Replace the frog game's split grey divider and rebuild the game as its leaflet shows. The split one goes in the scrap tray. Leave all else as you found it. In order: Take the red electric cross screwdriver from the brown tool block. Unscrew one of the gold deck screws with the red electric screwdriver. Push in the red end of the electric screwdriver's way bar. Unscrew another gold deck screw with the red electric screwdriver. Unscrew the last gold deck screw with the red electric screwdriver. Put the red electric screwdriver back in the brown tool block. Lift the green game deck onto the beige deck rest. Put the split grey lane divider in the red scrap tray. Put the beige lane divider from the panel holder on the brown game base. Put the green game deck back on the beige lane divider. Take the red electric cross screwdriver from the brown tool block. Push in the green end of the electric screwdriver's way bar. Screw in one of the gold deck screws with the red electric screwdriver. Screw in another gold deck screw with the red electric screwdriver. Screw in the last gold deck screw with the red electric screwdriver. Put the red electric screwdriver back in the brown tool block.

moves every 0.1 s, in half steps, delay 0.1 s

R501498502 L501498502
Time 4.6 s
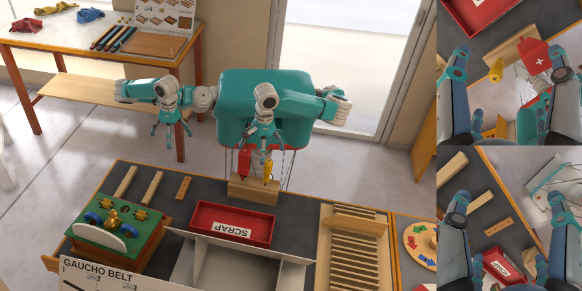C542 R459738532499600500600501496126t500427623i572500623m500572623r428500623e413719575 L542726498500600500400500505126t500573623i573500623m500427623r427500623e606700517

R501494502 L501494502
R501486502e500488504 L499486503e499490503
R499476503e499476507 L499476503e500478504
R499468503e501468506 L500468504e500468504
R501462502e499464503 L501460502e500464504
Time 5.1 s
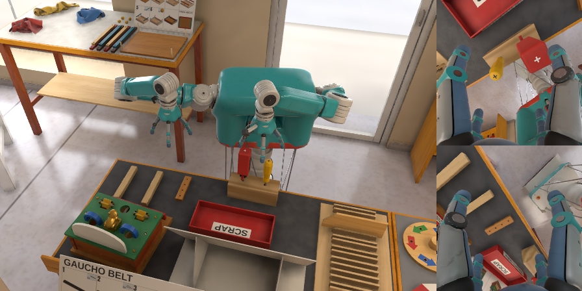C542 R459735533499600500600501496126t500427623i572500623m500572623r428500623e413716576 L542723498500600500400500505126t500573623i573500623m500427623r427500623e606697518

R501454502e501458502 L500454500e498458505
R501448502e502456499 L501448502e498452508
R501446502e503460496 L499446503e496452509
R501450502e501462497 L499448503e496454509
R498454501e500462500 L501454502e498458505
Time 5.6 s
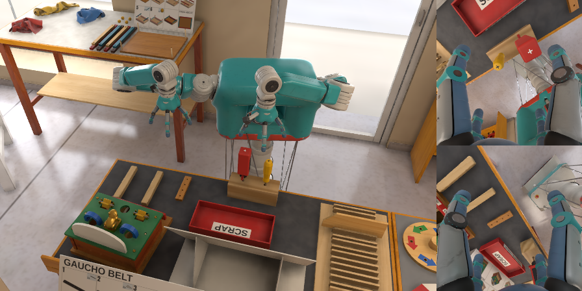C542 R460722533499600500600501496126t500427623i572500623m500572623r428500623e413705575 L542710498500600500400500504126t500573623i573500623m500427623r427500623e605685520

R499456503e501462502 L501456502e500460504
R501458502e499462503 L501460502e499460503
R501458502e501460502 L499458503e499460503
R501458502e499460503 L498458501e499460503
R501456502e501458502 L500456500e499458503
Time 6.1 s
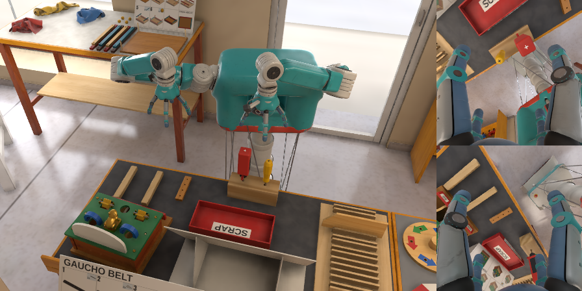C542 R459711533499600500600501496126t500427623i572500623m500572623r428500623e414694575 L542699499500600500400500505126t500573623i573500623m500427623r427500623e605674521

R500454500e500458500 L501454502e500458504
R500456500e501460502 L501456502e499458503
R501456502e500460500 L501456502e499458503
R501458502e501460502 L501458502e501460502
R499460503e499462503 L501460502e501462502
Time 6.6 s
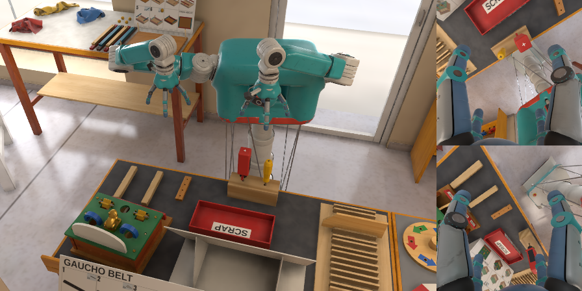C542 R460700532499600501600501496126t500427623i572500623m500572623r428500623e414683575 L542687498500600500400500504126t500573623i573500623m500427623r427500623e605662522

R499458503e501462502 L500458500e499462503
R501458502e500462500 L498458501e498462501
R500456500e500460500 L499456503e498460501
R500456500e501458502 L501456502e501458502
R501458502e499460503 L501458502e501460502
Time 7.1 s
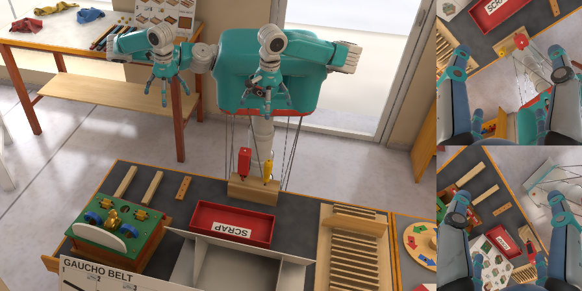C542 R459689532499600501600501496126t500427623i572500623m500572623r428500623e414672576 L542677498500600501400500505126t500573623i573500623m500427623r427500623e604651522

R499458503e501462502 L501458502e500462500
R499460503e498462501 L501458502e500462500
R501458502e500460500 L499458503e500460500
R501456502e501458502 L499458503e500458500
R501460502e500458504 L501460502e502460499
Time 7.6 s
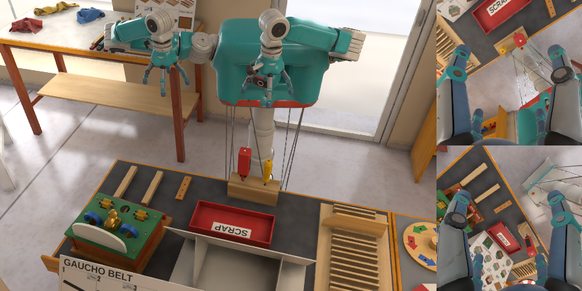C542 R459678532499600500600501496126t500427623i572500623m500572623r428500623e414661576 L542666498500600501400500505126t500573623i573500623m500427623r427500623e604640523

R501470502e498460508 L501468502e504466495
R499478503e498472505 L501478502e503476496
Re498488505 L501488502
hold
R501494502
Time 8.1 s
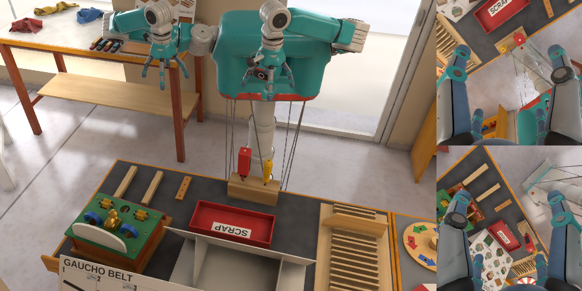C542 R459673532499600500600501496126t500427623i572500623m500572623r428500623e413652577 L542661498500600500400500505126t500573623i573500623m500427623r427500623e605633522

hold
hold
hold
E510508
E535527
E564549
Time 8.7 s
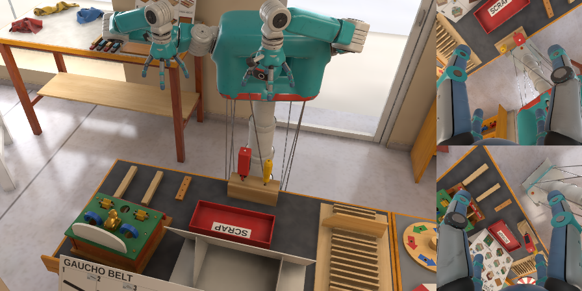C542 R459673532499600500600501496126t500427623i572500623m500572623r428500623e414652577 L542661498500600500400500505126t500573623i573500623m500427623r427500623e605633522

E583564
E583564
E560547
hold
hold
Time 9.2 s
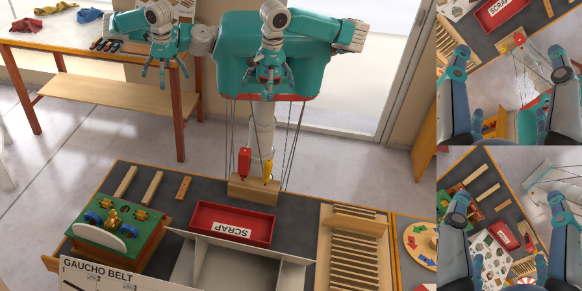C542 R460673532499600500600501496126t500427623i572500623m500572623r428500623e414652577 L542661498500600500400500505126t500573623i573500623m500427623r427500623e605633522

hold
hold
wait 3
B500500498
B500500493
B500500485
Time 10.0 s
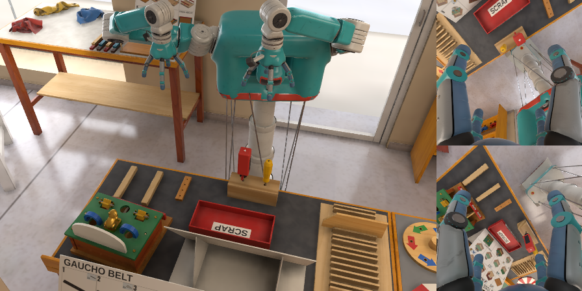C542 R460673532499600500600501496126t500427623i572500623m500572623r428500623e414652577 L542661498500600500400500505126t500573623i573500623m500427623r427500623e605633522

B500500478
L497496506 B500499471
R498498504 B500498466
B500497461
B500496455
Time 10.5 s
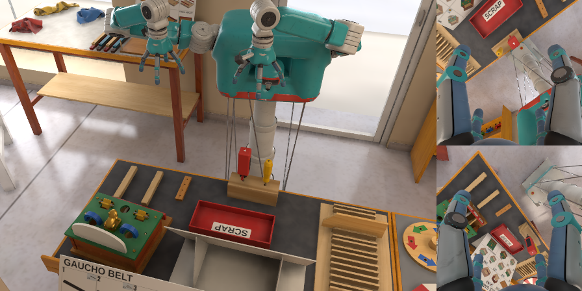C542 R455673541499600500599501488126t500427623i572500623m500572623r428500623e413652589 L534661500500600500401500513126t500573623i573500623m500427623r427500623e599633519

R500496502 B500495449
B500493445
B501491441
L497496499 B500489437
R498498501 B500488434
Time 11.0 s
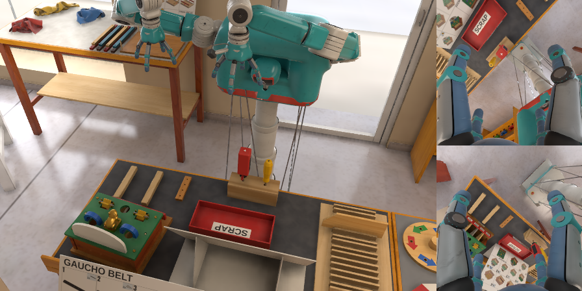C542 R447673562499600501595501468126t500427623i572500623m500572623r428500623e415652618 L516661506500600500405500532126t500573623i573500623m500427623r427500623e584633511

B500486430
B500483428
L501498502 B500481425
B501479422
B503476419
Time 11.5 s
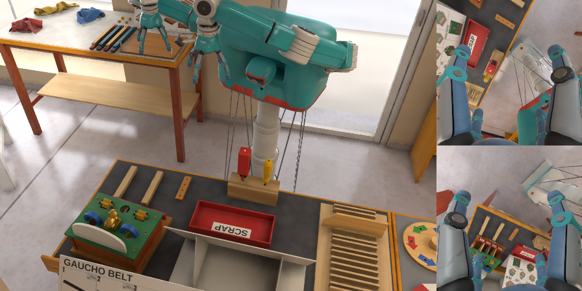C542 R443673592500600501583501444126t500427623i572500623m500572623r428500623e428652654 L495661519500600500417500556126t500573623i573500623m500427623r427500623e561633507

B504474419
L500496503 B505471426
R497498500 B505468432
B505466430
B506464431
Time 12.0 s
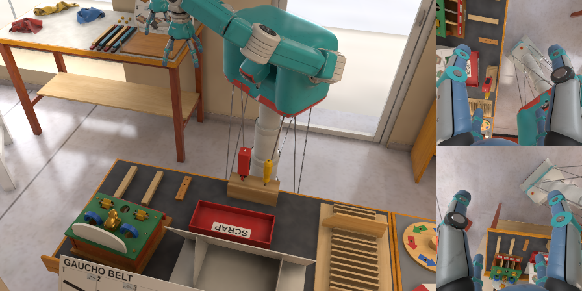C542 R448673628500600501560501420126t500427623i572500623m500572623r428500623e455652692 L474661542501600500440500580126t500573623i573500623m500427623r427500623e532633509

B506461439
B505459442
B504456444
B503454447
B503452452
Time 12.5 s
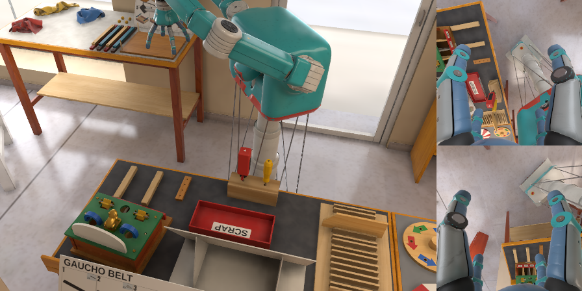C542 R462673657500600501532501405126t500427623i572500623m500572623r428500623e488652716 L460661568501600500468500595126t500573623i573500623m500427623r427500623e505633518

B503449456
B502447460
B501446463
B501444469
B500442476
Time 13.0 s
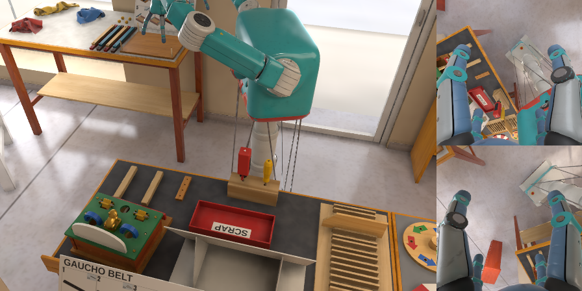C542 R478673676500600501509501400126t500427623i572500623m500572623r428500623e517652726 L455661589501600500491500600126t500573623i573500623m500427623r427500623e487633530

B500440481
B499439485
R500496500 B499438492
B498437495
R502496500 B497436502
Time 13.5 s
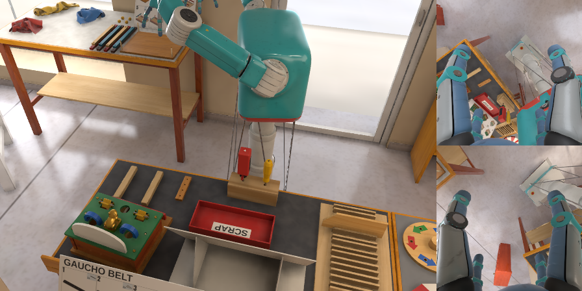C542 R487673684501600501496501400126t500427623i572500623m500572623r428500623e533652729 L453661602501600500505500600126t500573623i573500623m500427623r427500623e477633538

B496435507
B496436502
B497436499
B498436510
B500435530
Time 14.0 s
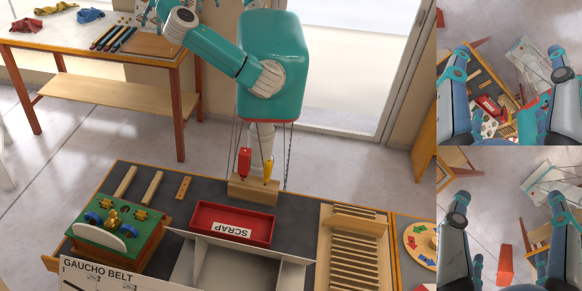C542 R488672685501600501494501400126t500427623i572500623m500572623r428500623e534652729 L452660603500600500507500600126t500573623i573500623m500427623r427500623e475633540

R497498494 L497498494 B502435539
B503435549
R500498500 B503436560
L504496500 B504438566
B506440570
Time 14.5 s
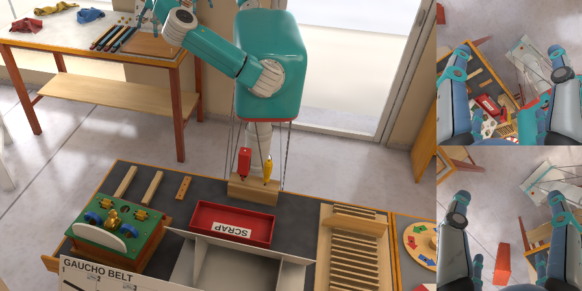C542 R479673681500600501500501400126t500427623i572500623m500572623r428500623e522652729 L448661597500600500500500600126t500573623i573500623m500427623r427500623e475633535

L498498496 B508441576
R496498498 B508443583
B509445588
B511448589
B512450592
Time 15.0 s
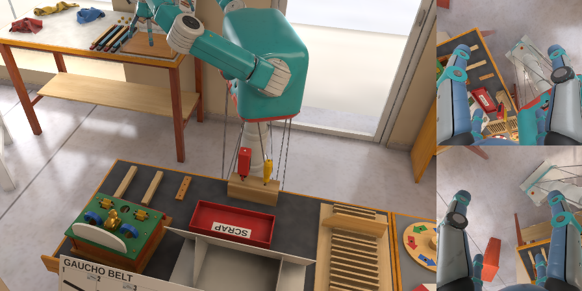C542 R457673667500600501518501402126t500427623i572500623m500572623r428500623e491652722 L443661579501600500482500598126t500573623i573500623m500427623r427500623e481633523

L498498498 B513453599
R500496498500498500500 B515455603
R501496498 B516458605
B517462606
L501498498 B518465608
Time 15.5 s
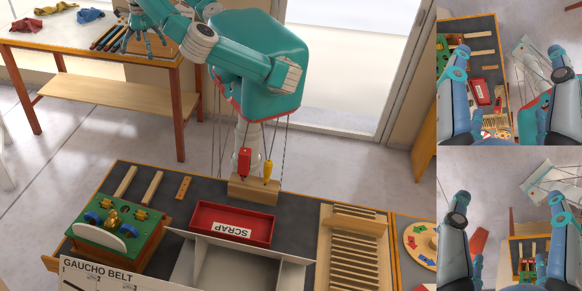C542 R432673642500600501544501410126t500427623i572500623m500572623r428500623e450653703 L441660553500600500457500591126t500573623i573500623m500427623r427500623e492633508

R501498498 L501498498500498500500 B519468611
L501496498 B520471613
B521474613
B522478614
R503496500 B523481614
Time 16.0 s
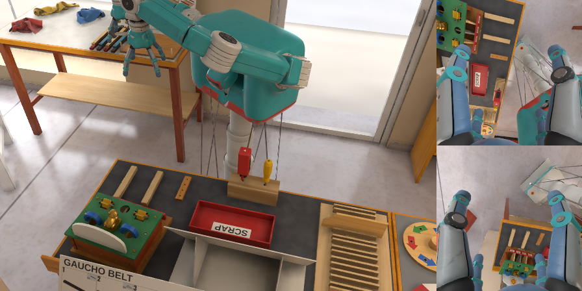C542 R412673605500600501569501427126t500427623i572500623m500572623r428500623e410653668 L447660522501600500432500573126t500573623i573500623m500427623r427500623e508633495

L501498499 B524484614
B525488614
B525491613
B525494611
B525497604
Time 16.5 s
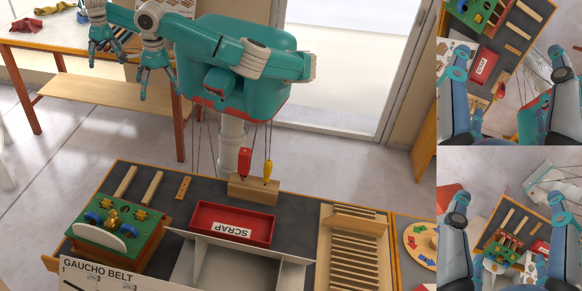C542 R402673559500600501588501453126t500427623i572500623m500572623r428500623e381653619 L461661493501600500412500547126t500573623i573500623m500427623r427500623e529633486

B525499597
B525502589
B524505582
B522507574
B520510562
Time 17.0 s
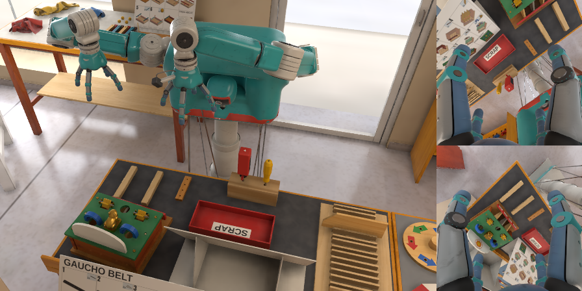C542 R408673511499600500599501485126t500427623i572500623m500572623r428500623e368653560 L486661468500600500401500516126t500573623i573500623m500427623r427500623e552633484

R501496504 B519512548
L500496504500502500500 B518515537
B516516531
R500498502500502500500 B514518527
B513520521
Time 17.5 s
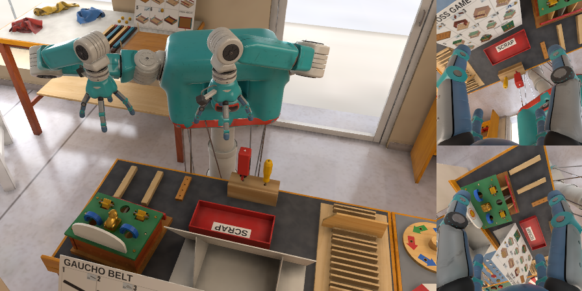C542 R423673476499600500599501511126t500427623i572500623m500572623r428500623e371653513 L509661454500600501400500491126t500573623i573500623m500427623r427500623e569633486

L498496504 B513521518
B513522514
R500498500 B512523509
B510524503
B508524500
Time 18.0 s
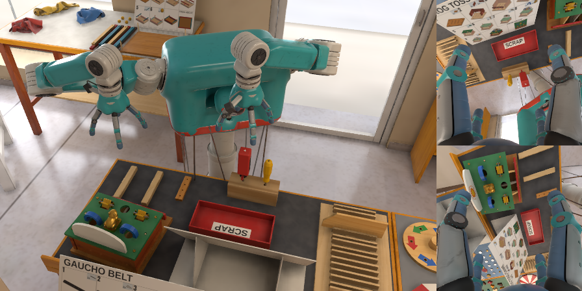C542 R434673459499600501597501522126t500427623i572500623m500572623r428500623e378652490 L522661448500600501402500478126t500573623i573500623m500427623r427500623e577633488

B506525499
hold
hold
hold
R499496504
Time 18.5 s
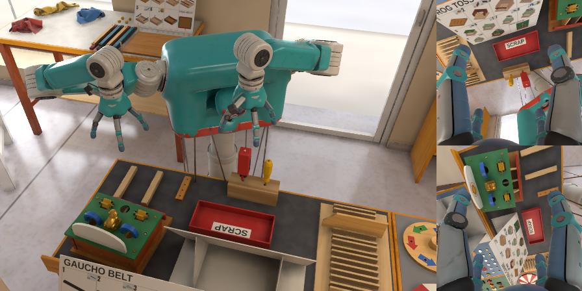C542 R435673457499600500597501523126t500427623i572500623m500572623r428500623e378652488 L523660447500600501403500477126t500573623i573500623m500427623r427500623e577633487

hold
hold
hold
hold
hold
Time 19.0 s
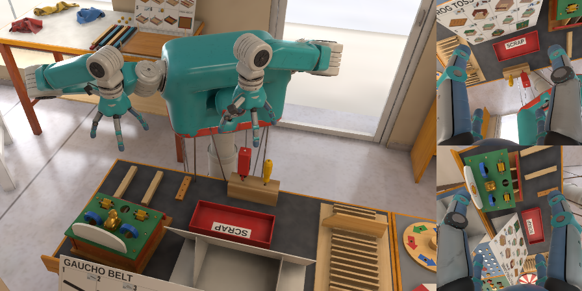C542 R434673457499600500597501523126t500427623i572500623m500572623r428500623e378652488 L523661447500600501403500477126t500573623i573500623m500427623r427500623e577633487

hold
B500500500 E496500
L500498502 E477503
E447508
R500498502 E419512
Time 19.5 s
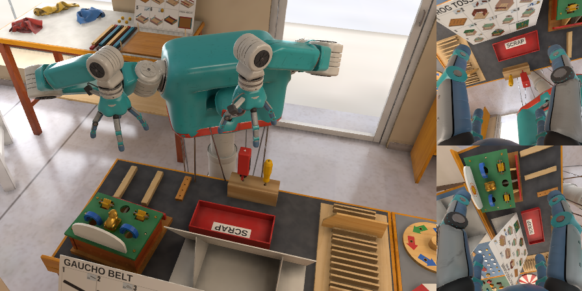C542 R434673458499600500597501523126t500427623i572500623m500572623r428500623e378652488 L523661447500600501403500477126t500573623i573500623m500427623r427500623e577633488

E406513
E415512
E444508
hold
hold
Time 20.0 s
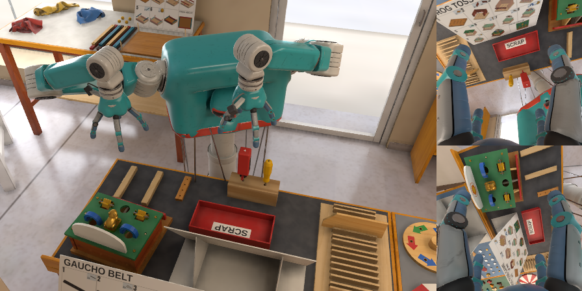C542 R434673457499600500597501523126t500427623i572500623m500572623r428500623e378652488 L523661447500600501403500477126t500573623i573500623m500427623r427500623e577633487

hold
hold
hold
hold
R524508509500482500500t500503500i497500500m500497500r503500500e507496489 Lt500497500i496500500m500504500r504500500
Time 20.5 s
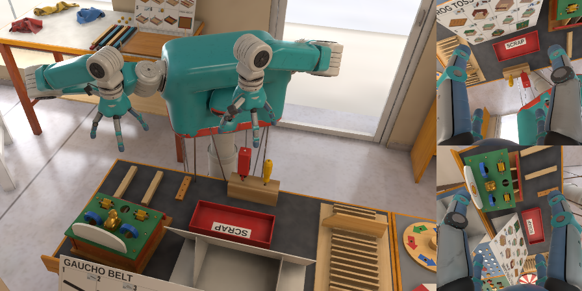C542 R434673457499600500597501523126t500427623i572500623m500572623r428500623e378652488 L523661447500600501403500477126t500573623i573500623m500427623r427500623e577633487

R547520517500462500500t500512500i489500500m500489500r511500500e514496477 Lt500488500i488500500m500512500r512500500
R563528521500450500500i488500500m500488500r512500500e523494466 Lt500488500i488500500m500512500r512500500
R570532523502444499500t500510499i489500499m500489499r511500499e532500453 Lt500490500i489500500m500511500r511500500
R572532524502442499500t500507499i490500499m500490499r510500499e538512440 Lt500493500i489500500m500511500r511500500
R572532524501442498500t500506500i489500500m500489500r511500500e543512441 Lt500495500i489500500m500511500r511500500
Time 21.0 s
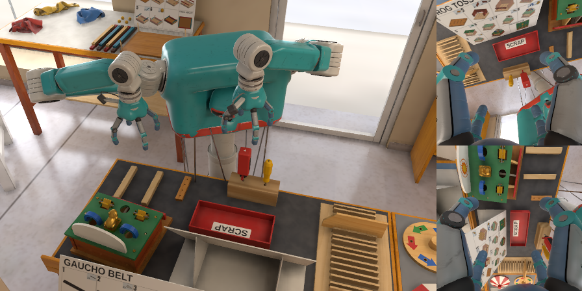C542 R447679461499600501583501555107t500440623i560500623m500560623r440500623e383652480 L523661447500600501403500477107t500560623i560500623m500440623r440500623e577633487

R570532525501442498500t500505500i488500500m500488500r512500500e548510444 Lt500495500i489500500m500511500r511500500
R570532525501442498500t500506500i488500500m500488500r512500500e555514441 Lt500494500i489500500m500511500r511500500
R572532524501442498500t500507500i489500500m500489500r511500500 Lt500493500i489500500m500511500r511500500
R570532525501442498500t500508500i495500500m500495500r505500500 Lt500492500i488500500m500512500r512500500
R570532525501444498500t500509500i496500500m500496500r504500500e570516449 Lt500491500i488500500m500512500r512500500
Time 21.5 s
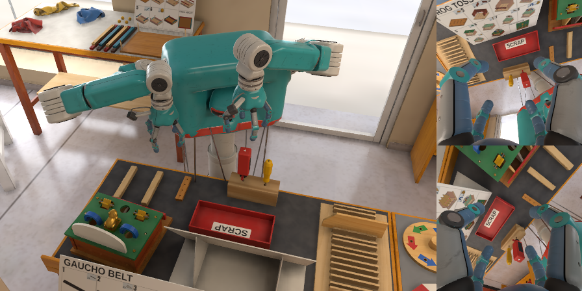C542 R467689467499600502541499591081t500449623i544500623m500544623r456500623e398656463 L523661447500600501403500477082t500551624i544500624m500456624r456500624e577633487

R570532523501444498500t500509500e571508458 Lt500491500i488500500m500512500r512500500
R572532524501442498500i485500497m500485497r515500497e580514459 Lt500490500i487500500m500513500r513500500
R570532525501442498500t500502500i499500500m500499500r501500500 Lt500488500i487500500m500513500r513500500
R570532525501442498500t500501500 Lt500487499i487500499m500513499r513500499
R571532527501444498500 Lt500487499i486500499m500514499r514500499
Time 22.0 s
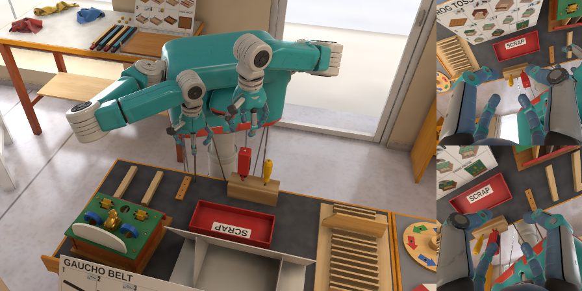C542 R487699473499600503487497599060t500460623i534500622m500534622r466500622e420661451 L523661447500600501403500477050t500536624i527500624m500473624r473500624e577633487

R572532530501444496500 Lt500487500i487500500m500513500r513500500
R571532535499442496500 Lt500488500i495500500m500505500r505500500
R569532540499442496500 Lt500488500i495500500m500505500r505500500
R570534546499444496500 Lt500494498i493500497m500507497r507500497
R570536552499444496500 Lt500488493i477500487m500523487r523500487
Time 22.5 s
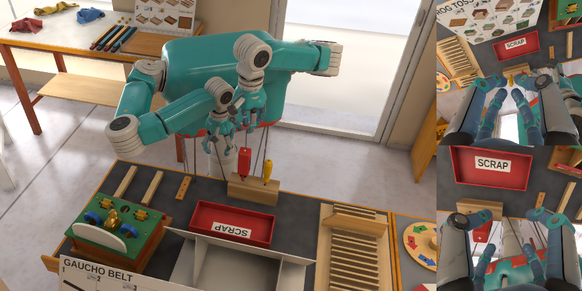C542 R507709482499600503437497577066t500460623i539500623m500539623r461500623e445669446 L523661447500600501403500477016t500517623i513500624m500487624r487500624e577633487

R569536561499442496500 Lt500496500i498500499m500502499r502500499
R568536567497444497500 Lt500489495i485500490m500516490r515500490
R564538566494448495500 Lt500480486i472500474m500530473r528500474
R543544545497464497500 Lt500501501i500500501m500501500r500500501
R520544523499482498500 Lt500492496i485500491m500516490r515500491
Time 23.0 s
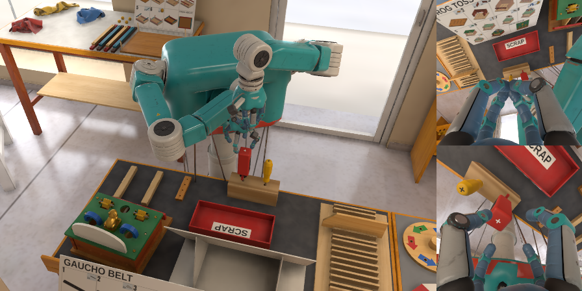C542 R526720497499600500406499534066t500460623i539500623m500539623r461500623e471675451 L523661447500600501403500477000t500507620i505500620m500494621r495500620e577633487

R505526509 Lt500483488i473500478m500528476r527500478
L498496501t500501501i499500500m500502499r501500500
Lt500493496i488500492m500515491r512500492
R501496502 Lt500502502i505500502m500497501r495500502
Lt500501502m500498501
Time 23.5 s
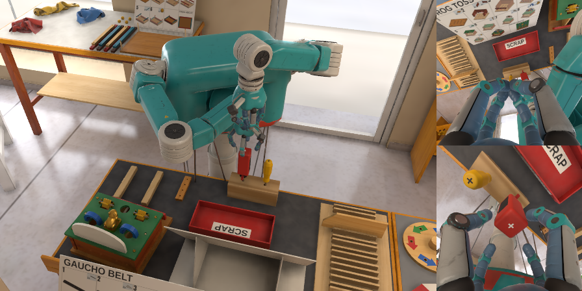C542 R529727500500600500404500527066t500460623i539500623m500539623r461500623e475679452 L523661447500600501403500477003t500509621i505500621m500492622r495500621e577633487

hold
R499494502 L499494502
L499494504
hold
hold
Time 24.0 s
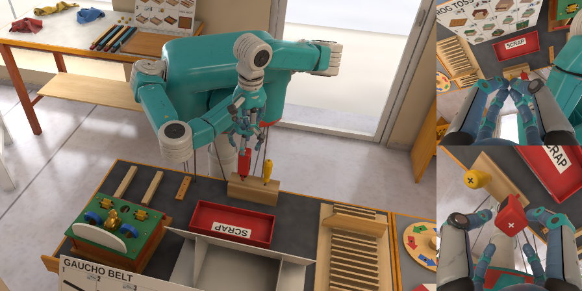C542 R529727500500600500404500527066t500460623i539500623m500539623r461500623e475679452 L523660447500600501403500477006t500510623i509500623m500490623r491500623e577633487

hold
R501498496498500501500t500504499i495500499m500495499r505500499
R500502492497500503500t500516496i478500494m500478494r522500494
R500524494t500506499i492500499m500492499r508500499
R500550500t500516496i477500493m500477493r523500493
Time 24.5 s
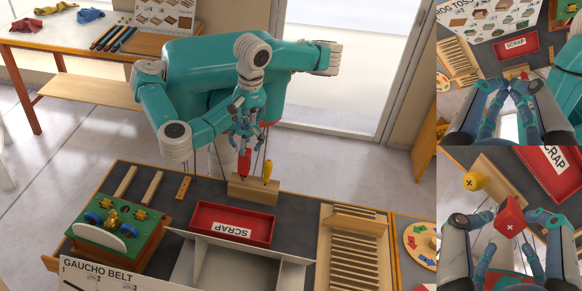C542 R528727499499600499404499527055t500465622i533500622m500533622r467500622e475679452 L523660447500600501403500477006t500510623i509500623m500490623r490500623e577633487

R498572501t500493502i510500503m500510503r490500503 L499496502
R498580501i512500503m500512503r488500503
R498572501t500489502i514500503m500516503r486500503
R499544502t500495501i507500501m500507501r493500501
R499524502t500499501i501500500m500502500r499500500
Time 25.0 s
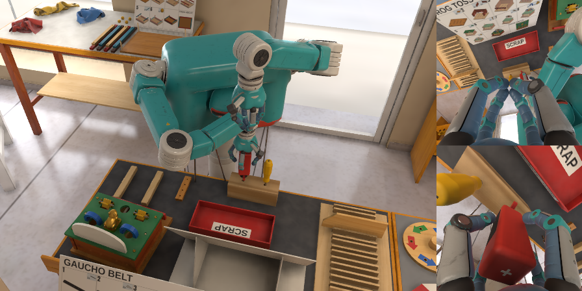C542 R528745499498600499404499527057t500464623i535500623m500535623r464500623e473689454 L523660447500600501403500477006t500510623i510500623m500490623r490500623e577633487

R499514502t500501500m500499500
R501506502t500501500
hold
hold
hold
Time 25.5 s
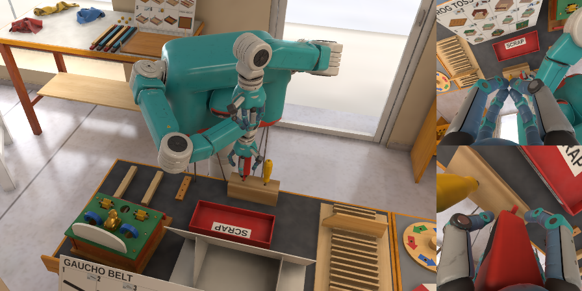C542 R528750499498600499404499527060t500463623i537500623m500537623r463500623e473691454 L523660447500600501403500477006t500510623i510500623m500490623r490500623e577633487

R499498502
hold
hold
R500498500
hold
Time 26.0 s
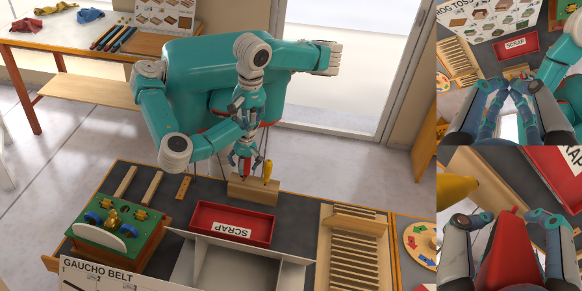C542 R528750499499600499404499527060t500463623i537500623m500537623r463500623e473691454 L523660447500600501403500477006t500510623i510500623m500490623r490500623e577633487

hold
Rt500504500i496500500m500496500r504500500 L494508502502498506500e510500499
Rt500512500i488500500m500488500r512500500 L490520501504498513500e518504497
Rt500512500i488500500m500488500r512500500 L485528500505496517500e523516493
R501494502t500504499i494500499m500494499r506500499 L484534501506494519500
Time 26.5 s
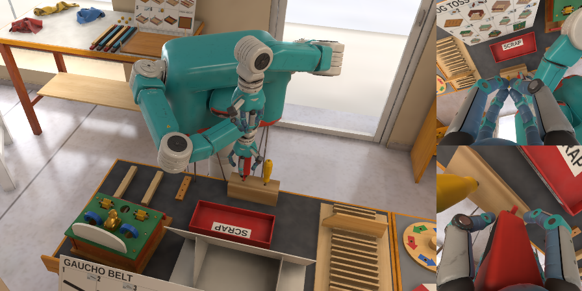C542 R528750498499600499404499527052t500468623i533500623m500533623r467500623e473691454 L522663447495600502403496477006t500510623i510500623m500490623r490500623e579633487

R499486502t500513494i481500492m500481492r519500492 L482534501506494521500
R499470502t500524487i467500480m500467480r535500479 L482536503506496521500
R501444502t500530481i460500470m500460470r541500469 L482536503506496521500
R501420502t500530481i460500469m500460469r541500468 L482536503506496521500
R498408501500496500500m500461470r540500469 L482536501508496520500
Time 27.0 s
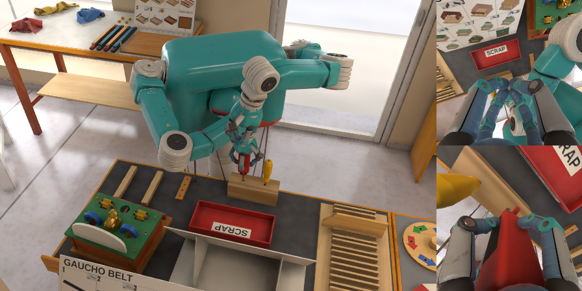C542 R528744499499600499404499527036t500475621i524500622m500524621r475500622e473688453 L516673447476597507406479471006t500510623i510500623m500490623r490500623e586642484

R490412495500492500500i461500470m500461471r540500470 L482536501508496520500
R476436482500480500500 L482536501508494520500
R460462472500468500500t500529482 L482536503508494520500
R452474466500464500500 L482536501508496520500
R452476465500464500500 L482536501508496520500
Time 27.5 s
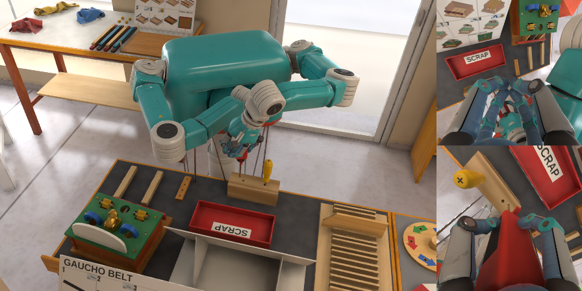C542 R523726495499600499401499512036t500475621i524500621m500524621r475500621e468677450 L511684448457589513414464465006t500510623i510500623m500490623r490500623e591654481

R452476465500464500500 L480538504508496520500
R454476466500464500500 L480538504508496520500
R454476466500462500500 L482536501508496520500
R452476466500462500500 L482536503508496519500
R452476466499464498500 L482536503508496519500
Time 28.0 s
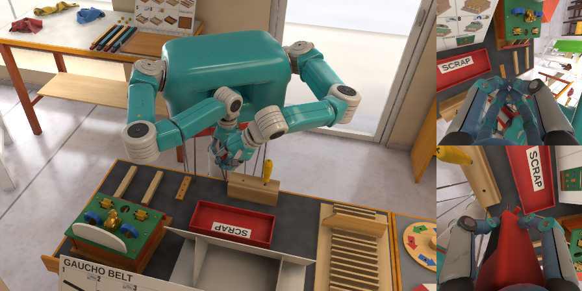C542 R510721485499600499403499477036t500475621i524500621m500524621r475500621e450674446 L506695448440578518423451458006t500510623i510500623m500490623r490500623e595667480

R453476468500464500500 L482536503508496520500
R454476466498464501500 L482538503510498520500
R454476466500462500500 L482538503510498520500
R452478466500462500500 L482538501508496520500
R452476466500464500500 L480538504508496520500
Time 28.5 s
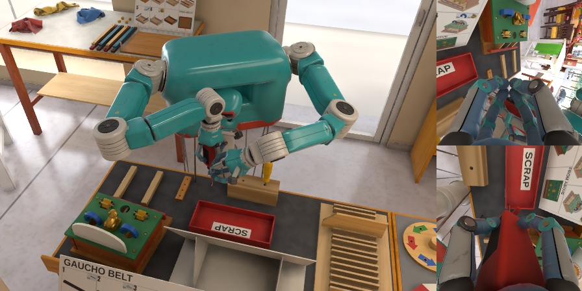C542 R497715475499600500416499445036t500475621i524500621m500524621r475500621e431671447 L500706448426564523435442451006t500510623i510500623m500490623r490500623e596682481

R454476466500464500500 L480538504510498520500
R454476466500462500500 L480534504510498518500
R454476464498462499500 L476524505506498513500
R454476464498464499500 L471512509504498507500
R452476466500464500500 L468502512
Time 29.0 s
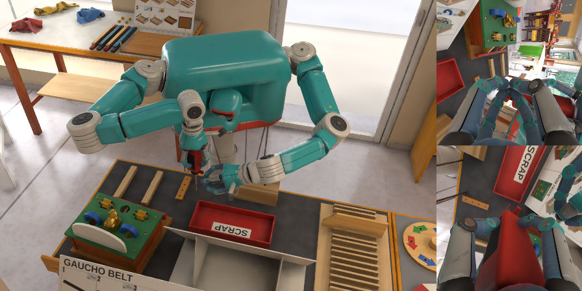C542 R484710465500600500441500420036t500475621i524500621m500524621r475500621e414669453 L494715448416548525447436444006t500510623i510500623m500490623r490500623e593696483

R453476468500462500500 L468498512
R457476469498466501500 L474496510
R465480473498472501500 L478496509
R481486485500482500500 L487496506
R493492498
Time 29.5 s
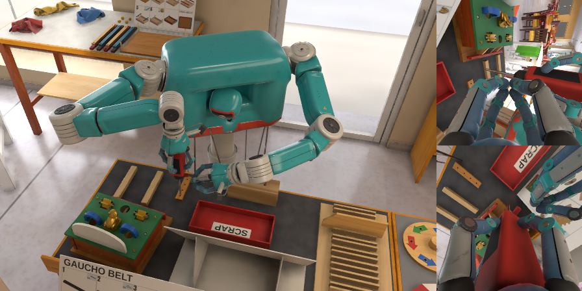C542 R472705456500600500469500405036t500475621i524500621m500524621r475500621e401667459 L487716451415547525448436444006t500510623i510500623m500490623r490500623e588696483

hold
hold
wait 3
R501494504
hold
hold
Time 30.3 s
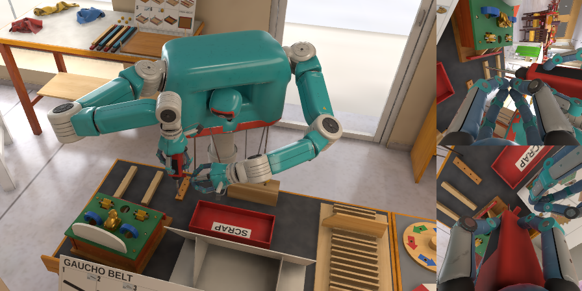C542 R471705455500600500472500404036t500475621i524500621m500524621r475500621e401667460 L486716451415547525448436443006t500510623i510500623m500490623r490500623e588696483

hold
L488500514
L475502522
L475500520
L479496513
L481496508
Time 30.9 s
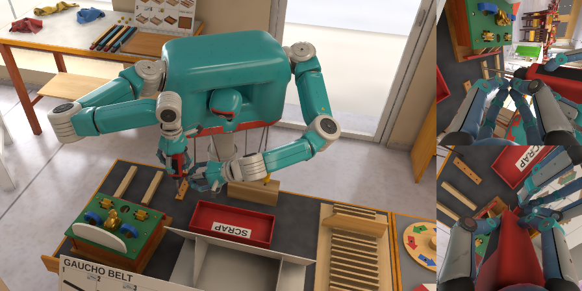C542 R471705455500600500472500404036t500475621i524500621m500524621r475500621e401667460 L482717454415547525448436443006t500510623i510500623m500490623r491500623e586697483

L485498507r498500502
L491498505
hold
Lr498500501
hold
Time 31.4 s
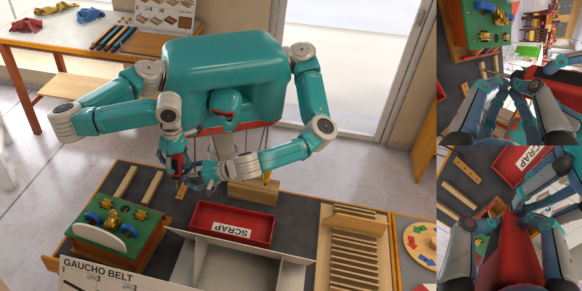C542 R471705455500600500472500404036t500475621i524500621m500524621r475500621e401667460 L480717454416547525448436443006t500510623i510500623m500490623r491500623e584697483

L499496502t500504500i504500501m500496500r493500501
L510494499t500512499i513500500m500488500r483500500
R496494501 L524490495t500520499i521500500m500480500r471500499
R474494497 L535488491t500525500i526500500m500474500r469500499
R446496494 L543486489t500526500i527500500m500473500r474500500
R419496489 L539486492499500496500r485500501
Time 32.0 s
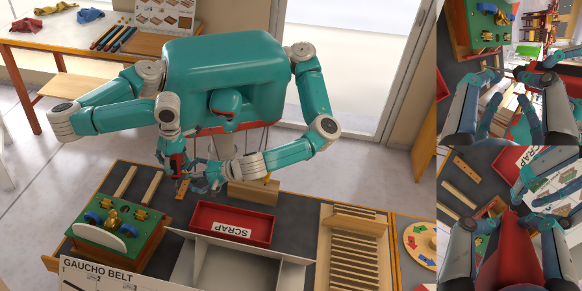C542 R469705455500600500472500404036t500475621i524500621m500524621r475500621e399667461 L484716453415547525448436444042t500529623i527500623m500473623r469500622e587696483

R402494486 L532488495498500492500
R395494486498500501500 L524490495496500487500t500503500i505500500m500495500
R397494485 L518492497494500481500
R397494483 L516490497494500479500
R397494483 L516492497494500479500
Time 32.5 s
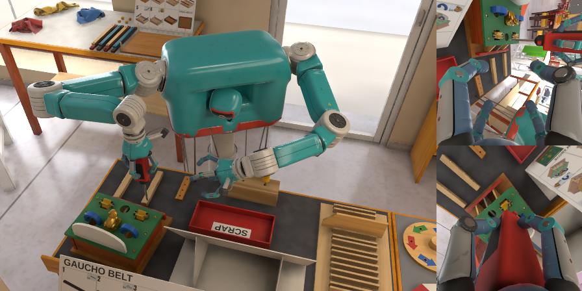C542 R444705450500600500472500404036t500475621i524500621m500524621r475500621e379661483 L493714451420556524442440445078t500546623i546500623m500454623r454500623e593691482

R397494485 L516492497494500479500
R395494486 L516490497494500479500
R397494485498500501500 L516492497494500479500
R395494484 L516492497494502479500
R397494483 L516492497494500479500
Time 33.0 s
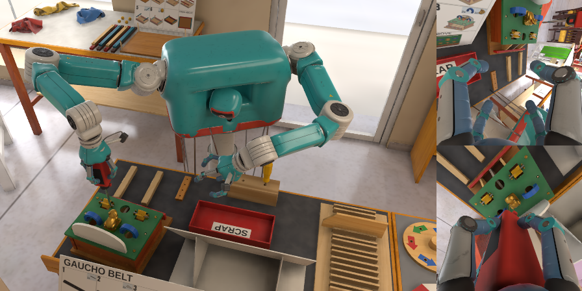C542 R415705446501600500471500404036t500475621i524500621m500524621r475500621e373647505 L497713449433572520431450448079t500546623i546500623m500454623r454500623e592680480

R397496483 L516492497494500479500
R401504482 L516492497494500479500
R408514478 L516492497494500479500
R438538475 L515492495494500479500
R471560473t500528483m500461470r540500469 L515492495494500479500
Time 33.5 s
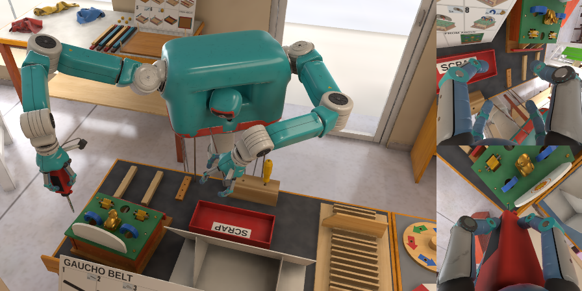C542 R387707440501600500472500404036t500475621i524500621m500524621r475500621e373643511 L502712448449585515422462451079t500546623i546500623m500454623r454500623e590671479

R491558484 L514492498494500481500
R499542496 L512494498495500483500
R503520503
L503494503497500497500
hold
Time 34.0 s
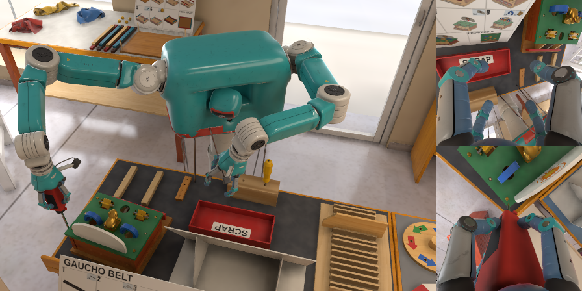C542 R383721436501600500472500404036t500475621i524500621m500524621r475500621e372649506 L506712447463592511416472453079t500546623i546500623m500454623r454500623e587665479

L501496502
hold
hold
hold
hold
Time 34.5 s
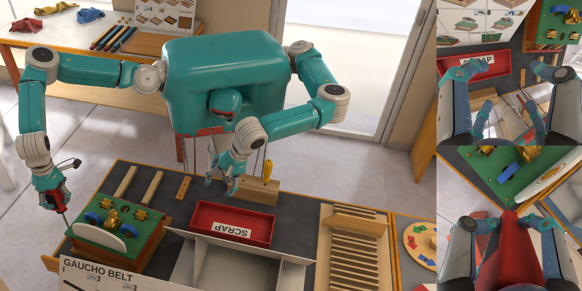C542 R384721436501600500472500404036t500475621i524500621m500524621r475500621e372649506 L506712447464593510416472453079t500546623i546500623m500454623r454500623e588665479

hold
R505498511
R510500518
R507502515 L501496504
R502506506
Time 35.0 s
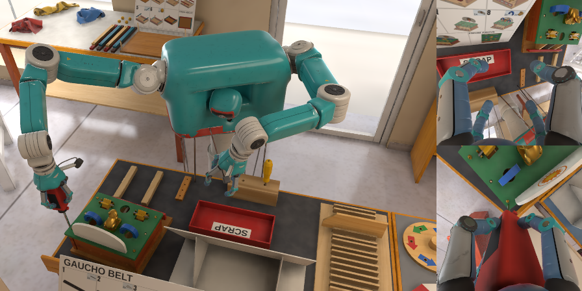C542 R385721438501600500472500404036t500475621i524500621m500524621r475500621e372648507 L506712447464593510416472453079t500546623i546500623m500454623r454500623e588665479

R501514502
R501516502
R501508502
hold
R499508502
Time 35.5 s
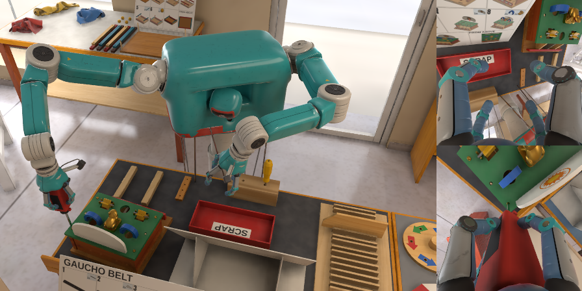C542 R385724438501600500471500404036t500475621i524500621m500524621r475500621e372648506 L506712447463592510416472453079t500546623i546500623m500454623r454500623e588665479

hold
R499508502
R499510502 L498496501
R499512502
R499514502
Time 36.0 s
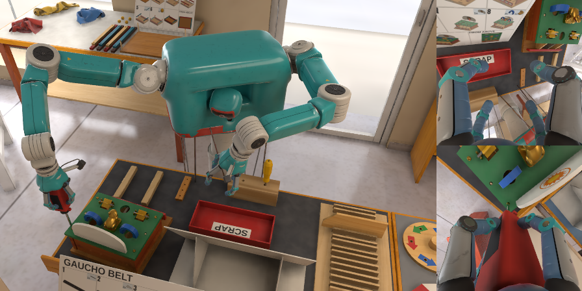C542 R385724438501600500471500404036t500475621i524500621m500524621r475500621e372648506 L506712447463593510416472453079t500546623i546500623m500454623r454500623e588665479

hold
hold
hold
R499516502
hold
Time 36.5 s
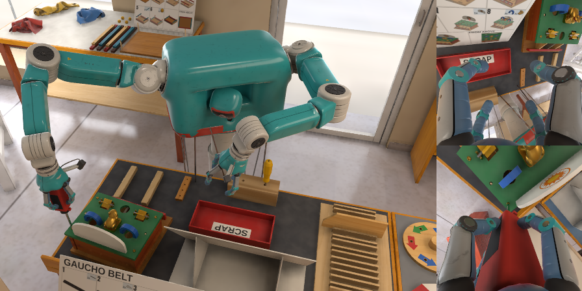C542 R385724438500600499471500404036t500475621i524500621m500524621r475500621e372648506 L506712447463592510416472453079t500546623i546500623m500454623r454500623e588665479

Rt500529482m500461471r540500471
R499516502
hold
R499516502
hold
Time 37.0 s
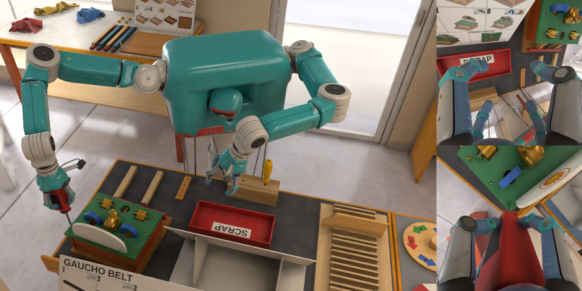C542 R385723438500600499471499404035t500475621i524500621m500524621r475500621e372648506 L506712447463592510416472453079t500546623i546500623m500454623r454500623e588665479

R497516503
hold
R499516502
R499516502
hold
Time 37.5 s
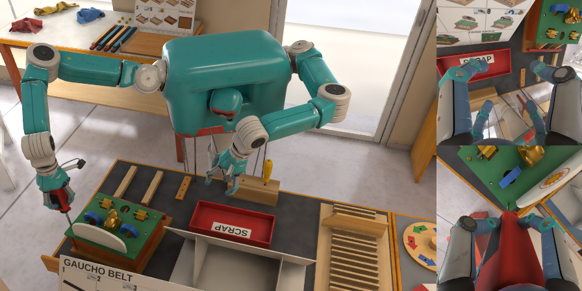C542 R385723438500600499471499404035t500475621i524500621m500524621r475500621e372648506 L506712447463592510416472453079t500546623i546500623m500454623r454500623e588665479

R499516502
hold
R499516502
hold
R499516502
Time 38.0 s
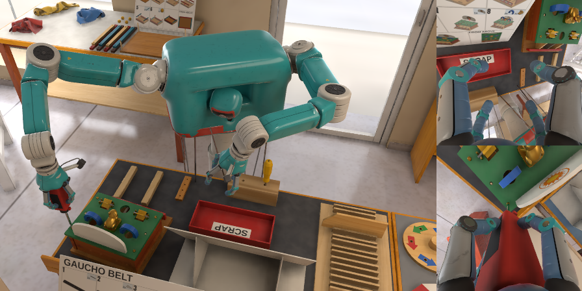C542 R385723438500600499471499404035t500475621i524500621m500524621r475500621e372648506 L506712447463592510416472453079t500546623i546500623m500454623r454500623e588665479

hold
hold
hold
hold
hold
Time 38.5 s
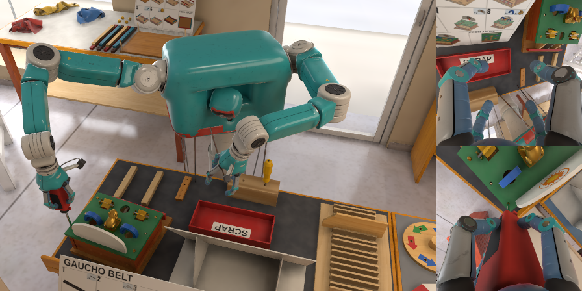C542 R385723438500600499471499404035t500475621i524500621m500524621r475500621e372648506 L506712447463592510416472453079t500546623i546500623m500454623r454500623e588665479

hold
hold
hold
R500494506
R502474514
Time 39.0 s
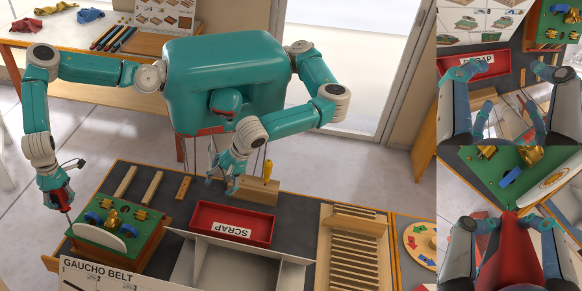C542 R385723438500600499471499404035t500475621i524500621m500524621r475500621e372648506 L506712447463592510416472453079t500546623i546500623m500454623r454500623e588665479

R512464538
R527468569
R533480586
R534490590
R533494588
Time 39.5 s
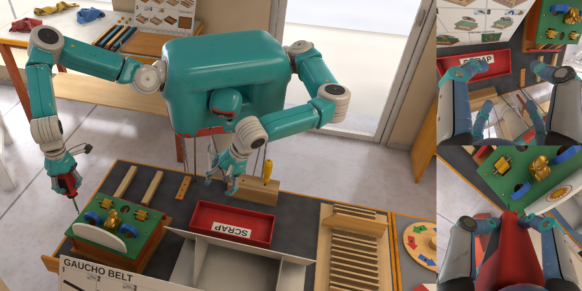C542 R390718451500600500472500404036t500475621i524500621m500524621r475500621e376636517 L506712447464593510416472453079t500546623i546500623m500454623r454500623e588665479

R531496582
R524504564
R515512542
R506508519
hold
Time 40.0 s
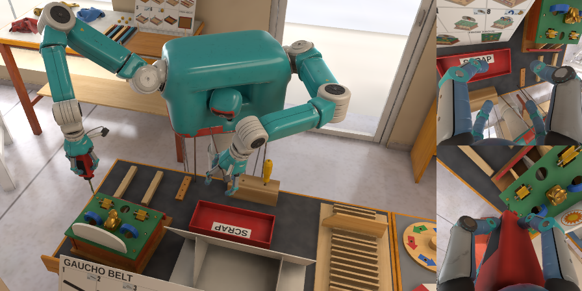C542 R397720470500600499472499404036t500475621i524500621m500524621r475500621e382625528 L506712447464593510416472453079t500546623i546500623m500454623r454500623e588665479

R500496500
hold
hold
hold
hold
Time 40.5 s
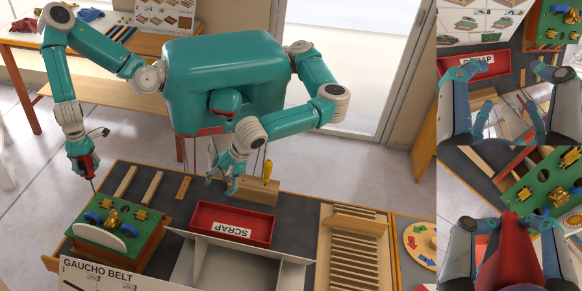C542 R397721470500600500472500404036t500475621i524500621m500524621r475500621e382625528 L506712447464593510416472453079t500546623i546500623m500454623r454500623e588665479

R500494500
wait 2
R501496502
hold
R503498503
R506502505
R508504506
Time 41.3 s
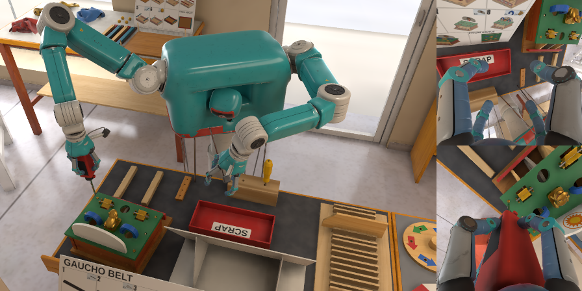C542 R397721470500600500472500404036t500475621i524500621m500524621r475500621e382625528 L506712447464593510416472453079t500546623i546500623m500454623r454500623e588665479

R506506505
R501510502
R499516502
R501512502
R501510502
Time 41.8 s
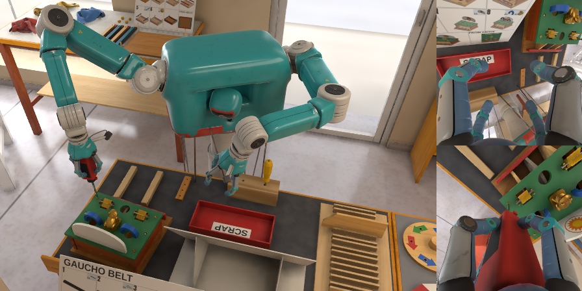C542 R398724471500600500472500404035t500475621i524500621m500524621r475500621e381626526 L506712447463593510416472453079t500546623i546500623m500454623r454500623e588665479

hold
hold
hold
hold
R499510502
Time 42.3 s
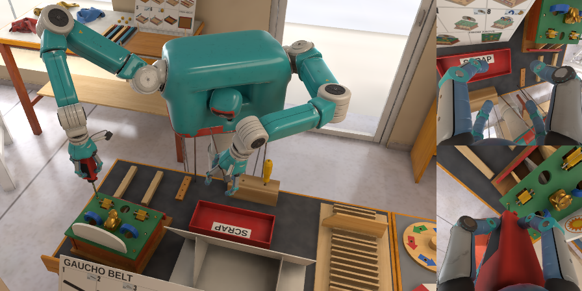C542 R398724471500600500472500404035t500475621i524500621m500524621r475500621e381627526 L506712447463592510416472453079t500546623i546500623m500454623r454500623e588665479

hold
hold
R499510502
hold
hold
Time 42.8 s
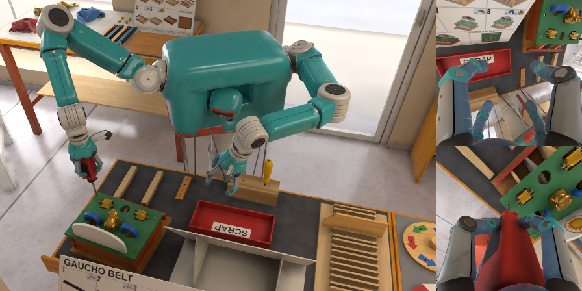C542 R398724471500600499472499404035t500475621i524500621m500524621r475500621e381626526 L506712447463592510416472453079t500546623i546500623m500454623r454500623e588665479

R499510502
hold
hold
R499510502
hold
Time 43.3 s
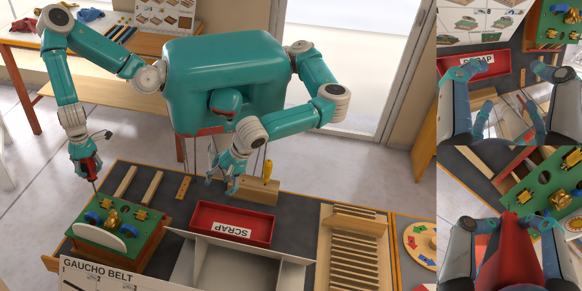C542 R398724471500600499472499404035t500475621i524500621m500524621r475500621e381626526 L506712447463592510416472453079t500546623i546500623m500454623r454500623e588665479

hold
R499510502
hold
hold
R499510502
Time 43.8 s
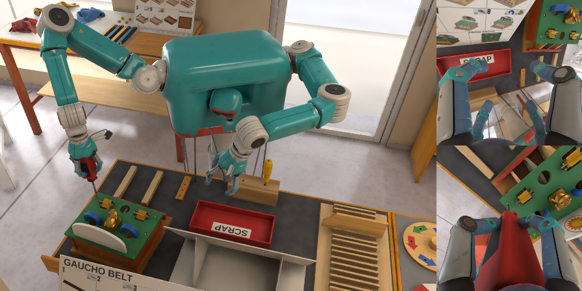C542 R398723471500600499472499404035t500475621i524500621m500524621r475500621e382626526 L506712447463592510416472453079t500546623i546500623m500454623r454500623e588665479

hold
hold
hold
R499510502
hold
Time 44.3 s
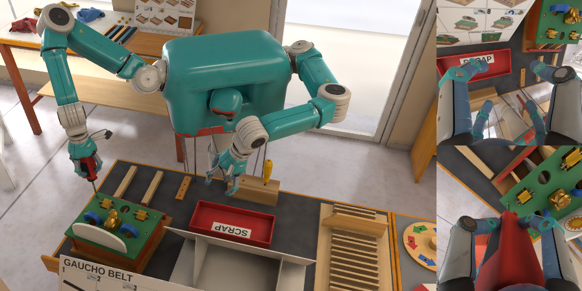C542 R398723471500600499472499404035t500475621i524500621m500524621r475500621e382626526 L506712447463592510416472453079t500546623i546500623m500454623r454500623e588665479

hold
hold
hold
hold
hold
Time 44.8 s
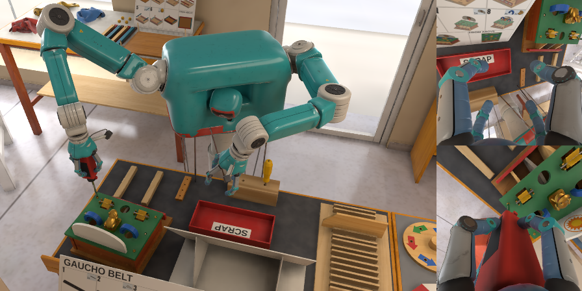C542 R398723471500600499472499404035t500475621i524500621m500524621r475500621e382626526 L506712447463592510416472453079t500546623i546500623m500454623r454500623e588665479

hold
hold
hold
R502486499
R510464497
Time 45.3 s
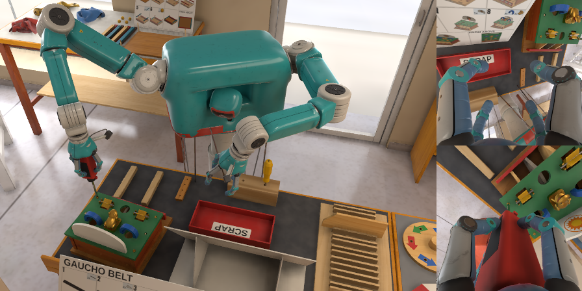C542 R398723471500600500472500404036t500475621i524500621m500524621r475500621e382626526 L506712447463592510416472453079t500546623i546500623m500454623r454500623e588665479

R537456485
R566464476
R582480469
R589492463
R593496461
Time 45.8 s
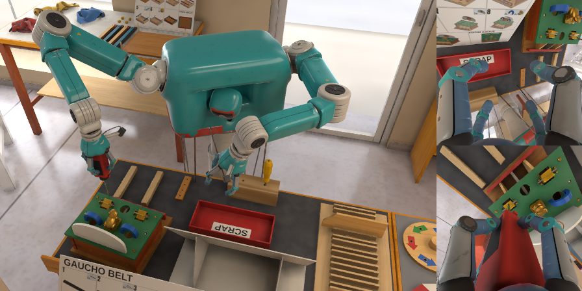C542 R413716464500600500472500404035t500475621i524500621m500524621r475500621e380629522 L506712447464593510416472453079t500546623i546500623m500454623r454500623e588665479

R592496466
R592494466e481644382
R593494463499500498500e510644374
R595496461e541612375
R591498464502500499500e555572391
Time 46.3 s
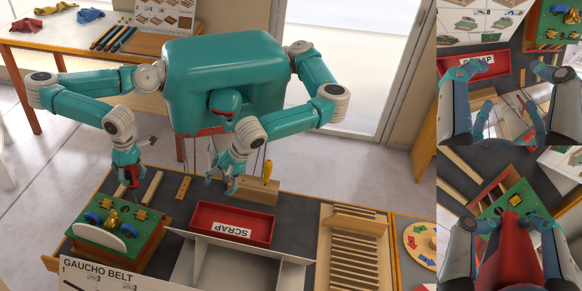C542 R439716454500600500472500404035t500475621i524500621m500524621r475500621e374662492 L506712447464593510416472453079t500546623i546500623m500454623r454500623e588665479

R564512478
R531526493
R508520500
hold
hold
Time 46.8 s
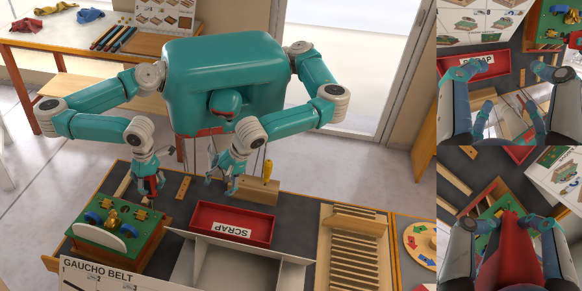C542 R450721449500600500471500404035t500475621i524500621m500524621r475500621e383675475 L506712447464593510416472453079t500546623i546500623m500454623r454500623e588665479

hold
hold
hold
R499494504
hold
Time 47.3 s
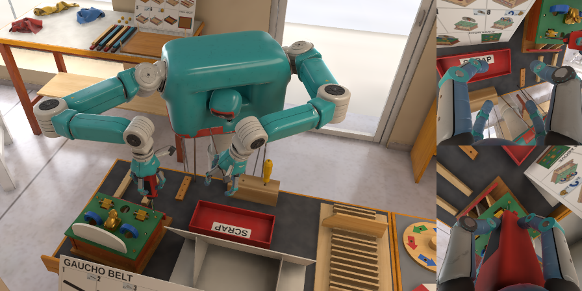C542 R450721449500600500472500404035t500475621i524500621m500524621r475500621e383675476 L506712447464593510416472453079t500546623i546500623m500454623r454500623e588665479

hold
R499494502
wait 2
R504496501
R506498498
R504502499
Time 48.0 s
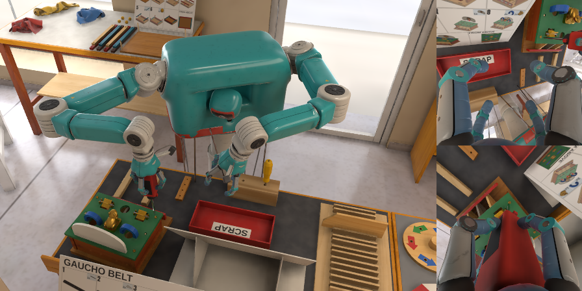C542 R451721449500600500472500404035t500475621i524500621m500524621r475500621e383675475 L506712447464593510416472453079t500546623i546500623m500454623r454500623e588665479

R501506502
R499512502
R501516502
R501510502
hold
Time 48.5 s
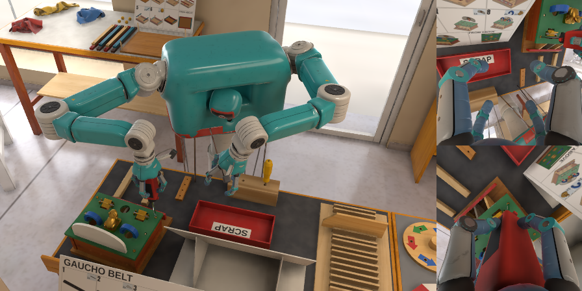C542 R451724449500600500472500404035t500475621i524500621m500524621r475500621e384677475 L506712447464593510416472453079t500546623i546500623m500454623r454500623e588665479

R499506502
hold
hold
R499506502
R499508502
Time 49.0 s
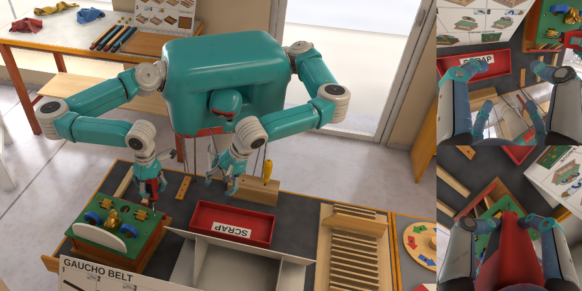C542 R451724449500600500471500404035t500475621i524500621m500524621r475500621e384677475 L506712447463593510416472453079t500546623i546500623m500454623r454500623e588665479

R499510502
hold
R499512502
hold
hold
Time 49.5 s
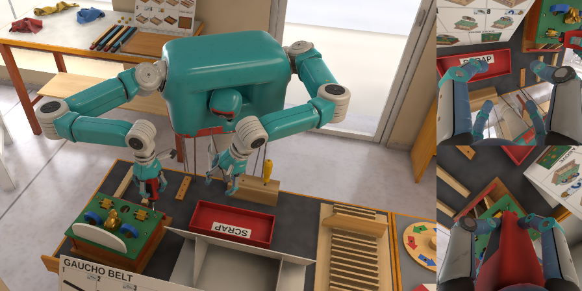C542 R451724449500600500471500404035t500475621i524500621m500524621r475500621e384677475 L506712447463593510416472453079t500546623i546500623m500454623r454500623e588665479

R499512502
hold
R499512502
hold
R499512502
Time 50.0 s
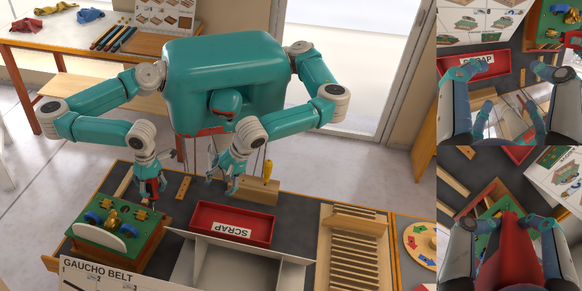C542 R451724449500600500471500404035t500475621i524500621m500524621r475500621e384677475 L506712447463593510416472453079t500546623i546500623m500454623r454500623e588665479

hold
R499510502
hold
hold
hold
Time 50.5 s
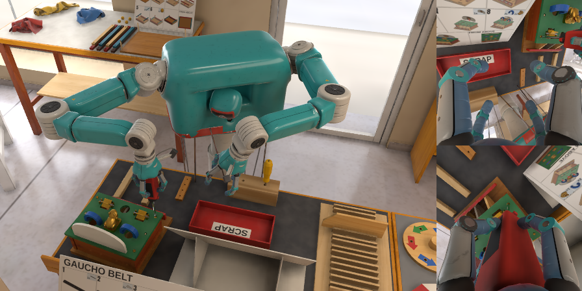C542 R451723449500600500471500404035t500475621i524500621m500524621r475500621e384677475 L506712447463593510416472453079t500546623i546500623m500454623r454500623e588665479

hold
hold
hold
hold
hold
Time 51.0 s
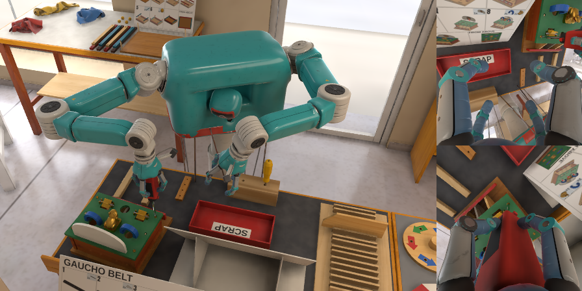C542 R451723449500600500471500404035t500475621i524500621m500524621r475500621e384677475 L506712447463593510416472453079t500546623i546500623m500454623r454500623e588665479

hold
R496512501
hold
hold
R499512502
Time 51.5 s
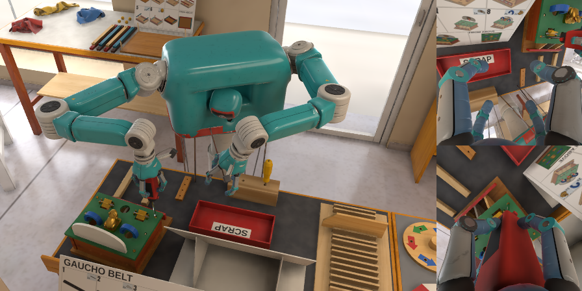C542 R451723449500600500472500404035t500475621i524500621m500524621r475500621e384677475 L506712447463593510416472453079t500546623i546500623m500454623r454500623e588665479

hold
hold
hold
hold
hold
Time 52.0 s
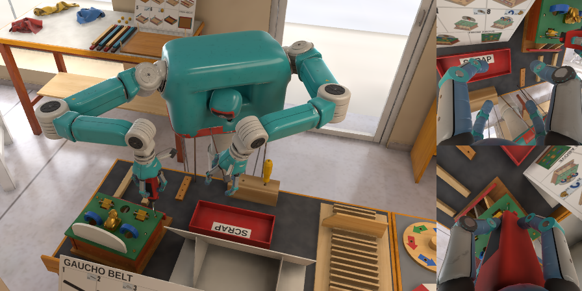C542 R451723449500600500471500404035t500475621i524500621m500524621r475500621e384677475 L506712447463593510416472453079t500546623i546500623m500454623r454500623e588665479

hold
hold
hold
R498488499
R493470490
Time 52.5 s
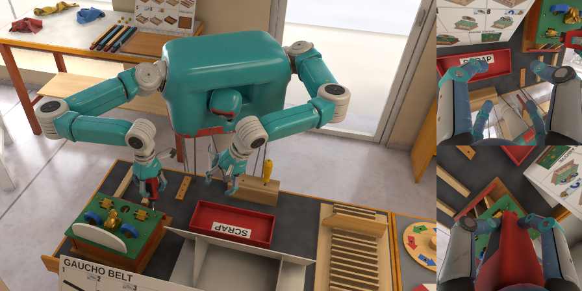C542 R451723449500600500472500404035t500475621i524500621m500524621r475500621e384677475 L506712447463593510416472453079t500546623i546500623m500454623r454500623e588665479

R481464460
R471472433498500501500
R465484419
R462492411
R462494411498500501500
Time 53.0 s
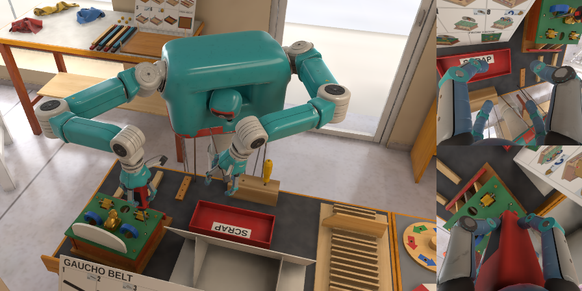C542 R445718433500600500471501404035t500475621i524500621m500524621r475500621e385675474 L506712447464593510416472453079t500546623i546500623m500454623r454500623e588665479

R464496417
R473504439
R483512463
R491508484
hold
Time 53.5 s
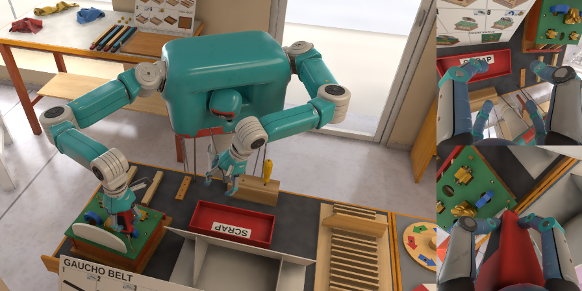C542 R437720416500600500471500404035t500475621i524500621m500524621r475500621e389677469 L506712447464593510416472453079t500546623i546500623m500454623r454500623e588665479

hold
hold
hold
R504498507
R508502512
R505506511
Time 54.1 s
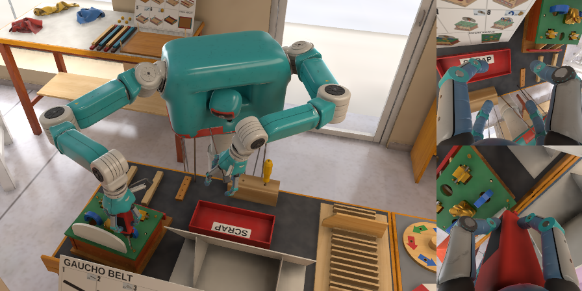C542 R438721416500600500471500404035t500475621i524500621m500524621r475500621e389677469 L506712447464593510416472453079t500546623i546500623m500454623r454500623e588665479

R502508506
R499512502
R501516502
R501512502
hold
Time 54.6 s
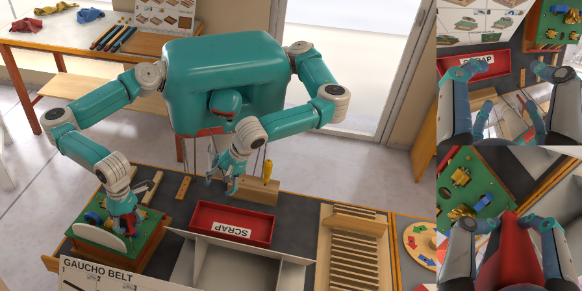C542 R438724417500600499471500404035t500475621i524500621m500524621r475500621e389679470 L506712447463593510416472453079t500546623i546500623m500454623r454500623e588665479

hold
hold
hold
R499510502
R499512502
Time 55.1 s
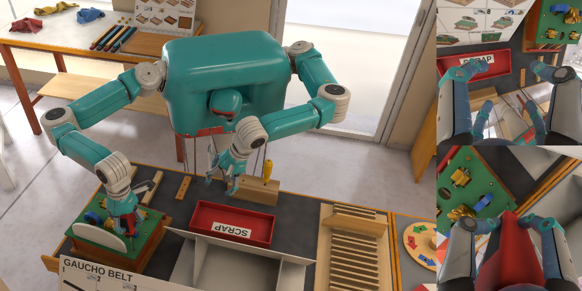C542 R438724417500600500471500404035t500475621i524500621m500524621r475500621e389679470 L506712447463593510416472453079t500546623i546500623m500454623r454500623e588665479

R499514502
hold
hold
hold
hold
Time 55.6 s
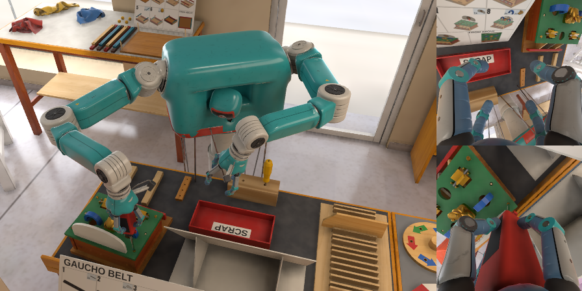C542 R439724417500600499471499404035t500476621i524500621m500524621r475500621e389679470 L506712447463593510416472453079t500546623i546500623m500454623r454500623e588665479

hold
hold
hold
R498514501
hold
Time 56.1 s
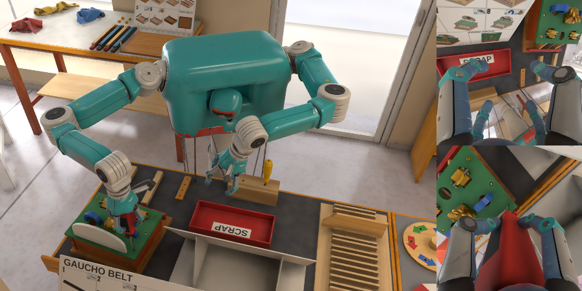C542 R439723417500600499471499404035t500476621i524500621m500524621r475500621e389679470 L506712447463593510416472453079t500546623i546500623m500454623r454500623e588665479

hold
hold
hold
hold
hold
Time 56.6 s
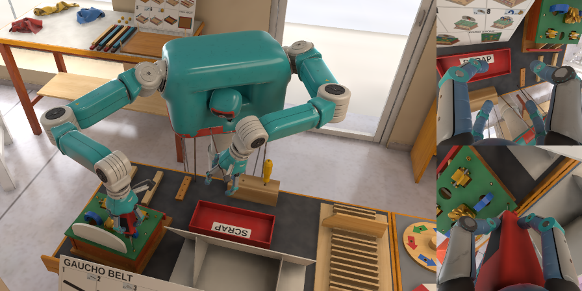C542 R439723417500600499471499404035t500476621i524500621m500524621r475500621e389679470 L506712447463593510416472453079t500546623i546500623m500454623r454500623e588665479

hold
R496516501
hold
R499516502
R499516502
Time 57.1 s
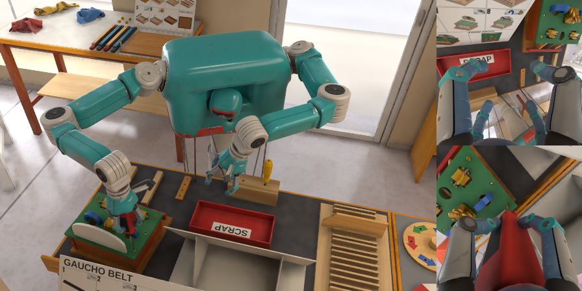C542 R438723417500600499471499404035t500476621i524500621m500524621r475500621e389679470 L506712447463593510416472453079t500546623i546500623m500454623r454500623e588665479

hold
hold
hold
hold
hold
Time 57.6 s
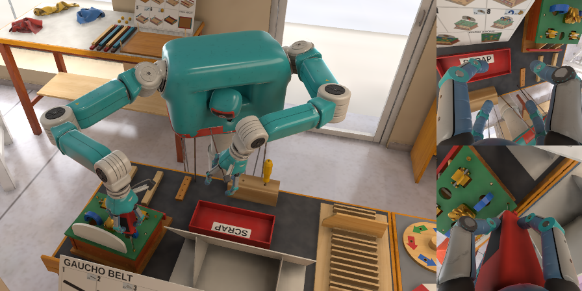C542 R439723417500600499471499404035t500476621i524500621m500524621r475500621e389679470 L506712447463593510416472453079t500546623i546500623m500454623r454500623e588665479

R498514501
hold
hold
hold
hold
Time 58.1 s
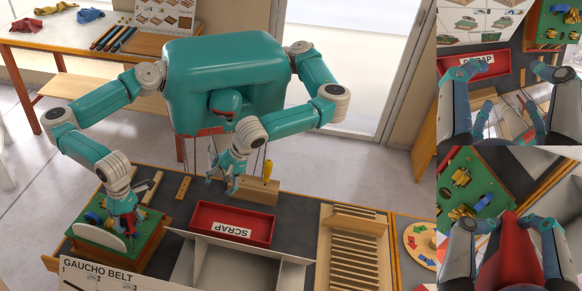C542 R439723417500600499471499404035t500476621i524500621m500524621r475500621e389679470 L506712447463593510416472453079t500546623i546500623m500454623r454500623e588665479

hold
hold
hold
hold
R499516502
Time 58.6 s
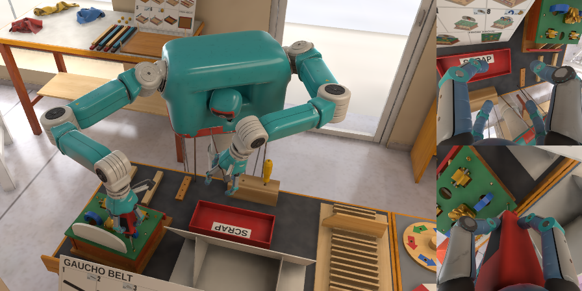C542 R438723417500600499471499404035t500476621i524500621m500524621r475500621e389679470 L506712447463593510416472453079t500546623i546500623m500454623r454500623e588665479

hold
hold
hold
hold
R495490506
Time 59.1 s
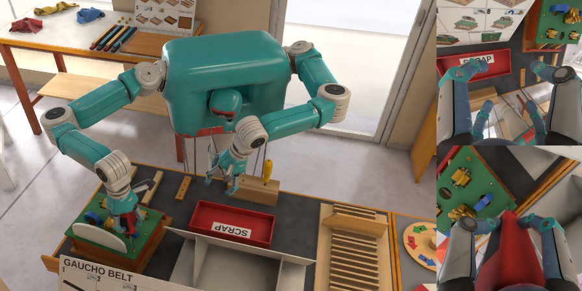C542 R439723417500600499471499404035t500476621i524500621m500524621r475500621e389679470 L506712447463593510416472453079t500546623i546500623m500454623r454500623e588665479

R495466510
R506442521499502498500
R523432541498506499500
R541444561498510499500
R556462575499514496500
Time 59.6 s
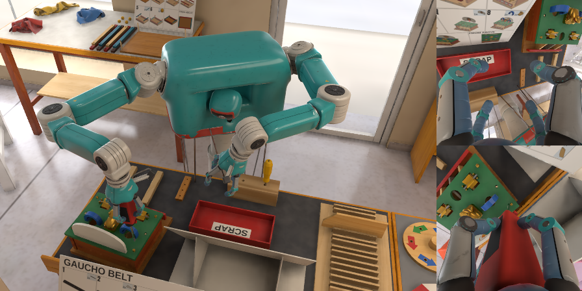C542 R440714422501600499469499405035t500475621i524500621m500524621r475500621e388674471 L506712447464593511416472453079t500546623i546500623m500454623r454500623e588665479

R563472583499516496500
R564472585499516498500
R564474587499516498500
R564476587499516498500
R565478585502516499500e536482466
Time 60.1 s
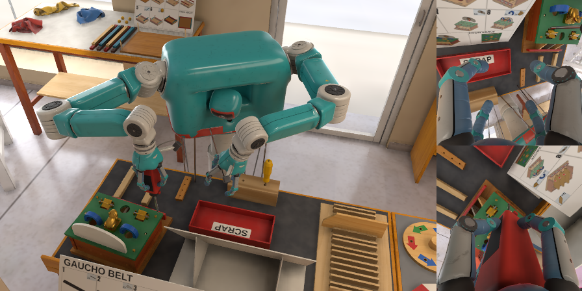C542 R457706443502600497456498410035t500476621i524500621m500524621r475500621e390672469 L506712447464593510416472453079t500546623i546500623m500454623r454500623e588665479

R567480584502518499500e545470461
R573482580500520500500e563476452
R576486577502520499500e582486446
R580488570502522499500
R584494564502528501500
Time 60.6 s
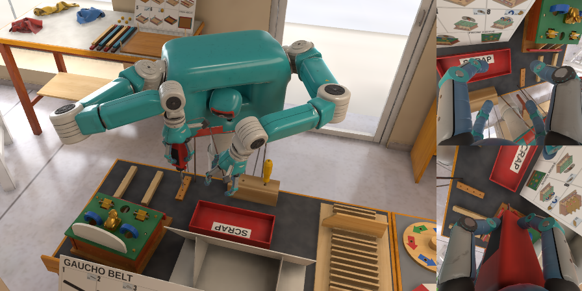C542 R476703465502600496442498419035t500476621i524500621m500524621r475500621e406667457 L506712447464593511416472453079t500546623i546500623m500454623r454500623e588665479

R589500559502534501500
R589506552502540499500
R583512546502546499500
R575516542502550499500
R565518537502550499500
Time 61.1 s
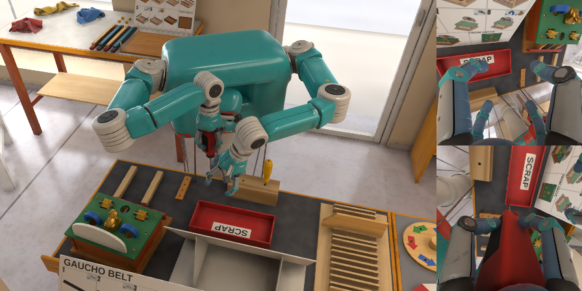C542 R500705480500600496418498443035t500476621i524500621m500524621r475500621e438664447 L506712447464593510416472453079t500546623i546500623m500454623r454500623e588665479

R558520533502550499500
R551520530501550498500
R545522532503550497500
R541522531504550499500
R539522532502550499500
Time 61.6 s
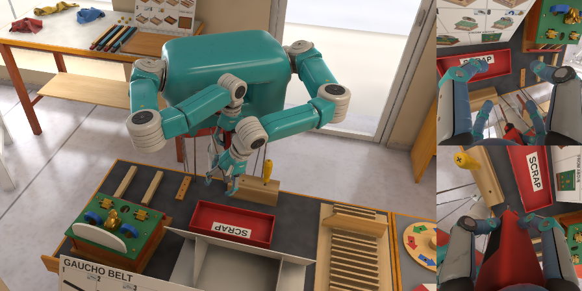C542 R516712489500600498401499487035t500476621i524500621m500524621r475500621e458665447 L506712447464593510416472453079t500546623i546500623m500454623r454500623e588665479

R540524534502550499500
R538526535502548499500
R530536531502542499500
R522548525502532499500
R510550514502518499500
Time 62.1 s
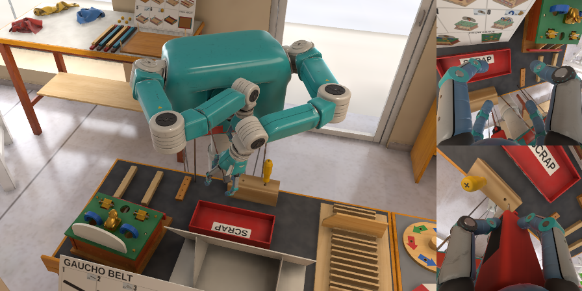C542 R526721497500600500405500532035t500476621i524500621m500524621r475500621e471669451 L506712447464593510416472453079t500546623i546500623m500454623r454500623e588664479

R502540506
R499520502
R499504502
hold
hold
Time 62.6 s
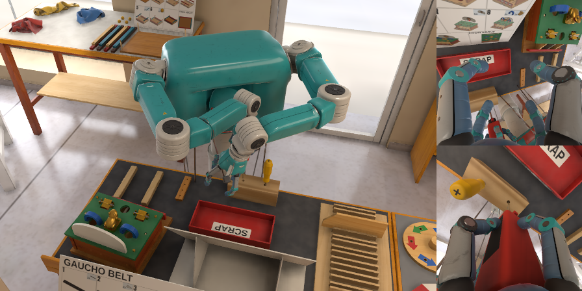C542 R528731499500600500408500539035t500476621i524500621m500524621r475500621e473675451 L506712447464593510416472453079t500546623i546500623m500454623r454500623e588665479

hold
R501498502
R502504499
R502512499
R501518502
R499522504
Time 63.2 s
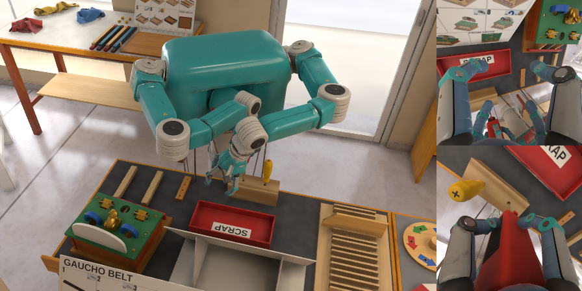C542 R528733498500600500408500539035t500476621i524500621m500524621r475500621e473677452 L506712447463593510416472453079t500546623i546500623m500454623r454500623e588665479

R499524502
R499526502
R501528502
R501528502
R499528502
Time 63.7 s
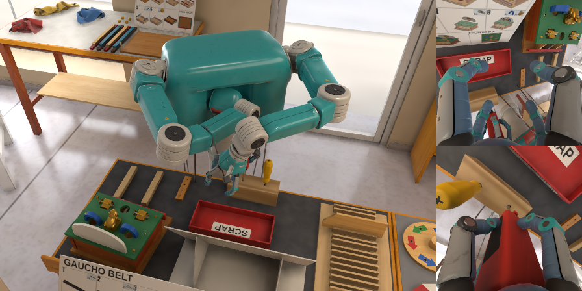C542 R528742498500600500408500539035t500476621i524500621m500524621r475500621e473682452 L506712447464593510416472453079t500546623i546500623m500454623r454500623e588665479

R499524502
R501520502
R499512502
R499504502
hold
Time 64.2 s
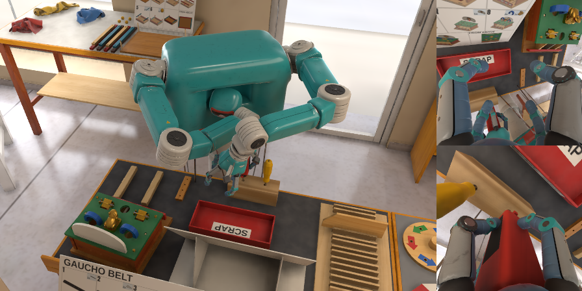C542 R528749498500600500408500539035t500476621i524500621m500524621r475500621e473686453 L506712447464593510416472453079t500546623i546500623m500454623r454500623e588665479

R500498500
hold
hold
R499498502t500522488i468500480m500468480r533500480
R499500502t500508497i488500495m500487495r513500495
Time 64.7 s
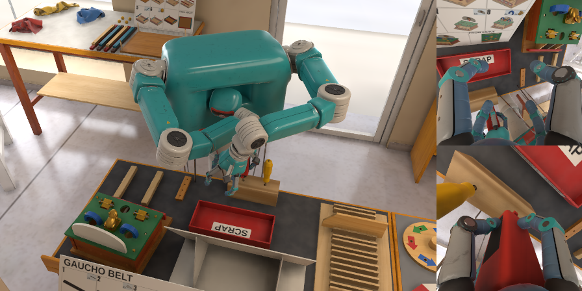C542 R528750498500600500408500539035t500476621i524500621m500524621r475500621e473686453 L506712447464593510416472453079t500546623i546500623m500454623r454500623e588665479

Rt500499500i500500501m500501500r499500500
R500490500t500498500i501500500m500501500r498500500
R500472500t500497500i502500500m500502500r497500500
R500450500t500497500i503500500m500503500r497500500
R500430500t500489501i512500501m500512501r489500501
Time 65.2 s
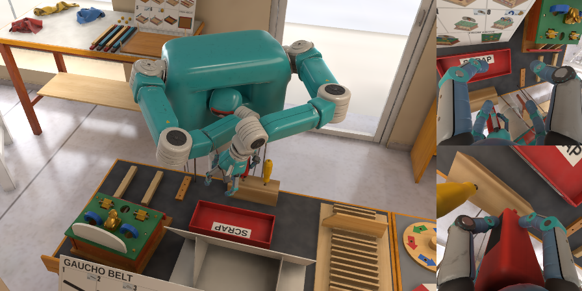C542 R528746498500600500408500539042t500472621i527500622m500527622r472500622e473685453 L506712447463593510416472453079t500546623i546500623m500454623r454500623e588665479

R499416502
R499410502t500492501
R500412500499500502500i505500501
R501428502r498500500
R501448502
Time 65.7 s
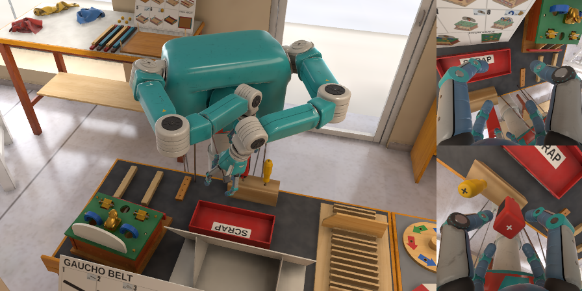C542 R528724498500600500408500539064t500461623i539500623m500538623r462500623e473672451 L506712447464593510416472453079t500546623i546500623m500454623r454500623e588665479

R499472502t500499501i501500500
hold
hold
hold
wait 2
R501498502m500501501
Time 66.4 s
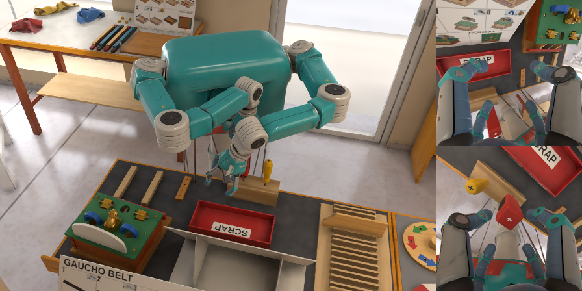C542 R528720498499600500408499539065t500460623i540500623m500539623r461500623e473668452 L506712447464593510416472453079t500546623i546500623m500454623r454500623e588665479

hold
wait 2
B497500497
B487500487
R499496504 B473501472
B460501459
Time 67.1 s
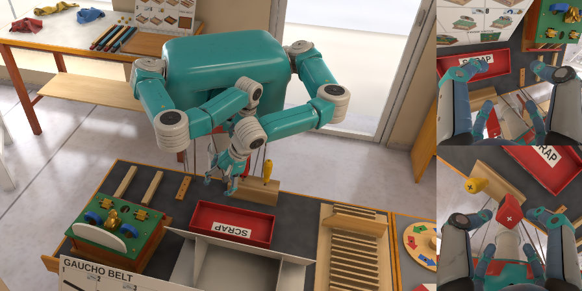C542 R527720499499600501409499541066t500460623i540500623m500540624r461500623e472668455 L505712448464592511416472454079t500546623i546500623m500454623r454500623e586664480

R496496512 L494494513 B451500450
L498496505500502500500 B444499439
B441499431
R499498498 B443499426
B448498426
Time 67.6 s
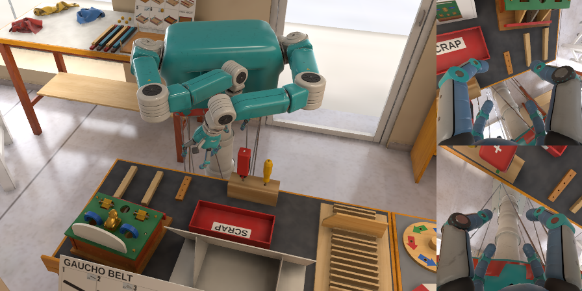C542 R517720526499600500416499554066t500460623i540500623m500540624r461500623e455669489 L486712479466592517409472468079t500546623i546500623m500454623r454500623e572665497

B456496432
B467495440
B481495452
B495494464
B506494470
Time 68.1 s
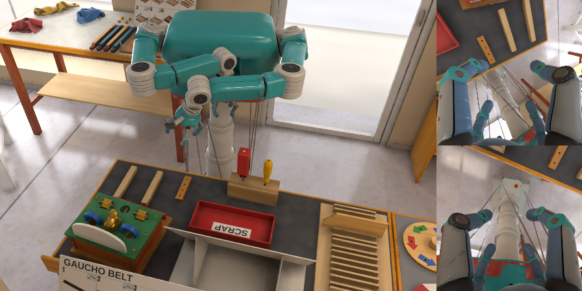C542 R509720545499600500425500566066t500460623i540500623m500540624r461500623e442668517 L472711504469593522406472483079t500546623i546500623m500454623r454500623e559665507

B516494470
L502498499 B524493466
B531492464
B537490458
B542489451
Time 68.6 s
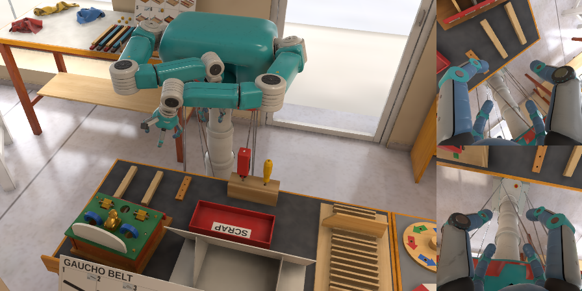C542 R498720535499600500438499579066t500460623i540500623m500540624r461500623e427668520 L454712501473592527404472500079t500546623i546500623m500454623r454500623e541665489

B542488450
B541487452
B539485459
B534483469
B527481480
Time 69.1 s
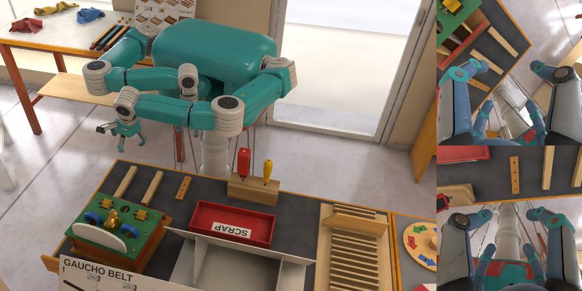C542 R478720516499600501460499592066t500460623i540500623m500540624r461500623e406668520 L427712494481592533407472525079t500546623i546500623m500454623r454500623e508665461

B519480493
B512478509
hold
L505496503500498500500
hold
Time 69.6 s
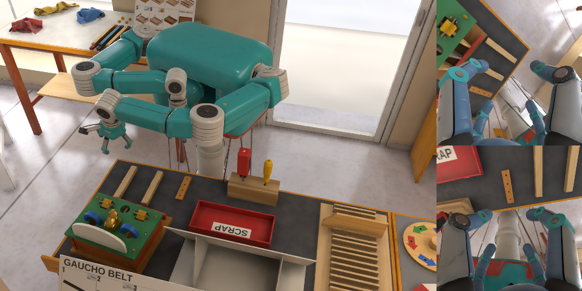C542 R472720510500600501466499594066t500460623i540500623m500540624r461500623e400668518 L419712492483592534409473530079t500546623i546500623m500454623r454500623e498664454

hold
hold
hold
hold
hold
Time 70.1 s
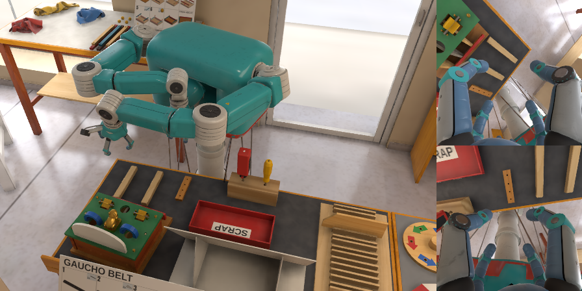C542 R472720510499600501465499594066t500460623i540500623m500540624r461500623e400668518 L420712491483592534408473529079t500546623i546500623m500454623r454500623e499665454

hold
Lt500497500i505500500m500495500r503500500 B500500500
Lt500495500i510500501m500489501r515500501
Li518500498r508500503
L500498500i521500496m500491500r508500503
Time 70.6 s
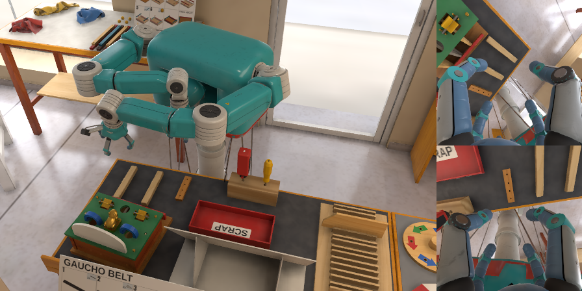C542 R472720511499600501466499594066t500460623i540500623m500540624r461500623e401668519 L420712492483592534408473529080t500544623i550500624m500450624r457500624e499665455

Li521500494m500492500r509500502
R501498498 L501498498i520500492m500492500r511500501
Li516500493m500493500r512500500
Li512500495m500493500r513500499
R501498503 Li508500497m500493499r514500498
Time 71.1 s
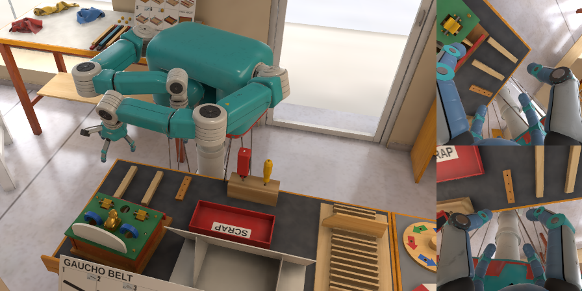C542 R472720510500600501465499594066t500460623i540500623m500540624r461500623e401668518 L420712491483592534408473529091t500541623i579500616m500436624r472500627e499665454

L499498502i506500498m500493499r514500498
L499498502i506500497m500493498r512500497
Li506500497
L504498500499502502500i506500496
L514508485493514505500i506500496
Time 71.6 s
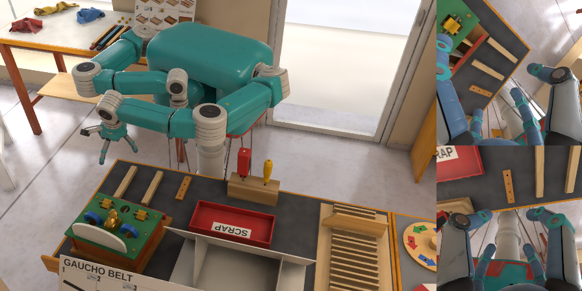C542 R472720510500600501465499594066t500460623i540500623m500540624r461500623e400669518 L419712491483592534408473529101t500541623i590500612m500426622r490500624e499665454

L527518464488530510500i506500496
L537524449485542513500
L541528440482548513500i504500497
L545530437479552514500
L544530439480554513500
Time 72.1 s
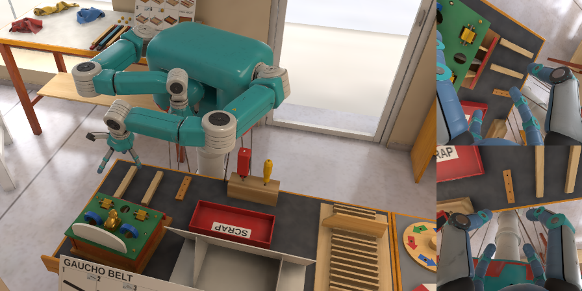C542 R472720510499600501465499594066t500460623i540500623m500540624r461500623e400669518 L427718480484594529424469557102t500541623i598500607m500425622r491500623e506668448

L544530439480554513500
L545530437481554511500
L545530437481554511500
L544530439482554509500
L544530439480554508500
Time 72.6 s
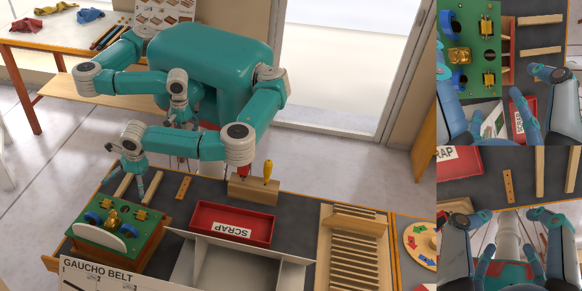C542 R472720510500600501465499594066t500460623i540500623m500540624r461500623e400669518 L439727463484597519466476591102t500541623i598500606m500425622r491500623e519672441

R497498501 L544528439480554508500
R478502491499506497500 L544530439481554506500
R453508477498512495500 L542532438482554504500
R425514463496518494500 L537536445483550503500
R403520452497524492500 L533540452486542502500
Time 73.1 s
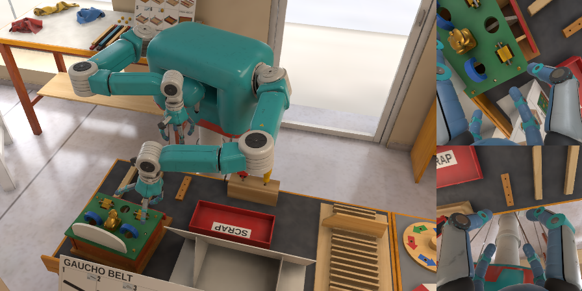C542 R467721508502600500469501595066t500460623i540500623m500540624r461500623e395670521 L451737445485598510517493598102t500541623i598500606m500425622r491500623e531676437

R397522446497526492500 L521542472490524502500
R395522446497526492500 L508540493496508500500
R397522446498524490500 L501524503
R394522447498526490500
R394522447498526490500
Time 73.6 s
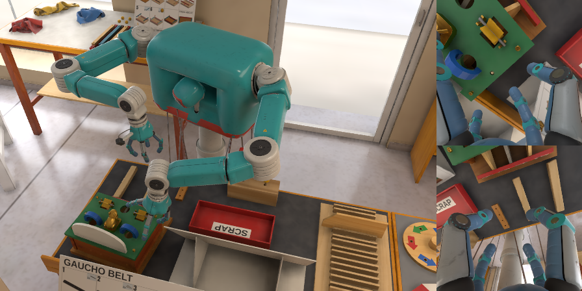C542 R439728493510599497492504600066t500460623i540500623m500540624r461500623e375676537 L455748438486599506537500593102t500541623i598500606m500425622r491500623e534681437

R395520446498526490500
R395522446498526490500
R395524446500526491500
R393524446500526491500
R396524448500524491500
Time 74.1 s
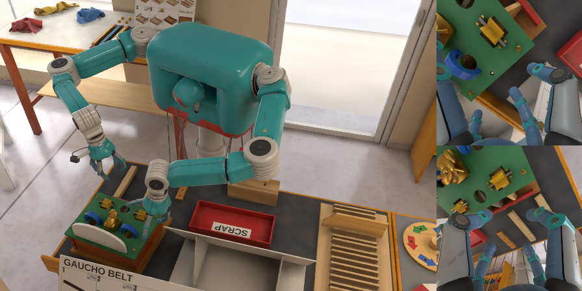C542 R410735478519598493518503598066t500460623i540500623m500540624r461500623e369681547 L455748438486599506537500593102t500541623i598500606m500425622r491500623e534681437

R402526451500524491500
R414534457500520491500
R448542474500512496500
R482542491500506500500
R498526499
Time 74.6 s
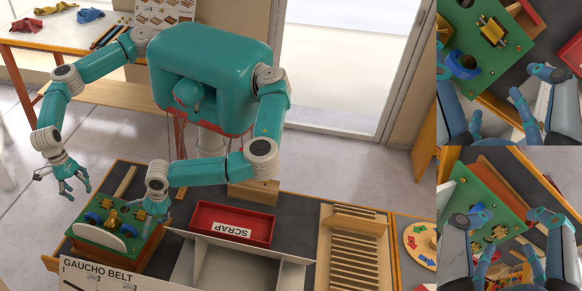C542 R387744466526596490536500593066t500460623i540500623m500540624r461500623e372687543 L455748438486599506537500593102t500541623i598500606m500425622r491500623e534681437

hold
hold
hold
hold
hold
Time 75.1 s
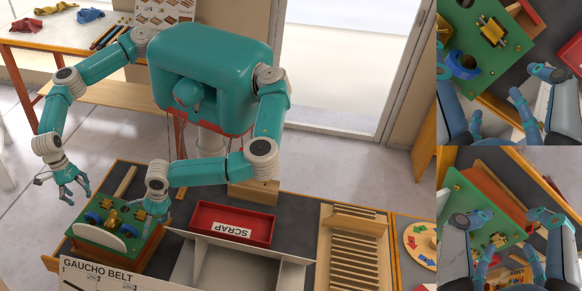C542 R386748465526596490537500593066t500460623i540500623m500540624r461500623e373688543 L455748438486599506537500593102t500541623i598500606m500425622r491500623e534681437

hold
L500498500
hold
hold
hold
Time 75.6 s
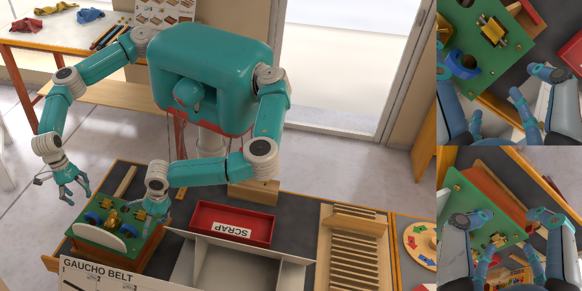C542 R386748465526596490537500593066t500460623i540500623m500540624r461500623e373688543 L455748438486599506537500593102t500541623i598500606m500425622r491500623e534681437

hold
hold
hold
hold
hold
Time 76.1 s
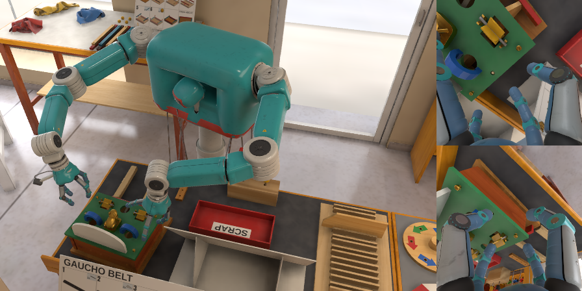C542 R386748465526596490537500593066t500460623i540500623m500540624r461500623e373688543 L455748438486599506537500593102t500541623i598500606m500425622r491500623e534681437

hold
hold
hold
hold
Rt500480500i487500501m500502500r482500500
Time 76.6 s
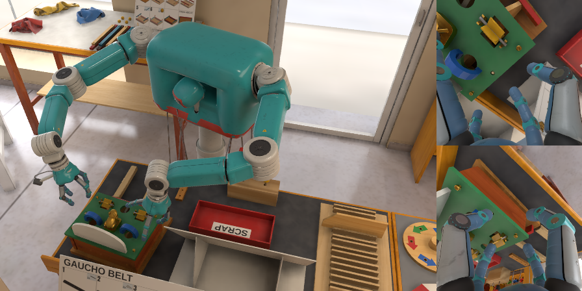C542 R386748465526596490537500593066t500460623i540500623m500540624r461500623e373688543 L455748438486599506537500593102t500541623i598500606m500425622r491500623e534681437

Rt500485501i491500503r483500500
Rt500487501i491500503r479500499
Rt500491501i491500502r479500496
Rt500491500i489500500r479500494
Rt500491500i487500499r480500493
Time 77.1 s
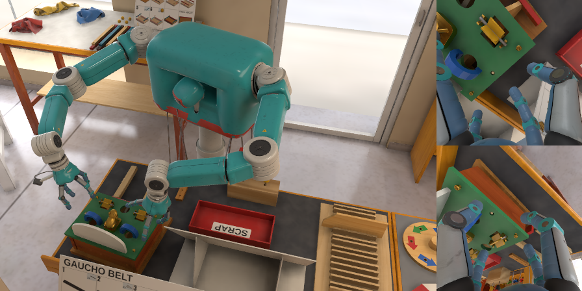C542 R386748465526596490537500593085t500443625i530500627m500541624r439500622e373688543 L455748438486599506537500593102t500541623i598500606m500425622r491500623e534681437

Rt500490499i486500498r484500494
Rt500491498i486500497r488500495
Rt500491497r491500496
Rr492500496
Rr493500496
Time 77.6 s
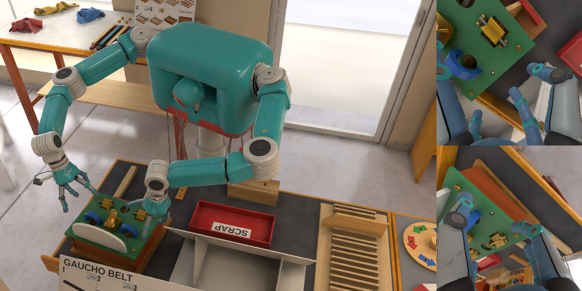C542 R386748465526596490537500593100t500428623i511500624m500541624r415500614e373688543 L455748438486599506537500593102t500541623i598500606m500425622r491500623e534681437

Rr493500497
R501502503r494500497 L501502503
R503522504r494500496 L502522505
R505544507r496500497 L504546509
R505556507r497500497 L504558509
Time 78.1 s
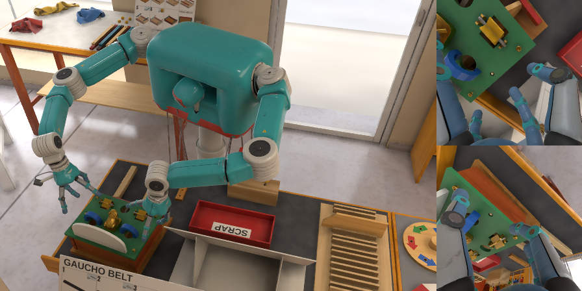C542 R386750465526596490537500593104t500424622i509500623m500541624r405500609e373689543 L455750438486599506537500593102t500541623i598500606m500425622r491500623e534682437

R506558505t500501501 L502560510500502500500
R513542502500498500500 L495544511500504500500
R519524498500496500500t500501500r497500497 L488526510499504502500
R523508494500496500500 L483508512499504502500
R526498493500496500500 L480498513500504500500
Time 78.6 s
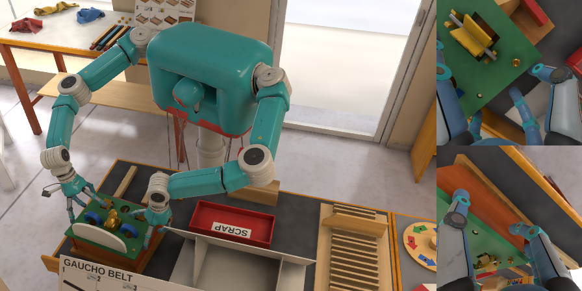C542 R389763466526596491536500593103t500425623i509500623m500541624r404500609e376696542 L454763441486599506538500592102t500541623i598500606m500425622r491500623e531689439

R528492494498496499500t500498500r498500498 L479490514500504500500m500500501
R534488490498492499500t500498500 L476484517501506503500t500498499m500501501
R534482490t500500501m500500499 L476480517
R534476490 L474474516m500502501
R534474490t500499500m500502499 L473470518m500502501
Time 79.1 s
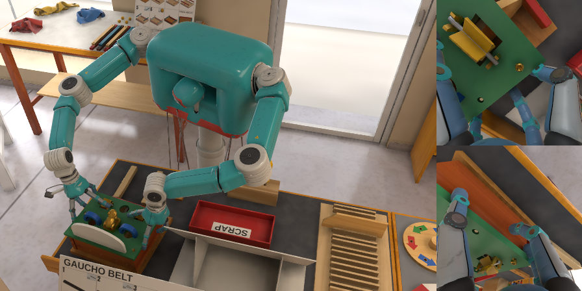C542 R390763465524597492536499593104t500424622i509500623m500541623r401500606e377696541 L453764441488599505538499593102t500541623i598500606m500425622r491500623e529689440

R531476491t500496498 L473470518
R533480492t500493495m500504500 L475476519m500502500
R534486490
hold
hold
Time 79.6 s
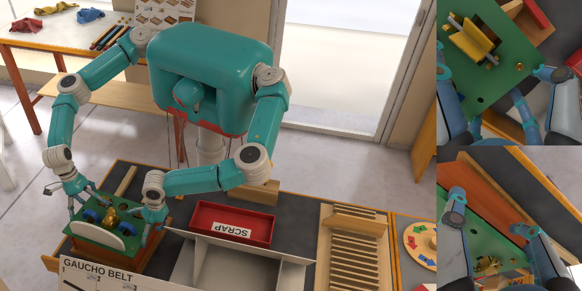C542 R390761466524597492537498593105t500421620i509500623m500540622r401500606e376694541 L452761441488599506537499593102t500541622i598500606m500425622r491500623e529688439

L477484520 E500502
E503517
E508539
E512556
E511552
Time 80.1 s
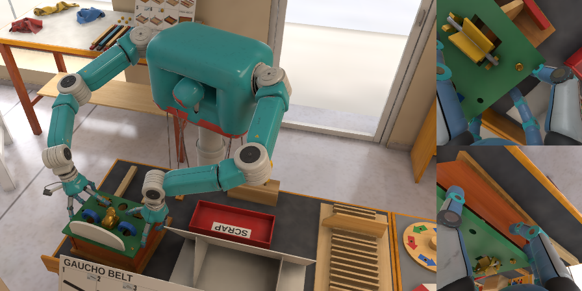C542 R390761466524597492536498593106t500420619i509500623m500540622r401500606e376694541 L452761441488599506537499593102t500540622i598500606m500425622r491500623e529688439

hold
hold
hold
hold
hold
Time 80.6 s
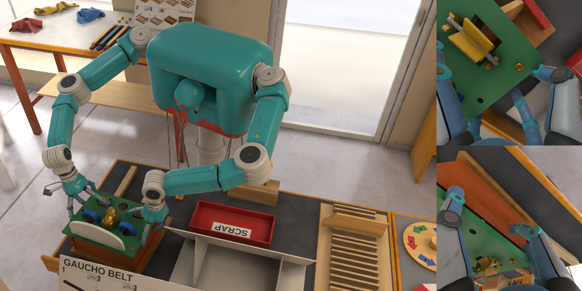C542 R390761466524597492536498593106t500420619i509500623m500540622r401500606e376694541 L452761441488599506537499593102t500540622i598500606m500425622r491500623e529688439

hold
hold
R532478493493492496500 L475474520499510506500
R530468501490492497500 L472462526497510505500
R531462518 L475456545497510505500
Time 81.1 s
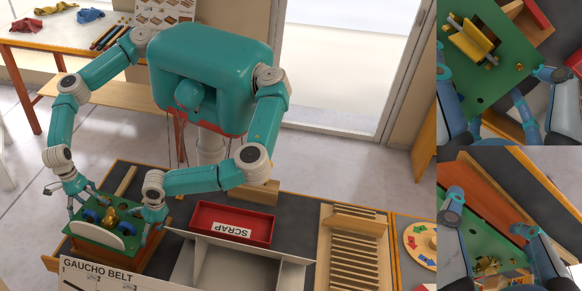C542 R390760466525597491537499593106t500420619i509500623m500540622r401500606e375694542 L452760441488599505537500593102t500540622i598500606m500425622r491500623e529687439

R537460537 L481456567
R542464556 L486460586
R544470568 L487466601
R545476576496488495500 L486472607502508505500
R544480577 L487476609
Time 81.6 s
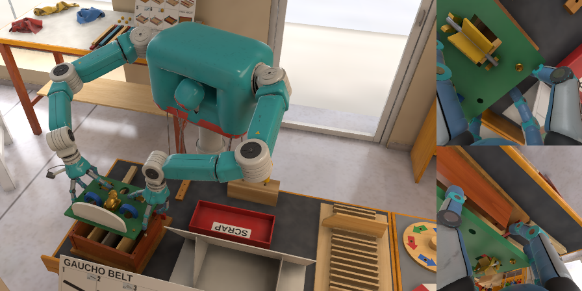C542 R391753480524597489537501593107t500420619i509500623m500540622r401500606e365691556 L453753455488599504537501593102t500540622i598500606m500425621r491500623e529684439

R545484578 L488480608
R546488577t500507504m500502501 L486484607
R545496576t500509505m500503502 L486492607
R545506576t500514507m500502503 L484500606
R545516576t500515507 L483512600
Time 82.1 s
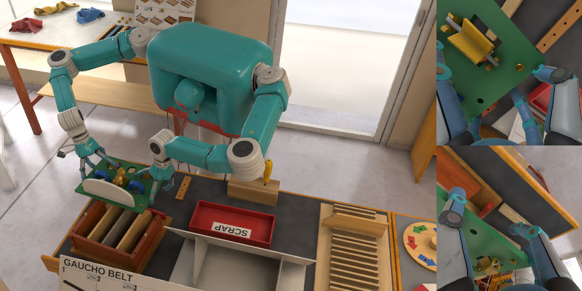C542 R393752503524597489536501593106t500423621i509500623m500542623r401500606e358687577 L456752479489599504537501593102t500540622i598500606m500425622r491500623e523685441

R544526573t500514506m500497502 L481520595
R545536567t500509504m500491500 L480528589
R543544563498490495500 L478536584m500499500
R541550558 L476544579m500498500
R541552550 L475548573500510509500m500499501
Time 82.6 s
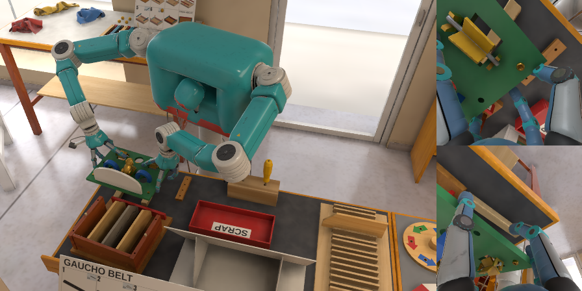C542 R394763524524597490537501593103t500429625i509500623m500545625r401500606e357688594 L457763500489599504537500593102t500541622i598500606m500426622r491500623e513694448

R540556534496490495500 L476550555
R540556515 L476548539
R538546501 L475538525m500500499
R537532491 L472524517
R536520488e504522477 L474512513
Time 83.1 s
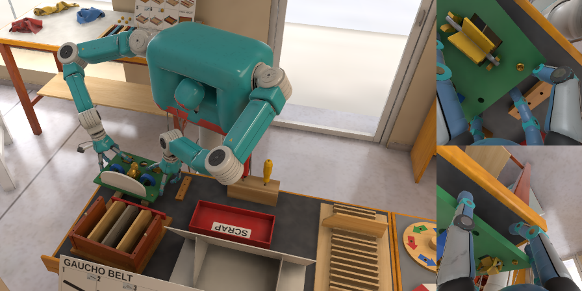C542 R395779534524597490537501593102t500429625i509500623m500544625r401500606e359694600 L458779510489599503538501592102t500541622i598500606m500425623r491500623e509706455

R536512488 L476504514
R531504490496492495500 L480498512502506508500
R524500495496494495500 L487494511502504505500
R515498497497496496500 L494496506502502505500
R504496500497498498500t500493495m500497498 L503498502500498504500m500501501
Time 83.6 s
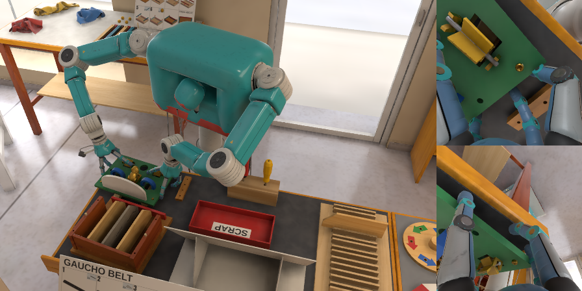C542 R395784535524596489538501592101t500429625i509500623m500544625r401500606e360697600 L458784510488599504538501592102t500540622i598500606m500424622r491500623e510708456

R490494506t500490493m500498497 L510496499m500502501
R476492510t500490492m500500497 L516496495m500503502
R479494509t500491493m500501498 L512496495m500502501
Rt500500501m500501500 Lm500501500
R503498499t500504503m500501501 L500498500m500499499
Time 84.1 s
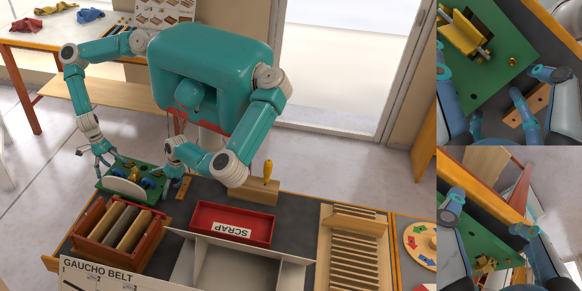C542 R391784536526596488537502593107t500421618i509500623m500541622r401500606e359695602 L460784509486599504537502593100t500539622i598500606m500426623r491500623e513708455

Rt500506505m500500502
hold
hold
hold
L501468503t500497501i469500517m500508501r483500501
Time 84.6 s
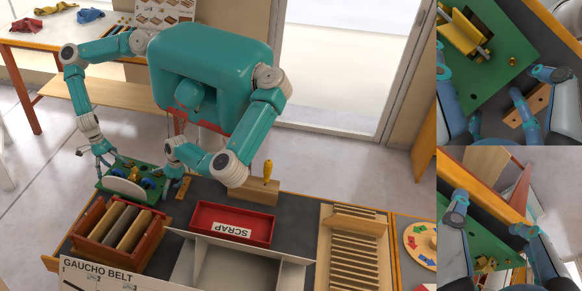C542 R392784536526596488537502593103t500425622i509500623m500541623r401500606e359695602 L460784509486599504537502593101t500540622i598500606m500425622r491500623e513708455

L500436500500498500500t500492501i462500517m500514501r477500500
L493418484500494500500t500497501i467500513m500514501
L485412466497486501500t500496500i480500504m500512500
L473420439495474502500t500498500i486500501m500511500
L459432413493464501500i487500500m500511500
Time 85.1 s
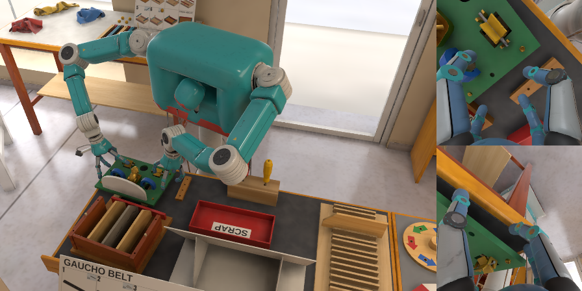C542 R392784536526596488537502593103t500425622i509500623m500541623r401500606e359695602 L458768505485599502532503595080t500535623i562500623m500440623r470500623e512699450

L448444400493460501500i488500500m500511500
L441454400493460501500t500499500i488500500m500512500
L434462401491460500500i488500500m500512500
L429468403490460501500i488500500m500512500
L424474407490462501500i488500500m500511500
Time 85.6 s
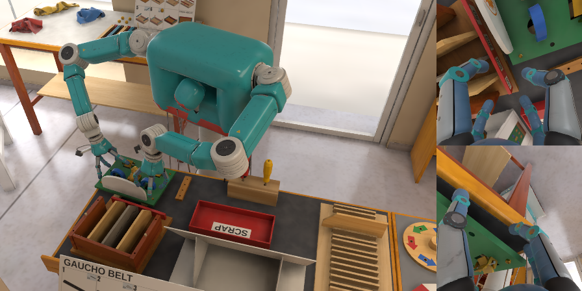C542 R392784536526596488537502593103t500425622i509500623m500541623r401500606e359695602 L444754479486599490496510599061t500532623i544500623m500457623r468500623e512688447

L421476408489462503500t500491497i489500498m500511497r512500496
L425480412489464503500t500499500i498500500m500503500r500500499
L434490422491468504500t500502500i498500500m500501500r498500500
L458514451494480503500r494500502
L486536483
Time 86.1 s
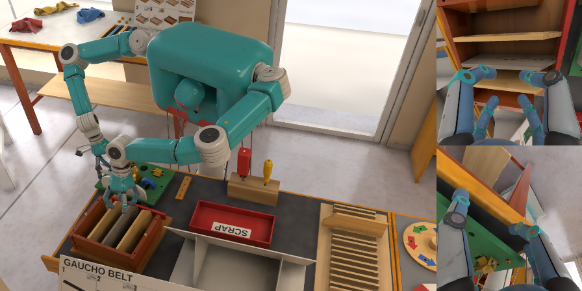C542 R392784536526596488537502593103t500425622i509500623m500541623r401500606e359695602 L423750454491597478462517591048t500529622i533500623m500468623r471500622e499684455

L499528497
L502508501
hold
hold
L502514505t500497500i496500500m500504500r504500500
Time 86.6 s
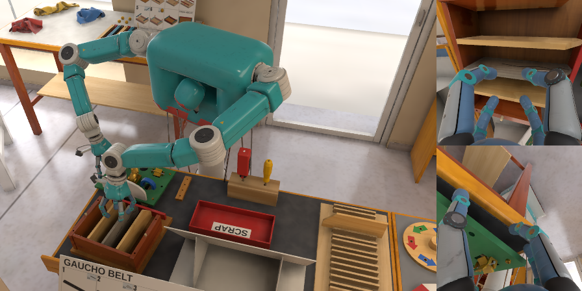C542 R392784536526596488537502593103t500425622i509500623m500541623r401500606e359695602 L421755451491597476460518590051t500532623i532500623m500468623r468500623e497687458

L501534507499502502500t500496500r505500500
L500544504i496500500m500504500
L502542501t500500501i499500500m500501500r502500499
L502532501t500491498i486500496m500514496r514500495
L501518503t500498500i499500500m500502500r501500500
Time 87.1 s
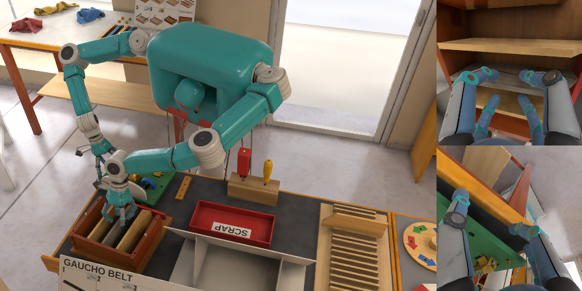C542 R392784536526596488537502593103t500425622i509500623m500541623r401500606e359695602 L421765452490597476460518590044t500529623i528500623m500471623r473500623e496692460

L501506503t500491497i488500496m500512496r512500496
L502500501t500503501i505500502m500496502r494500502
Lt500503501r495500502
hold
hold
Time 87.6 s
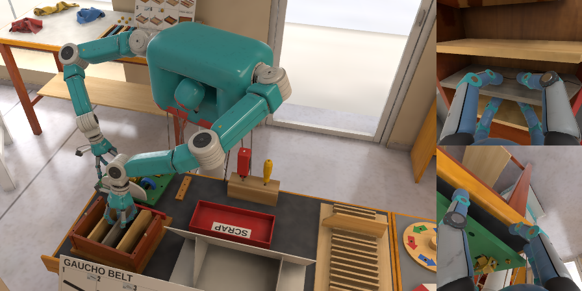C542 R392784536526596488537502593103t500425622i509500623m500541623r401500606e359695602 L422768452490597476460518590034t500525622i523500622m500477622r477500622e496694461

Lm500498500
Lt500492500i491500500m500508500r509500500
Lt500489500i488500500m500512500r512500500
Lt500488500i488500500m500512500r513500500
Lt500495500i495500499m500505499r503500499
Lt500490495i485500492m500515492r515500492
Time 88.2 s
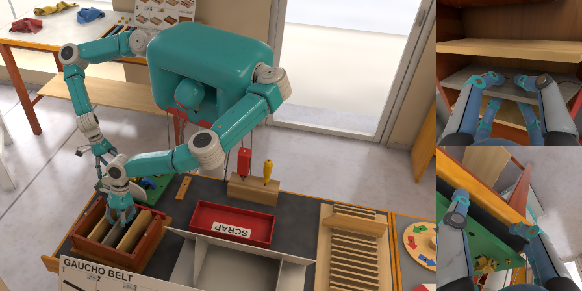C542 R392784536526596488537502593103t500425622i509500623m500541623r401500606e359695602 L422768452490597476460518590020t500517623i517500624m500483624r483500624e496694461

L499494502t500497500i496500500m500504500r504500500
L499484502t500492496i488500494m500512494r513500494
L501466503t500480487i472500480m500527480r528500480
L502444501t500471475i461500460m500539461r539500460
L502422501i462500462m500537463r537500462
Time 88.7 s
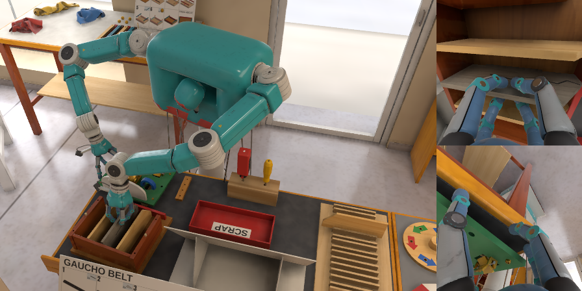C542 R392784536526596488537502593103t500425622i509500623m500541623r401500606e359695602 L421765452490597476460518590009t500512622i511500622m500489622r489500622e496692460

L501408503t500473477i462500460m500538461r538500461e506458481
L503400502501498498500t500474478
L525410505503488499500
L559432510505472498500
L584452513509460496500
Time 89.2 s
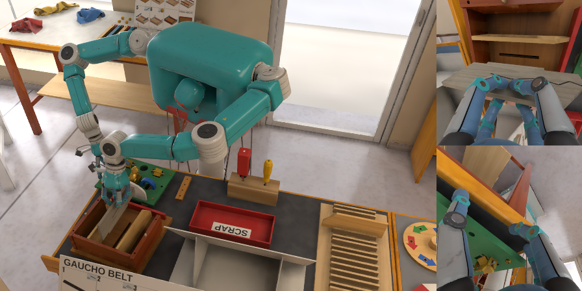C542 R391784536526596488537502593103t500425622i509500623m500541623r401500606e359695602 L423742452491597476457518589008t500510620i511500622m500489622r489500622e500681454

L592464515511456497500
L592476515512454495500
L592488515513454493500
L591498514513454493500
L591504514512454491500t500474480
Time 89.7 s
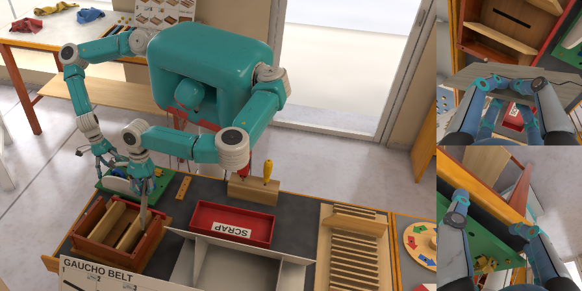C542 R392784536526596488537502593103t500425622i509500623m500541623r401500606e359695602 L448734456502599485426512566007t500510620i511500622m500489622r490500622e516678443

L589508513512456491500
L589512513512456491500
L587514512513456489500
L587516512511456488500
L590518512509456484500
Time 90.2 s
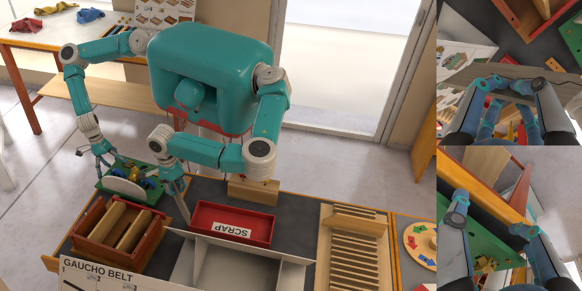C542 R392784536526596488537502593103t500425622i509500623m500541623r401500606e359695602 L472737460514599500406513531007t500510620i511500622m500489622r490500622e534682437

L590518512509456484500
L588518511507456483500
L588516511505456482500
L588518511505458480500
L588518511505458480500
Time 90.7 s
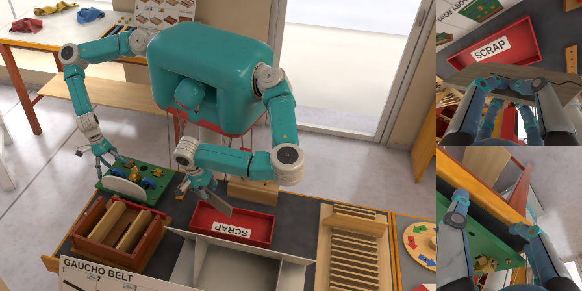C542 R392784536526596488537502593103t500425622i509500623m500541623r401500606e359695602 L497743463525595515404527491007t500510620i511500622m500489622r490500622e554686436

L584524510502460480500
L575534510502466480500
L553540507502476485500t500475480m501538460r538499460
L524544502
L504536500
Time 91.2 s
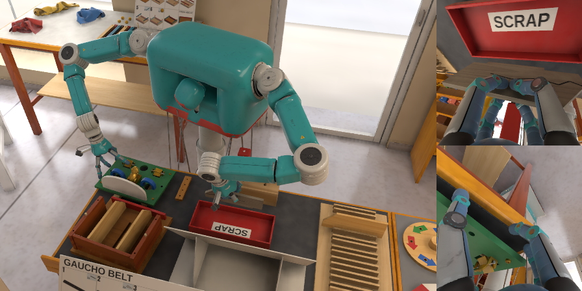C542 R392784536526596488537502593103t500425622i509500623m500541623r401500606e359695602 L518751466534590528418543462007t500510620i511500622m500489622r490500622e569688439

L499516502
hold
Lt500475481i462499459m501538460r538499460
hold
L502506501
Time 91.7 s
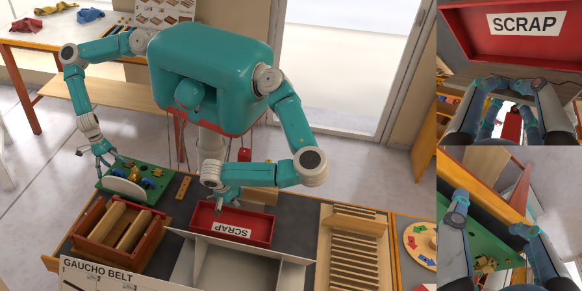C542 R392784536526596488537502593103t500425622i509500623m500541623r401500606e359695602 L518757466535589528419544461007t500510620i511500622m500489622r490500622e569691439

L502528501
L503542502
L503540502
L501530503
L501524503t500476482i462499459m501538460r538499460
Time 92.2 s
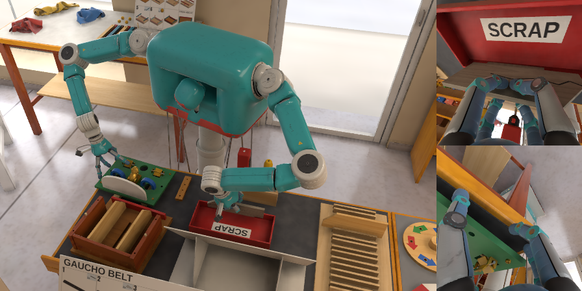C542 R392784536526596488537502593103t500425622i509500623m500541623r401500606e359695602 L519765466535589528419544462007t500510620i511500622m500489622r490500622e569695440

L502514501i462499459m501538460r538499460
Li462499459m501538460r538499460
Li462499459m501538460r538499460
Li462499459m501538460r538499460
Li462499459m501538460r538499460
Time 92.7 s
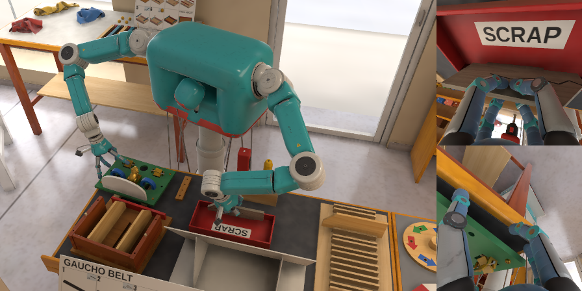C542 R392784536526596488537502593103t500425622i509500623m500541623r401500606e359695602 L519768466535589528419544462008t500510621i511500622m500489621r490500622e568697441

Lt500487492i476499483m501524483r524499483
L500498500t500499500i499500500m500501500r501500500
L500496500t500501500i501500500m500499500r499500500
Lt500502500i503500500m500497500r497500500
L500492500t500503499i504500499m500496499r497500499
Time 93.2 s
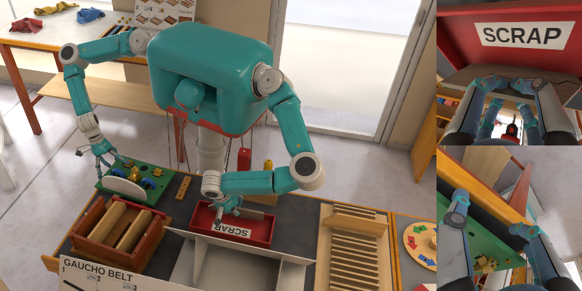C542 R392784536526596488537502593103t500425622i509500623m500541623r401500606e359695602 L519769466535589528419544462011t500512622i512500622m500488622r488500623e568698441

Lt500509500i509500500m500491500r491500500
L499484497t500520501i520500501m500480501r480500500
L498468495t500527501i525500501m500475501r474500501
L498452492t500526501i526500501m500474501r473500501
L499438490
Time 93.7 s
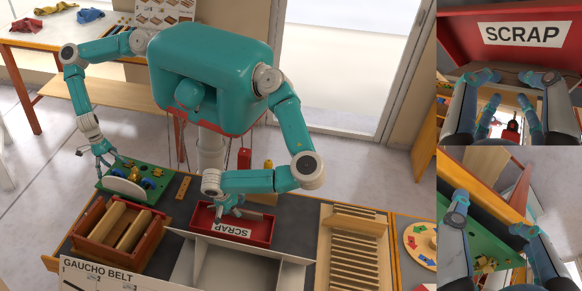C542 R392784536526596488537502593103t500425622i509500623m500541623r401500606e359695602 L518765465535590528419544461047t500531623i529500623m500470623r471500623e569696440

L500422491r490500500
L507408495t500502500
L535424495497500501500i502500500
L578462491492500502500
L610490488490500501500
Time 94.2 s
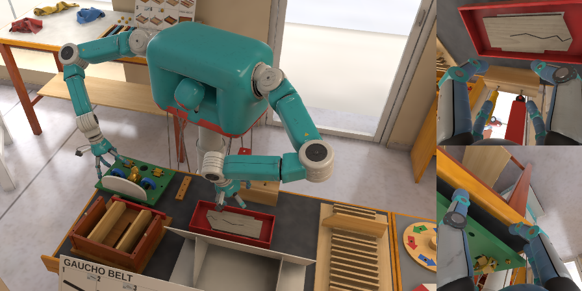C542 R391784536526596488537502593103t500425622i509500623m500541623r401500606e359695602 L521746463534590527418543461081t500547623i547500623m500453623r453500623e574684439

L620500487489500503500
L618502486489500503500
L617502488489500503500
L617502488489500503500
L620502487489500503500
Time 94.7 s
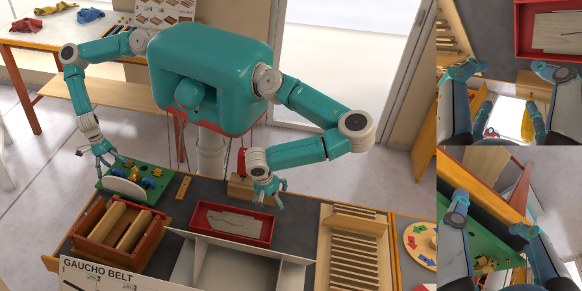C542 R392784536526596488537502593103t500425622i509500623m500541623r401500606e359695602 L552746459531593518417536457081t500547623i547500623m500453623r453500623e602668454

L620500487489500503500
L619498489487500502500
L618500490487500502500
L618500490487500502500e509432569
L618500490486500504500
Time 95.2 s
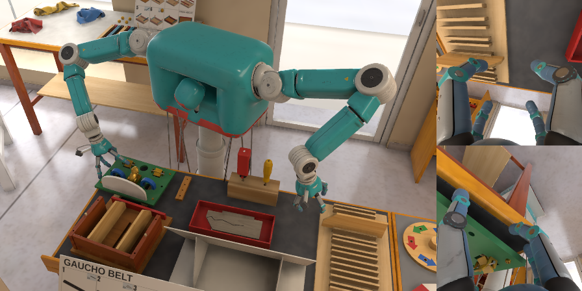C542 R392784536526596488537502593103t500425622i509500623m500541623r401500606e359695602 L585747455529596508417529453081t500547623i547500623m500453623r453500623e614644477

L618498490486500504500
L615502491486500504500
L608508492486500504500
L581520495490502501500
L538534498
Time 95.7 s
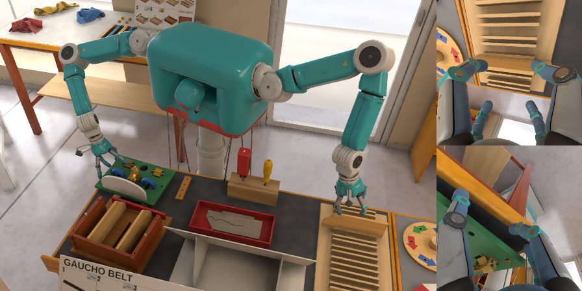C542 R392784536526596488537502593103t500425622i509500623m500541623r401500606e359695602 L616749453525597495416519450081t500547623i547500623m500453623r453500623e613633488

L510532499
L500516500
hold
hold
hold
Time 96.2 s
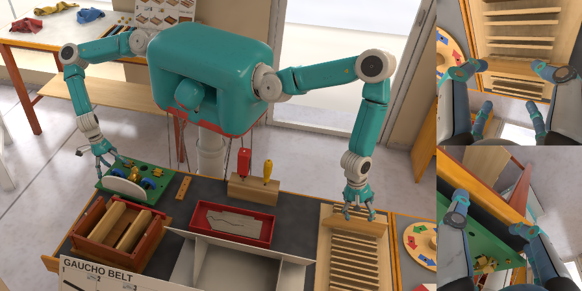C542 R392784536526596488537502593103t500425622i509500623m500541623r401500606e359695602 L621755452525597494415519450081t500547623i547500623m500453623r453500623e614637485

hold
hold
L499496497
hold
hold
hold
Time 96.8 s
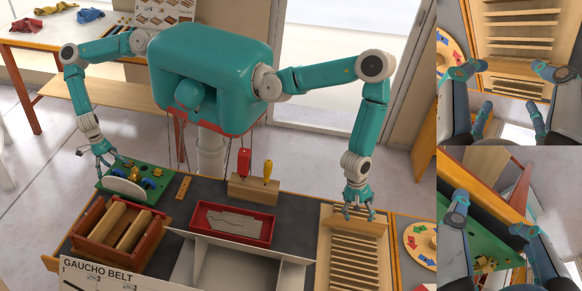C542 R392784536526596488537502593103t500425622i509500623m500541623r401500606e359695602 L621755452525597494415519450081t500547623i547500623m500453623r453500623e614637485

L497514501t500491500i492500500m500508500r508500500
L493532501t500488500i488500500m500512500r512500500
L496542500t500488500i488500500m500512500r512500500
L500544500t500488500i488500500m500512500r512500500
L502534501t500494500i494500500m500506500r506500500
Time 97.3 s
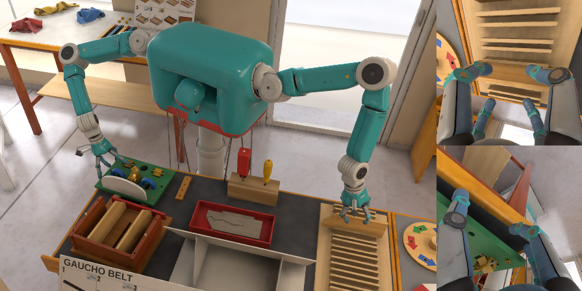C542 R392784536526596488537502593103t500425622i509500623m500541623r401500606e359695602 L620761452525597494415519450061t500537623i538500623m500462623r462500623e615642481

L500518500t500490498i485500496m500515496r515500496
L500506500t500497500i497500500m500503500r503500500
Lt500495499i492500498m500507498r508500498
Lt500483493i476500490m500523490r524500490
Lt500495499i492500498m500507498r508500498
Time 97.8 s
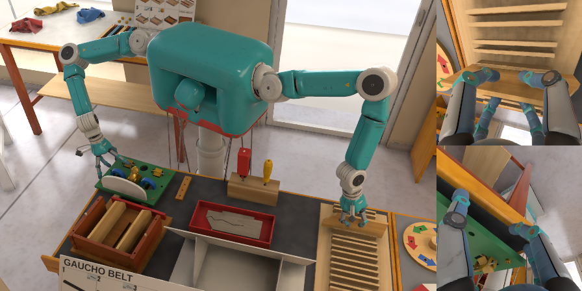C542 R392784536526596488537502593103t500425622i509500623m500541623r401500606e359695602 L620767452525597494415519450040t500527622i526500622m500474622r474500622e615647478

Lt500502502i503500503m500496503r497500503
Lt500500505m500489506
Lt500493502
Lt500489501
Lt500491495i483500493m500517493r517500493
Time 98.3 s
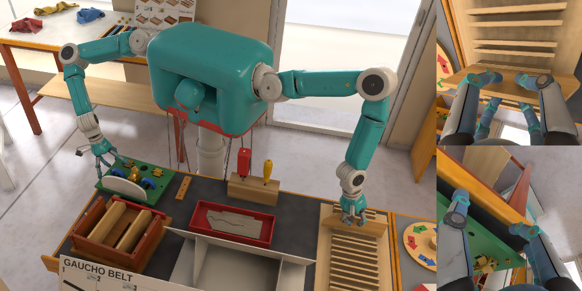C542 R392784536526596488537502593103t500425622i509500623m500541623r401500606e359695602 L620767452525597494415519450028t500518623i522500623m500476623r478500623e615647478

Lt500497500i496500500m500503500r504500500
Li491500501m500509501r509500501
Lt500493497i493500497m500507497r508500496
Lt500480486i475500482m500526482r526500481
Lt500471475i466500465m500536465r536500464
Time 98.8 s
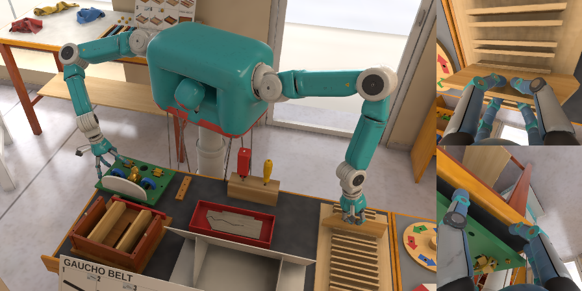C542 R392784536526596488537502593103t500425622i509500623m500541623r401500606e359695602 L620767452525597494415519450013t500511623i513500622m500485623r485500623e615647478

Li468500468
hold
L500496500
L500488500
L500478500
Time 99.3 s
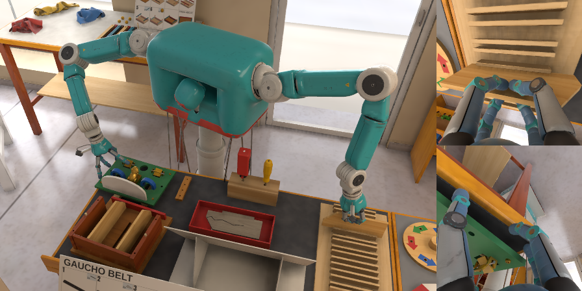C542 R392784536526596488537502593103t500425622i509500623m500541623r401500606e359695602 L620767452525597494416519450008t500508621i510500619m500487620r487500621e615647478

L500468500
L500460500
L498460499
L500466500
L500480500
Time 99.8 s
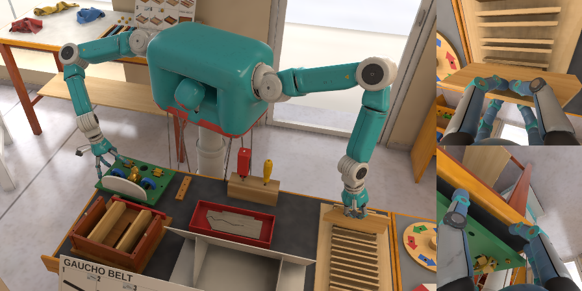C542 R392784536526596488537502593103t500425622i509500623m500541623r401500606e359695602 L620759452525597494415519450008t500508620i510500619m500487620r487500620e615640482

L502490501
hold
hold
L488474500500502500500
L472454500502506501500
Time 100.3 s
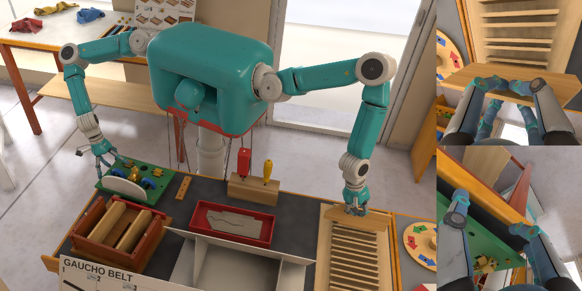C542 R392784536526596488537502593103t500425622i509500623m500541623r401500606e359695602 L620757452525597494415519450008t500508620i510500619m500487620r487500620e614638483

L436458499506514501500
L402474495512522502500
L387484494515524502500
L384488494512524502500
L383488496512526502500
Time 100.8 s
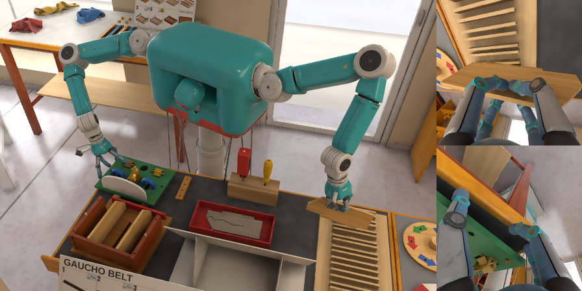C542 R392784536526596488537502593103t500425622i509500623m500541623r401500606e359695602 L600749451523597497409521465008t500508620i510500619m500487620r487500620e613636484

L382486498511526504500
L382484498511526504500
L383484501509526505500
L383484503506526506500
L384484506506526506500
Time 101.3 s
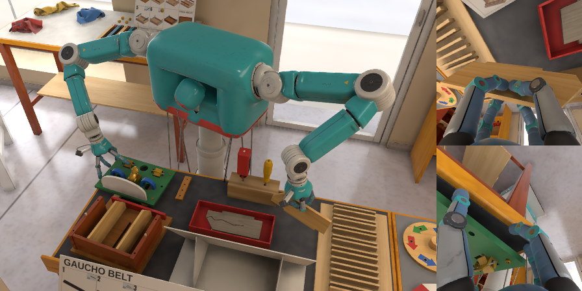C542 R392784536526596488537502593103t500425622i509500623m500541623r401500606e359695602 L568745450520598502402520491008t500508620i510500619m500487620r487500620e612651470

L383484508504528505500e446570424
L382482510502528505500
L383480512502526505500
L386480516501526507500
L387480517497528505500
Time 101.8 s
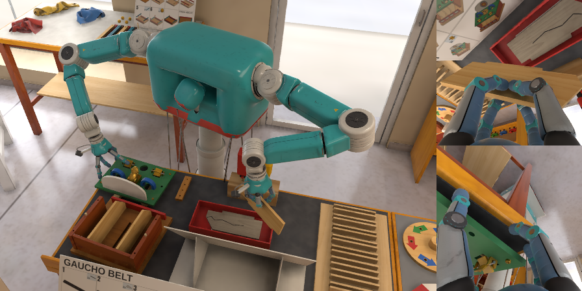C542 R392784536525596488537502593103t500425622i509500623m500541623r401500606e359695602 L535741452516599501403515517008t500508620i510500619m500487620r487500620e597670450

L385480518495528504500
L384480519494528506500
L385480518494528506500
L386482516494530506500
L386484516493530505500e381504488
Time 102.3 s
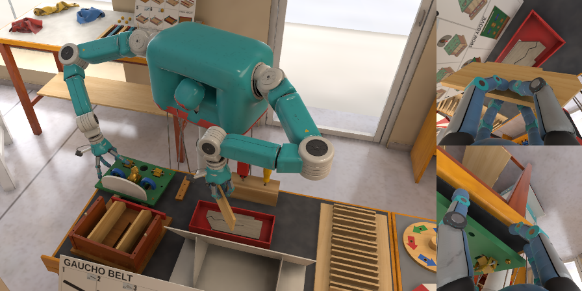C542 R392784536525596488537502593103t500425622i509500623m500541623r401500606e359695602 L503737456510599493410512542008t500508620i510500619m500487620r487500620e567682437

L385486513493528505500
L384486510493530505500
L386488507492530502500
L384490502492530502500
L385494497491530504500
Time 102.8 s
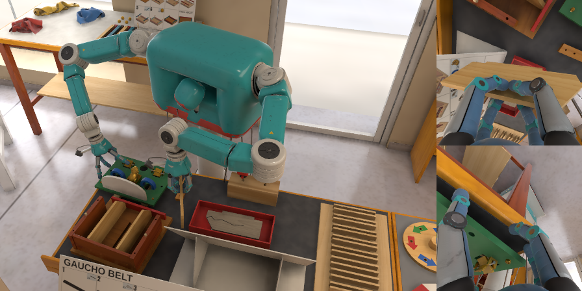C542 R392784536525596488537502593103t500425622i509500623m500541623r401500606e359695602 L471734458504599484425513565008t500508620i510500619m500487620r487500620e535682437

L384496494489532503500
L386500491490532501500
L385504488492530502500
L388508487492530502500
L397512488492528502500
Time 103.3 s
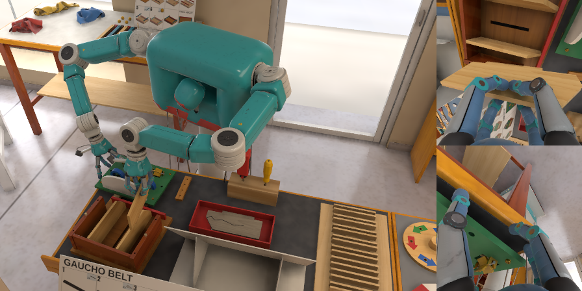C542 R392784536526596488537502593103t500425622i509500623m500541623r401500606e359695602 L438735456497597476447519583007t500508620i510500619m500487620r487500620e509679447

L431524491493520501500
L466534495495510502500
L490524497
hold
hold
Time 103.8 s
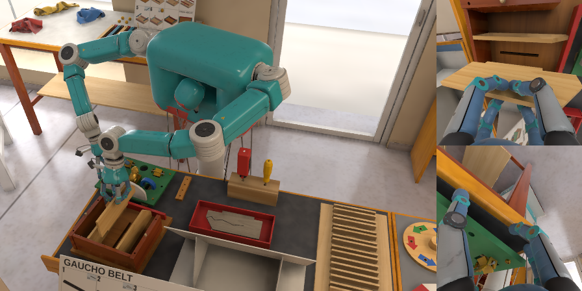C542 R392784536526596488537502593103t500425622i509500623m500541623r401500606e359695602 L422742454493596472460523589007t500508620i510500619m500487620r487500620e497682456

hold
hold
hold
L503496504
hold
hold
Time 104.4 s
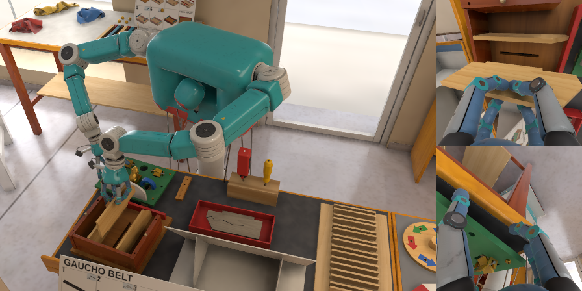C542 R392784536526596488537502593103t500425622i509500623m500541623r401500606e359695602 L422742454493596472460523589007t500508620i510500619m500487620r487500620e497682456

hold
L499516502499500497500
L499540502498500495500
L500552500497500496500
L500554500497500498500
L501546498
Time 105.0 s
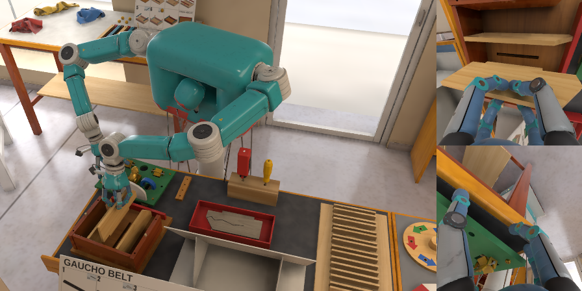C542 R392784536526596488537502593103t500425622i509500623m500541623r401500606e359695602 L422750454495596471460524589007t500508620i510500619m500487620r487500620e495686459

L500538500
L501518498500500500500
L500504500
hold
hold
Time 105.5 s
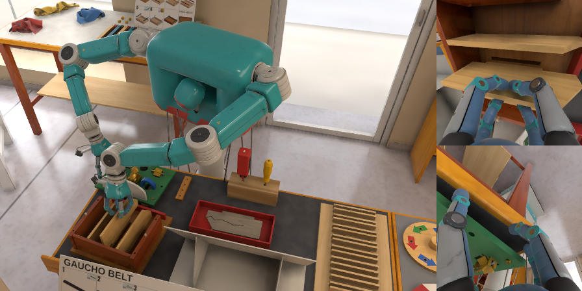C542 R392784536526596488537502593103t500425622i509500623m500541623r401500606e359695602 L422759453496596471460525588007t500508620i510500619m500487620r487500620e494690462

L500496500
L499500497499498502500
L499506497
L501514498
L502518501
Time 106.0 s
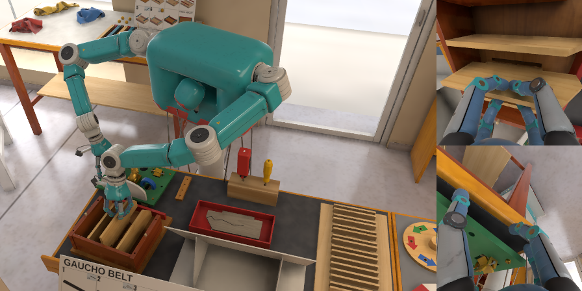C542 R392784536526596488537502593103t500425622i509500623m500541623r401500606e359695602 L421760452495595470460525588007t500508620i510500619m500487620r487500620e494691462

L503518504
L501514503
L501510503
L501506503
L502504501
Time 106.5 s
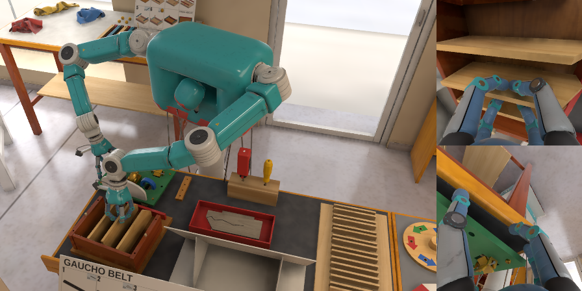C542 R392784536526596488537502593103t500425622i509500623m500541623r401500606e359695602 L421765453495595470460525588007t500508620i510500619m500487620r487500620e493694464

hold
hold
L501484503
L501466503
L502458501
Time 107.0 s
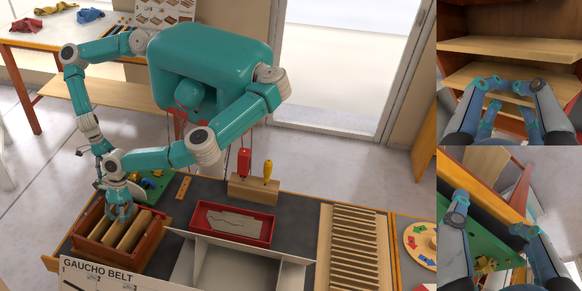C542 R392784536526596488537502593103t500425622i509500623m500541623r401500606e359695602 L421764453496595470460525588007t500508620i510500619m500487620r487500620e493693464

L504466505
L503478504
hold
hold
hold
L500500500
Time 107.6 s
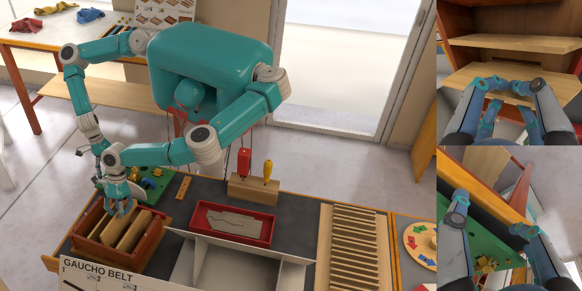C542 R392784536526596488537502593103t500425622i509500623m500541623r401500606e359695602 L422758453495595470460525588007t500508620i510500619m500487620r487500620e494690461

L498504499498500499500
L498510499
L500514500
L502518501
L502518501
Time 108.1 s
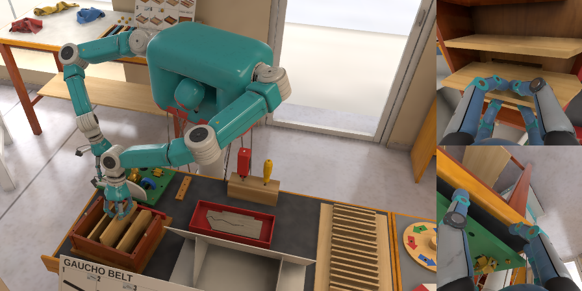C542 R392784536526596488537502593103t500425622i509500623m500541623r401500606e359695602 L421761453496595470460526588007t500508620i510500619m500487620r487500620e493691463

L501514503
L501510503499500502500
L502506501
L502504501
hold
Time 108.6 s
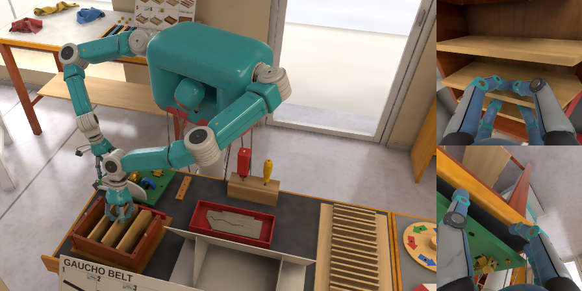C542 R392784536526596488537502593103t500425622i509500623m500541623r401500606e359695602 L421765453495595469460526588007t500508620i510500619m500487620r487500620e493694464

hold
hold
L502500501
L502506501
L502508501
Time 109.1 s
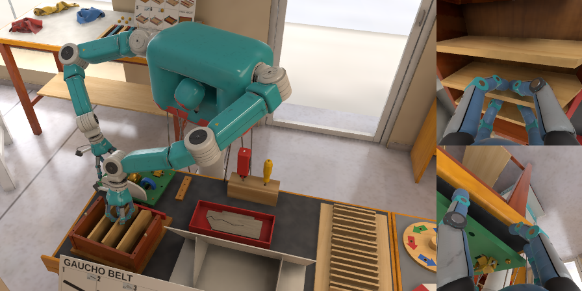C542 R392784536526596488537502593103t500425622i509500623m500541623r401500606e359695602 L421767453495595469460526588007t500508620i510500619m500487620r487500620e493694464

L500504500
hold
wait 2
Lt500479482i472500474m500531473r531500472
L502500501t500498495i491500492m500512490r512500490
L502498501t500522503i519500503m500485502r484500502
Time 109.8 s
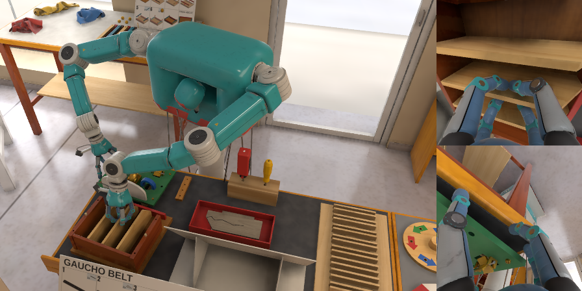C542 R392784536526596488537502593103t500425622i509500623m500541623r401500606e359695602 L421768453495595469460526588008t500508620i510500619m500487620r487500620e493695465

L502492501t500529504i530500504m500474503r473500503
L501468503t500533504i533500505m500470504r469500504
L502446505500502500500t500517501i520500502m500481502r481500502e511480481
L518436521503508499500t500506500i507500500m500493500r493500500
L537440541507516499500t500499500
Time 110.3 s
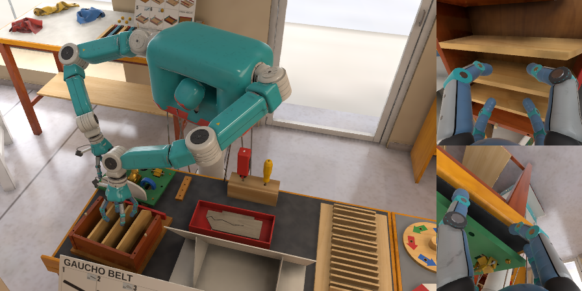C542 R392784536526596488537502593103t500425622i509500623m500541623r401500606e359695602 L422761454495595470461526588068t500541623i541500623m500460623r460500623e494692463

L556454564512526500500i499500500r501500500
L569474582514534496500
L574492592514538496500
L575502595515540497500
L572510596515540497500
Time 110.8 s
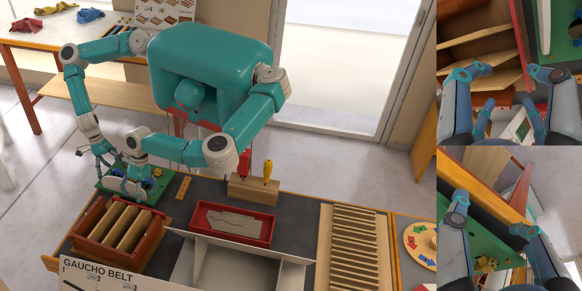C542 R392784536526596488537502593103t500425622i509500623m500541623r401500606e359695602 L438753474489598482489516598066t500540623i540500623m500460623r460500623e506689450

L570514597515540497500
L564518598514540499500
L560522598513540501500e514534503
L553528589513538501500e509540509
L543534575511532501500
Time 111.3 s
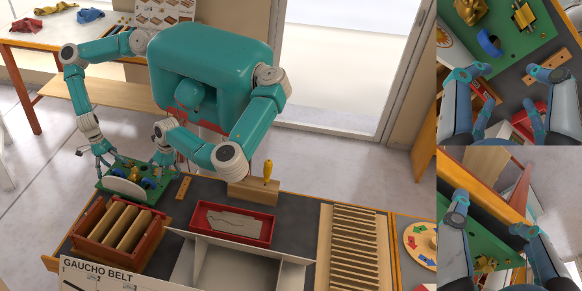C542 R392784536526596488537502593103t500425622i509500623m500541623r401500606e359695602 L456759501486599501527503596066t500540623i540500623m500460623r460500623e513695448

L526540544506518501500
L509542517
L502526501
L500506500
hold
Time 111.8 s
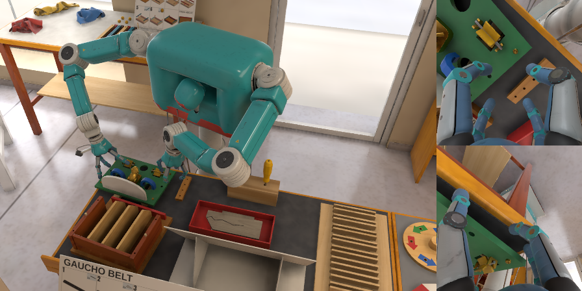C542 R392784536526596488537502593103t500425622i509500623m500541623r401500606e359695602 L460768509485599506537500593066t500540623i540500623m500460623r460500623e514702451

hold
Lt500501500i511500500m500489500r508500500
Li515500501m500485501r509500503
Li521500499r509500503
Lt500501500i521500497m500490501r509500503
Li521500495m500491500r510500501
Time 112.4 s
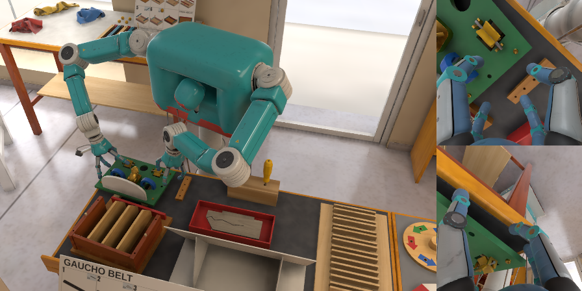C542 R392784536526596488537502593103t500425622i509500623m500541623r401500606e359695602 L460768509485599506537500593080t500541623i557500624m500447624r468500626e514703451

Li521500493m500492500r512500500
Li519500493m500492500r513500499
Li515500494m500493500r514500498
Li511500495m500493500r513500497
Li510500495m500492499
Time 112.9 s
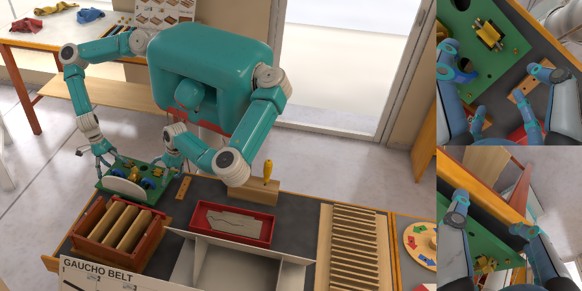C542 R392784536526596488537502593103t500425622i509500623m500541623r401500606e359695602 L460768509485599506537500593093t500541623i585500615m500434624r485500626e514703451

Li509500495m500492498
Li508500494r502500499
Li506500495
hold
hold
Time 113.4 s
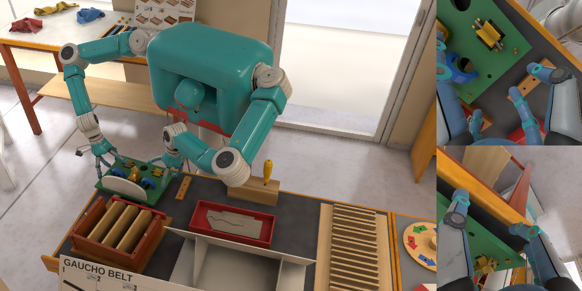C542 R392784536526596488537502593103t500425622i509500623m500541623r401500606e359695602 L460768509485599506537500593102t500541623i597500607m500426622r492500623e514703451

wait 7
L502518501
L502540501
L501552503
R502496501 L499554502
R507496495503498499500 L496544503500502500500
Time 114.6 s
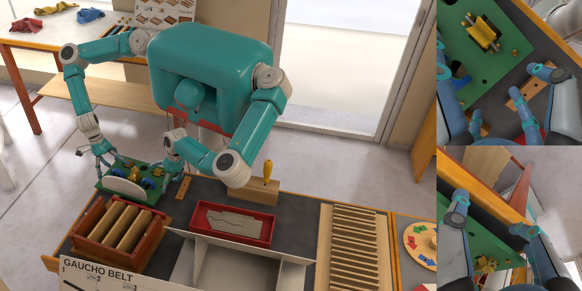C542 R392784536526596488537502593103t500425622i509500623m500541623r401500606e359695602 L460776509486599506537500593102t500541623i597500607m500426622r492500623e515707452

R514496487504496500500 L493530505500504500500
R519494487502496501500 L488514509500504500500
R523494492500496500500 L482500511500506500500
R526492494t500498499 L481492513
R532490493498494499500t500494497m500501500 L478488515501506503500m500499500
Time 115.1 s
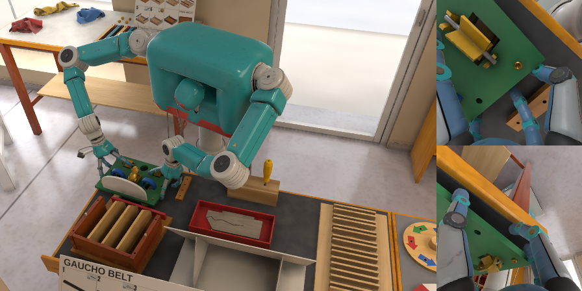C542 R394784534525596491536500593103t500424622i509500623m500541623r401500606e359697599 L458784510487599506539499592102t500541623i597500607m500425622r492500623e513710456

R531490490t500493496 Lt500498499
Rm500503500 L479488513m500501500
Rt500497499m500505500
Rt500501501m500507500 L479486513m500504501
R531490490t500504502m500510500 L479484513m500505502
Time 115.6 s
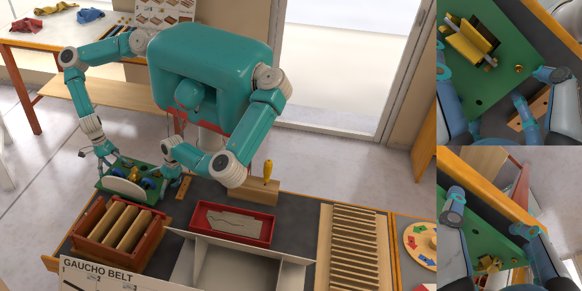C542 R394783534524597492537499593105t500420620i509500623m500539623r401500606e360697598 L458784510488599506538500592102t500539622i597500607m500424621r492500623e512711456

R531478490 L479472513
R531464490 L479458513
R532446488 L478440511
R531432481 L479424504
R530426462 L478420486
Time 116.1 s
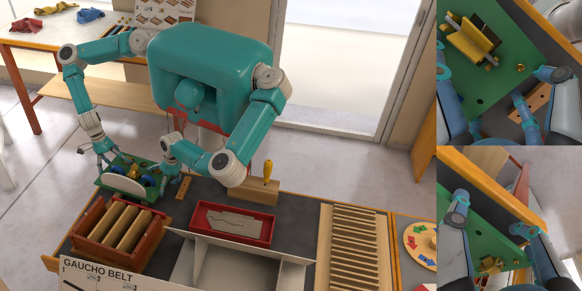C542 R394777534523597491538499593105t500425623i509500623m500543623r401500606e359693599 L458778510488599506538499592101t500541622i597500607m500427622r492500623e512707455

R529428441496488495500 L478420465501506507500
R530432427 L478424453
R530436423 L479428447
R527440419496488495500 L477432443500506504500
R525446415e504496420 L474438440
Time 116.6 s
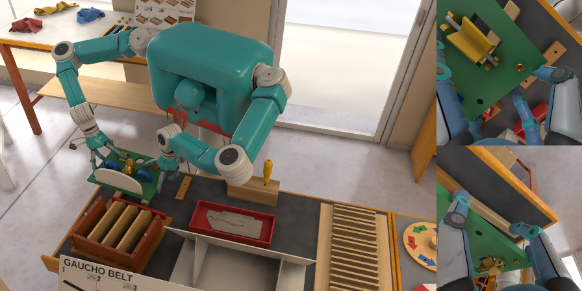C542 R394761521524597491537499593105t500425623i509500623m500544623r401500606e357689591 L458761497488599506537499593101t500541622i597500607m500426622r492500623e517695446

R525456411e508498417 L474448432
R524464408 L474458428
R523472405 L474466428
R522480404 L473474425
R522488404 L471482424
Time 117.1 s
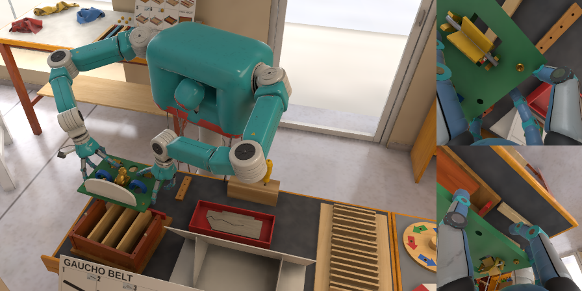C542 R393752499524597492536499593105t500426623i509500623m500544623r401500606e359688572 L456752476488599506537499593101t500541622i597500607m500427622r492500623e526686440

R522492404497490498500 L471488424
R522498404 L474492424
R522504407 L473498425499510506500
R523508414494492499500 L474502432
R523512426t500499499m500496501 L476506445
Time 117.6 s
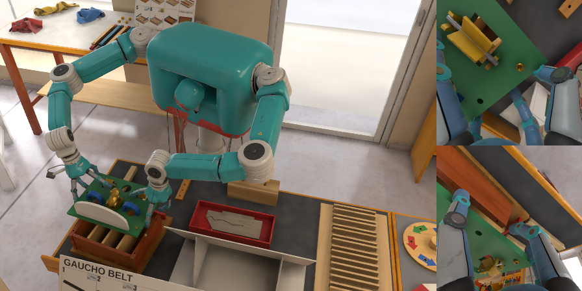C542 R391753475525597492536498593106t500425623i509500623m500544623r401500606e368691551 L454753452488599506537499593101t500541622i597500607m500427623r492500623e531685438

R524516449492490498500t500495497m500493501 L480512470496508507500
R527516472t500491495m500491501 L481514496
R527508488t500494497m500492500 L481504510
Rt500499500 L481494514500510504500m500498500
Rt500506504m500499500
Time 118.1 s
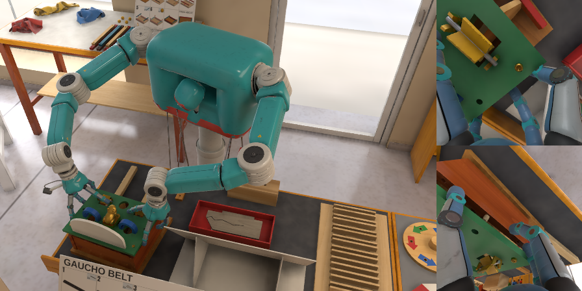C542 R391759465525596491536500593105t500420619i509500623m500538624r401500606e375694542 L453759441487599504537501593101t500540622i597500607m500426622r492500623e531687439

L483488518
R525490491496492500500 Lm500501501
Lm500502501
Lm500503500
hold
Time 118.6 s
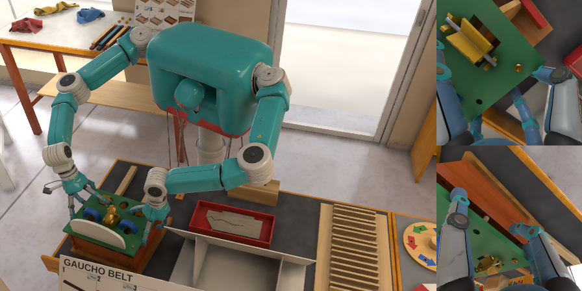C542 R390759465524597490536500593104t500423622i509500623m500540624r401500606e375694542 L453759441487599504537501593102t500539622i597500607m500424622r492500623e531687439

hold
R527492492 L482492515
R529496493496492500500 L481496514499510506500
L481496514
R529494493 L482492515
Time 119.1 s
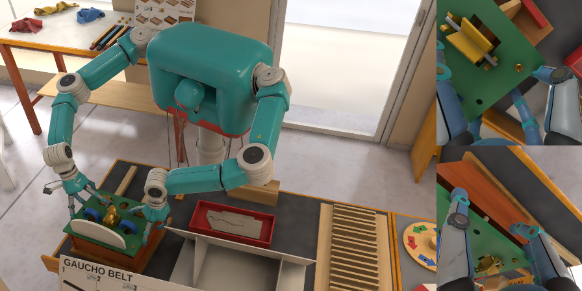C542 R390759465523597490536501593104t500423622i509500623m500540624r401500606e375694542 L453760441487599504538501593101t500540622i597500607m500426622r492500623e531688439

R527496492 L482492515
R527498492 L481494517
R527500492 L481496517
R527502492 L481496517
R528502495 L482496515
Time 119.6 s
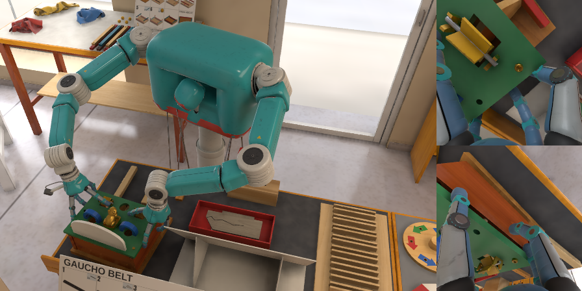C542 R390761465523597490537501593104t500423622i509500623m500540624r401500606e376695542 L453762441486599504538501593101t500540622i597500607m500426622r492500623e531689439

R529500493 L482496515
R527496492
L482490515
R527492492
hold
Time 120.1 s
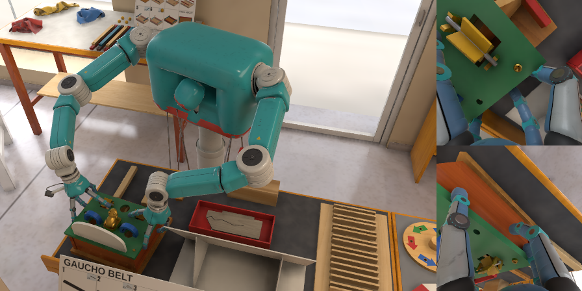C542 R391763465523597490537501593104t500423622i509500623m500540624r401500606e376696542 L453764441486599504538501593100t500540622i597500607m500426622r492500623e531690439

hold
L481488514
R526492490 L480488512
L481488513
R530492492 L485488514
R532492493 L486490517
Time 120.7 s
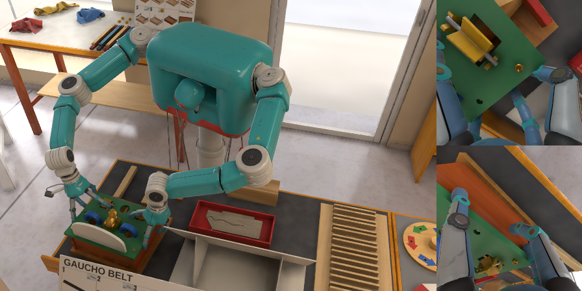C542 R390763465523597490537501593103t500423622i509500623m500540624r401500606e377696541 L453764441486599504538501592100t500540622i597500607m500426622r492500623e530690440

R530492496 L484490521
R527492497 L480488519
R525492493 L477488517
R524492490 L479488513
R527492488
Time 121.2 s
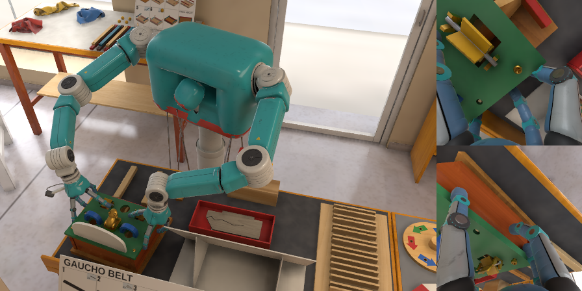C542 R390763465523597490537501593103t500423622i509500623m500540624r401500606e376696542 L453765441486599504538501593100t500540622i597500607m500426622r492500623e530691440

R529494489 L483490514
R530498492 L483496514
R526500494 L485496514
R524500495497492496500 L488494514500508504500
R517498498497496496500 L494494510500506504500
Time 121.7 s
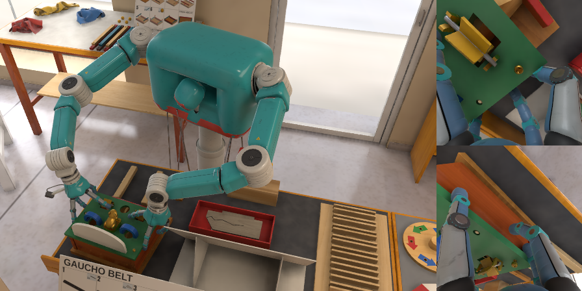C542 R390764465523597489537502593103t500423622i509500623m500539624r401500606e377696541 L453765441486599504538502593100t500539622i597500607m500426622r492500623e530691440

R508498502497498498500t500501499m500505499 L503494506501502503500
R491496509498498499500t500498497m500507499 L512494502m500500501
R473496515500500500500t500496495m500510498 L520494497499502502500m500501502
R472496514t500496497m500505499 L518494496m500500501
R486496508t500502501m500499500 L510496499500500500500
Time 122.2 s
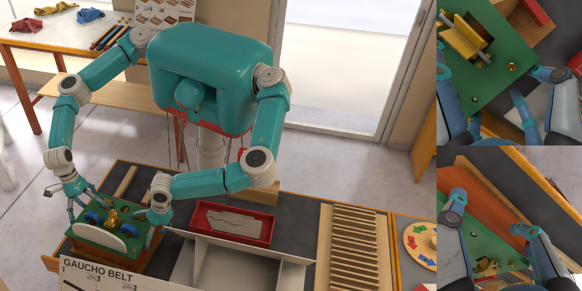C542 R388764466524596488538502593109t500422620i509500623m500544623r401500606e375696544 L455765441484599504538502593100t500539622i597500607m500425622r492500623e534691439

R507498499t500504503m500496501 L496498503
Rt500504503m500495501
Lm500500499
Rt500501501
hold
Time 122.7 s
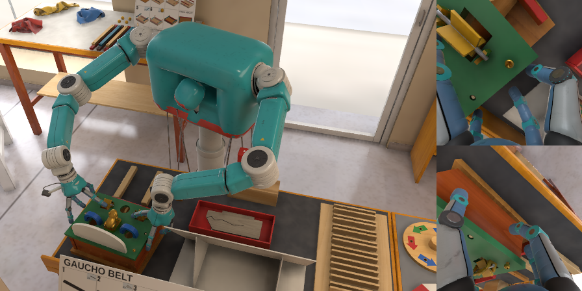C542 R387764467524596488538502593104t500424622i509500623m500542623r401500606e375697544 L456765441484599505538502593099t500539622i597500607m500426623r492500623e534691439

R500488500t500510502i521500501m500498500r533500517 L502488501t500496501i469500516m500508501r498500500
R499466502t500518501i531500500r538500517 L502468501t500490501i463500516m500514501
R498442503501500503500t500518500 L501446503t500490501m500514501
R495422504502500505500t500516499r518500503 L501428503499500497500t500488500i479500504m500511500
R498414503506500510500t500513500r513500501 L501414503498500492500t500487500i485500501m500511500
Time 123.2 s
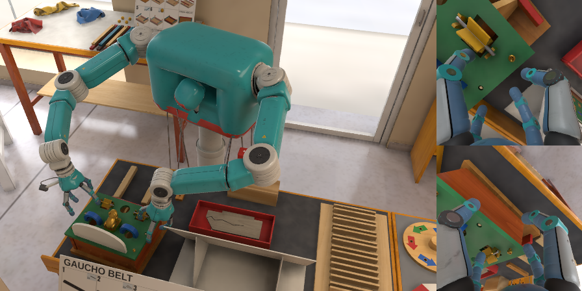C542 R387756467522597489537502593084t500443623i535500624m500540623r437500623e373693545 L456757441484599504538502593077t500530623i564500622m500440623r490500623e535687438

R500418500512500520500t500512500r512500500 L499410502495500484500t500487500i487500501m500511500
R503422499513500526500t500511500r511500500 L499418502495500481500t500487500i488500500m500511500
R504418500513500526500t500503500r511500500 L498434503496498482500t500494500i488500500m500511500
R503420502512500520500t500504500r512500500 L500454504496498486500t500494500i488500500m500512500
R502432501506500510500t500507499i489500498m500489498r510500499 L501476503i488500500m500512500
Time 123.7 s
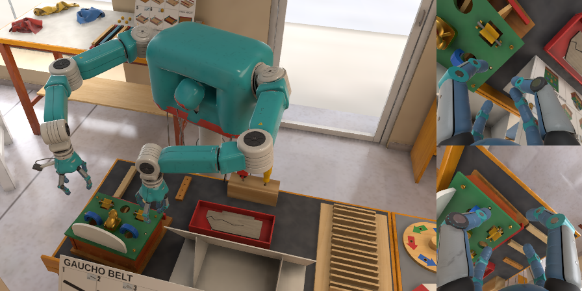C542 R386733467503600498537500593069t500457623i540500623m500540623r453500623e373678540 L456737441498600501537500593044t500513624i545500623m500455623r490500623e529674437

R502454501t500502500i500500499m500499500r501500500 Li488500500m500512500
R501478503t500501500i502500500m500502500r502500500 Li488500500m500512500
R499492502m500505501 Li488500500m500513500
Rt500499500 Li488500500m500513500
Li487500500m500513500
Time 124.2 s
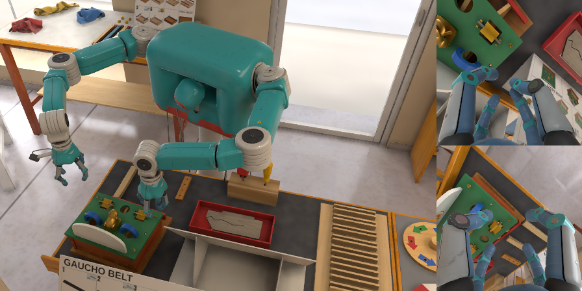C542 R386726467500600500538500593065t500461623i539500623m500539623r460500623e374672539 L456735441500600500537500593024t500510624i528500623m500473624r490500623e528672438

Li487500500m500513500
Li487500500m500512500
Lt500493496i491500495m500510495r510500495 B500500502
Lt500500499i496500499m500505499r500500499 B499500509
Lt500501500i498500500r499500500 B497500520
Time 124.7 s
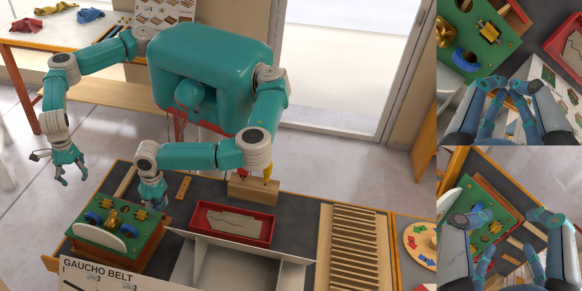C542 R386726467501600500537500593066t500460623i540500623m500539623r460500623e374672539 L456735441500600500537500593004t500508622i511500622m500490622r493500622e528672438

R505496503 L503496502r497500501 B495500530
R506494501 B494501539
B493503547
R501498498 L501498498 B491504556
B490506565
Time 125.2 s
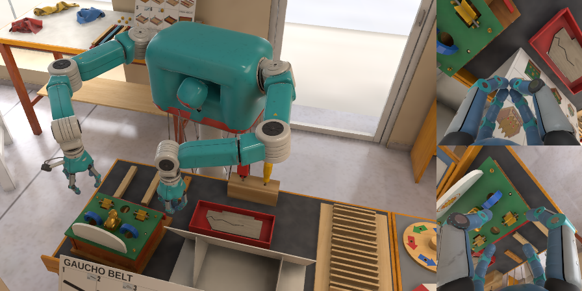C542 R399725457501600500525500597066t500460623i540500623m500539623r460500623e377672528 L472735440500600500525500597006t500510623i510500623m500490623r490500623e542672445

B490507574
R503496500 L504496501 B489509581
B488512586
B487514591
R501498502 B487517594
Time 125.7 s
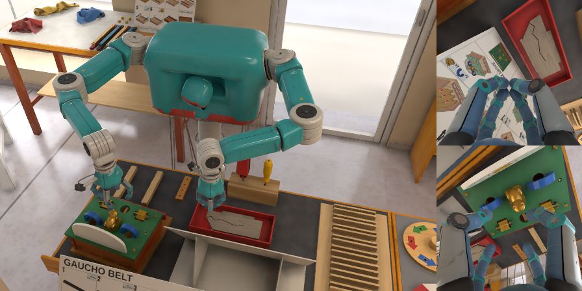C542 R427726442501600500501500600066t500460623i540500623m500539623r460500623e388672506 L502735443500600500501500600006t500510623i510500623m500490623r490500623e567672464

B487519597
B488522599
R501496502 B489524599
B490527594
B492530589
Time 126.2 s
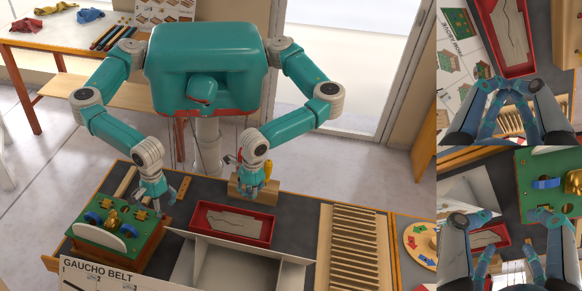C542 R461726434500600500474500597066t500460623i540500623m500539623r460500623e406672485 L532735455500600500474500597006t500510623i510500623m500490623r490500623e590672493

B495532584
L502498499 B497534576
R502498499 B499536559
B500538543
R496496501 L496496499 B500540526
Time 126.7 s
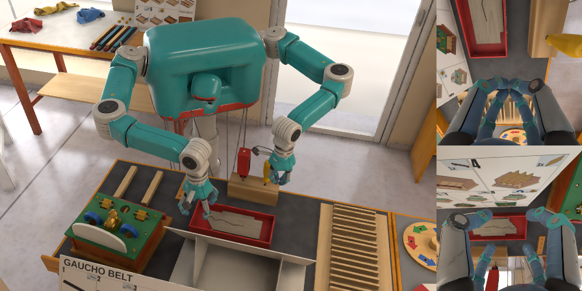C542 R491726432500600500452500588066t500460623i540500623m500539623r460500623e427672469 L556735469500600500452500588006t500510623i510500623m500490623r490500623e603672521

R494496501 B501541514
hold
L501498504
R498498500
hold
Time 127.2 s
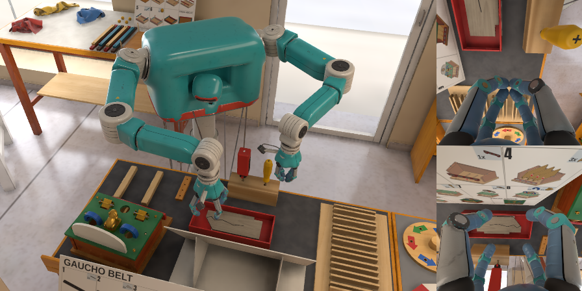C542 R497726432500600500449500586066t500460623i540500623m500539623r460500623e432672465 L560735471500600500449500586006t500510623i510500623m500490623r490500623e605672528

hold
hold
hold
hold
hold
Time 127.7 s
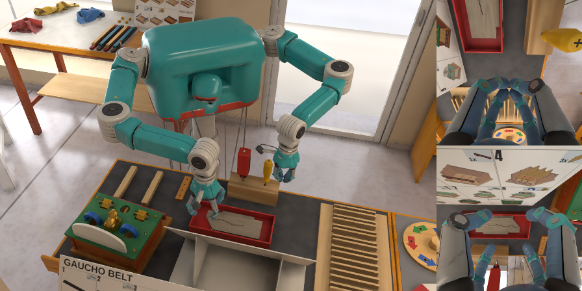C542 R495726432500600500450500587066t500460623i540500623m500539623r460500623e430672466 L558735471500600500450500586006t500510623i510500623m500490623r490500623e605672526

hold
R512494528500492500500 L517484518 B500500500
R526492555500482500500 L537470533
R543488587500474500500 L560456548
R545488601500470500500 L560450554
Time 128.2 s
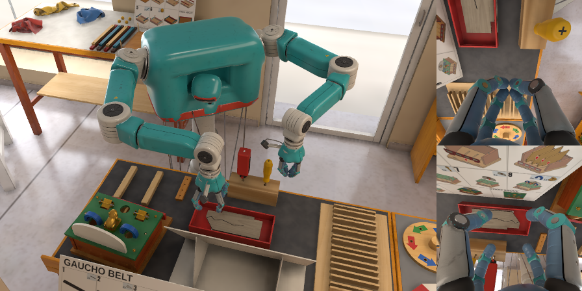C542 R499725440500600500442500581066t500460623i540500623m500539623r460500623e431672466 L564731476500600499449501586006t500510623i510500623m500490623r490500623e609670530

R550490608500466500500 L553456545
R552490610500464500500 L537468533
R553488613500464500500 L521482519
R555488611500464500500
R555488611502464500500 L500496502
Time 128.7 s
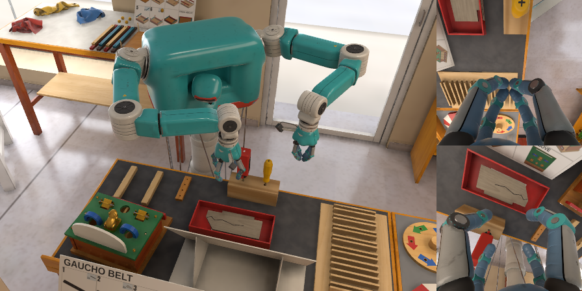C542 R513723469500600500419500558066t500460623i540500623m500539623r460500623e439671467 L575723484500600499450501586006t500510623i510500623m500490623r490500623e620665541

R555488609502464500500 L500498502
R554490607500464500500
R549494600500468500500
R530514566500480498500
R512530528500490498500
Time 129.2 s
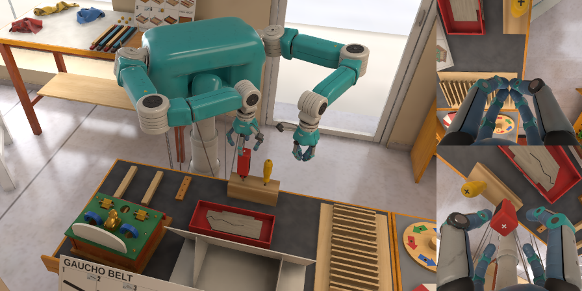C542 R528721497500600500405500530066t500460623i540500623m500539623r460500623e458670472 L575723484500600500450500586006t500510623i510500623m500490623r490500623e620665541

R501524508
L498496500
hold
hold
hold
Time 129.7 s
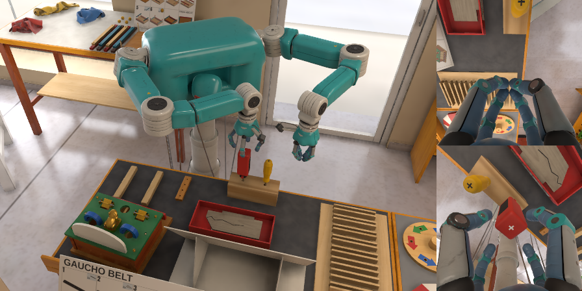C542 R528726499500600500404500527066t500460623i540500623m500539623r460500623e460672473 L575723484500600500450500586006t500510623i510500623m500490623r490500623e620665541

hold
hold
R498496500
hold
hold
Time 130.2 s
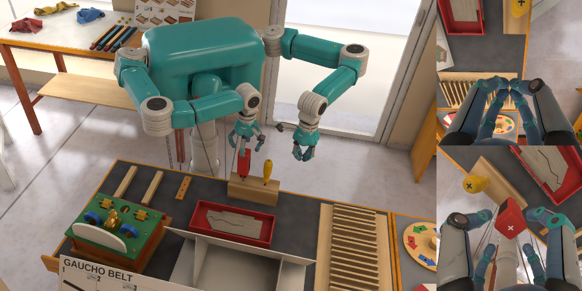C542 R528726498500600500404500527066t500460623i540500623m500539623r460500623e460672473 L575723484500600500450500586006t500510623i510500623m500490623r490500623e620665541

R500496502
hold
R498512502t500503500i495500499m500495499r505500499
R494542503502502500500t500516497i478500494m500478494r523500494
R494566503t500504499i494500499m500494499r506500499
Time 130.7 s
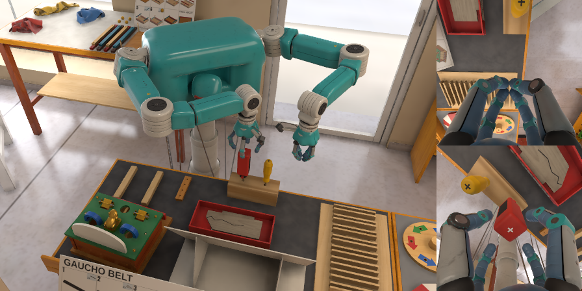C542 R528729498500600500404500528062t500462623i537500623m500537623r463500623e460673473 L575723484500600500450500586006t500510623i510500623m500490623r490500623e620665541

R496580503500502500500t500516495i478500493m500479493r522500493
R498574502t500494502i510500503m500510503r490500503
R498554502r488500503
R498540502t500490503i514500504m500514504r485500504
R500520500t500496501i506500501m500507501r493500501
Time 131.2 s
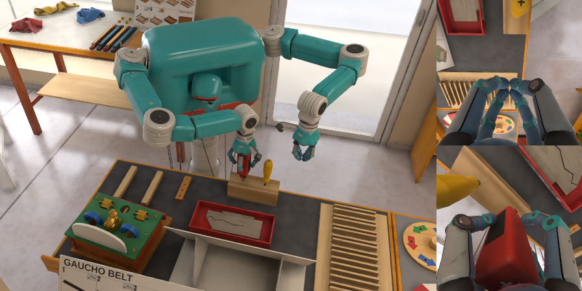C542 R527747499500600501404500529054t500466623i533500623m500533623r466500623e460684474 L575723484500600500450500586006t500510623i510500623m500490623r490500623e620665541

R500508502t500499500m500502500r499500500
Ri499500499r502500499
hold
R498496500
Rr501500500
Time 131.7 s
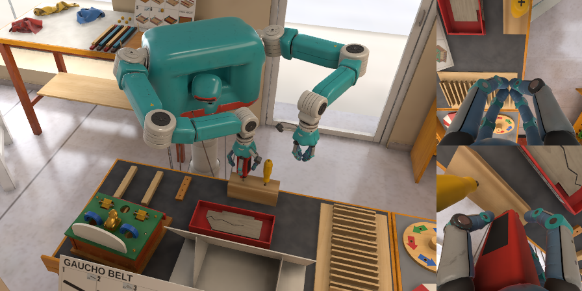C542 R528750499500600500404500529060t500464623i536500623m500537623r463500623e460686475 L575723484500600500450500586006t500510623i510500623m500490623r490500623e620665541

hold
R500498502
R500500502
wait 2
Rt500505500i496500500m500496500r504500500 L498496502
Rt500512500i488500500m500488500r512500500
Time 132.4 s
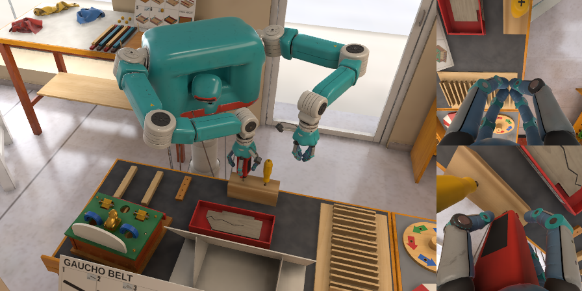C542 R527750499500600500404500529060t500464623i536500623m500537623r464500623e460686475 L575723484500600500450500586006t500510623i510500623m500490623r490500623e620665541

Rt500512500m500488500r512500500 L496496503
R498492500t500504499i495500499m500494499r505500499
R498480500t500514493i481500492m500481491r520500491 L496496501
R500464500t500525485i467500480m500467479r535500478 L494496501
R500436500t500531480i461500471m500460470r542500469
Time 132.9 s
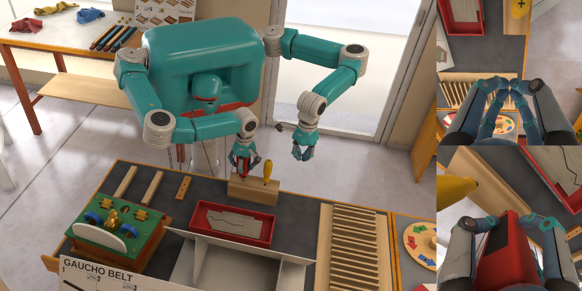C542 R527749498500600500404500529039t500473623i525500622m500526622r473500623e460685474 L574723484500600500450500586006t500510623i510500623m500490623r490500623e620665541

R496414501i461500471m500460470r542500469 L496496503
R485406496500502500500t500530481r541500470 L496496503
R470412486500506500500 L490496503498500502500
R439432473500512500500m500461471 L468494505491506507500
R415450460500516500500 L444492504484510513500
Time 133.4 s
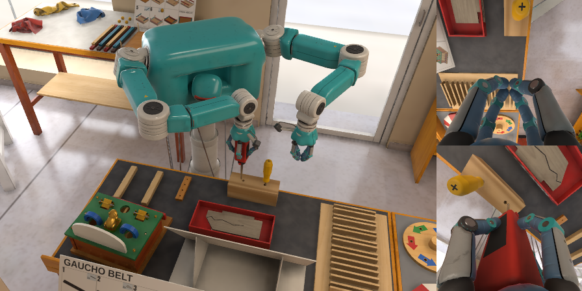C542 R524728497500600500405500531036t500475621i523500621m500524621r474500621e456674471 L573723484500600499450500586006t500510623i510500623m500490623r490500623e619665540

R404458456500518500500 L420490506476514518500
R402460456500520502500 L404488508473516520500
R404460456500520502500 L400490509471516521500
R406460455500518502500 L400490509471514521500
R404460456500518502500 L398488507471514521500
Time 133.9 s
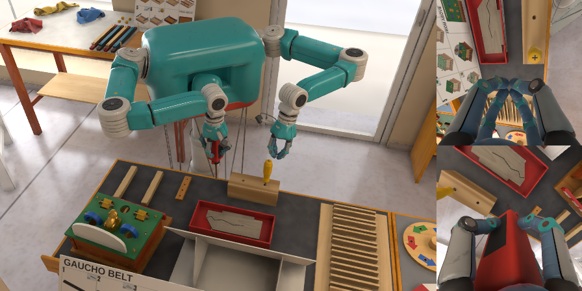C542 R499717484500600500412500547036t500475621i523500621m500524621r475500621e429667466 L551721485482596479460513591006t500510623i510500623m500490623r490500623e619668539

R404460456500520500500 L398490507470514519500
R406460455498518500500 L398490509470514517500
R409460457498518502500 L398490509468514517500
R424466465500516502500 L398490509468514517500
R446474476500510500500 L400490509468512515500
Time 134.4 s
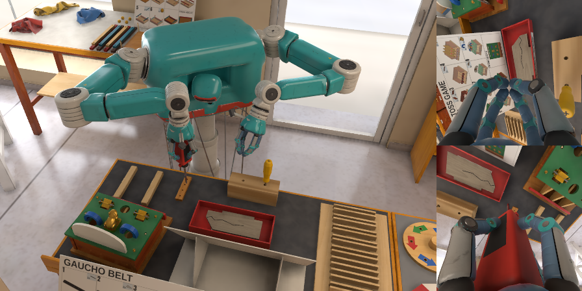C542 R473707472500600500422500562036t500475621i523500621m500524621r475500621e401661471 L522719486463582457468533589006t500510623i510500623m500490623r490500623e611676532

R474484488 L400490507466512515500
R491492497500502500500 L400492507466512515500
R500494502 L400490507466510513500
L402490505466508513500
L414492495473506510500
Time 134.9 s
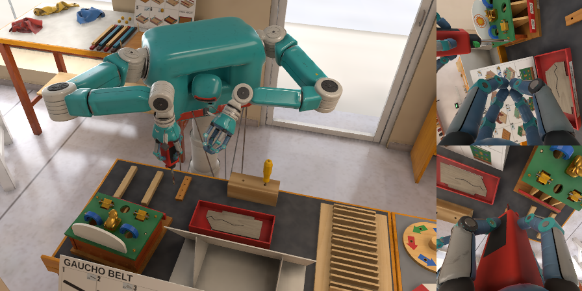C542 R466705468500600500425500566036t500475621i523500621m500524621r475500621e394660475 L494717487447559440472555579006t500510623i510500623m500490623r490500623e595689522

L433494482483504507500
L451494473490502503500
L467496471
L483496482
hold
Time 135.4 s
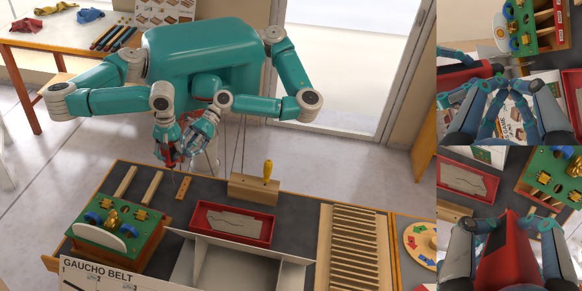C542 R466705468500600500425500566036t500475621i523500621m500524621r475500621e394660474 L477716481442547434471564571006t500510623i510500623m500490623r490500623e580695518

L500496502
hold
L498498500
L491504491
L485510484
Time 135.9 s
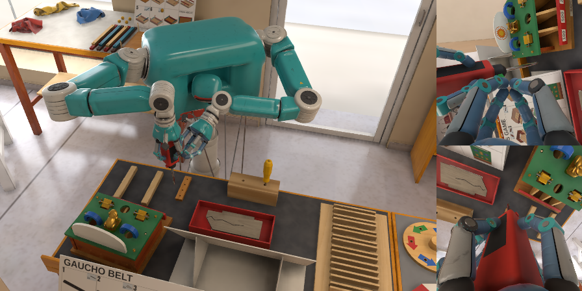C542 R466705468500600500425500566036t500475621i523500621m500524621r475500621e394660474 L476716480442547434471564571006t500510623i510500623m500490623r490500623e579695518

L483508482
L486502486
R501494504500500500500 L488496490
L491496491
L493496495
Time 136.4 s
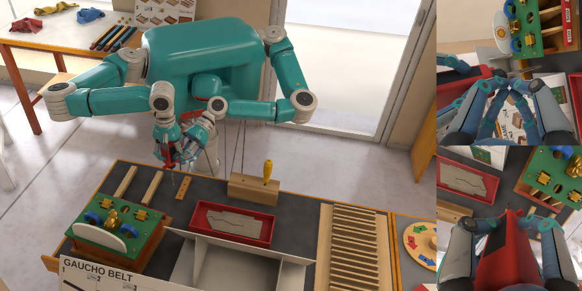C542 R466705468500600500425500566036t500475621i524500621m500524621r475500621e394660474 L472718476442547434471564571006t500510623i509500622m500491623r490500623e576695517

hold
Lm500498501
Li503500502
L500494502t500505500i508500502m500493501r495500500
L513490516t500513500i519500502m500482501r487500500
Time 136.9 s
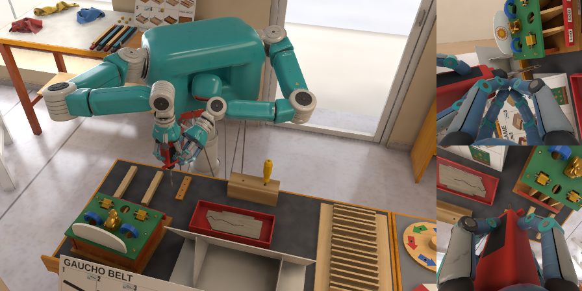C542 R465705468499600500425500566036t500475621i524500621m500524621r475500622e394660474 L472718475442547434471564571005t500510623i508500622m500491622r490500623e575695517

R498494502 L529486532t500521500i531500500m500471500r479500500
R477494495 L549484543504500497500t500525500i534500498m500470499r474500500
R452494489 L566482547507500495500t500525500i526500499m500475499r473500500
R426494481 L577482539511500490500i514500500m500485500r481500500
R413494475 L585482530514500488500i505500501
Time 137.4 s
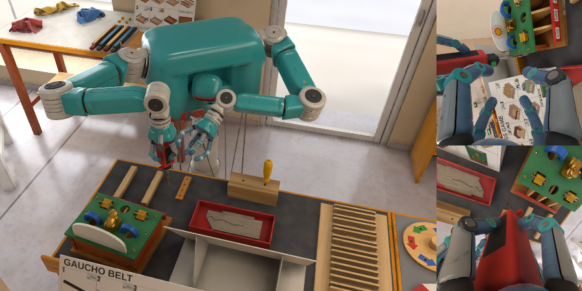C542 R461705466500600500425500566036t500475621i523500621m500524621r475500621e389660477 L482715483443550435472563573063t500538623i541500622m500461623r464500623e585693519

R407494473502500500500i462500470m500461472r541500469 L589484525516500487500m500498501
R407494473 L589486525516500485500
R405492472 L589484525514500486500e572436538
R405492472500500500500 L587484527514500486500
R407494473 L587486527516500485500
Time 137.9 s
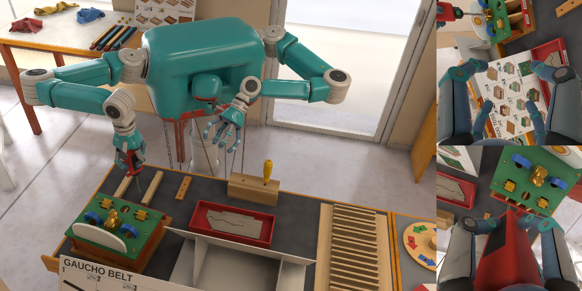C542 R436704459501600502425499566035t500475621i523500621m500524621r475500621e371657492 L507712491450565443479555581079t500546623i547500623m500454623r454500623e606679527

R407494473 L589486525516500487500
R405494472500500500500 L589484525516500487500
R405492472 L587486525516500485500
R405494474 L587486525514500486500
R407494473500500500500 L587486525514500486500
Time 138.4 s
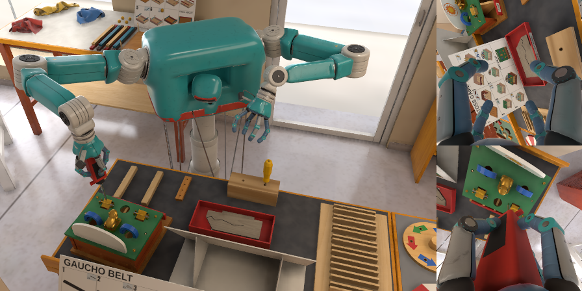C542 R410704451502600503425499566035t500475621i523500621m500524621r475500621e362653505 L531710498459578454486545588079t500546623i547500623m500454623r454500623e622665544

R407496471 L589486525516500485500
R411502471 L589486525516500487500
R432528468502500500500 L587486525516500487500
R457550466 L582488524514500486500e518472564
R480554475 L565490519512500488500
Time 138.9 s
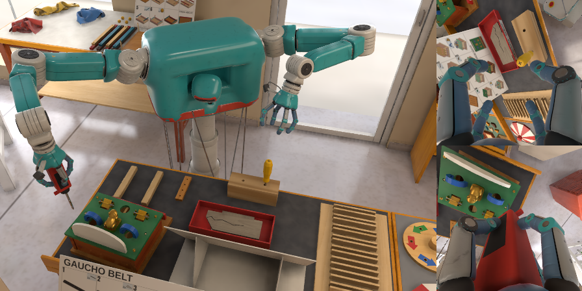C542 R386707442503600504425500566035t500475621i523500621m500524621r475500621e360653508 L556707505469589466491533594079t500546623i547500623m500454623r454500623e632656565

R492544489 L546490513509498493500
R500522500 L524494511
L507496505502500498500
hold
hold
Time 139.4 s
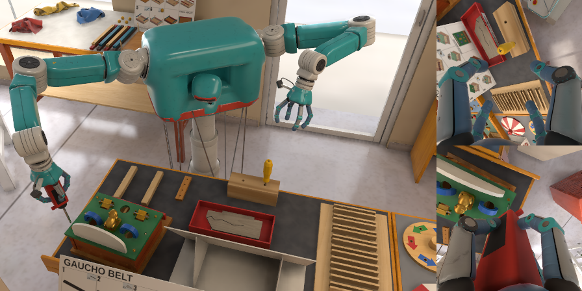C542 R384717439502600504425499566035t500475621i523500621m500524621r475500621e361657505 L566706508475593471492527596079t500546623i547500623m500454623r454500623e633653573

hold
hold
hold
R500492502
hold
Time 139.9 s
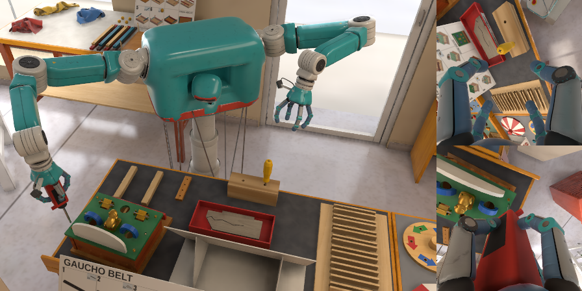C542 R384717439502600504425499566035t500475621i523500621m500524621r475500621e361657506 L566706508475593472492527596079t500546623i547500623m500454623r454500623e633653572

hold
hold
R502504500
R501514496
R501516496
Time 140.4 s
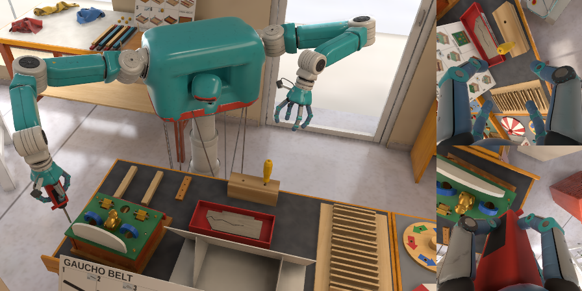C542 R384718438502600504425499566035t500475621i523500621m500524621r475500621e361657505 L566706508475593472492527596079t500546623i547500623m500454623r454500623e633653572

R500512500
R499512504
R499514504e502498498
R501512504t500529482m500462474
hold
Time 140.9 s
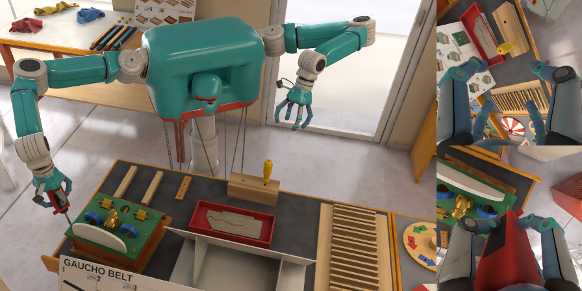C542 R384722438502600503425500566035t500475621i523500620m500524621r475500621e361658504 L566706508475593472492527596079t500546623i547500623m500454623r454500623e633653572

hold
hold
R498510502 L500496500
R498512502
R498516502
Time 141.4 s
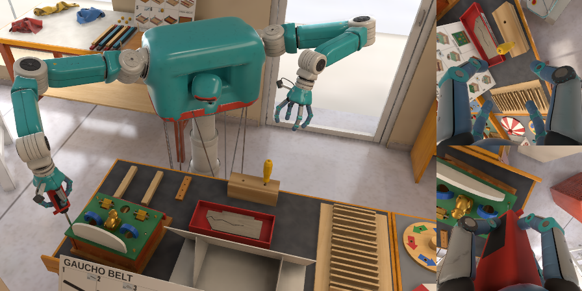C542 R384722438502600503425500566035t500475621i523500620m500524621r475500621e361658504 L567706508475593472492527596079t500546623i547500623m500454623r454500623e633653572

R498518502
R499520504
hold
R498520502t500530481i462500473m500461471r541500470
R498520502
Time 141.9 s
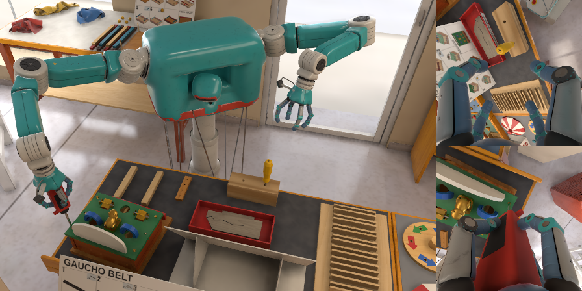C542 R384722438503600503425500566035t500476621i523500620m500524621r475500621e361658504 L567706508475593472492527596079t500546623i547500623m500454623r454500623e633653572

hold
R499522504
hold
hold
R496520503
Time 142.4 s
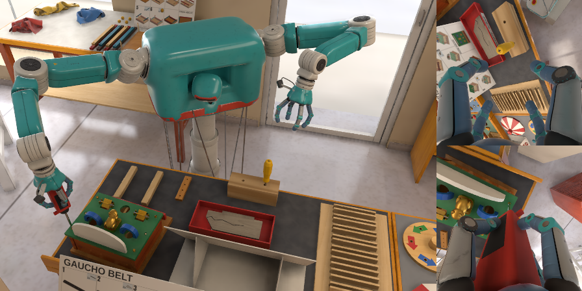C542 R384723438503600502425500566035t500475621i523500620m500524620r475500621e361658504 L567706508475593472492527596079t500546623i547500623m500454623r454500623e633653572

hold
R498522502
hold
hold
hold
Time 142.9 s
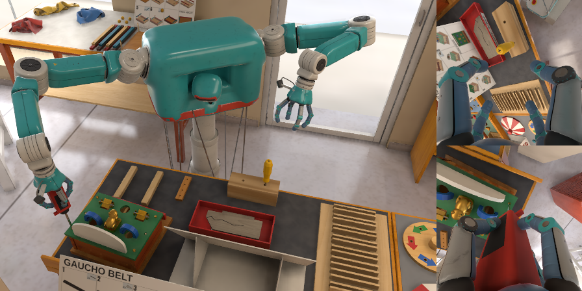C542 R384723438503600503425500566035t500475621i523500620m500524620r475500621e361658504 L567706508475593472492527596079t500546623i547500623m500454623r454500623e633653572

R497522505
hold
hold
hold
hold
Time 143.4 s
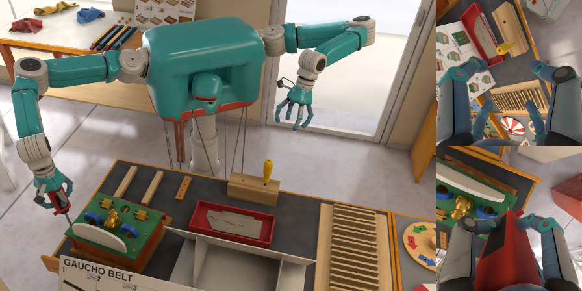C542 R384723438503600503425500566035t500475621i523500620m500524621r475500621e361658504 L567706508475593472492527596079t500546623i547500623m500454623r454500623e633653572

R498520502
hold
R500522500
L497498496
hold
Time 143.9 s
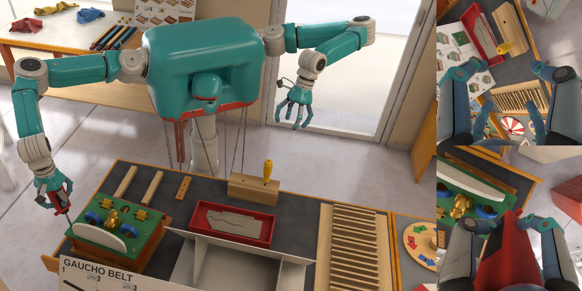C542 R384723438502600503423500564035t500476621i523500620m500524620r475500621e361658504 L567706509475593472492527596079t500546623i547500623m500454623r454500623e633653572

hold
R498522502502478500500
R498522502502454500500
R498522502502466500500
hold
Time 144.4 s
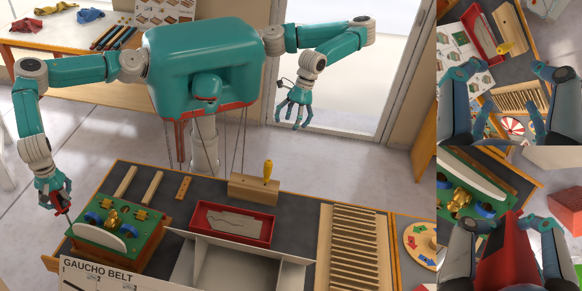C542 R384723438502600502413501548035t500476621i523500620m500524620r475500621e361659504 L567706508475593472492527596079t500546623i547500623m500454623r454500623e633653572

hold
R496496503
R499472506
R510456527500506500500
R523452557498512500500
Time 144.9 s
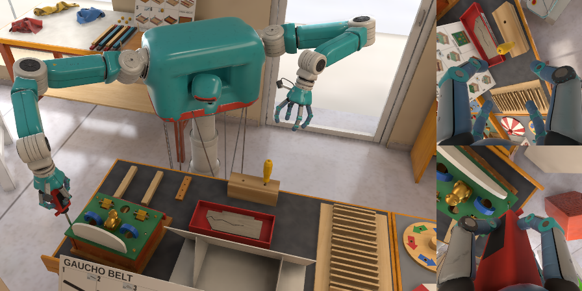C542 R384722438502600504410500544035t500476621i523500620m500524621r475500621e361658505 L566706508475593472492527596079t500546623i547500623m500454623r454500623e633653572

R531466584498518502500
R535484596498522502500
R537494598498522500500
R537496598500522500500
R530500580500518500500
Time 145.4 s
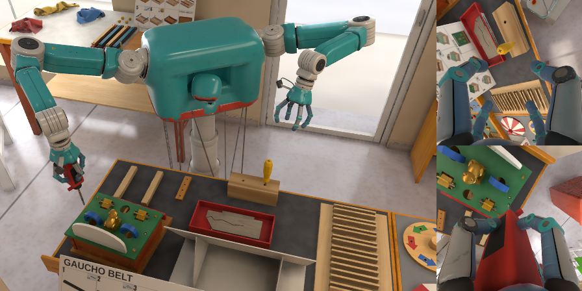C542 R392716459501600501419500558035t500476621i523500620m500524621r475500621e357647520 L566706508475593472493527596079t500546623i547500623m500454623r454500623e633653572

R520504556500512500500
R510504527
hold
hold
hold
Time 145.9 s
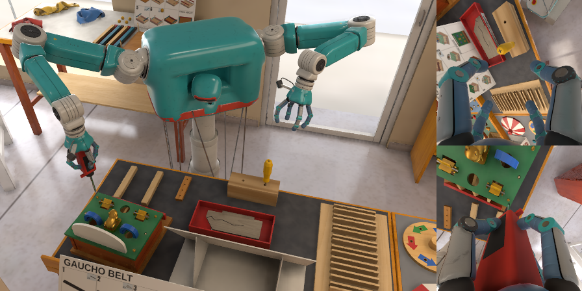C542 R397718472500600501425500566035t500476621i523500620m500524621r475500621e357642528 L566706508475593472492527596079t500546623i547500623m500454623r454500623e633653572

R498494502
hold
R500500498
R501510496
R501514496
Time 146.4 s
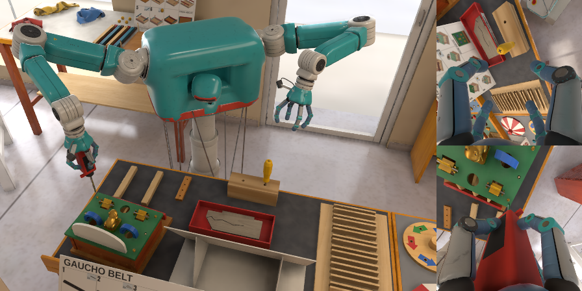C542 R397718471500600501425500566035t500476621i523500620m500524621r475500621e357642527 L566706508475593472492527596079t500546623i547500623m500454623r454500623e633653572

R502510498
R500510500
R500516502
R501514504
hold
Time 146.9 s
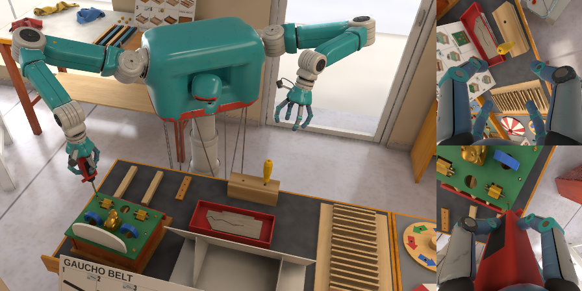C542 R397723470500600501425500566035t500476621i523500620m500524621r475500621e357644525 L567706508475593472492527596079t500546623i547500623m500454623r454500623e633653572

hold
hold
hold
R498510502
R498512502
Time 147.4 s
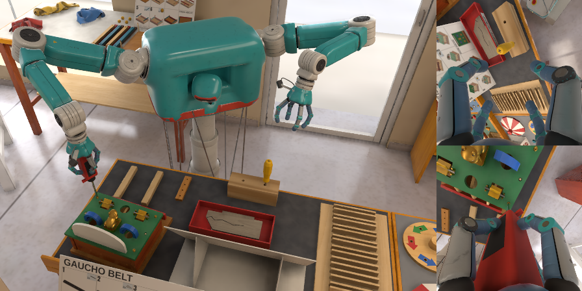C542 R397723471500600500425500566035t500476621i523500620m500524621r475500621e357644525 L567706508475593472492527596079t500546623i547500623m500454623r454500623e633653572

R498514502
hold
R498516502
hold
hold
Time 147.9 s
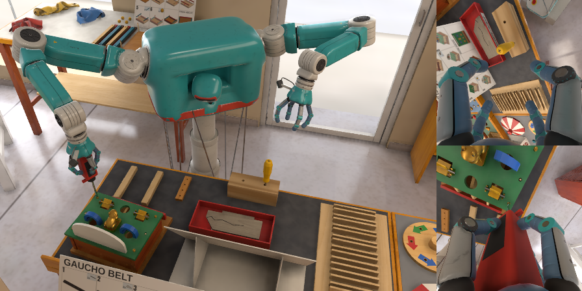C542 R397723471500600500425500566035t500476621i523500620m500524621r475500621e357644525 L567706508475593472492527596079t500546623i547500623m500454623r454500623e633653572

hold
hold
R498516502
hold
hold
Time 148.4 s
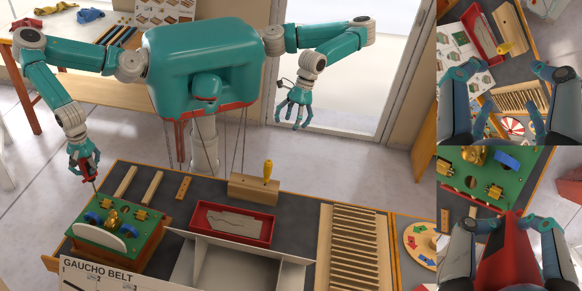C542 R397723471500600500425500566035t500476621i523500620m500524621r475500621e357644525 L567706508475593472492527596079t500546623i547500623m500454623r454500623e633653572

hold
R499516504
hold
hold
R498516502
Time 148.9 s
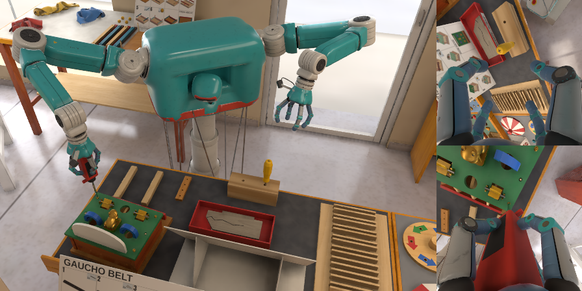C542 R397723471500600500425500566035t500476621i523500620m500524621r475500621e357644525 L567706508475593472492527596079t500546623i547500623m500454623r454500623e633653572

hold
hold
R496516503
hold
R498516502502502500500
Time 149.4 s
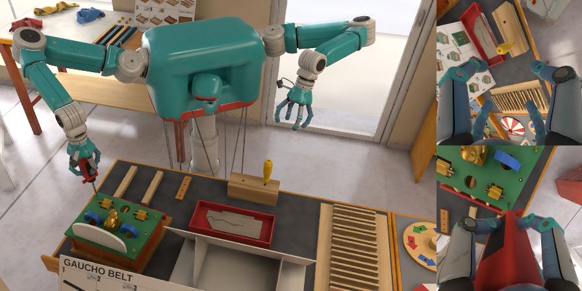C542 R397724471500600500425500566035t500476621i523500620m500524621r475500621e357644525 L567706508475593472492527596079t500546623i547500623m500454623r454500623e633653572

hold
hold
hold
hold
hold
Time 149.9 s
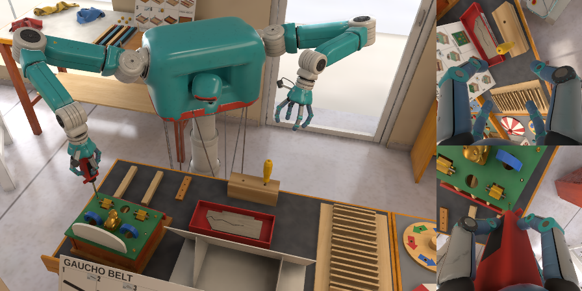C542 R398724471500600500423500564035t500476621i523500620m500524620r475500621e357644524 L567706508475593472492527596079t500546623i547500623m500454623r454500623e633653572

R494516503502478500500
R494516503502452500500
R494516503502464500500
hold
hold
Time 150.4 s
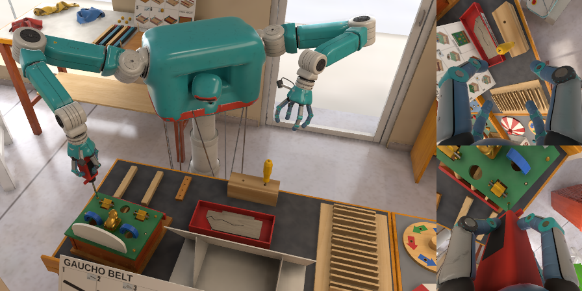C542 R397724471500600500410500544035t500476621i523500620m500524620r475500621e357644525 L567706508475593472492527596079t500546623i547500623m500454623r454500623e633653572

hold
R498492502
R502468500
R521452491500502500500
R548450485500508500500
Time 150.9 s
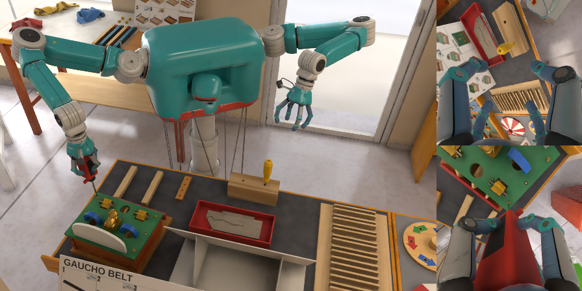C542 R397721470500600501410500543035t500476621i523500620m500524621r475500621e357643525 L566706508475593472492527596079t500546623i547500623m500454623r454500623e633653572

R573468475500512500500
R590488466500512500500
R598496463502514500500
R600494465502516500500
R598494467500514500500e555548405
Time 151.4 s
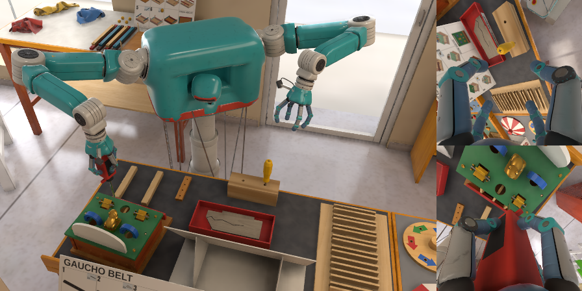C542 R418715463500600501415500552035t500476621i523500620m500524621r475500621e361655507 L566706508475593472492527596079t500546623i547500623m500454623r454500623e633653572

R598494467500514500500e562540412
R596496465500514500500e574532416
R592498466500514500500
R571504475498510500500
R547512487500506500500
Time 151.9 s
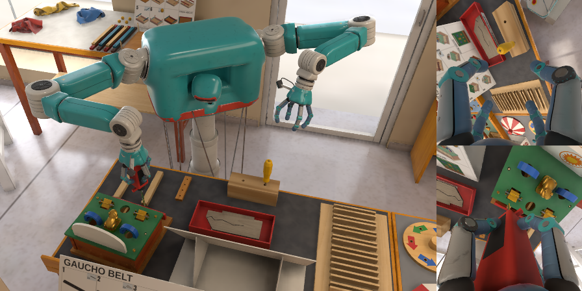C542 R444715453500600502423499564035t500476621i523500620m500524621r475500621e379666483 L567706508475593472492527596079t500546623i547500623m500454623r454500623e633653572

R519508495
R504498501
R500494502498500498500
R500494502
hold
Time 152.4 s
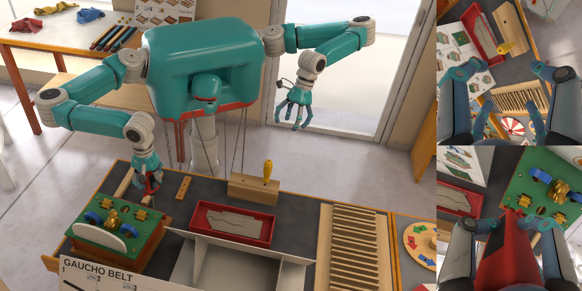C542 R451718451500600502425499566035t500476621i523500620m500524621r475500621e384668479 L566706508475593472492527596079t500546623i547500623m500454623r454500623e633653572

hold
hold
R498496502
R496496503
hold
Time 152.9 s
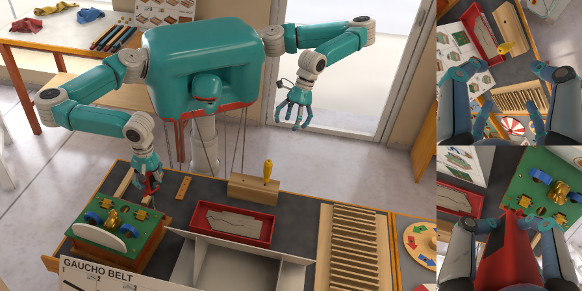C542 R451718451501600501425500566035t500476621i523500620m500524621r475500621e384668479 L567706508475593472492527596079t500546623i547500623m500454623r454500623e633653572

hold
hold
R501502494
R502510488
R501510492
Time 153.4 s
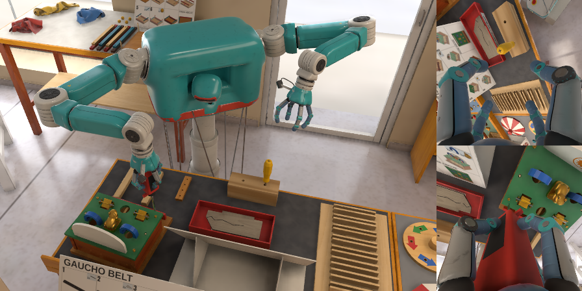C542 R450719450500600501425500566035t500476621i523500620m500524621r475500621e384669479 L567706508475593472492527596079t500546623i547500623m500454623r454500623e633653572

R500508500
R500512502
R501516504
R498510502
hold
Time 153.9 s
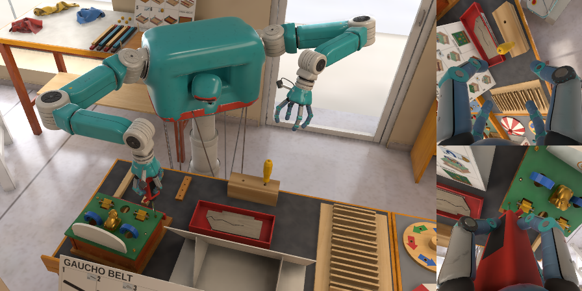C542 R451722449501600501425500566035t500476621i523500620m500524621r475500621e384670479 L567706508475593472492527596079t500546623i547500623m500454623r454500623e633653572

hold
hold
hold
R499512504
R498514502
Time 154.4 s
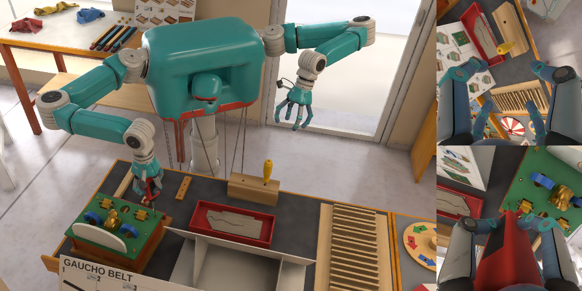C542 R451722449501600501425500566035t500476621i523500620m500524621r475500621e384671479 L567706508475593472492527596079t500546623i547500623m500454623r454500623e633653572

R498516502
R496518503
R496518503
R496518503
hold
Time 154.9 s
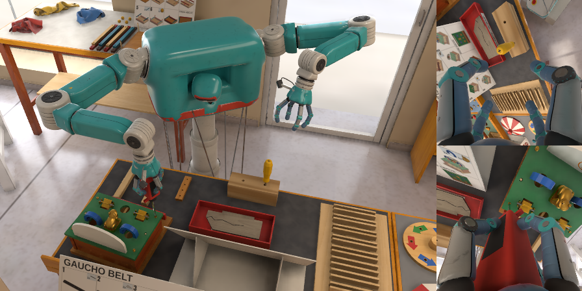C542 R451723449501600500425500566035t500476621i523500620m500524621r475500621e384671479 L567706508475593472492527596079t500546623i547500623m500454623r454500623e633653572

R496520503
hold
hold
hold
hold
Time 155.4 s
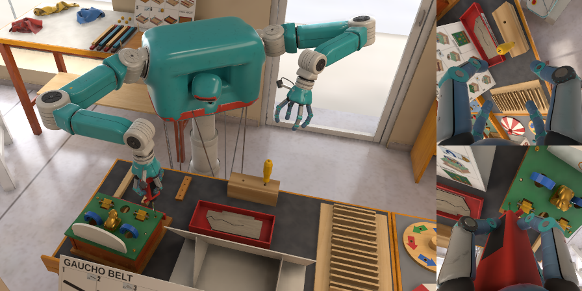C542 R451723449501600500425501566035t500476621i523500620m500524621r475500621e384671479 L567706508475593472492527596079t500546623i547500623m500454623r454500623e633653572

hold
R496520503
hold
hold
hold
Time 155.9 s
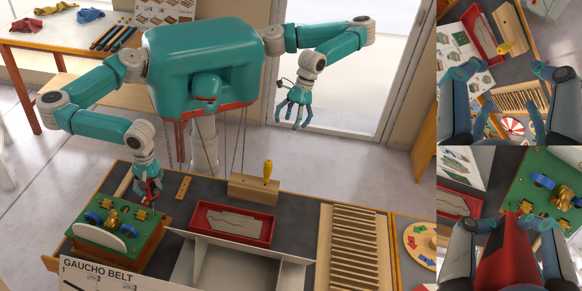C542 R451723449501600500425501566035t500476621i523500620m500524621r475500621e384671479 L567706508475593472492527596079t500546623i547500623m500454623r454500623e633653572

hold
R498520502
hold
hold
R496518503
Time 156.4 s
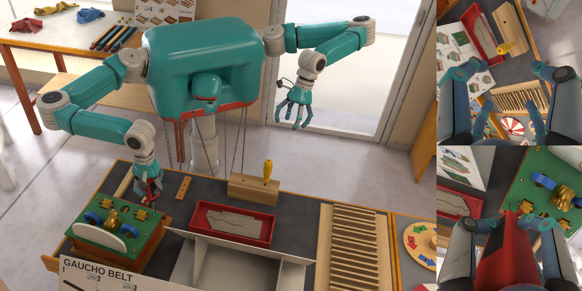C542 R451724449501600500425500566035t500476621i523500620m500524620r475500621e385671479 L567706508475593472492527596079t500546623i547500623m500454623r454500623e633653572

hold
hold
R494520501
hold
hold
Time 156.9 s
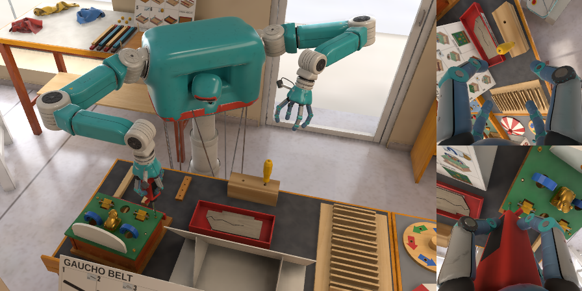C542 R451724449501600500423501563035t500476621i523500620m500524620r475500621e385671479 L567706508475593472492527596079t500546623i547500623m500454623r454500623e633653572

R494520501502478502500
R494520501502454502500
R494520503502466500500
R494520503502488500500
hold
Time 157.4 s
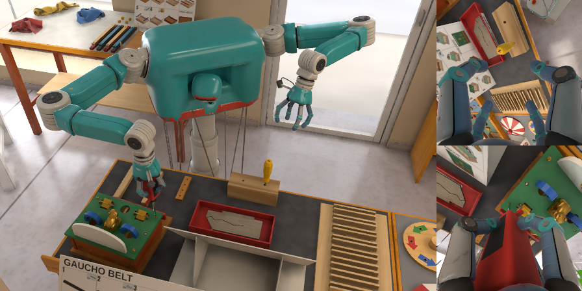C542 R451724449501600500410501544035t500476621i523500620m500524620r475500621e384671479 L567706508475593472492527596079t500546623i547500623m500454623r454500623e633653572

hold
R496496503
R496472499
R488456475502506502500
R479454453500512500500
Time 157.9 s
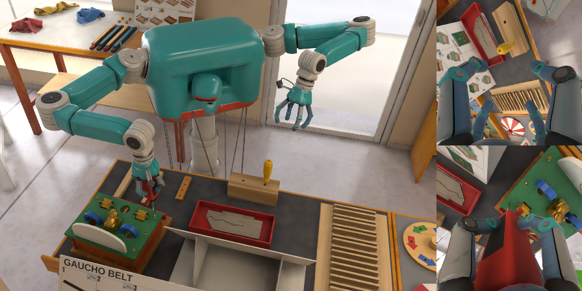C542 R450722449500600501410500543035t500476621i523500620m500524621r475500621e384671479 L566706508475593472492527596079t500546623i547500623m500454623r454500623e633653572

R472470431498518500500
R463486415498522500500
R460494407500524500500
R463498413500522502500
R472502431498516502500
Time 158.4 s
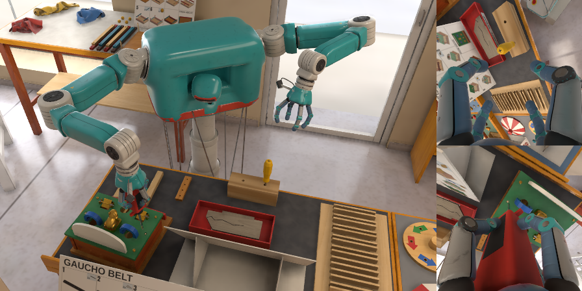C542 R442716429501600502419500559035t500476621i523500620m500524621r475500621e388669477 L566706508475593472492527596079t500546623i547500623m500454623r454500623e633653572

R481504454496512501500
R491500479
R495496495
R498494502500500500500
R501494504
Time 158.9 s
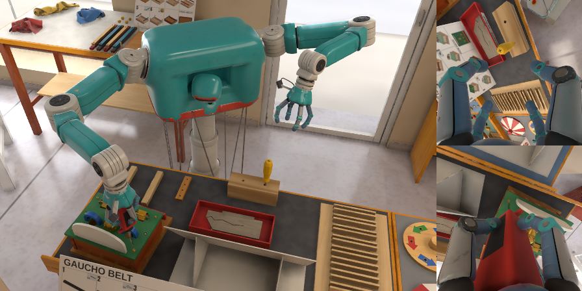C542 R438718418500600501425500566035t500476621i523500620m500524621r475500621e392670474 L566706508475593472492527596079t500546623i547500623m500454623r454500623e633653572

hold
R502500500
R504508499
R502510502
R500508502
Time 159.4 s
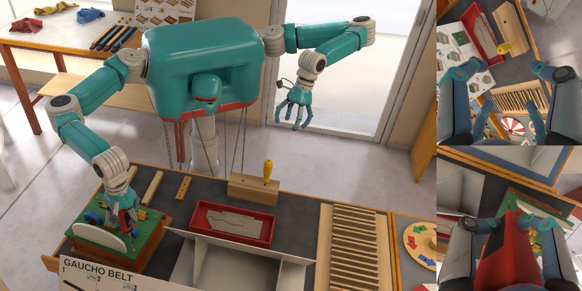C542 R438719417500600501425499566035t500476621i523500620m500524621r475500621e393671474 L567706508475593472492527596079t500546623i547500623m500454623r454500623e633653572

R500512502
R500516502
R498510502
hold
hold
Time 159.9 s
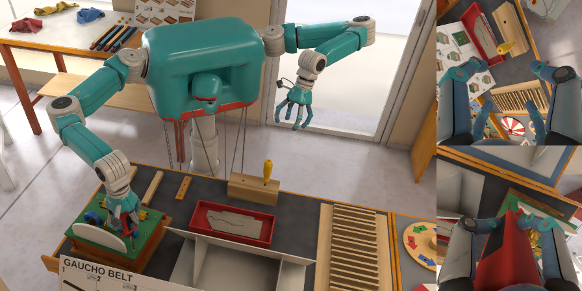C542 R438722417500600500425500566035t500476621i523500620m500524621r475500621e393672474 L567706508475593472492527596079t500546623i547500623m500454623r454500623e633653572

R498508502
R499510504
R499514504
R496518503
R496520503
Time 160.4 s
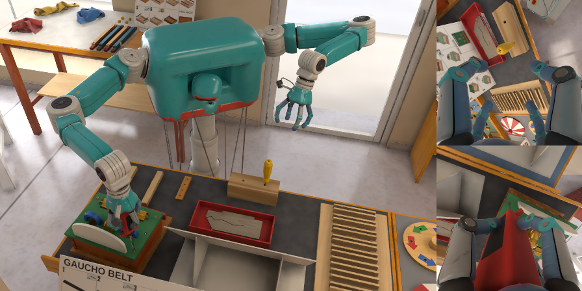C542 R439722417500600500425500566035t500476621i523500620m500524621r475500621e393672474 L567706508475593472492527596079t500546623i547500623m500454623r454500623e633653572

hold
R496522503
hold
R496522503
hold
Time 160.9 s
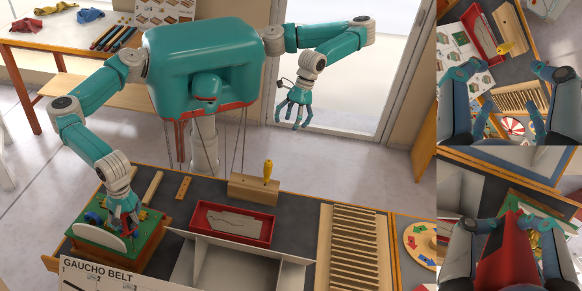C542 R439723417501600500425501566035t500476621i523500620m500524620r475500621e393672474 L567706508475593472492527596079t500546623i547500623m500454623r454500623e633653572

R496522503
R496524503
hold
hold
hold
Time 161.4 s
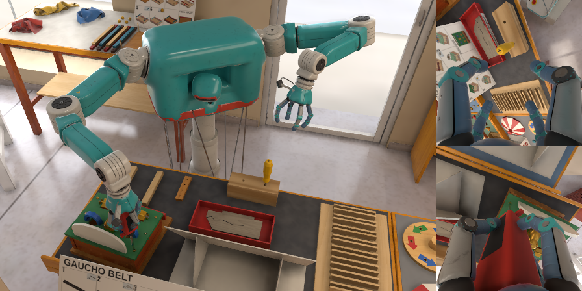C542 R439723417501600500425501566035t500476621i523500620m500524620r475500621e393673474 L567706508475593472492527596079t500546623i547500623m500454623r454500623e633653572

hold
hold
R496524503
hold
hold
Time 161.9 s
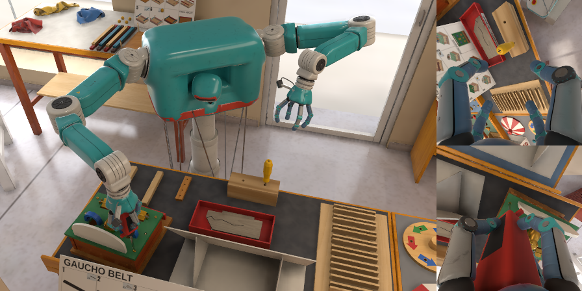C542 R439723417501600500425501566035t500476621i523500620m500524620r475500621e393673474 L567706508475593472492527596079t500546623i547500623m500454623r454500623e633653572

hold
hold
R496524503
hold
hold
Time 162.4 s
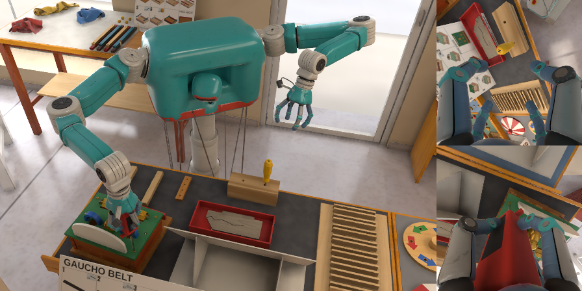C542 R439723417501600500425501566035t500476621i523500620m500524620r475500621e393673474 L567706508475593472492527596079t500546623i547500623m500454623r454500623e633653572

hold
hold
hold
hold
R495524505
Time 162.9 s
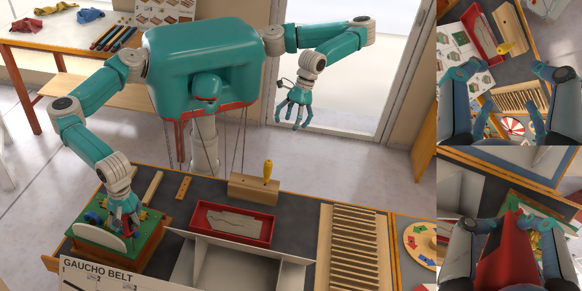C542 R439723417501600500424501564035t500476621i523500620m500524620r475500621e393673474 L567706508475593472492527596079t500546623i547500623m500454623r454500623e633653572

hold
hold
R494524503502478502500
R494524503502454502500
R494524503502466502500
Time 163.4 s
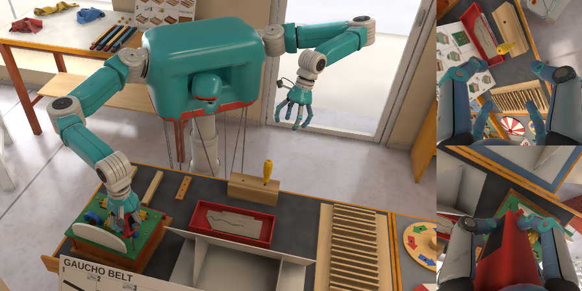C542 R439724417500600500415500553035t500476621i523500620m500524620r475500621e393673474 L567706508475593472492527596079t500546623i547500623m500454623r454500623e633653572

hold
hold
R496498503
R497472505
R507444509502498500500
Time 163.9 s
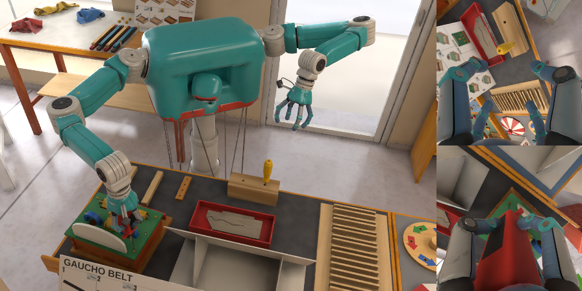C542 R438723418500600501410499544035t500476621i523500620m500524621r475500621e393673474 L567706508475593472492527596079t500546623i547500623m500454623r454500623e633653572

R524430525
R552456551500496498500
R573486568500494500500
R580500575500494500500
R583500579500494500500
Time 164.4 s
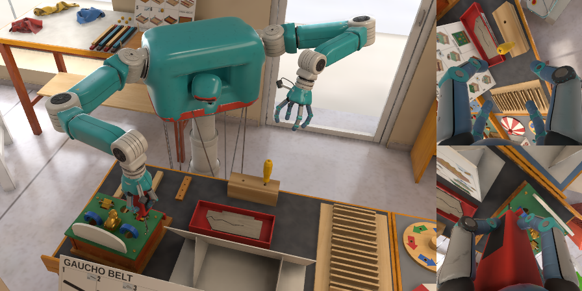C542 R451714429500600501409499541035t500476621i523500620m500524621r475500621e394669474 L566706508475593472492527596079t500546623i547500623m500454623r454500623e633653572

R583500581502494498500
R583500579502492498500
R582502577500492500500
R580502577500494500500
R582500577502494500500
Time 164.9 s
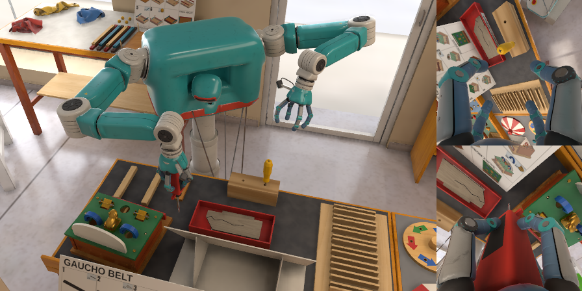C542 R474716450500600500406500535035t500476621i523500620m500524621r475500621e403671470 L566706508475593472492527596079t500546623i547500623m500454623r454500623e633653572

R582500577502494500500
R580502577500494500500
R580500577500494498500
R580500577502494498500
R580500577502494500500
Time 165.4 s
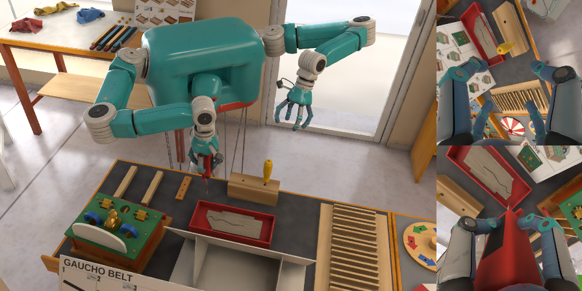C542 R496718470500600501404500529035t500476621i523500620m500524621r475500621e422673466 L567706508475593472492527596079t500546623i547500623m500454623r454500623e633653572

R582502577500492500500
R582500577500492500500
R580502577500494500500
R576504574500494498500
R564516563500494498500
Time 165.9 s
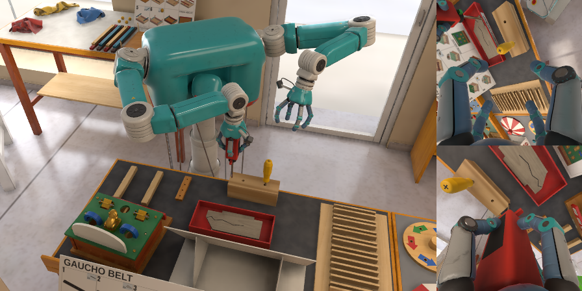C542 R519720491500600501403499523035t500476621i523500621m500524621r475500621e447674469 L567706508475593472492527596079t500546623i547500623m500454623r454500623e633653572

R547532546
R524540525
R505540507
R498522502
R498504502
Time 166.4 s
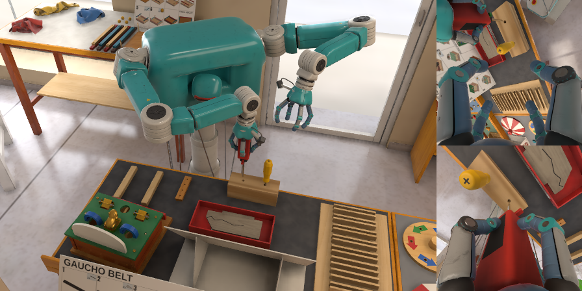C542 R527730499500600501402500521035t500476621i523500621m500524621r475500621e460679473 L567706508475593472492527596079t500546623i547500623m500454623r454500623e633653572

hold
hold
R498494500
R500498498
R502504498
R500512502
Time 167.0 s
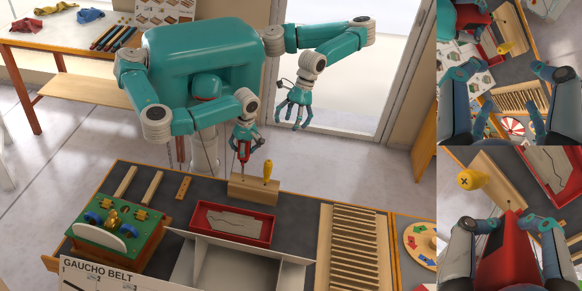C542 R527731499500600501402500521035t500476621i523500621m500524621r475500621e459680473 L567706508475593472492527596079t500546623i547500623m500454623r454500623e633653572

R498518502
R498522502
R500526502
R500526502
R500528502
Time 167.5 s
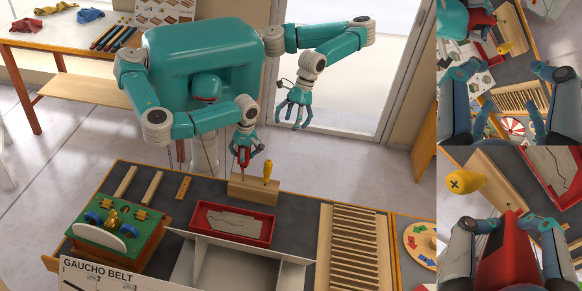C542 R528737499500600501402500521035t500476621i523500621m500524621r475500621e459683474 L567706508475593472492527596079t500546623i547500623m500454623r454500623e633653572

R498528502
R498528502
R498524502
R498520502
R498512502
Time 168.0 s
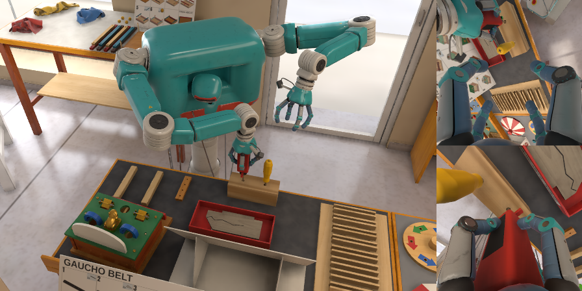C542 R528746499500600501402500521035t500476621i523500621m500524621r475500621e459688475 L567706508475593472492527596079t500546623i547500623m500454623r454500623e633653572

R498504502
R498500502
hold
hold
hold
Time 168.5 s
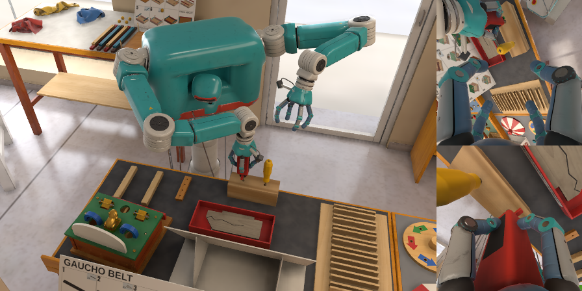C542 R528749499500600501402500521035t500476621i523500621m500524621r475500621e459689475 L567706508475593472492527596079t500546623i547500623m500454623r454500623e633653572

R500498500t500516493i478500489m500477489r524500489
Rt500501500i499500500m500499500r501500500
Rt500499500i501500500m500501500r499500500
R498488500t500498500i502500500m500502500r498500500
R498466502t500497500i503500500m500503500r498500500
R498438502t500492500i509500500m500508500r493500500
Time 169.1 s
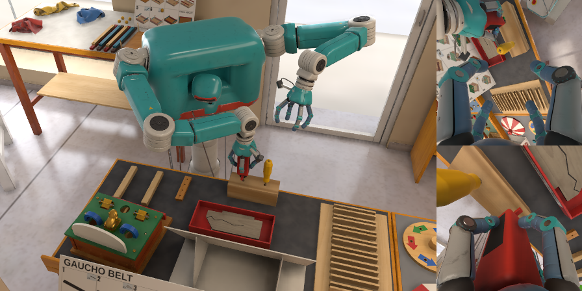C542 R528748499500600501402500521041t500472622i526500621m500527622r472500622e459689475 L567706508475593472492527596079t500546623i547500623m500454623r454500623e633653572

R500412500t500489500i512500501m500511501r490500500
R498398498t500491501r491500501
R483398492i507500501m500507501r494500501
R463408483t500498501
R439428471i502500501r498500500
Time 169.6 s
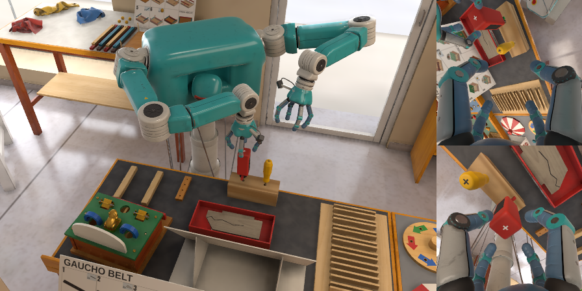C542 R525724497500600501402500521063t500461623i538500622m500538623r462500623e458677472 L567706508475593472492527596079t500546623i547500623m500454623r454500623e633653572

R421446459
R412454454
R417456456
R430462464
R448472473
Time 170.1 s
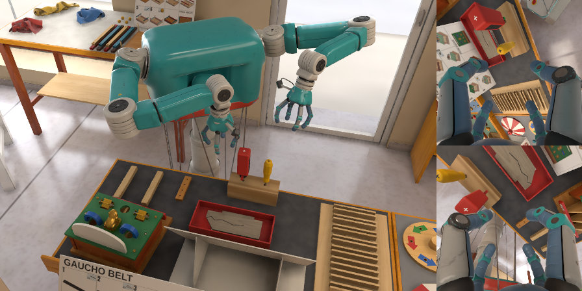C542 R504710486501600501402501521065t500461623i540500623m500539623r460500623e437669467 L566706508475593472492527596079t500546623i547500623m500454623r454500623e633653572

R474484486
hold
R500496502
hold
hold
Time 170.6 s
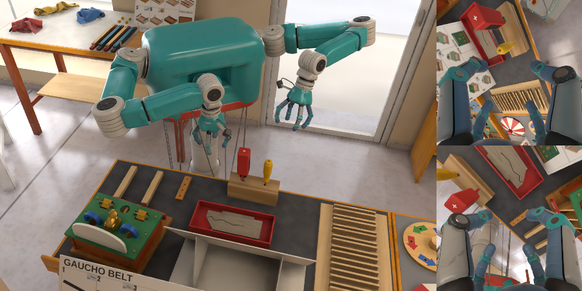C542 R499708483500600501402500521065t500461623i540500623m500539623r460500623e429667466 L567706508475593472492527596079t500546623i547500623m500454623r454500623e633653572

hold
hold
hold
hold
hold
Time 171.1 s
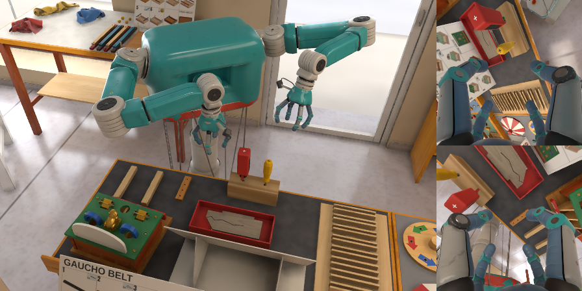C542 R499708483500600501402500521065t500461623i540500623m500539623r460500623e429667466 L567706508475593472492527596079t500546623i547500623m500454623r454500623e633653572

hold
hold
hold
hold
hold
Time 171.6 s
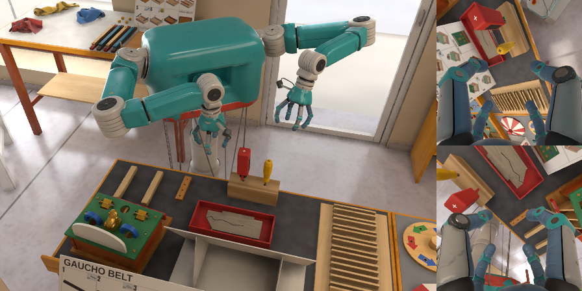C542 R499708483500600501402500521065t500461623i540500623m500539623r460500623e429667466 L567706508475593472492527596079t500546623i547500623m500454623r454500623e633653572

done
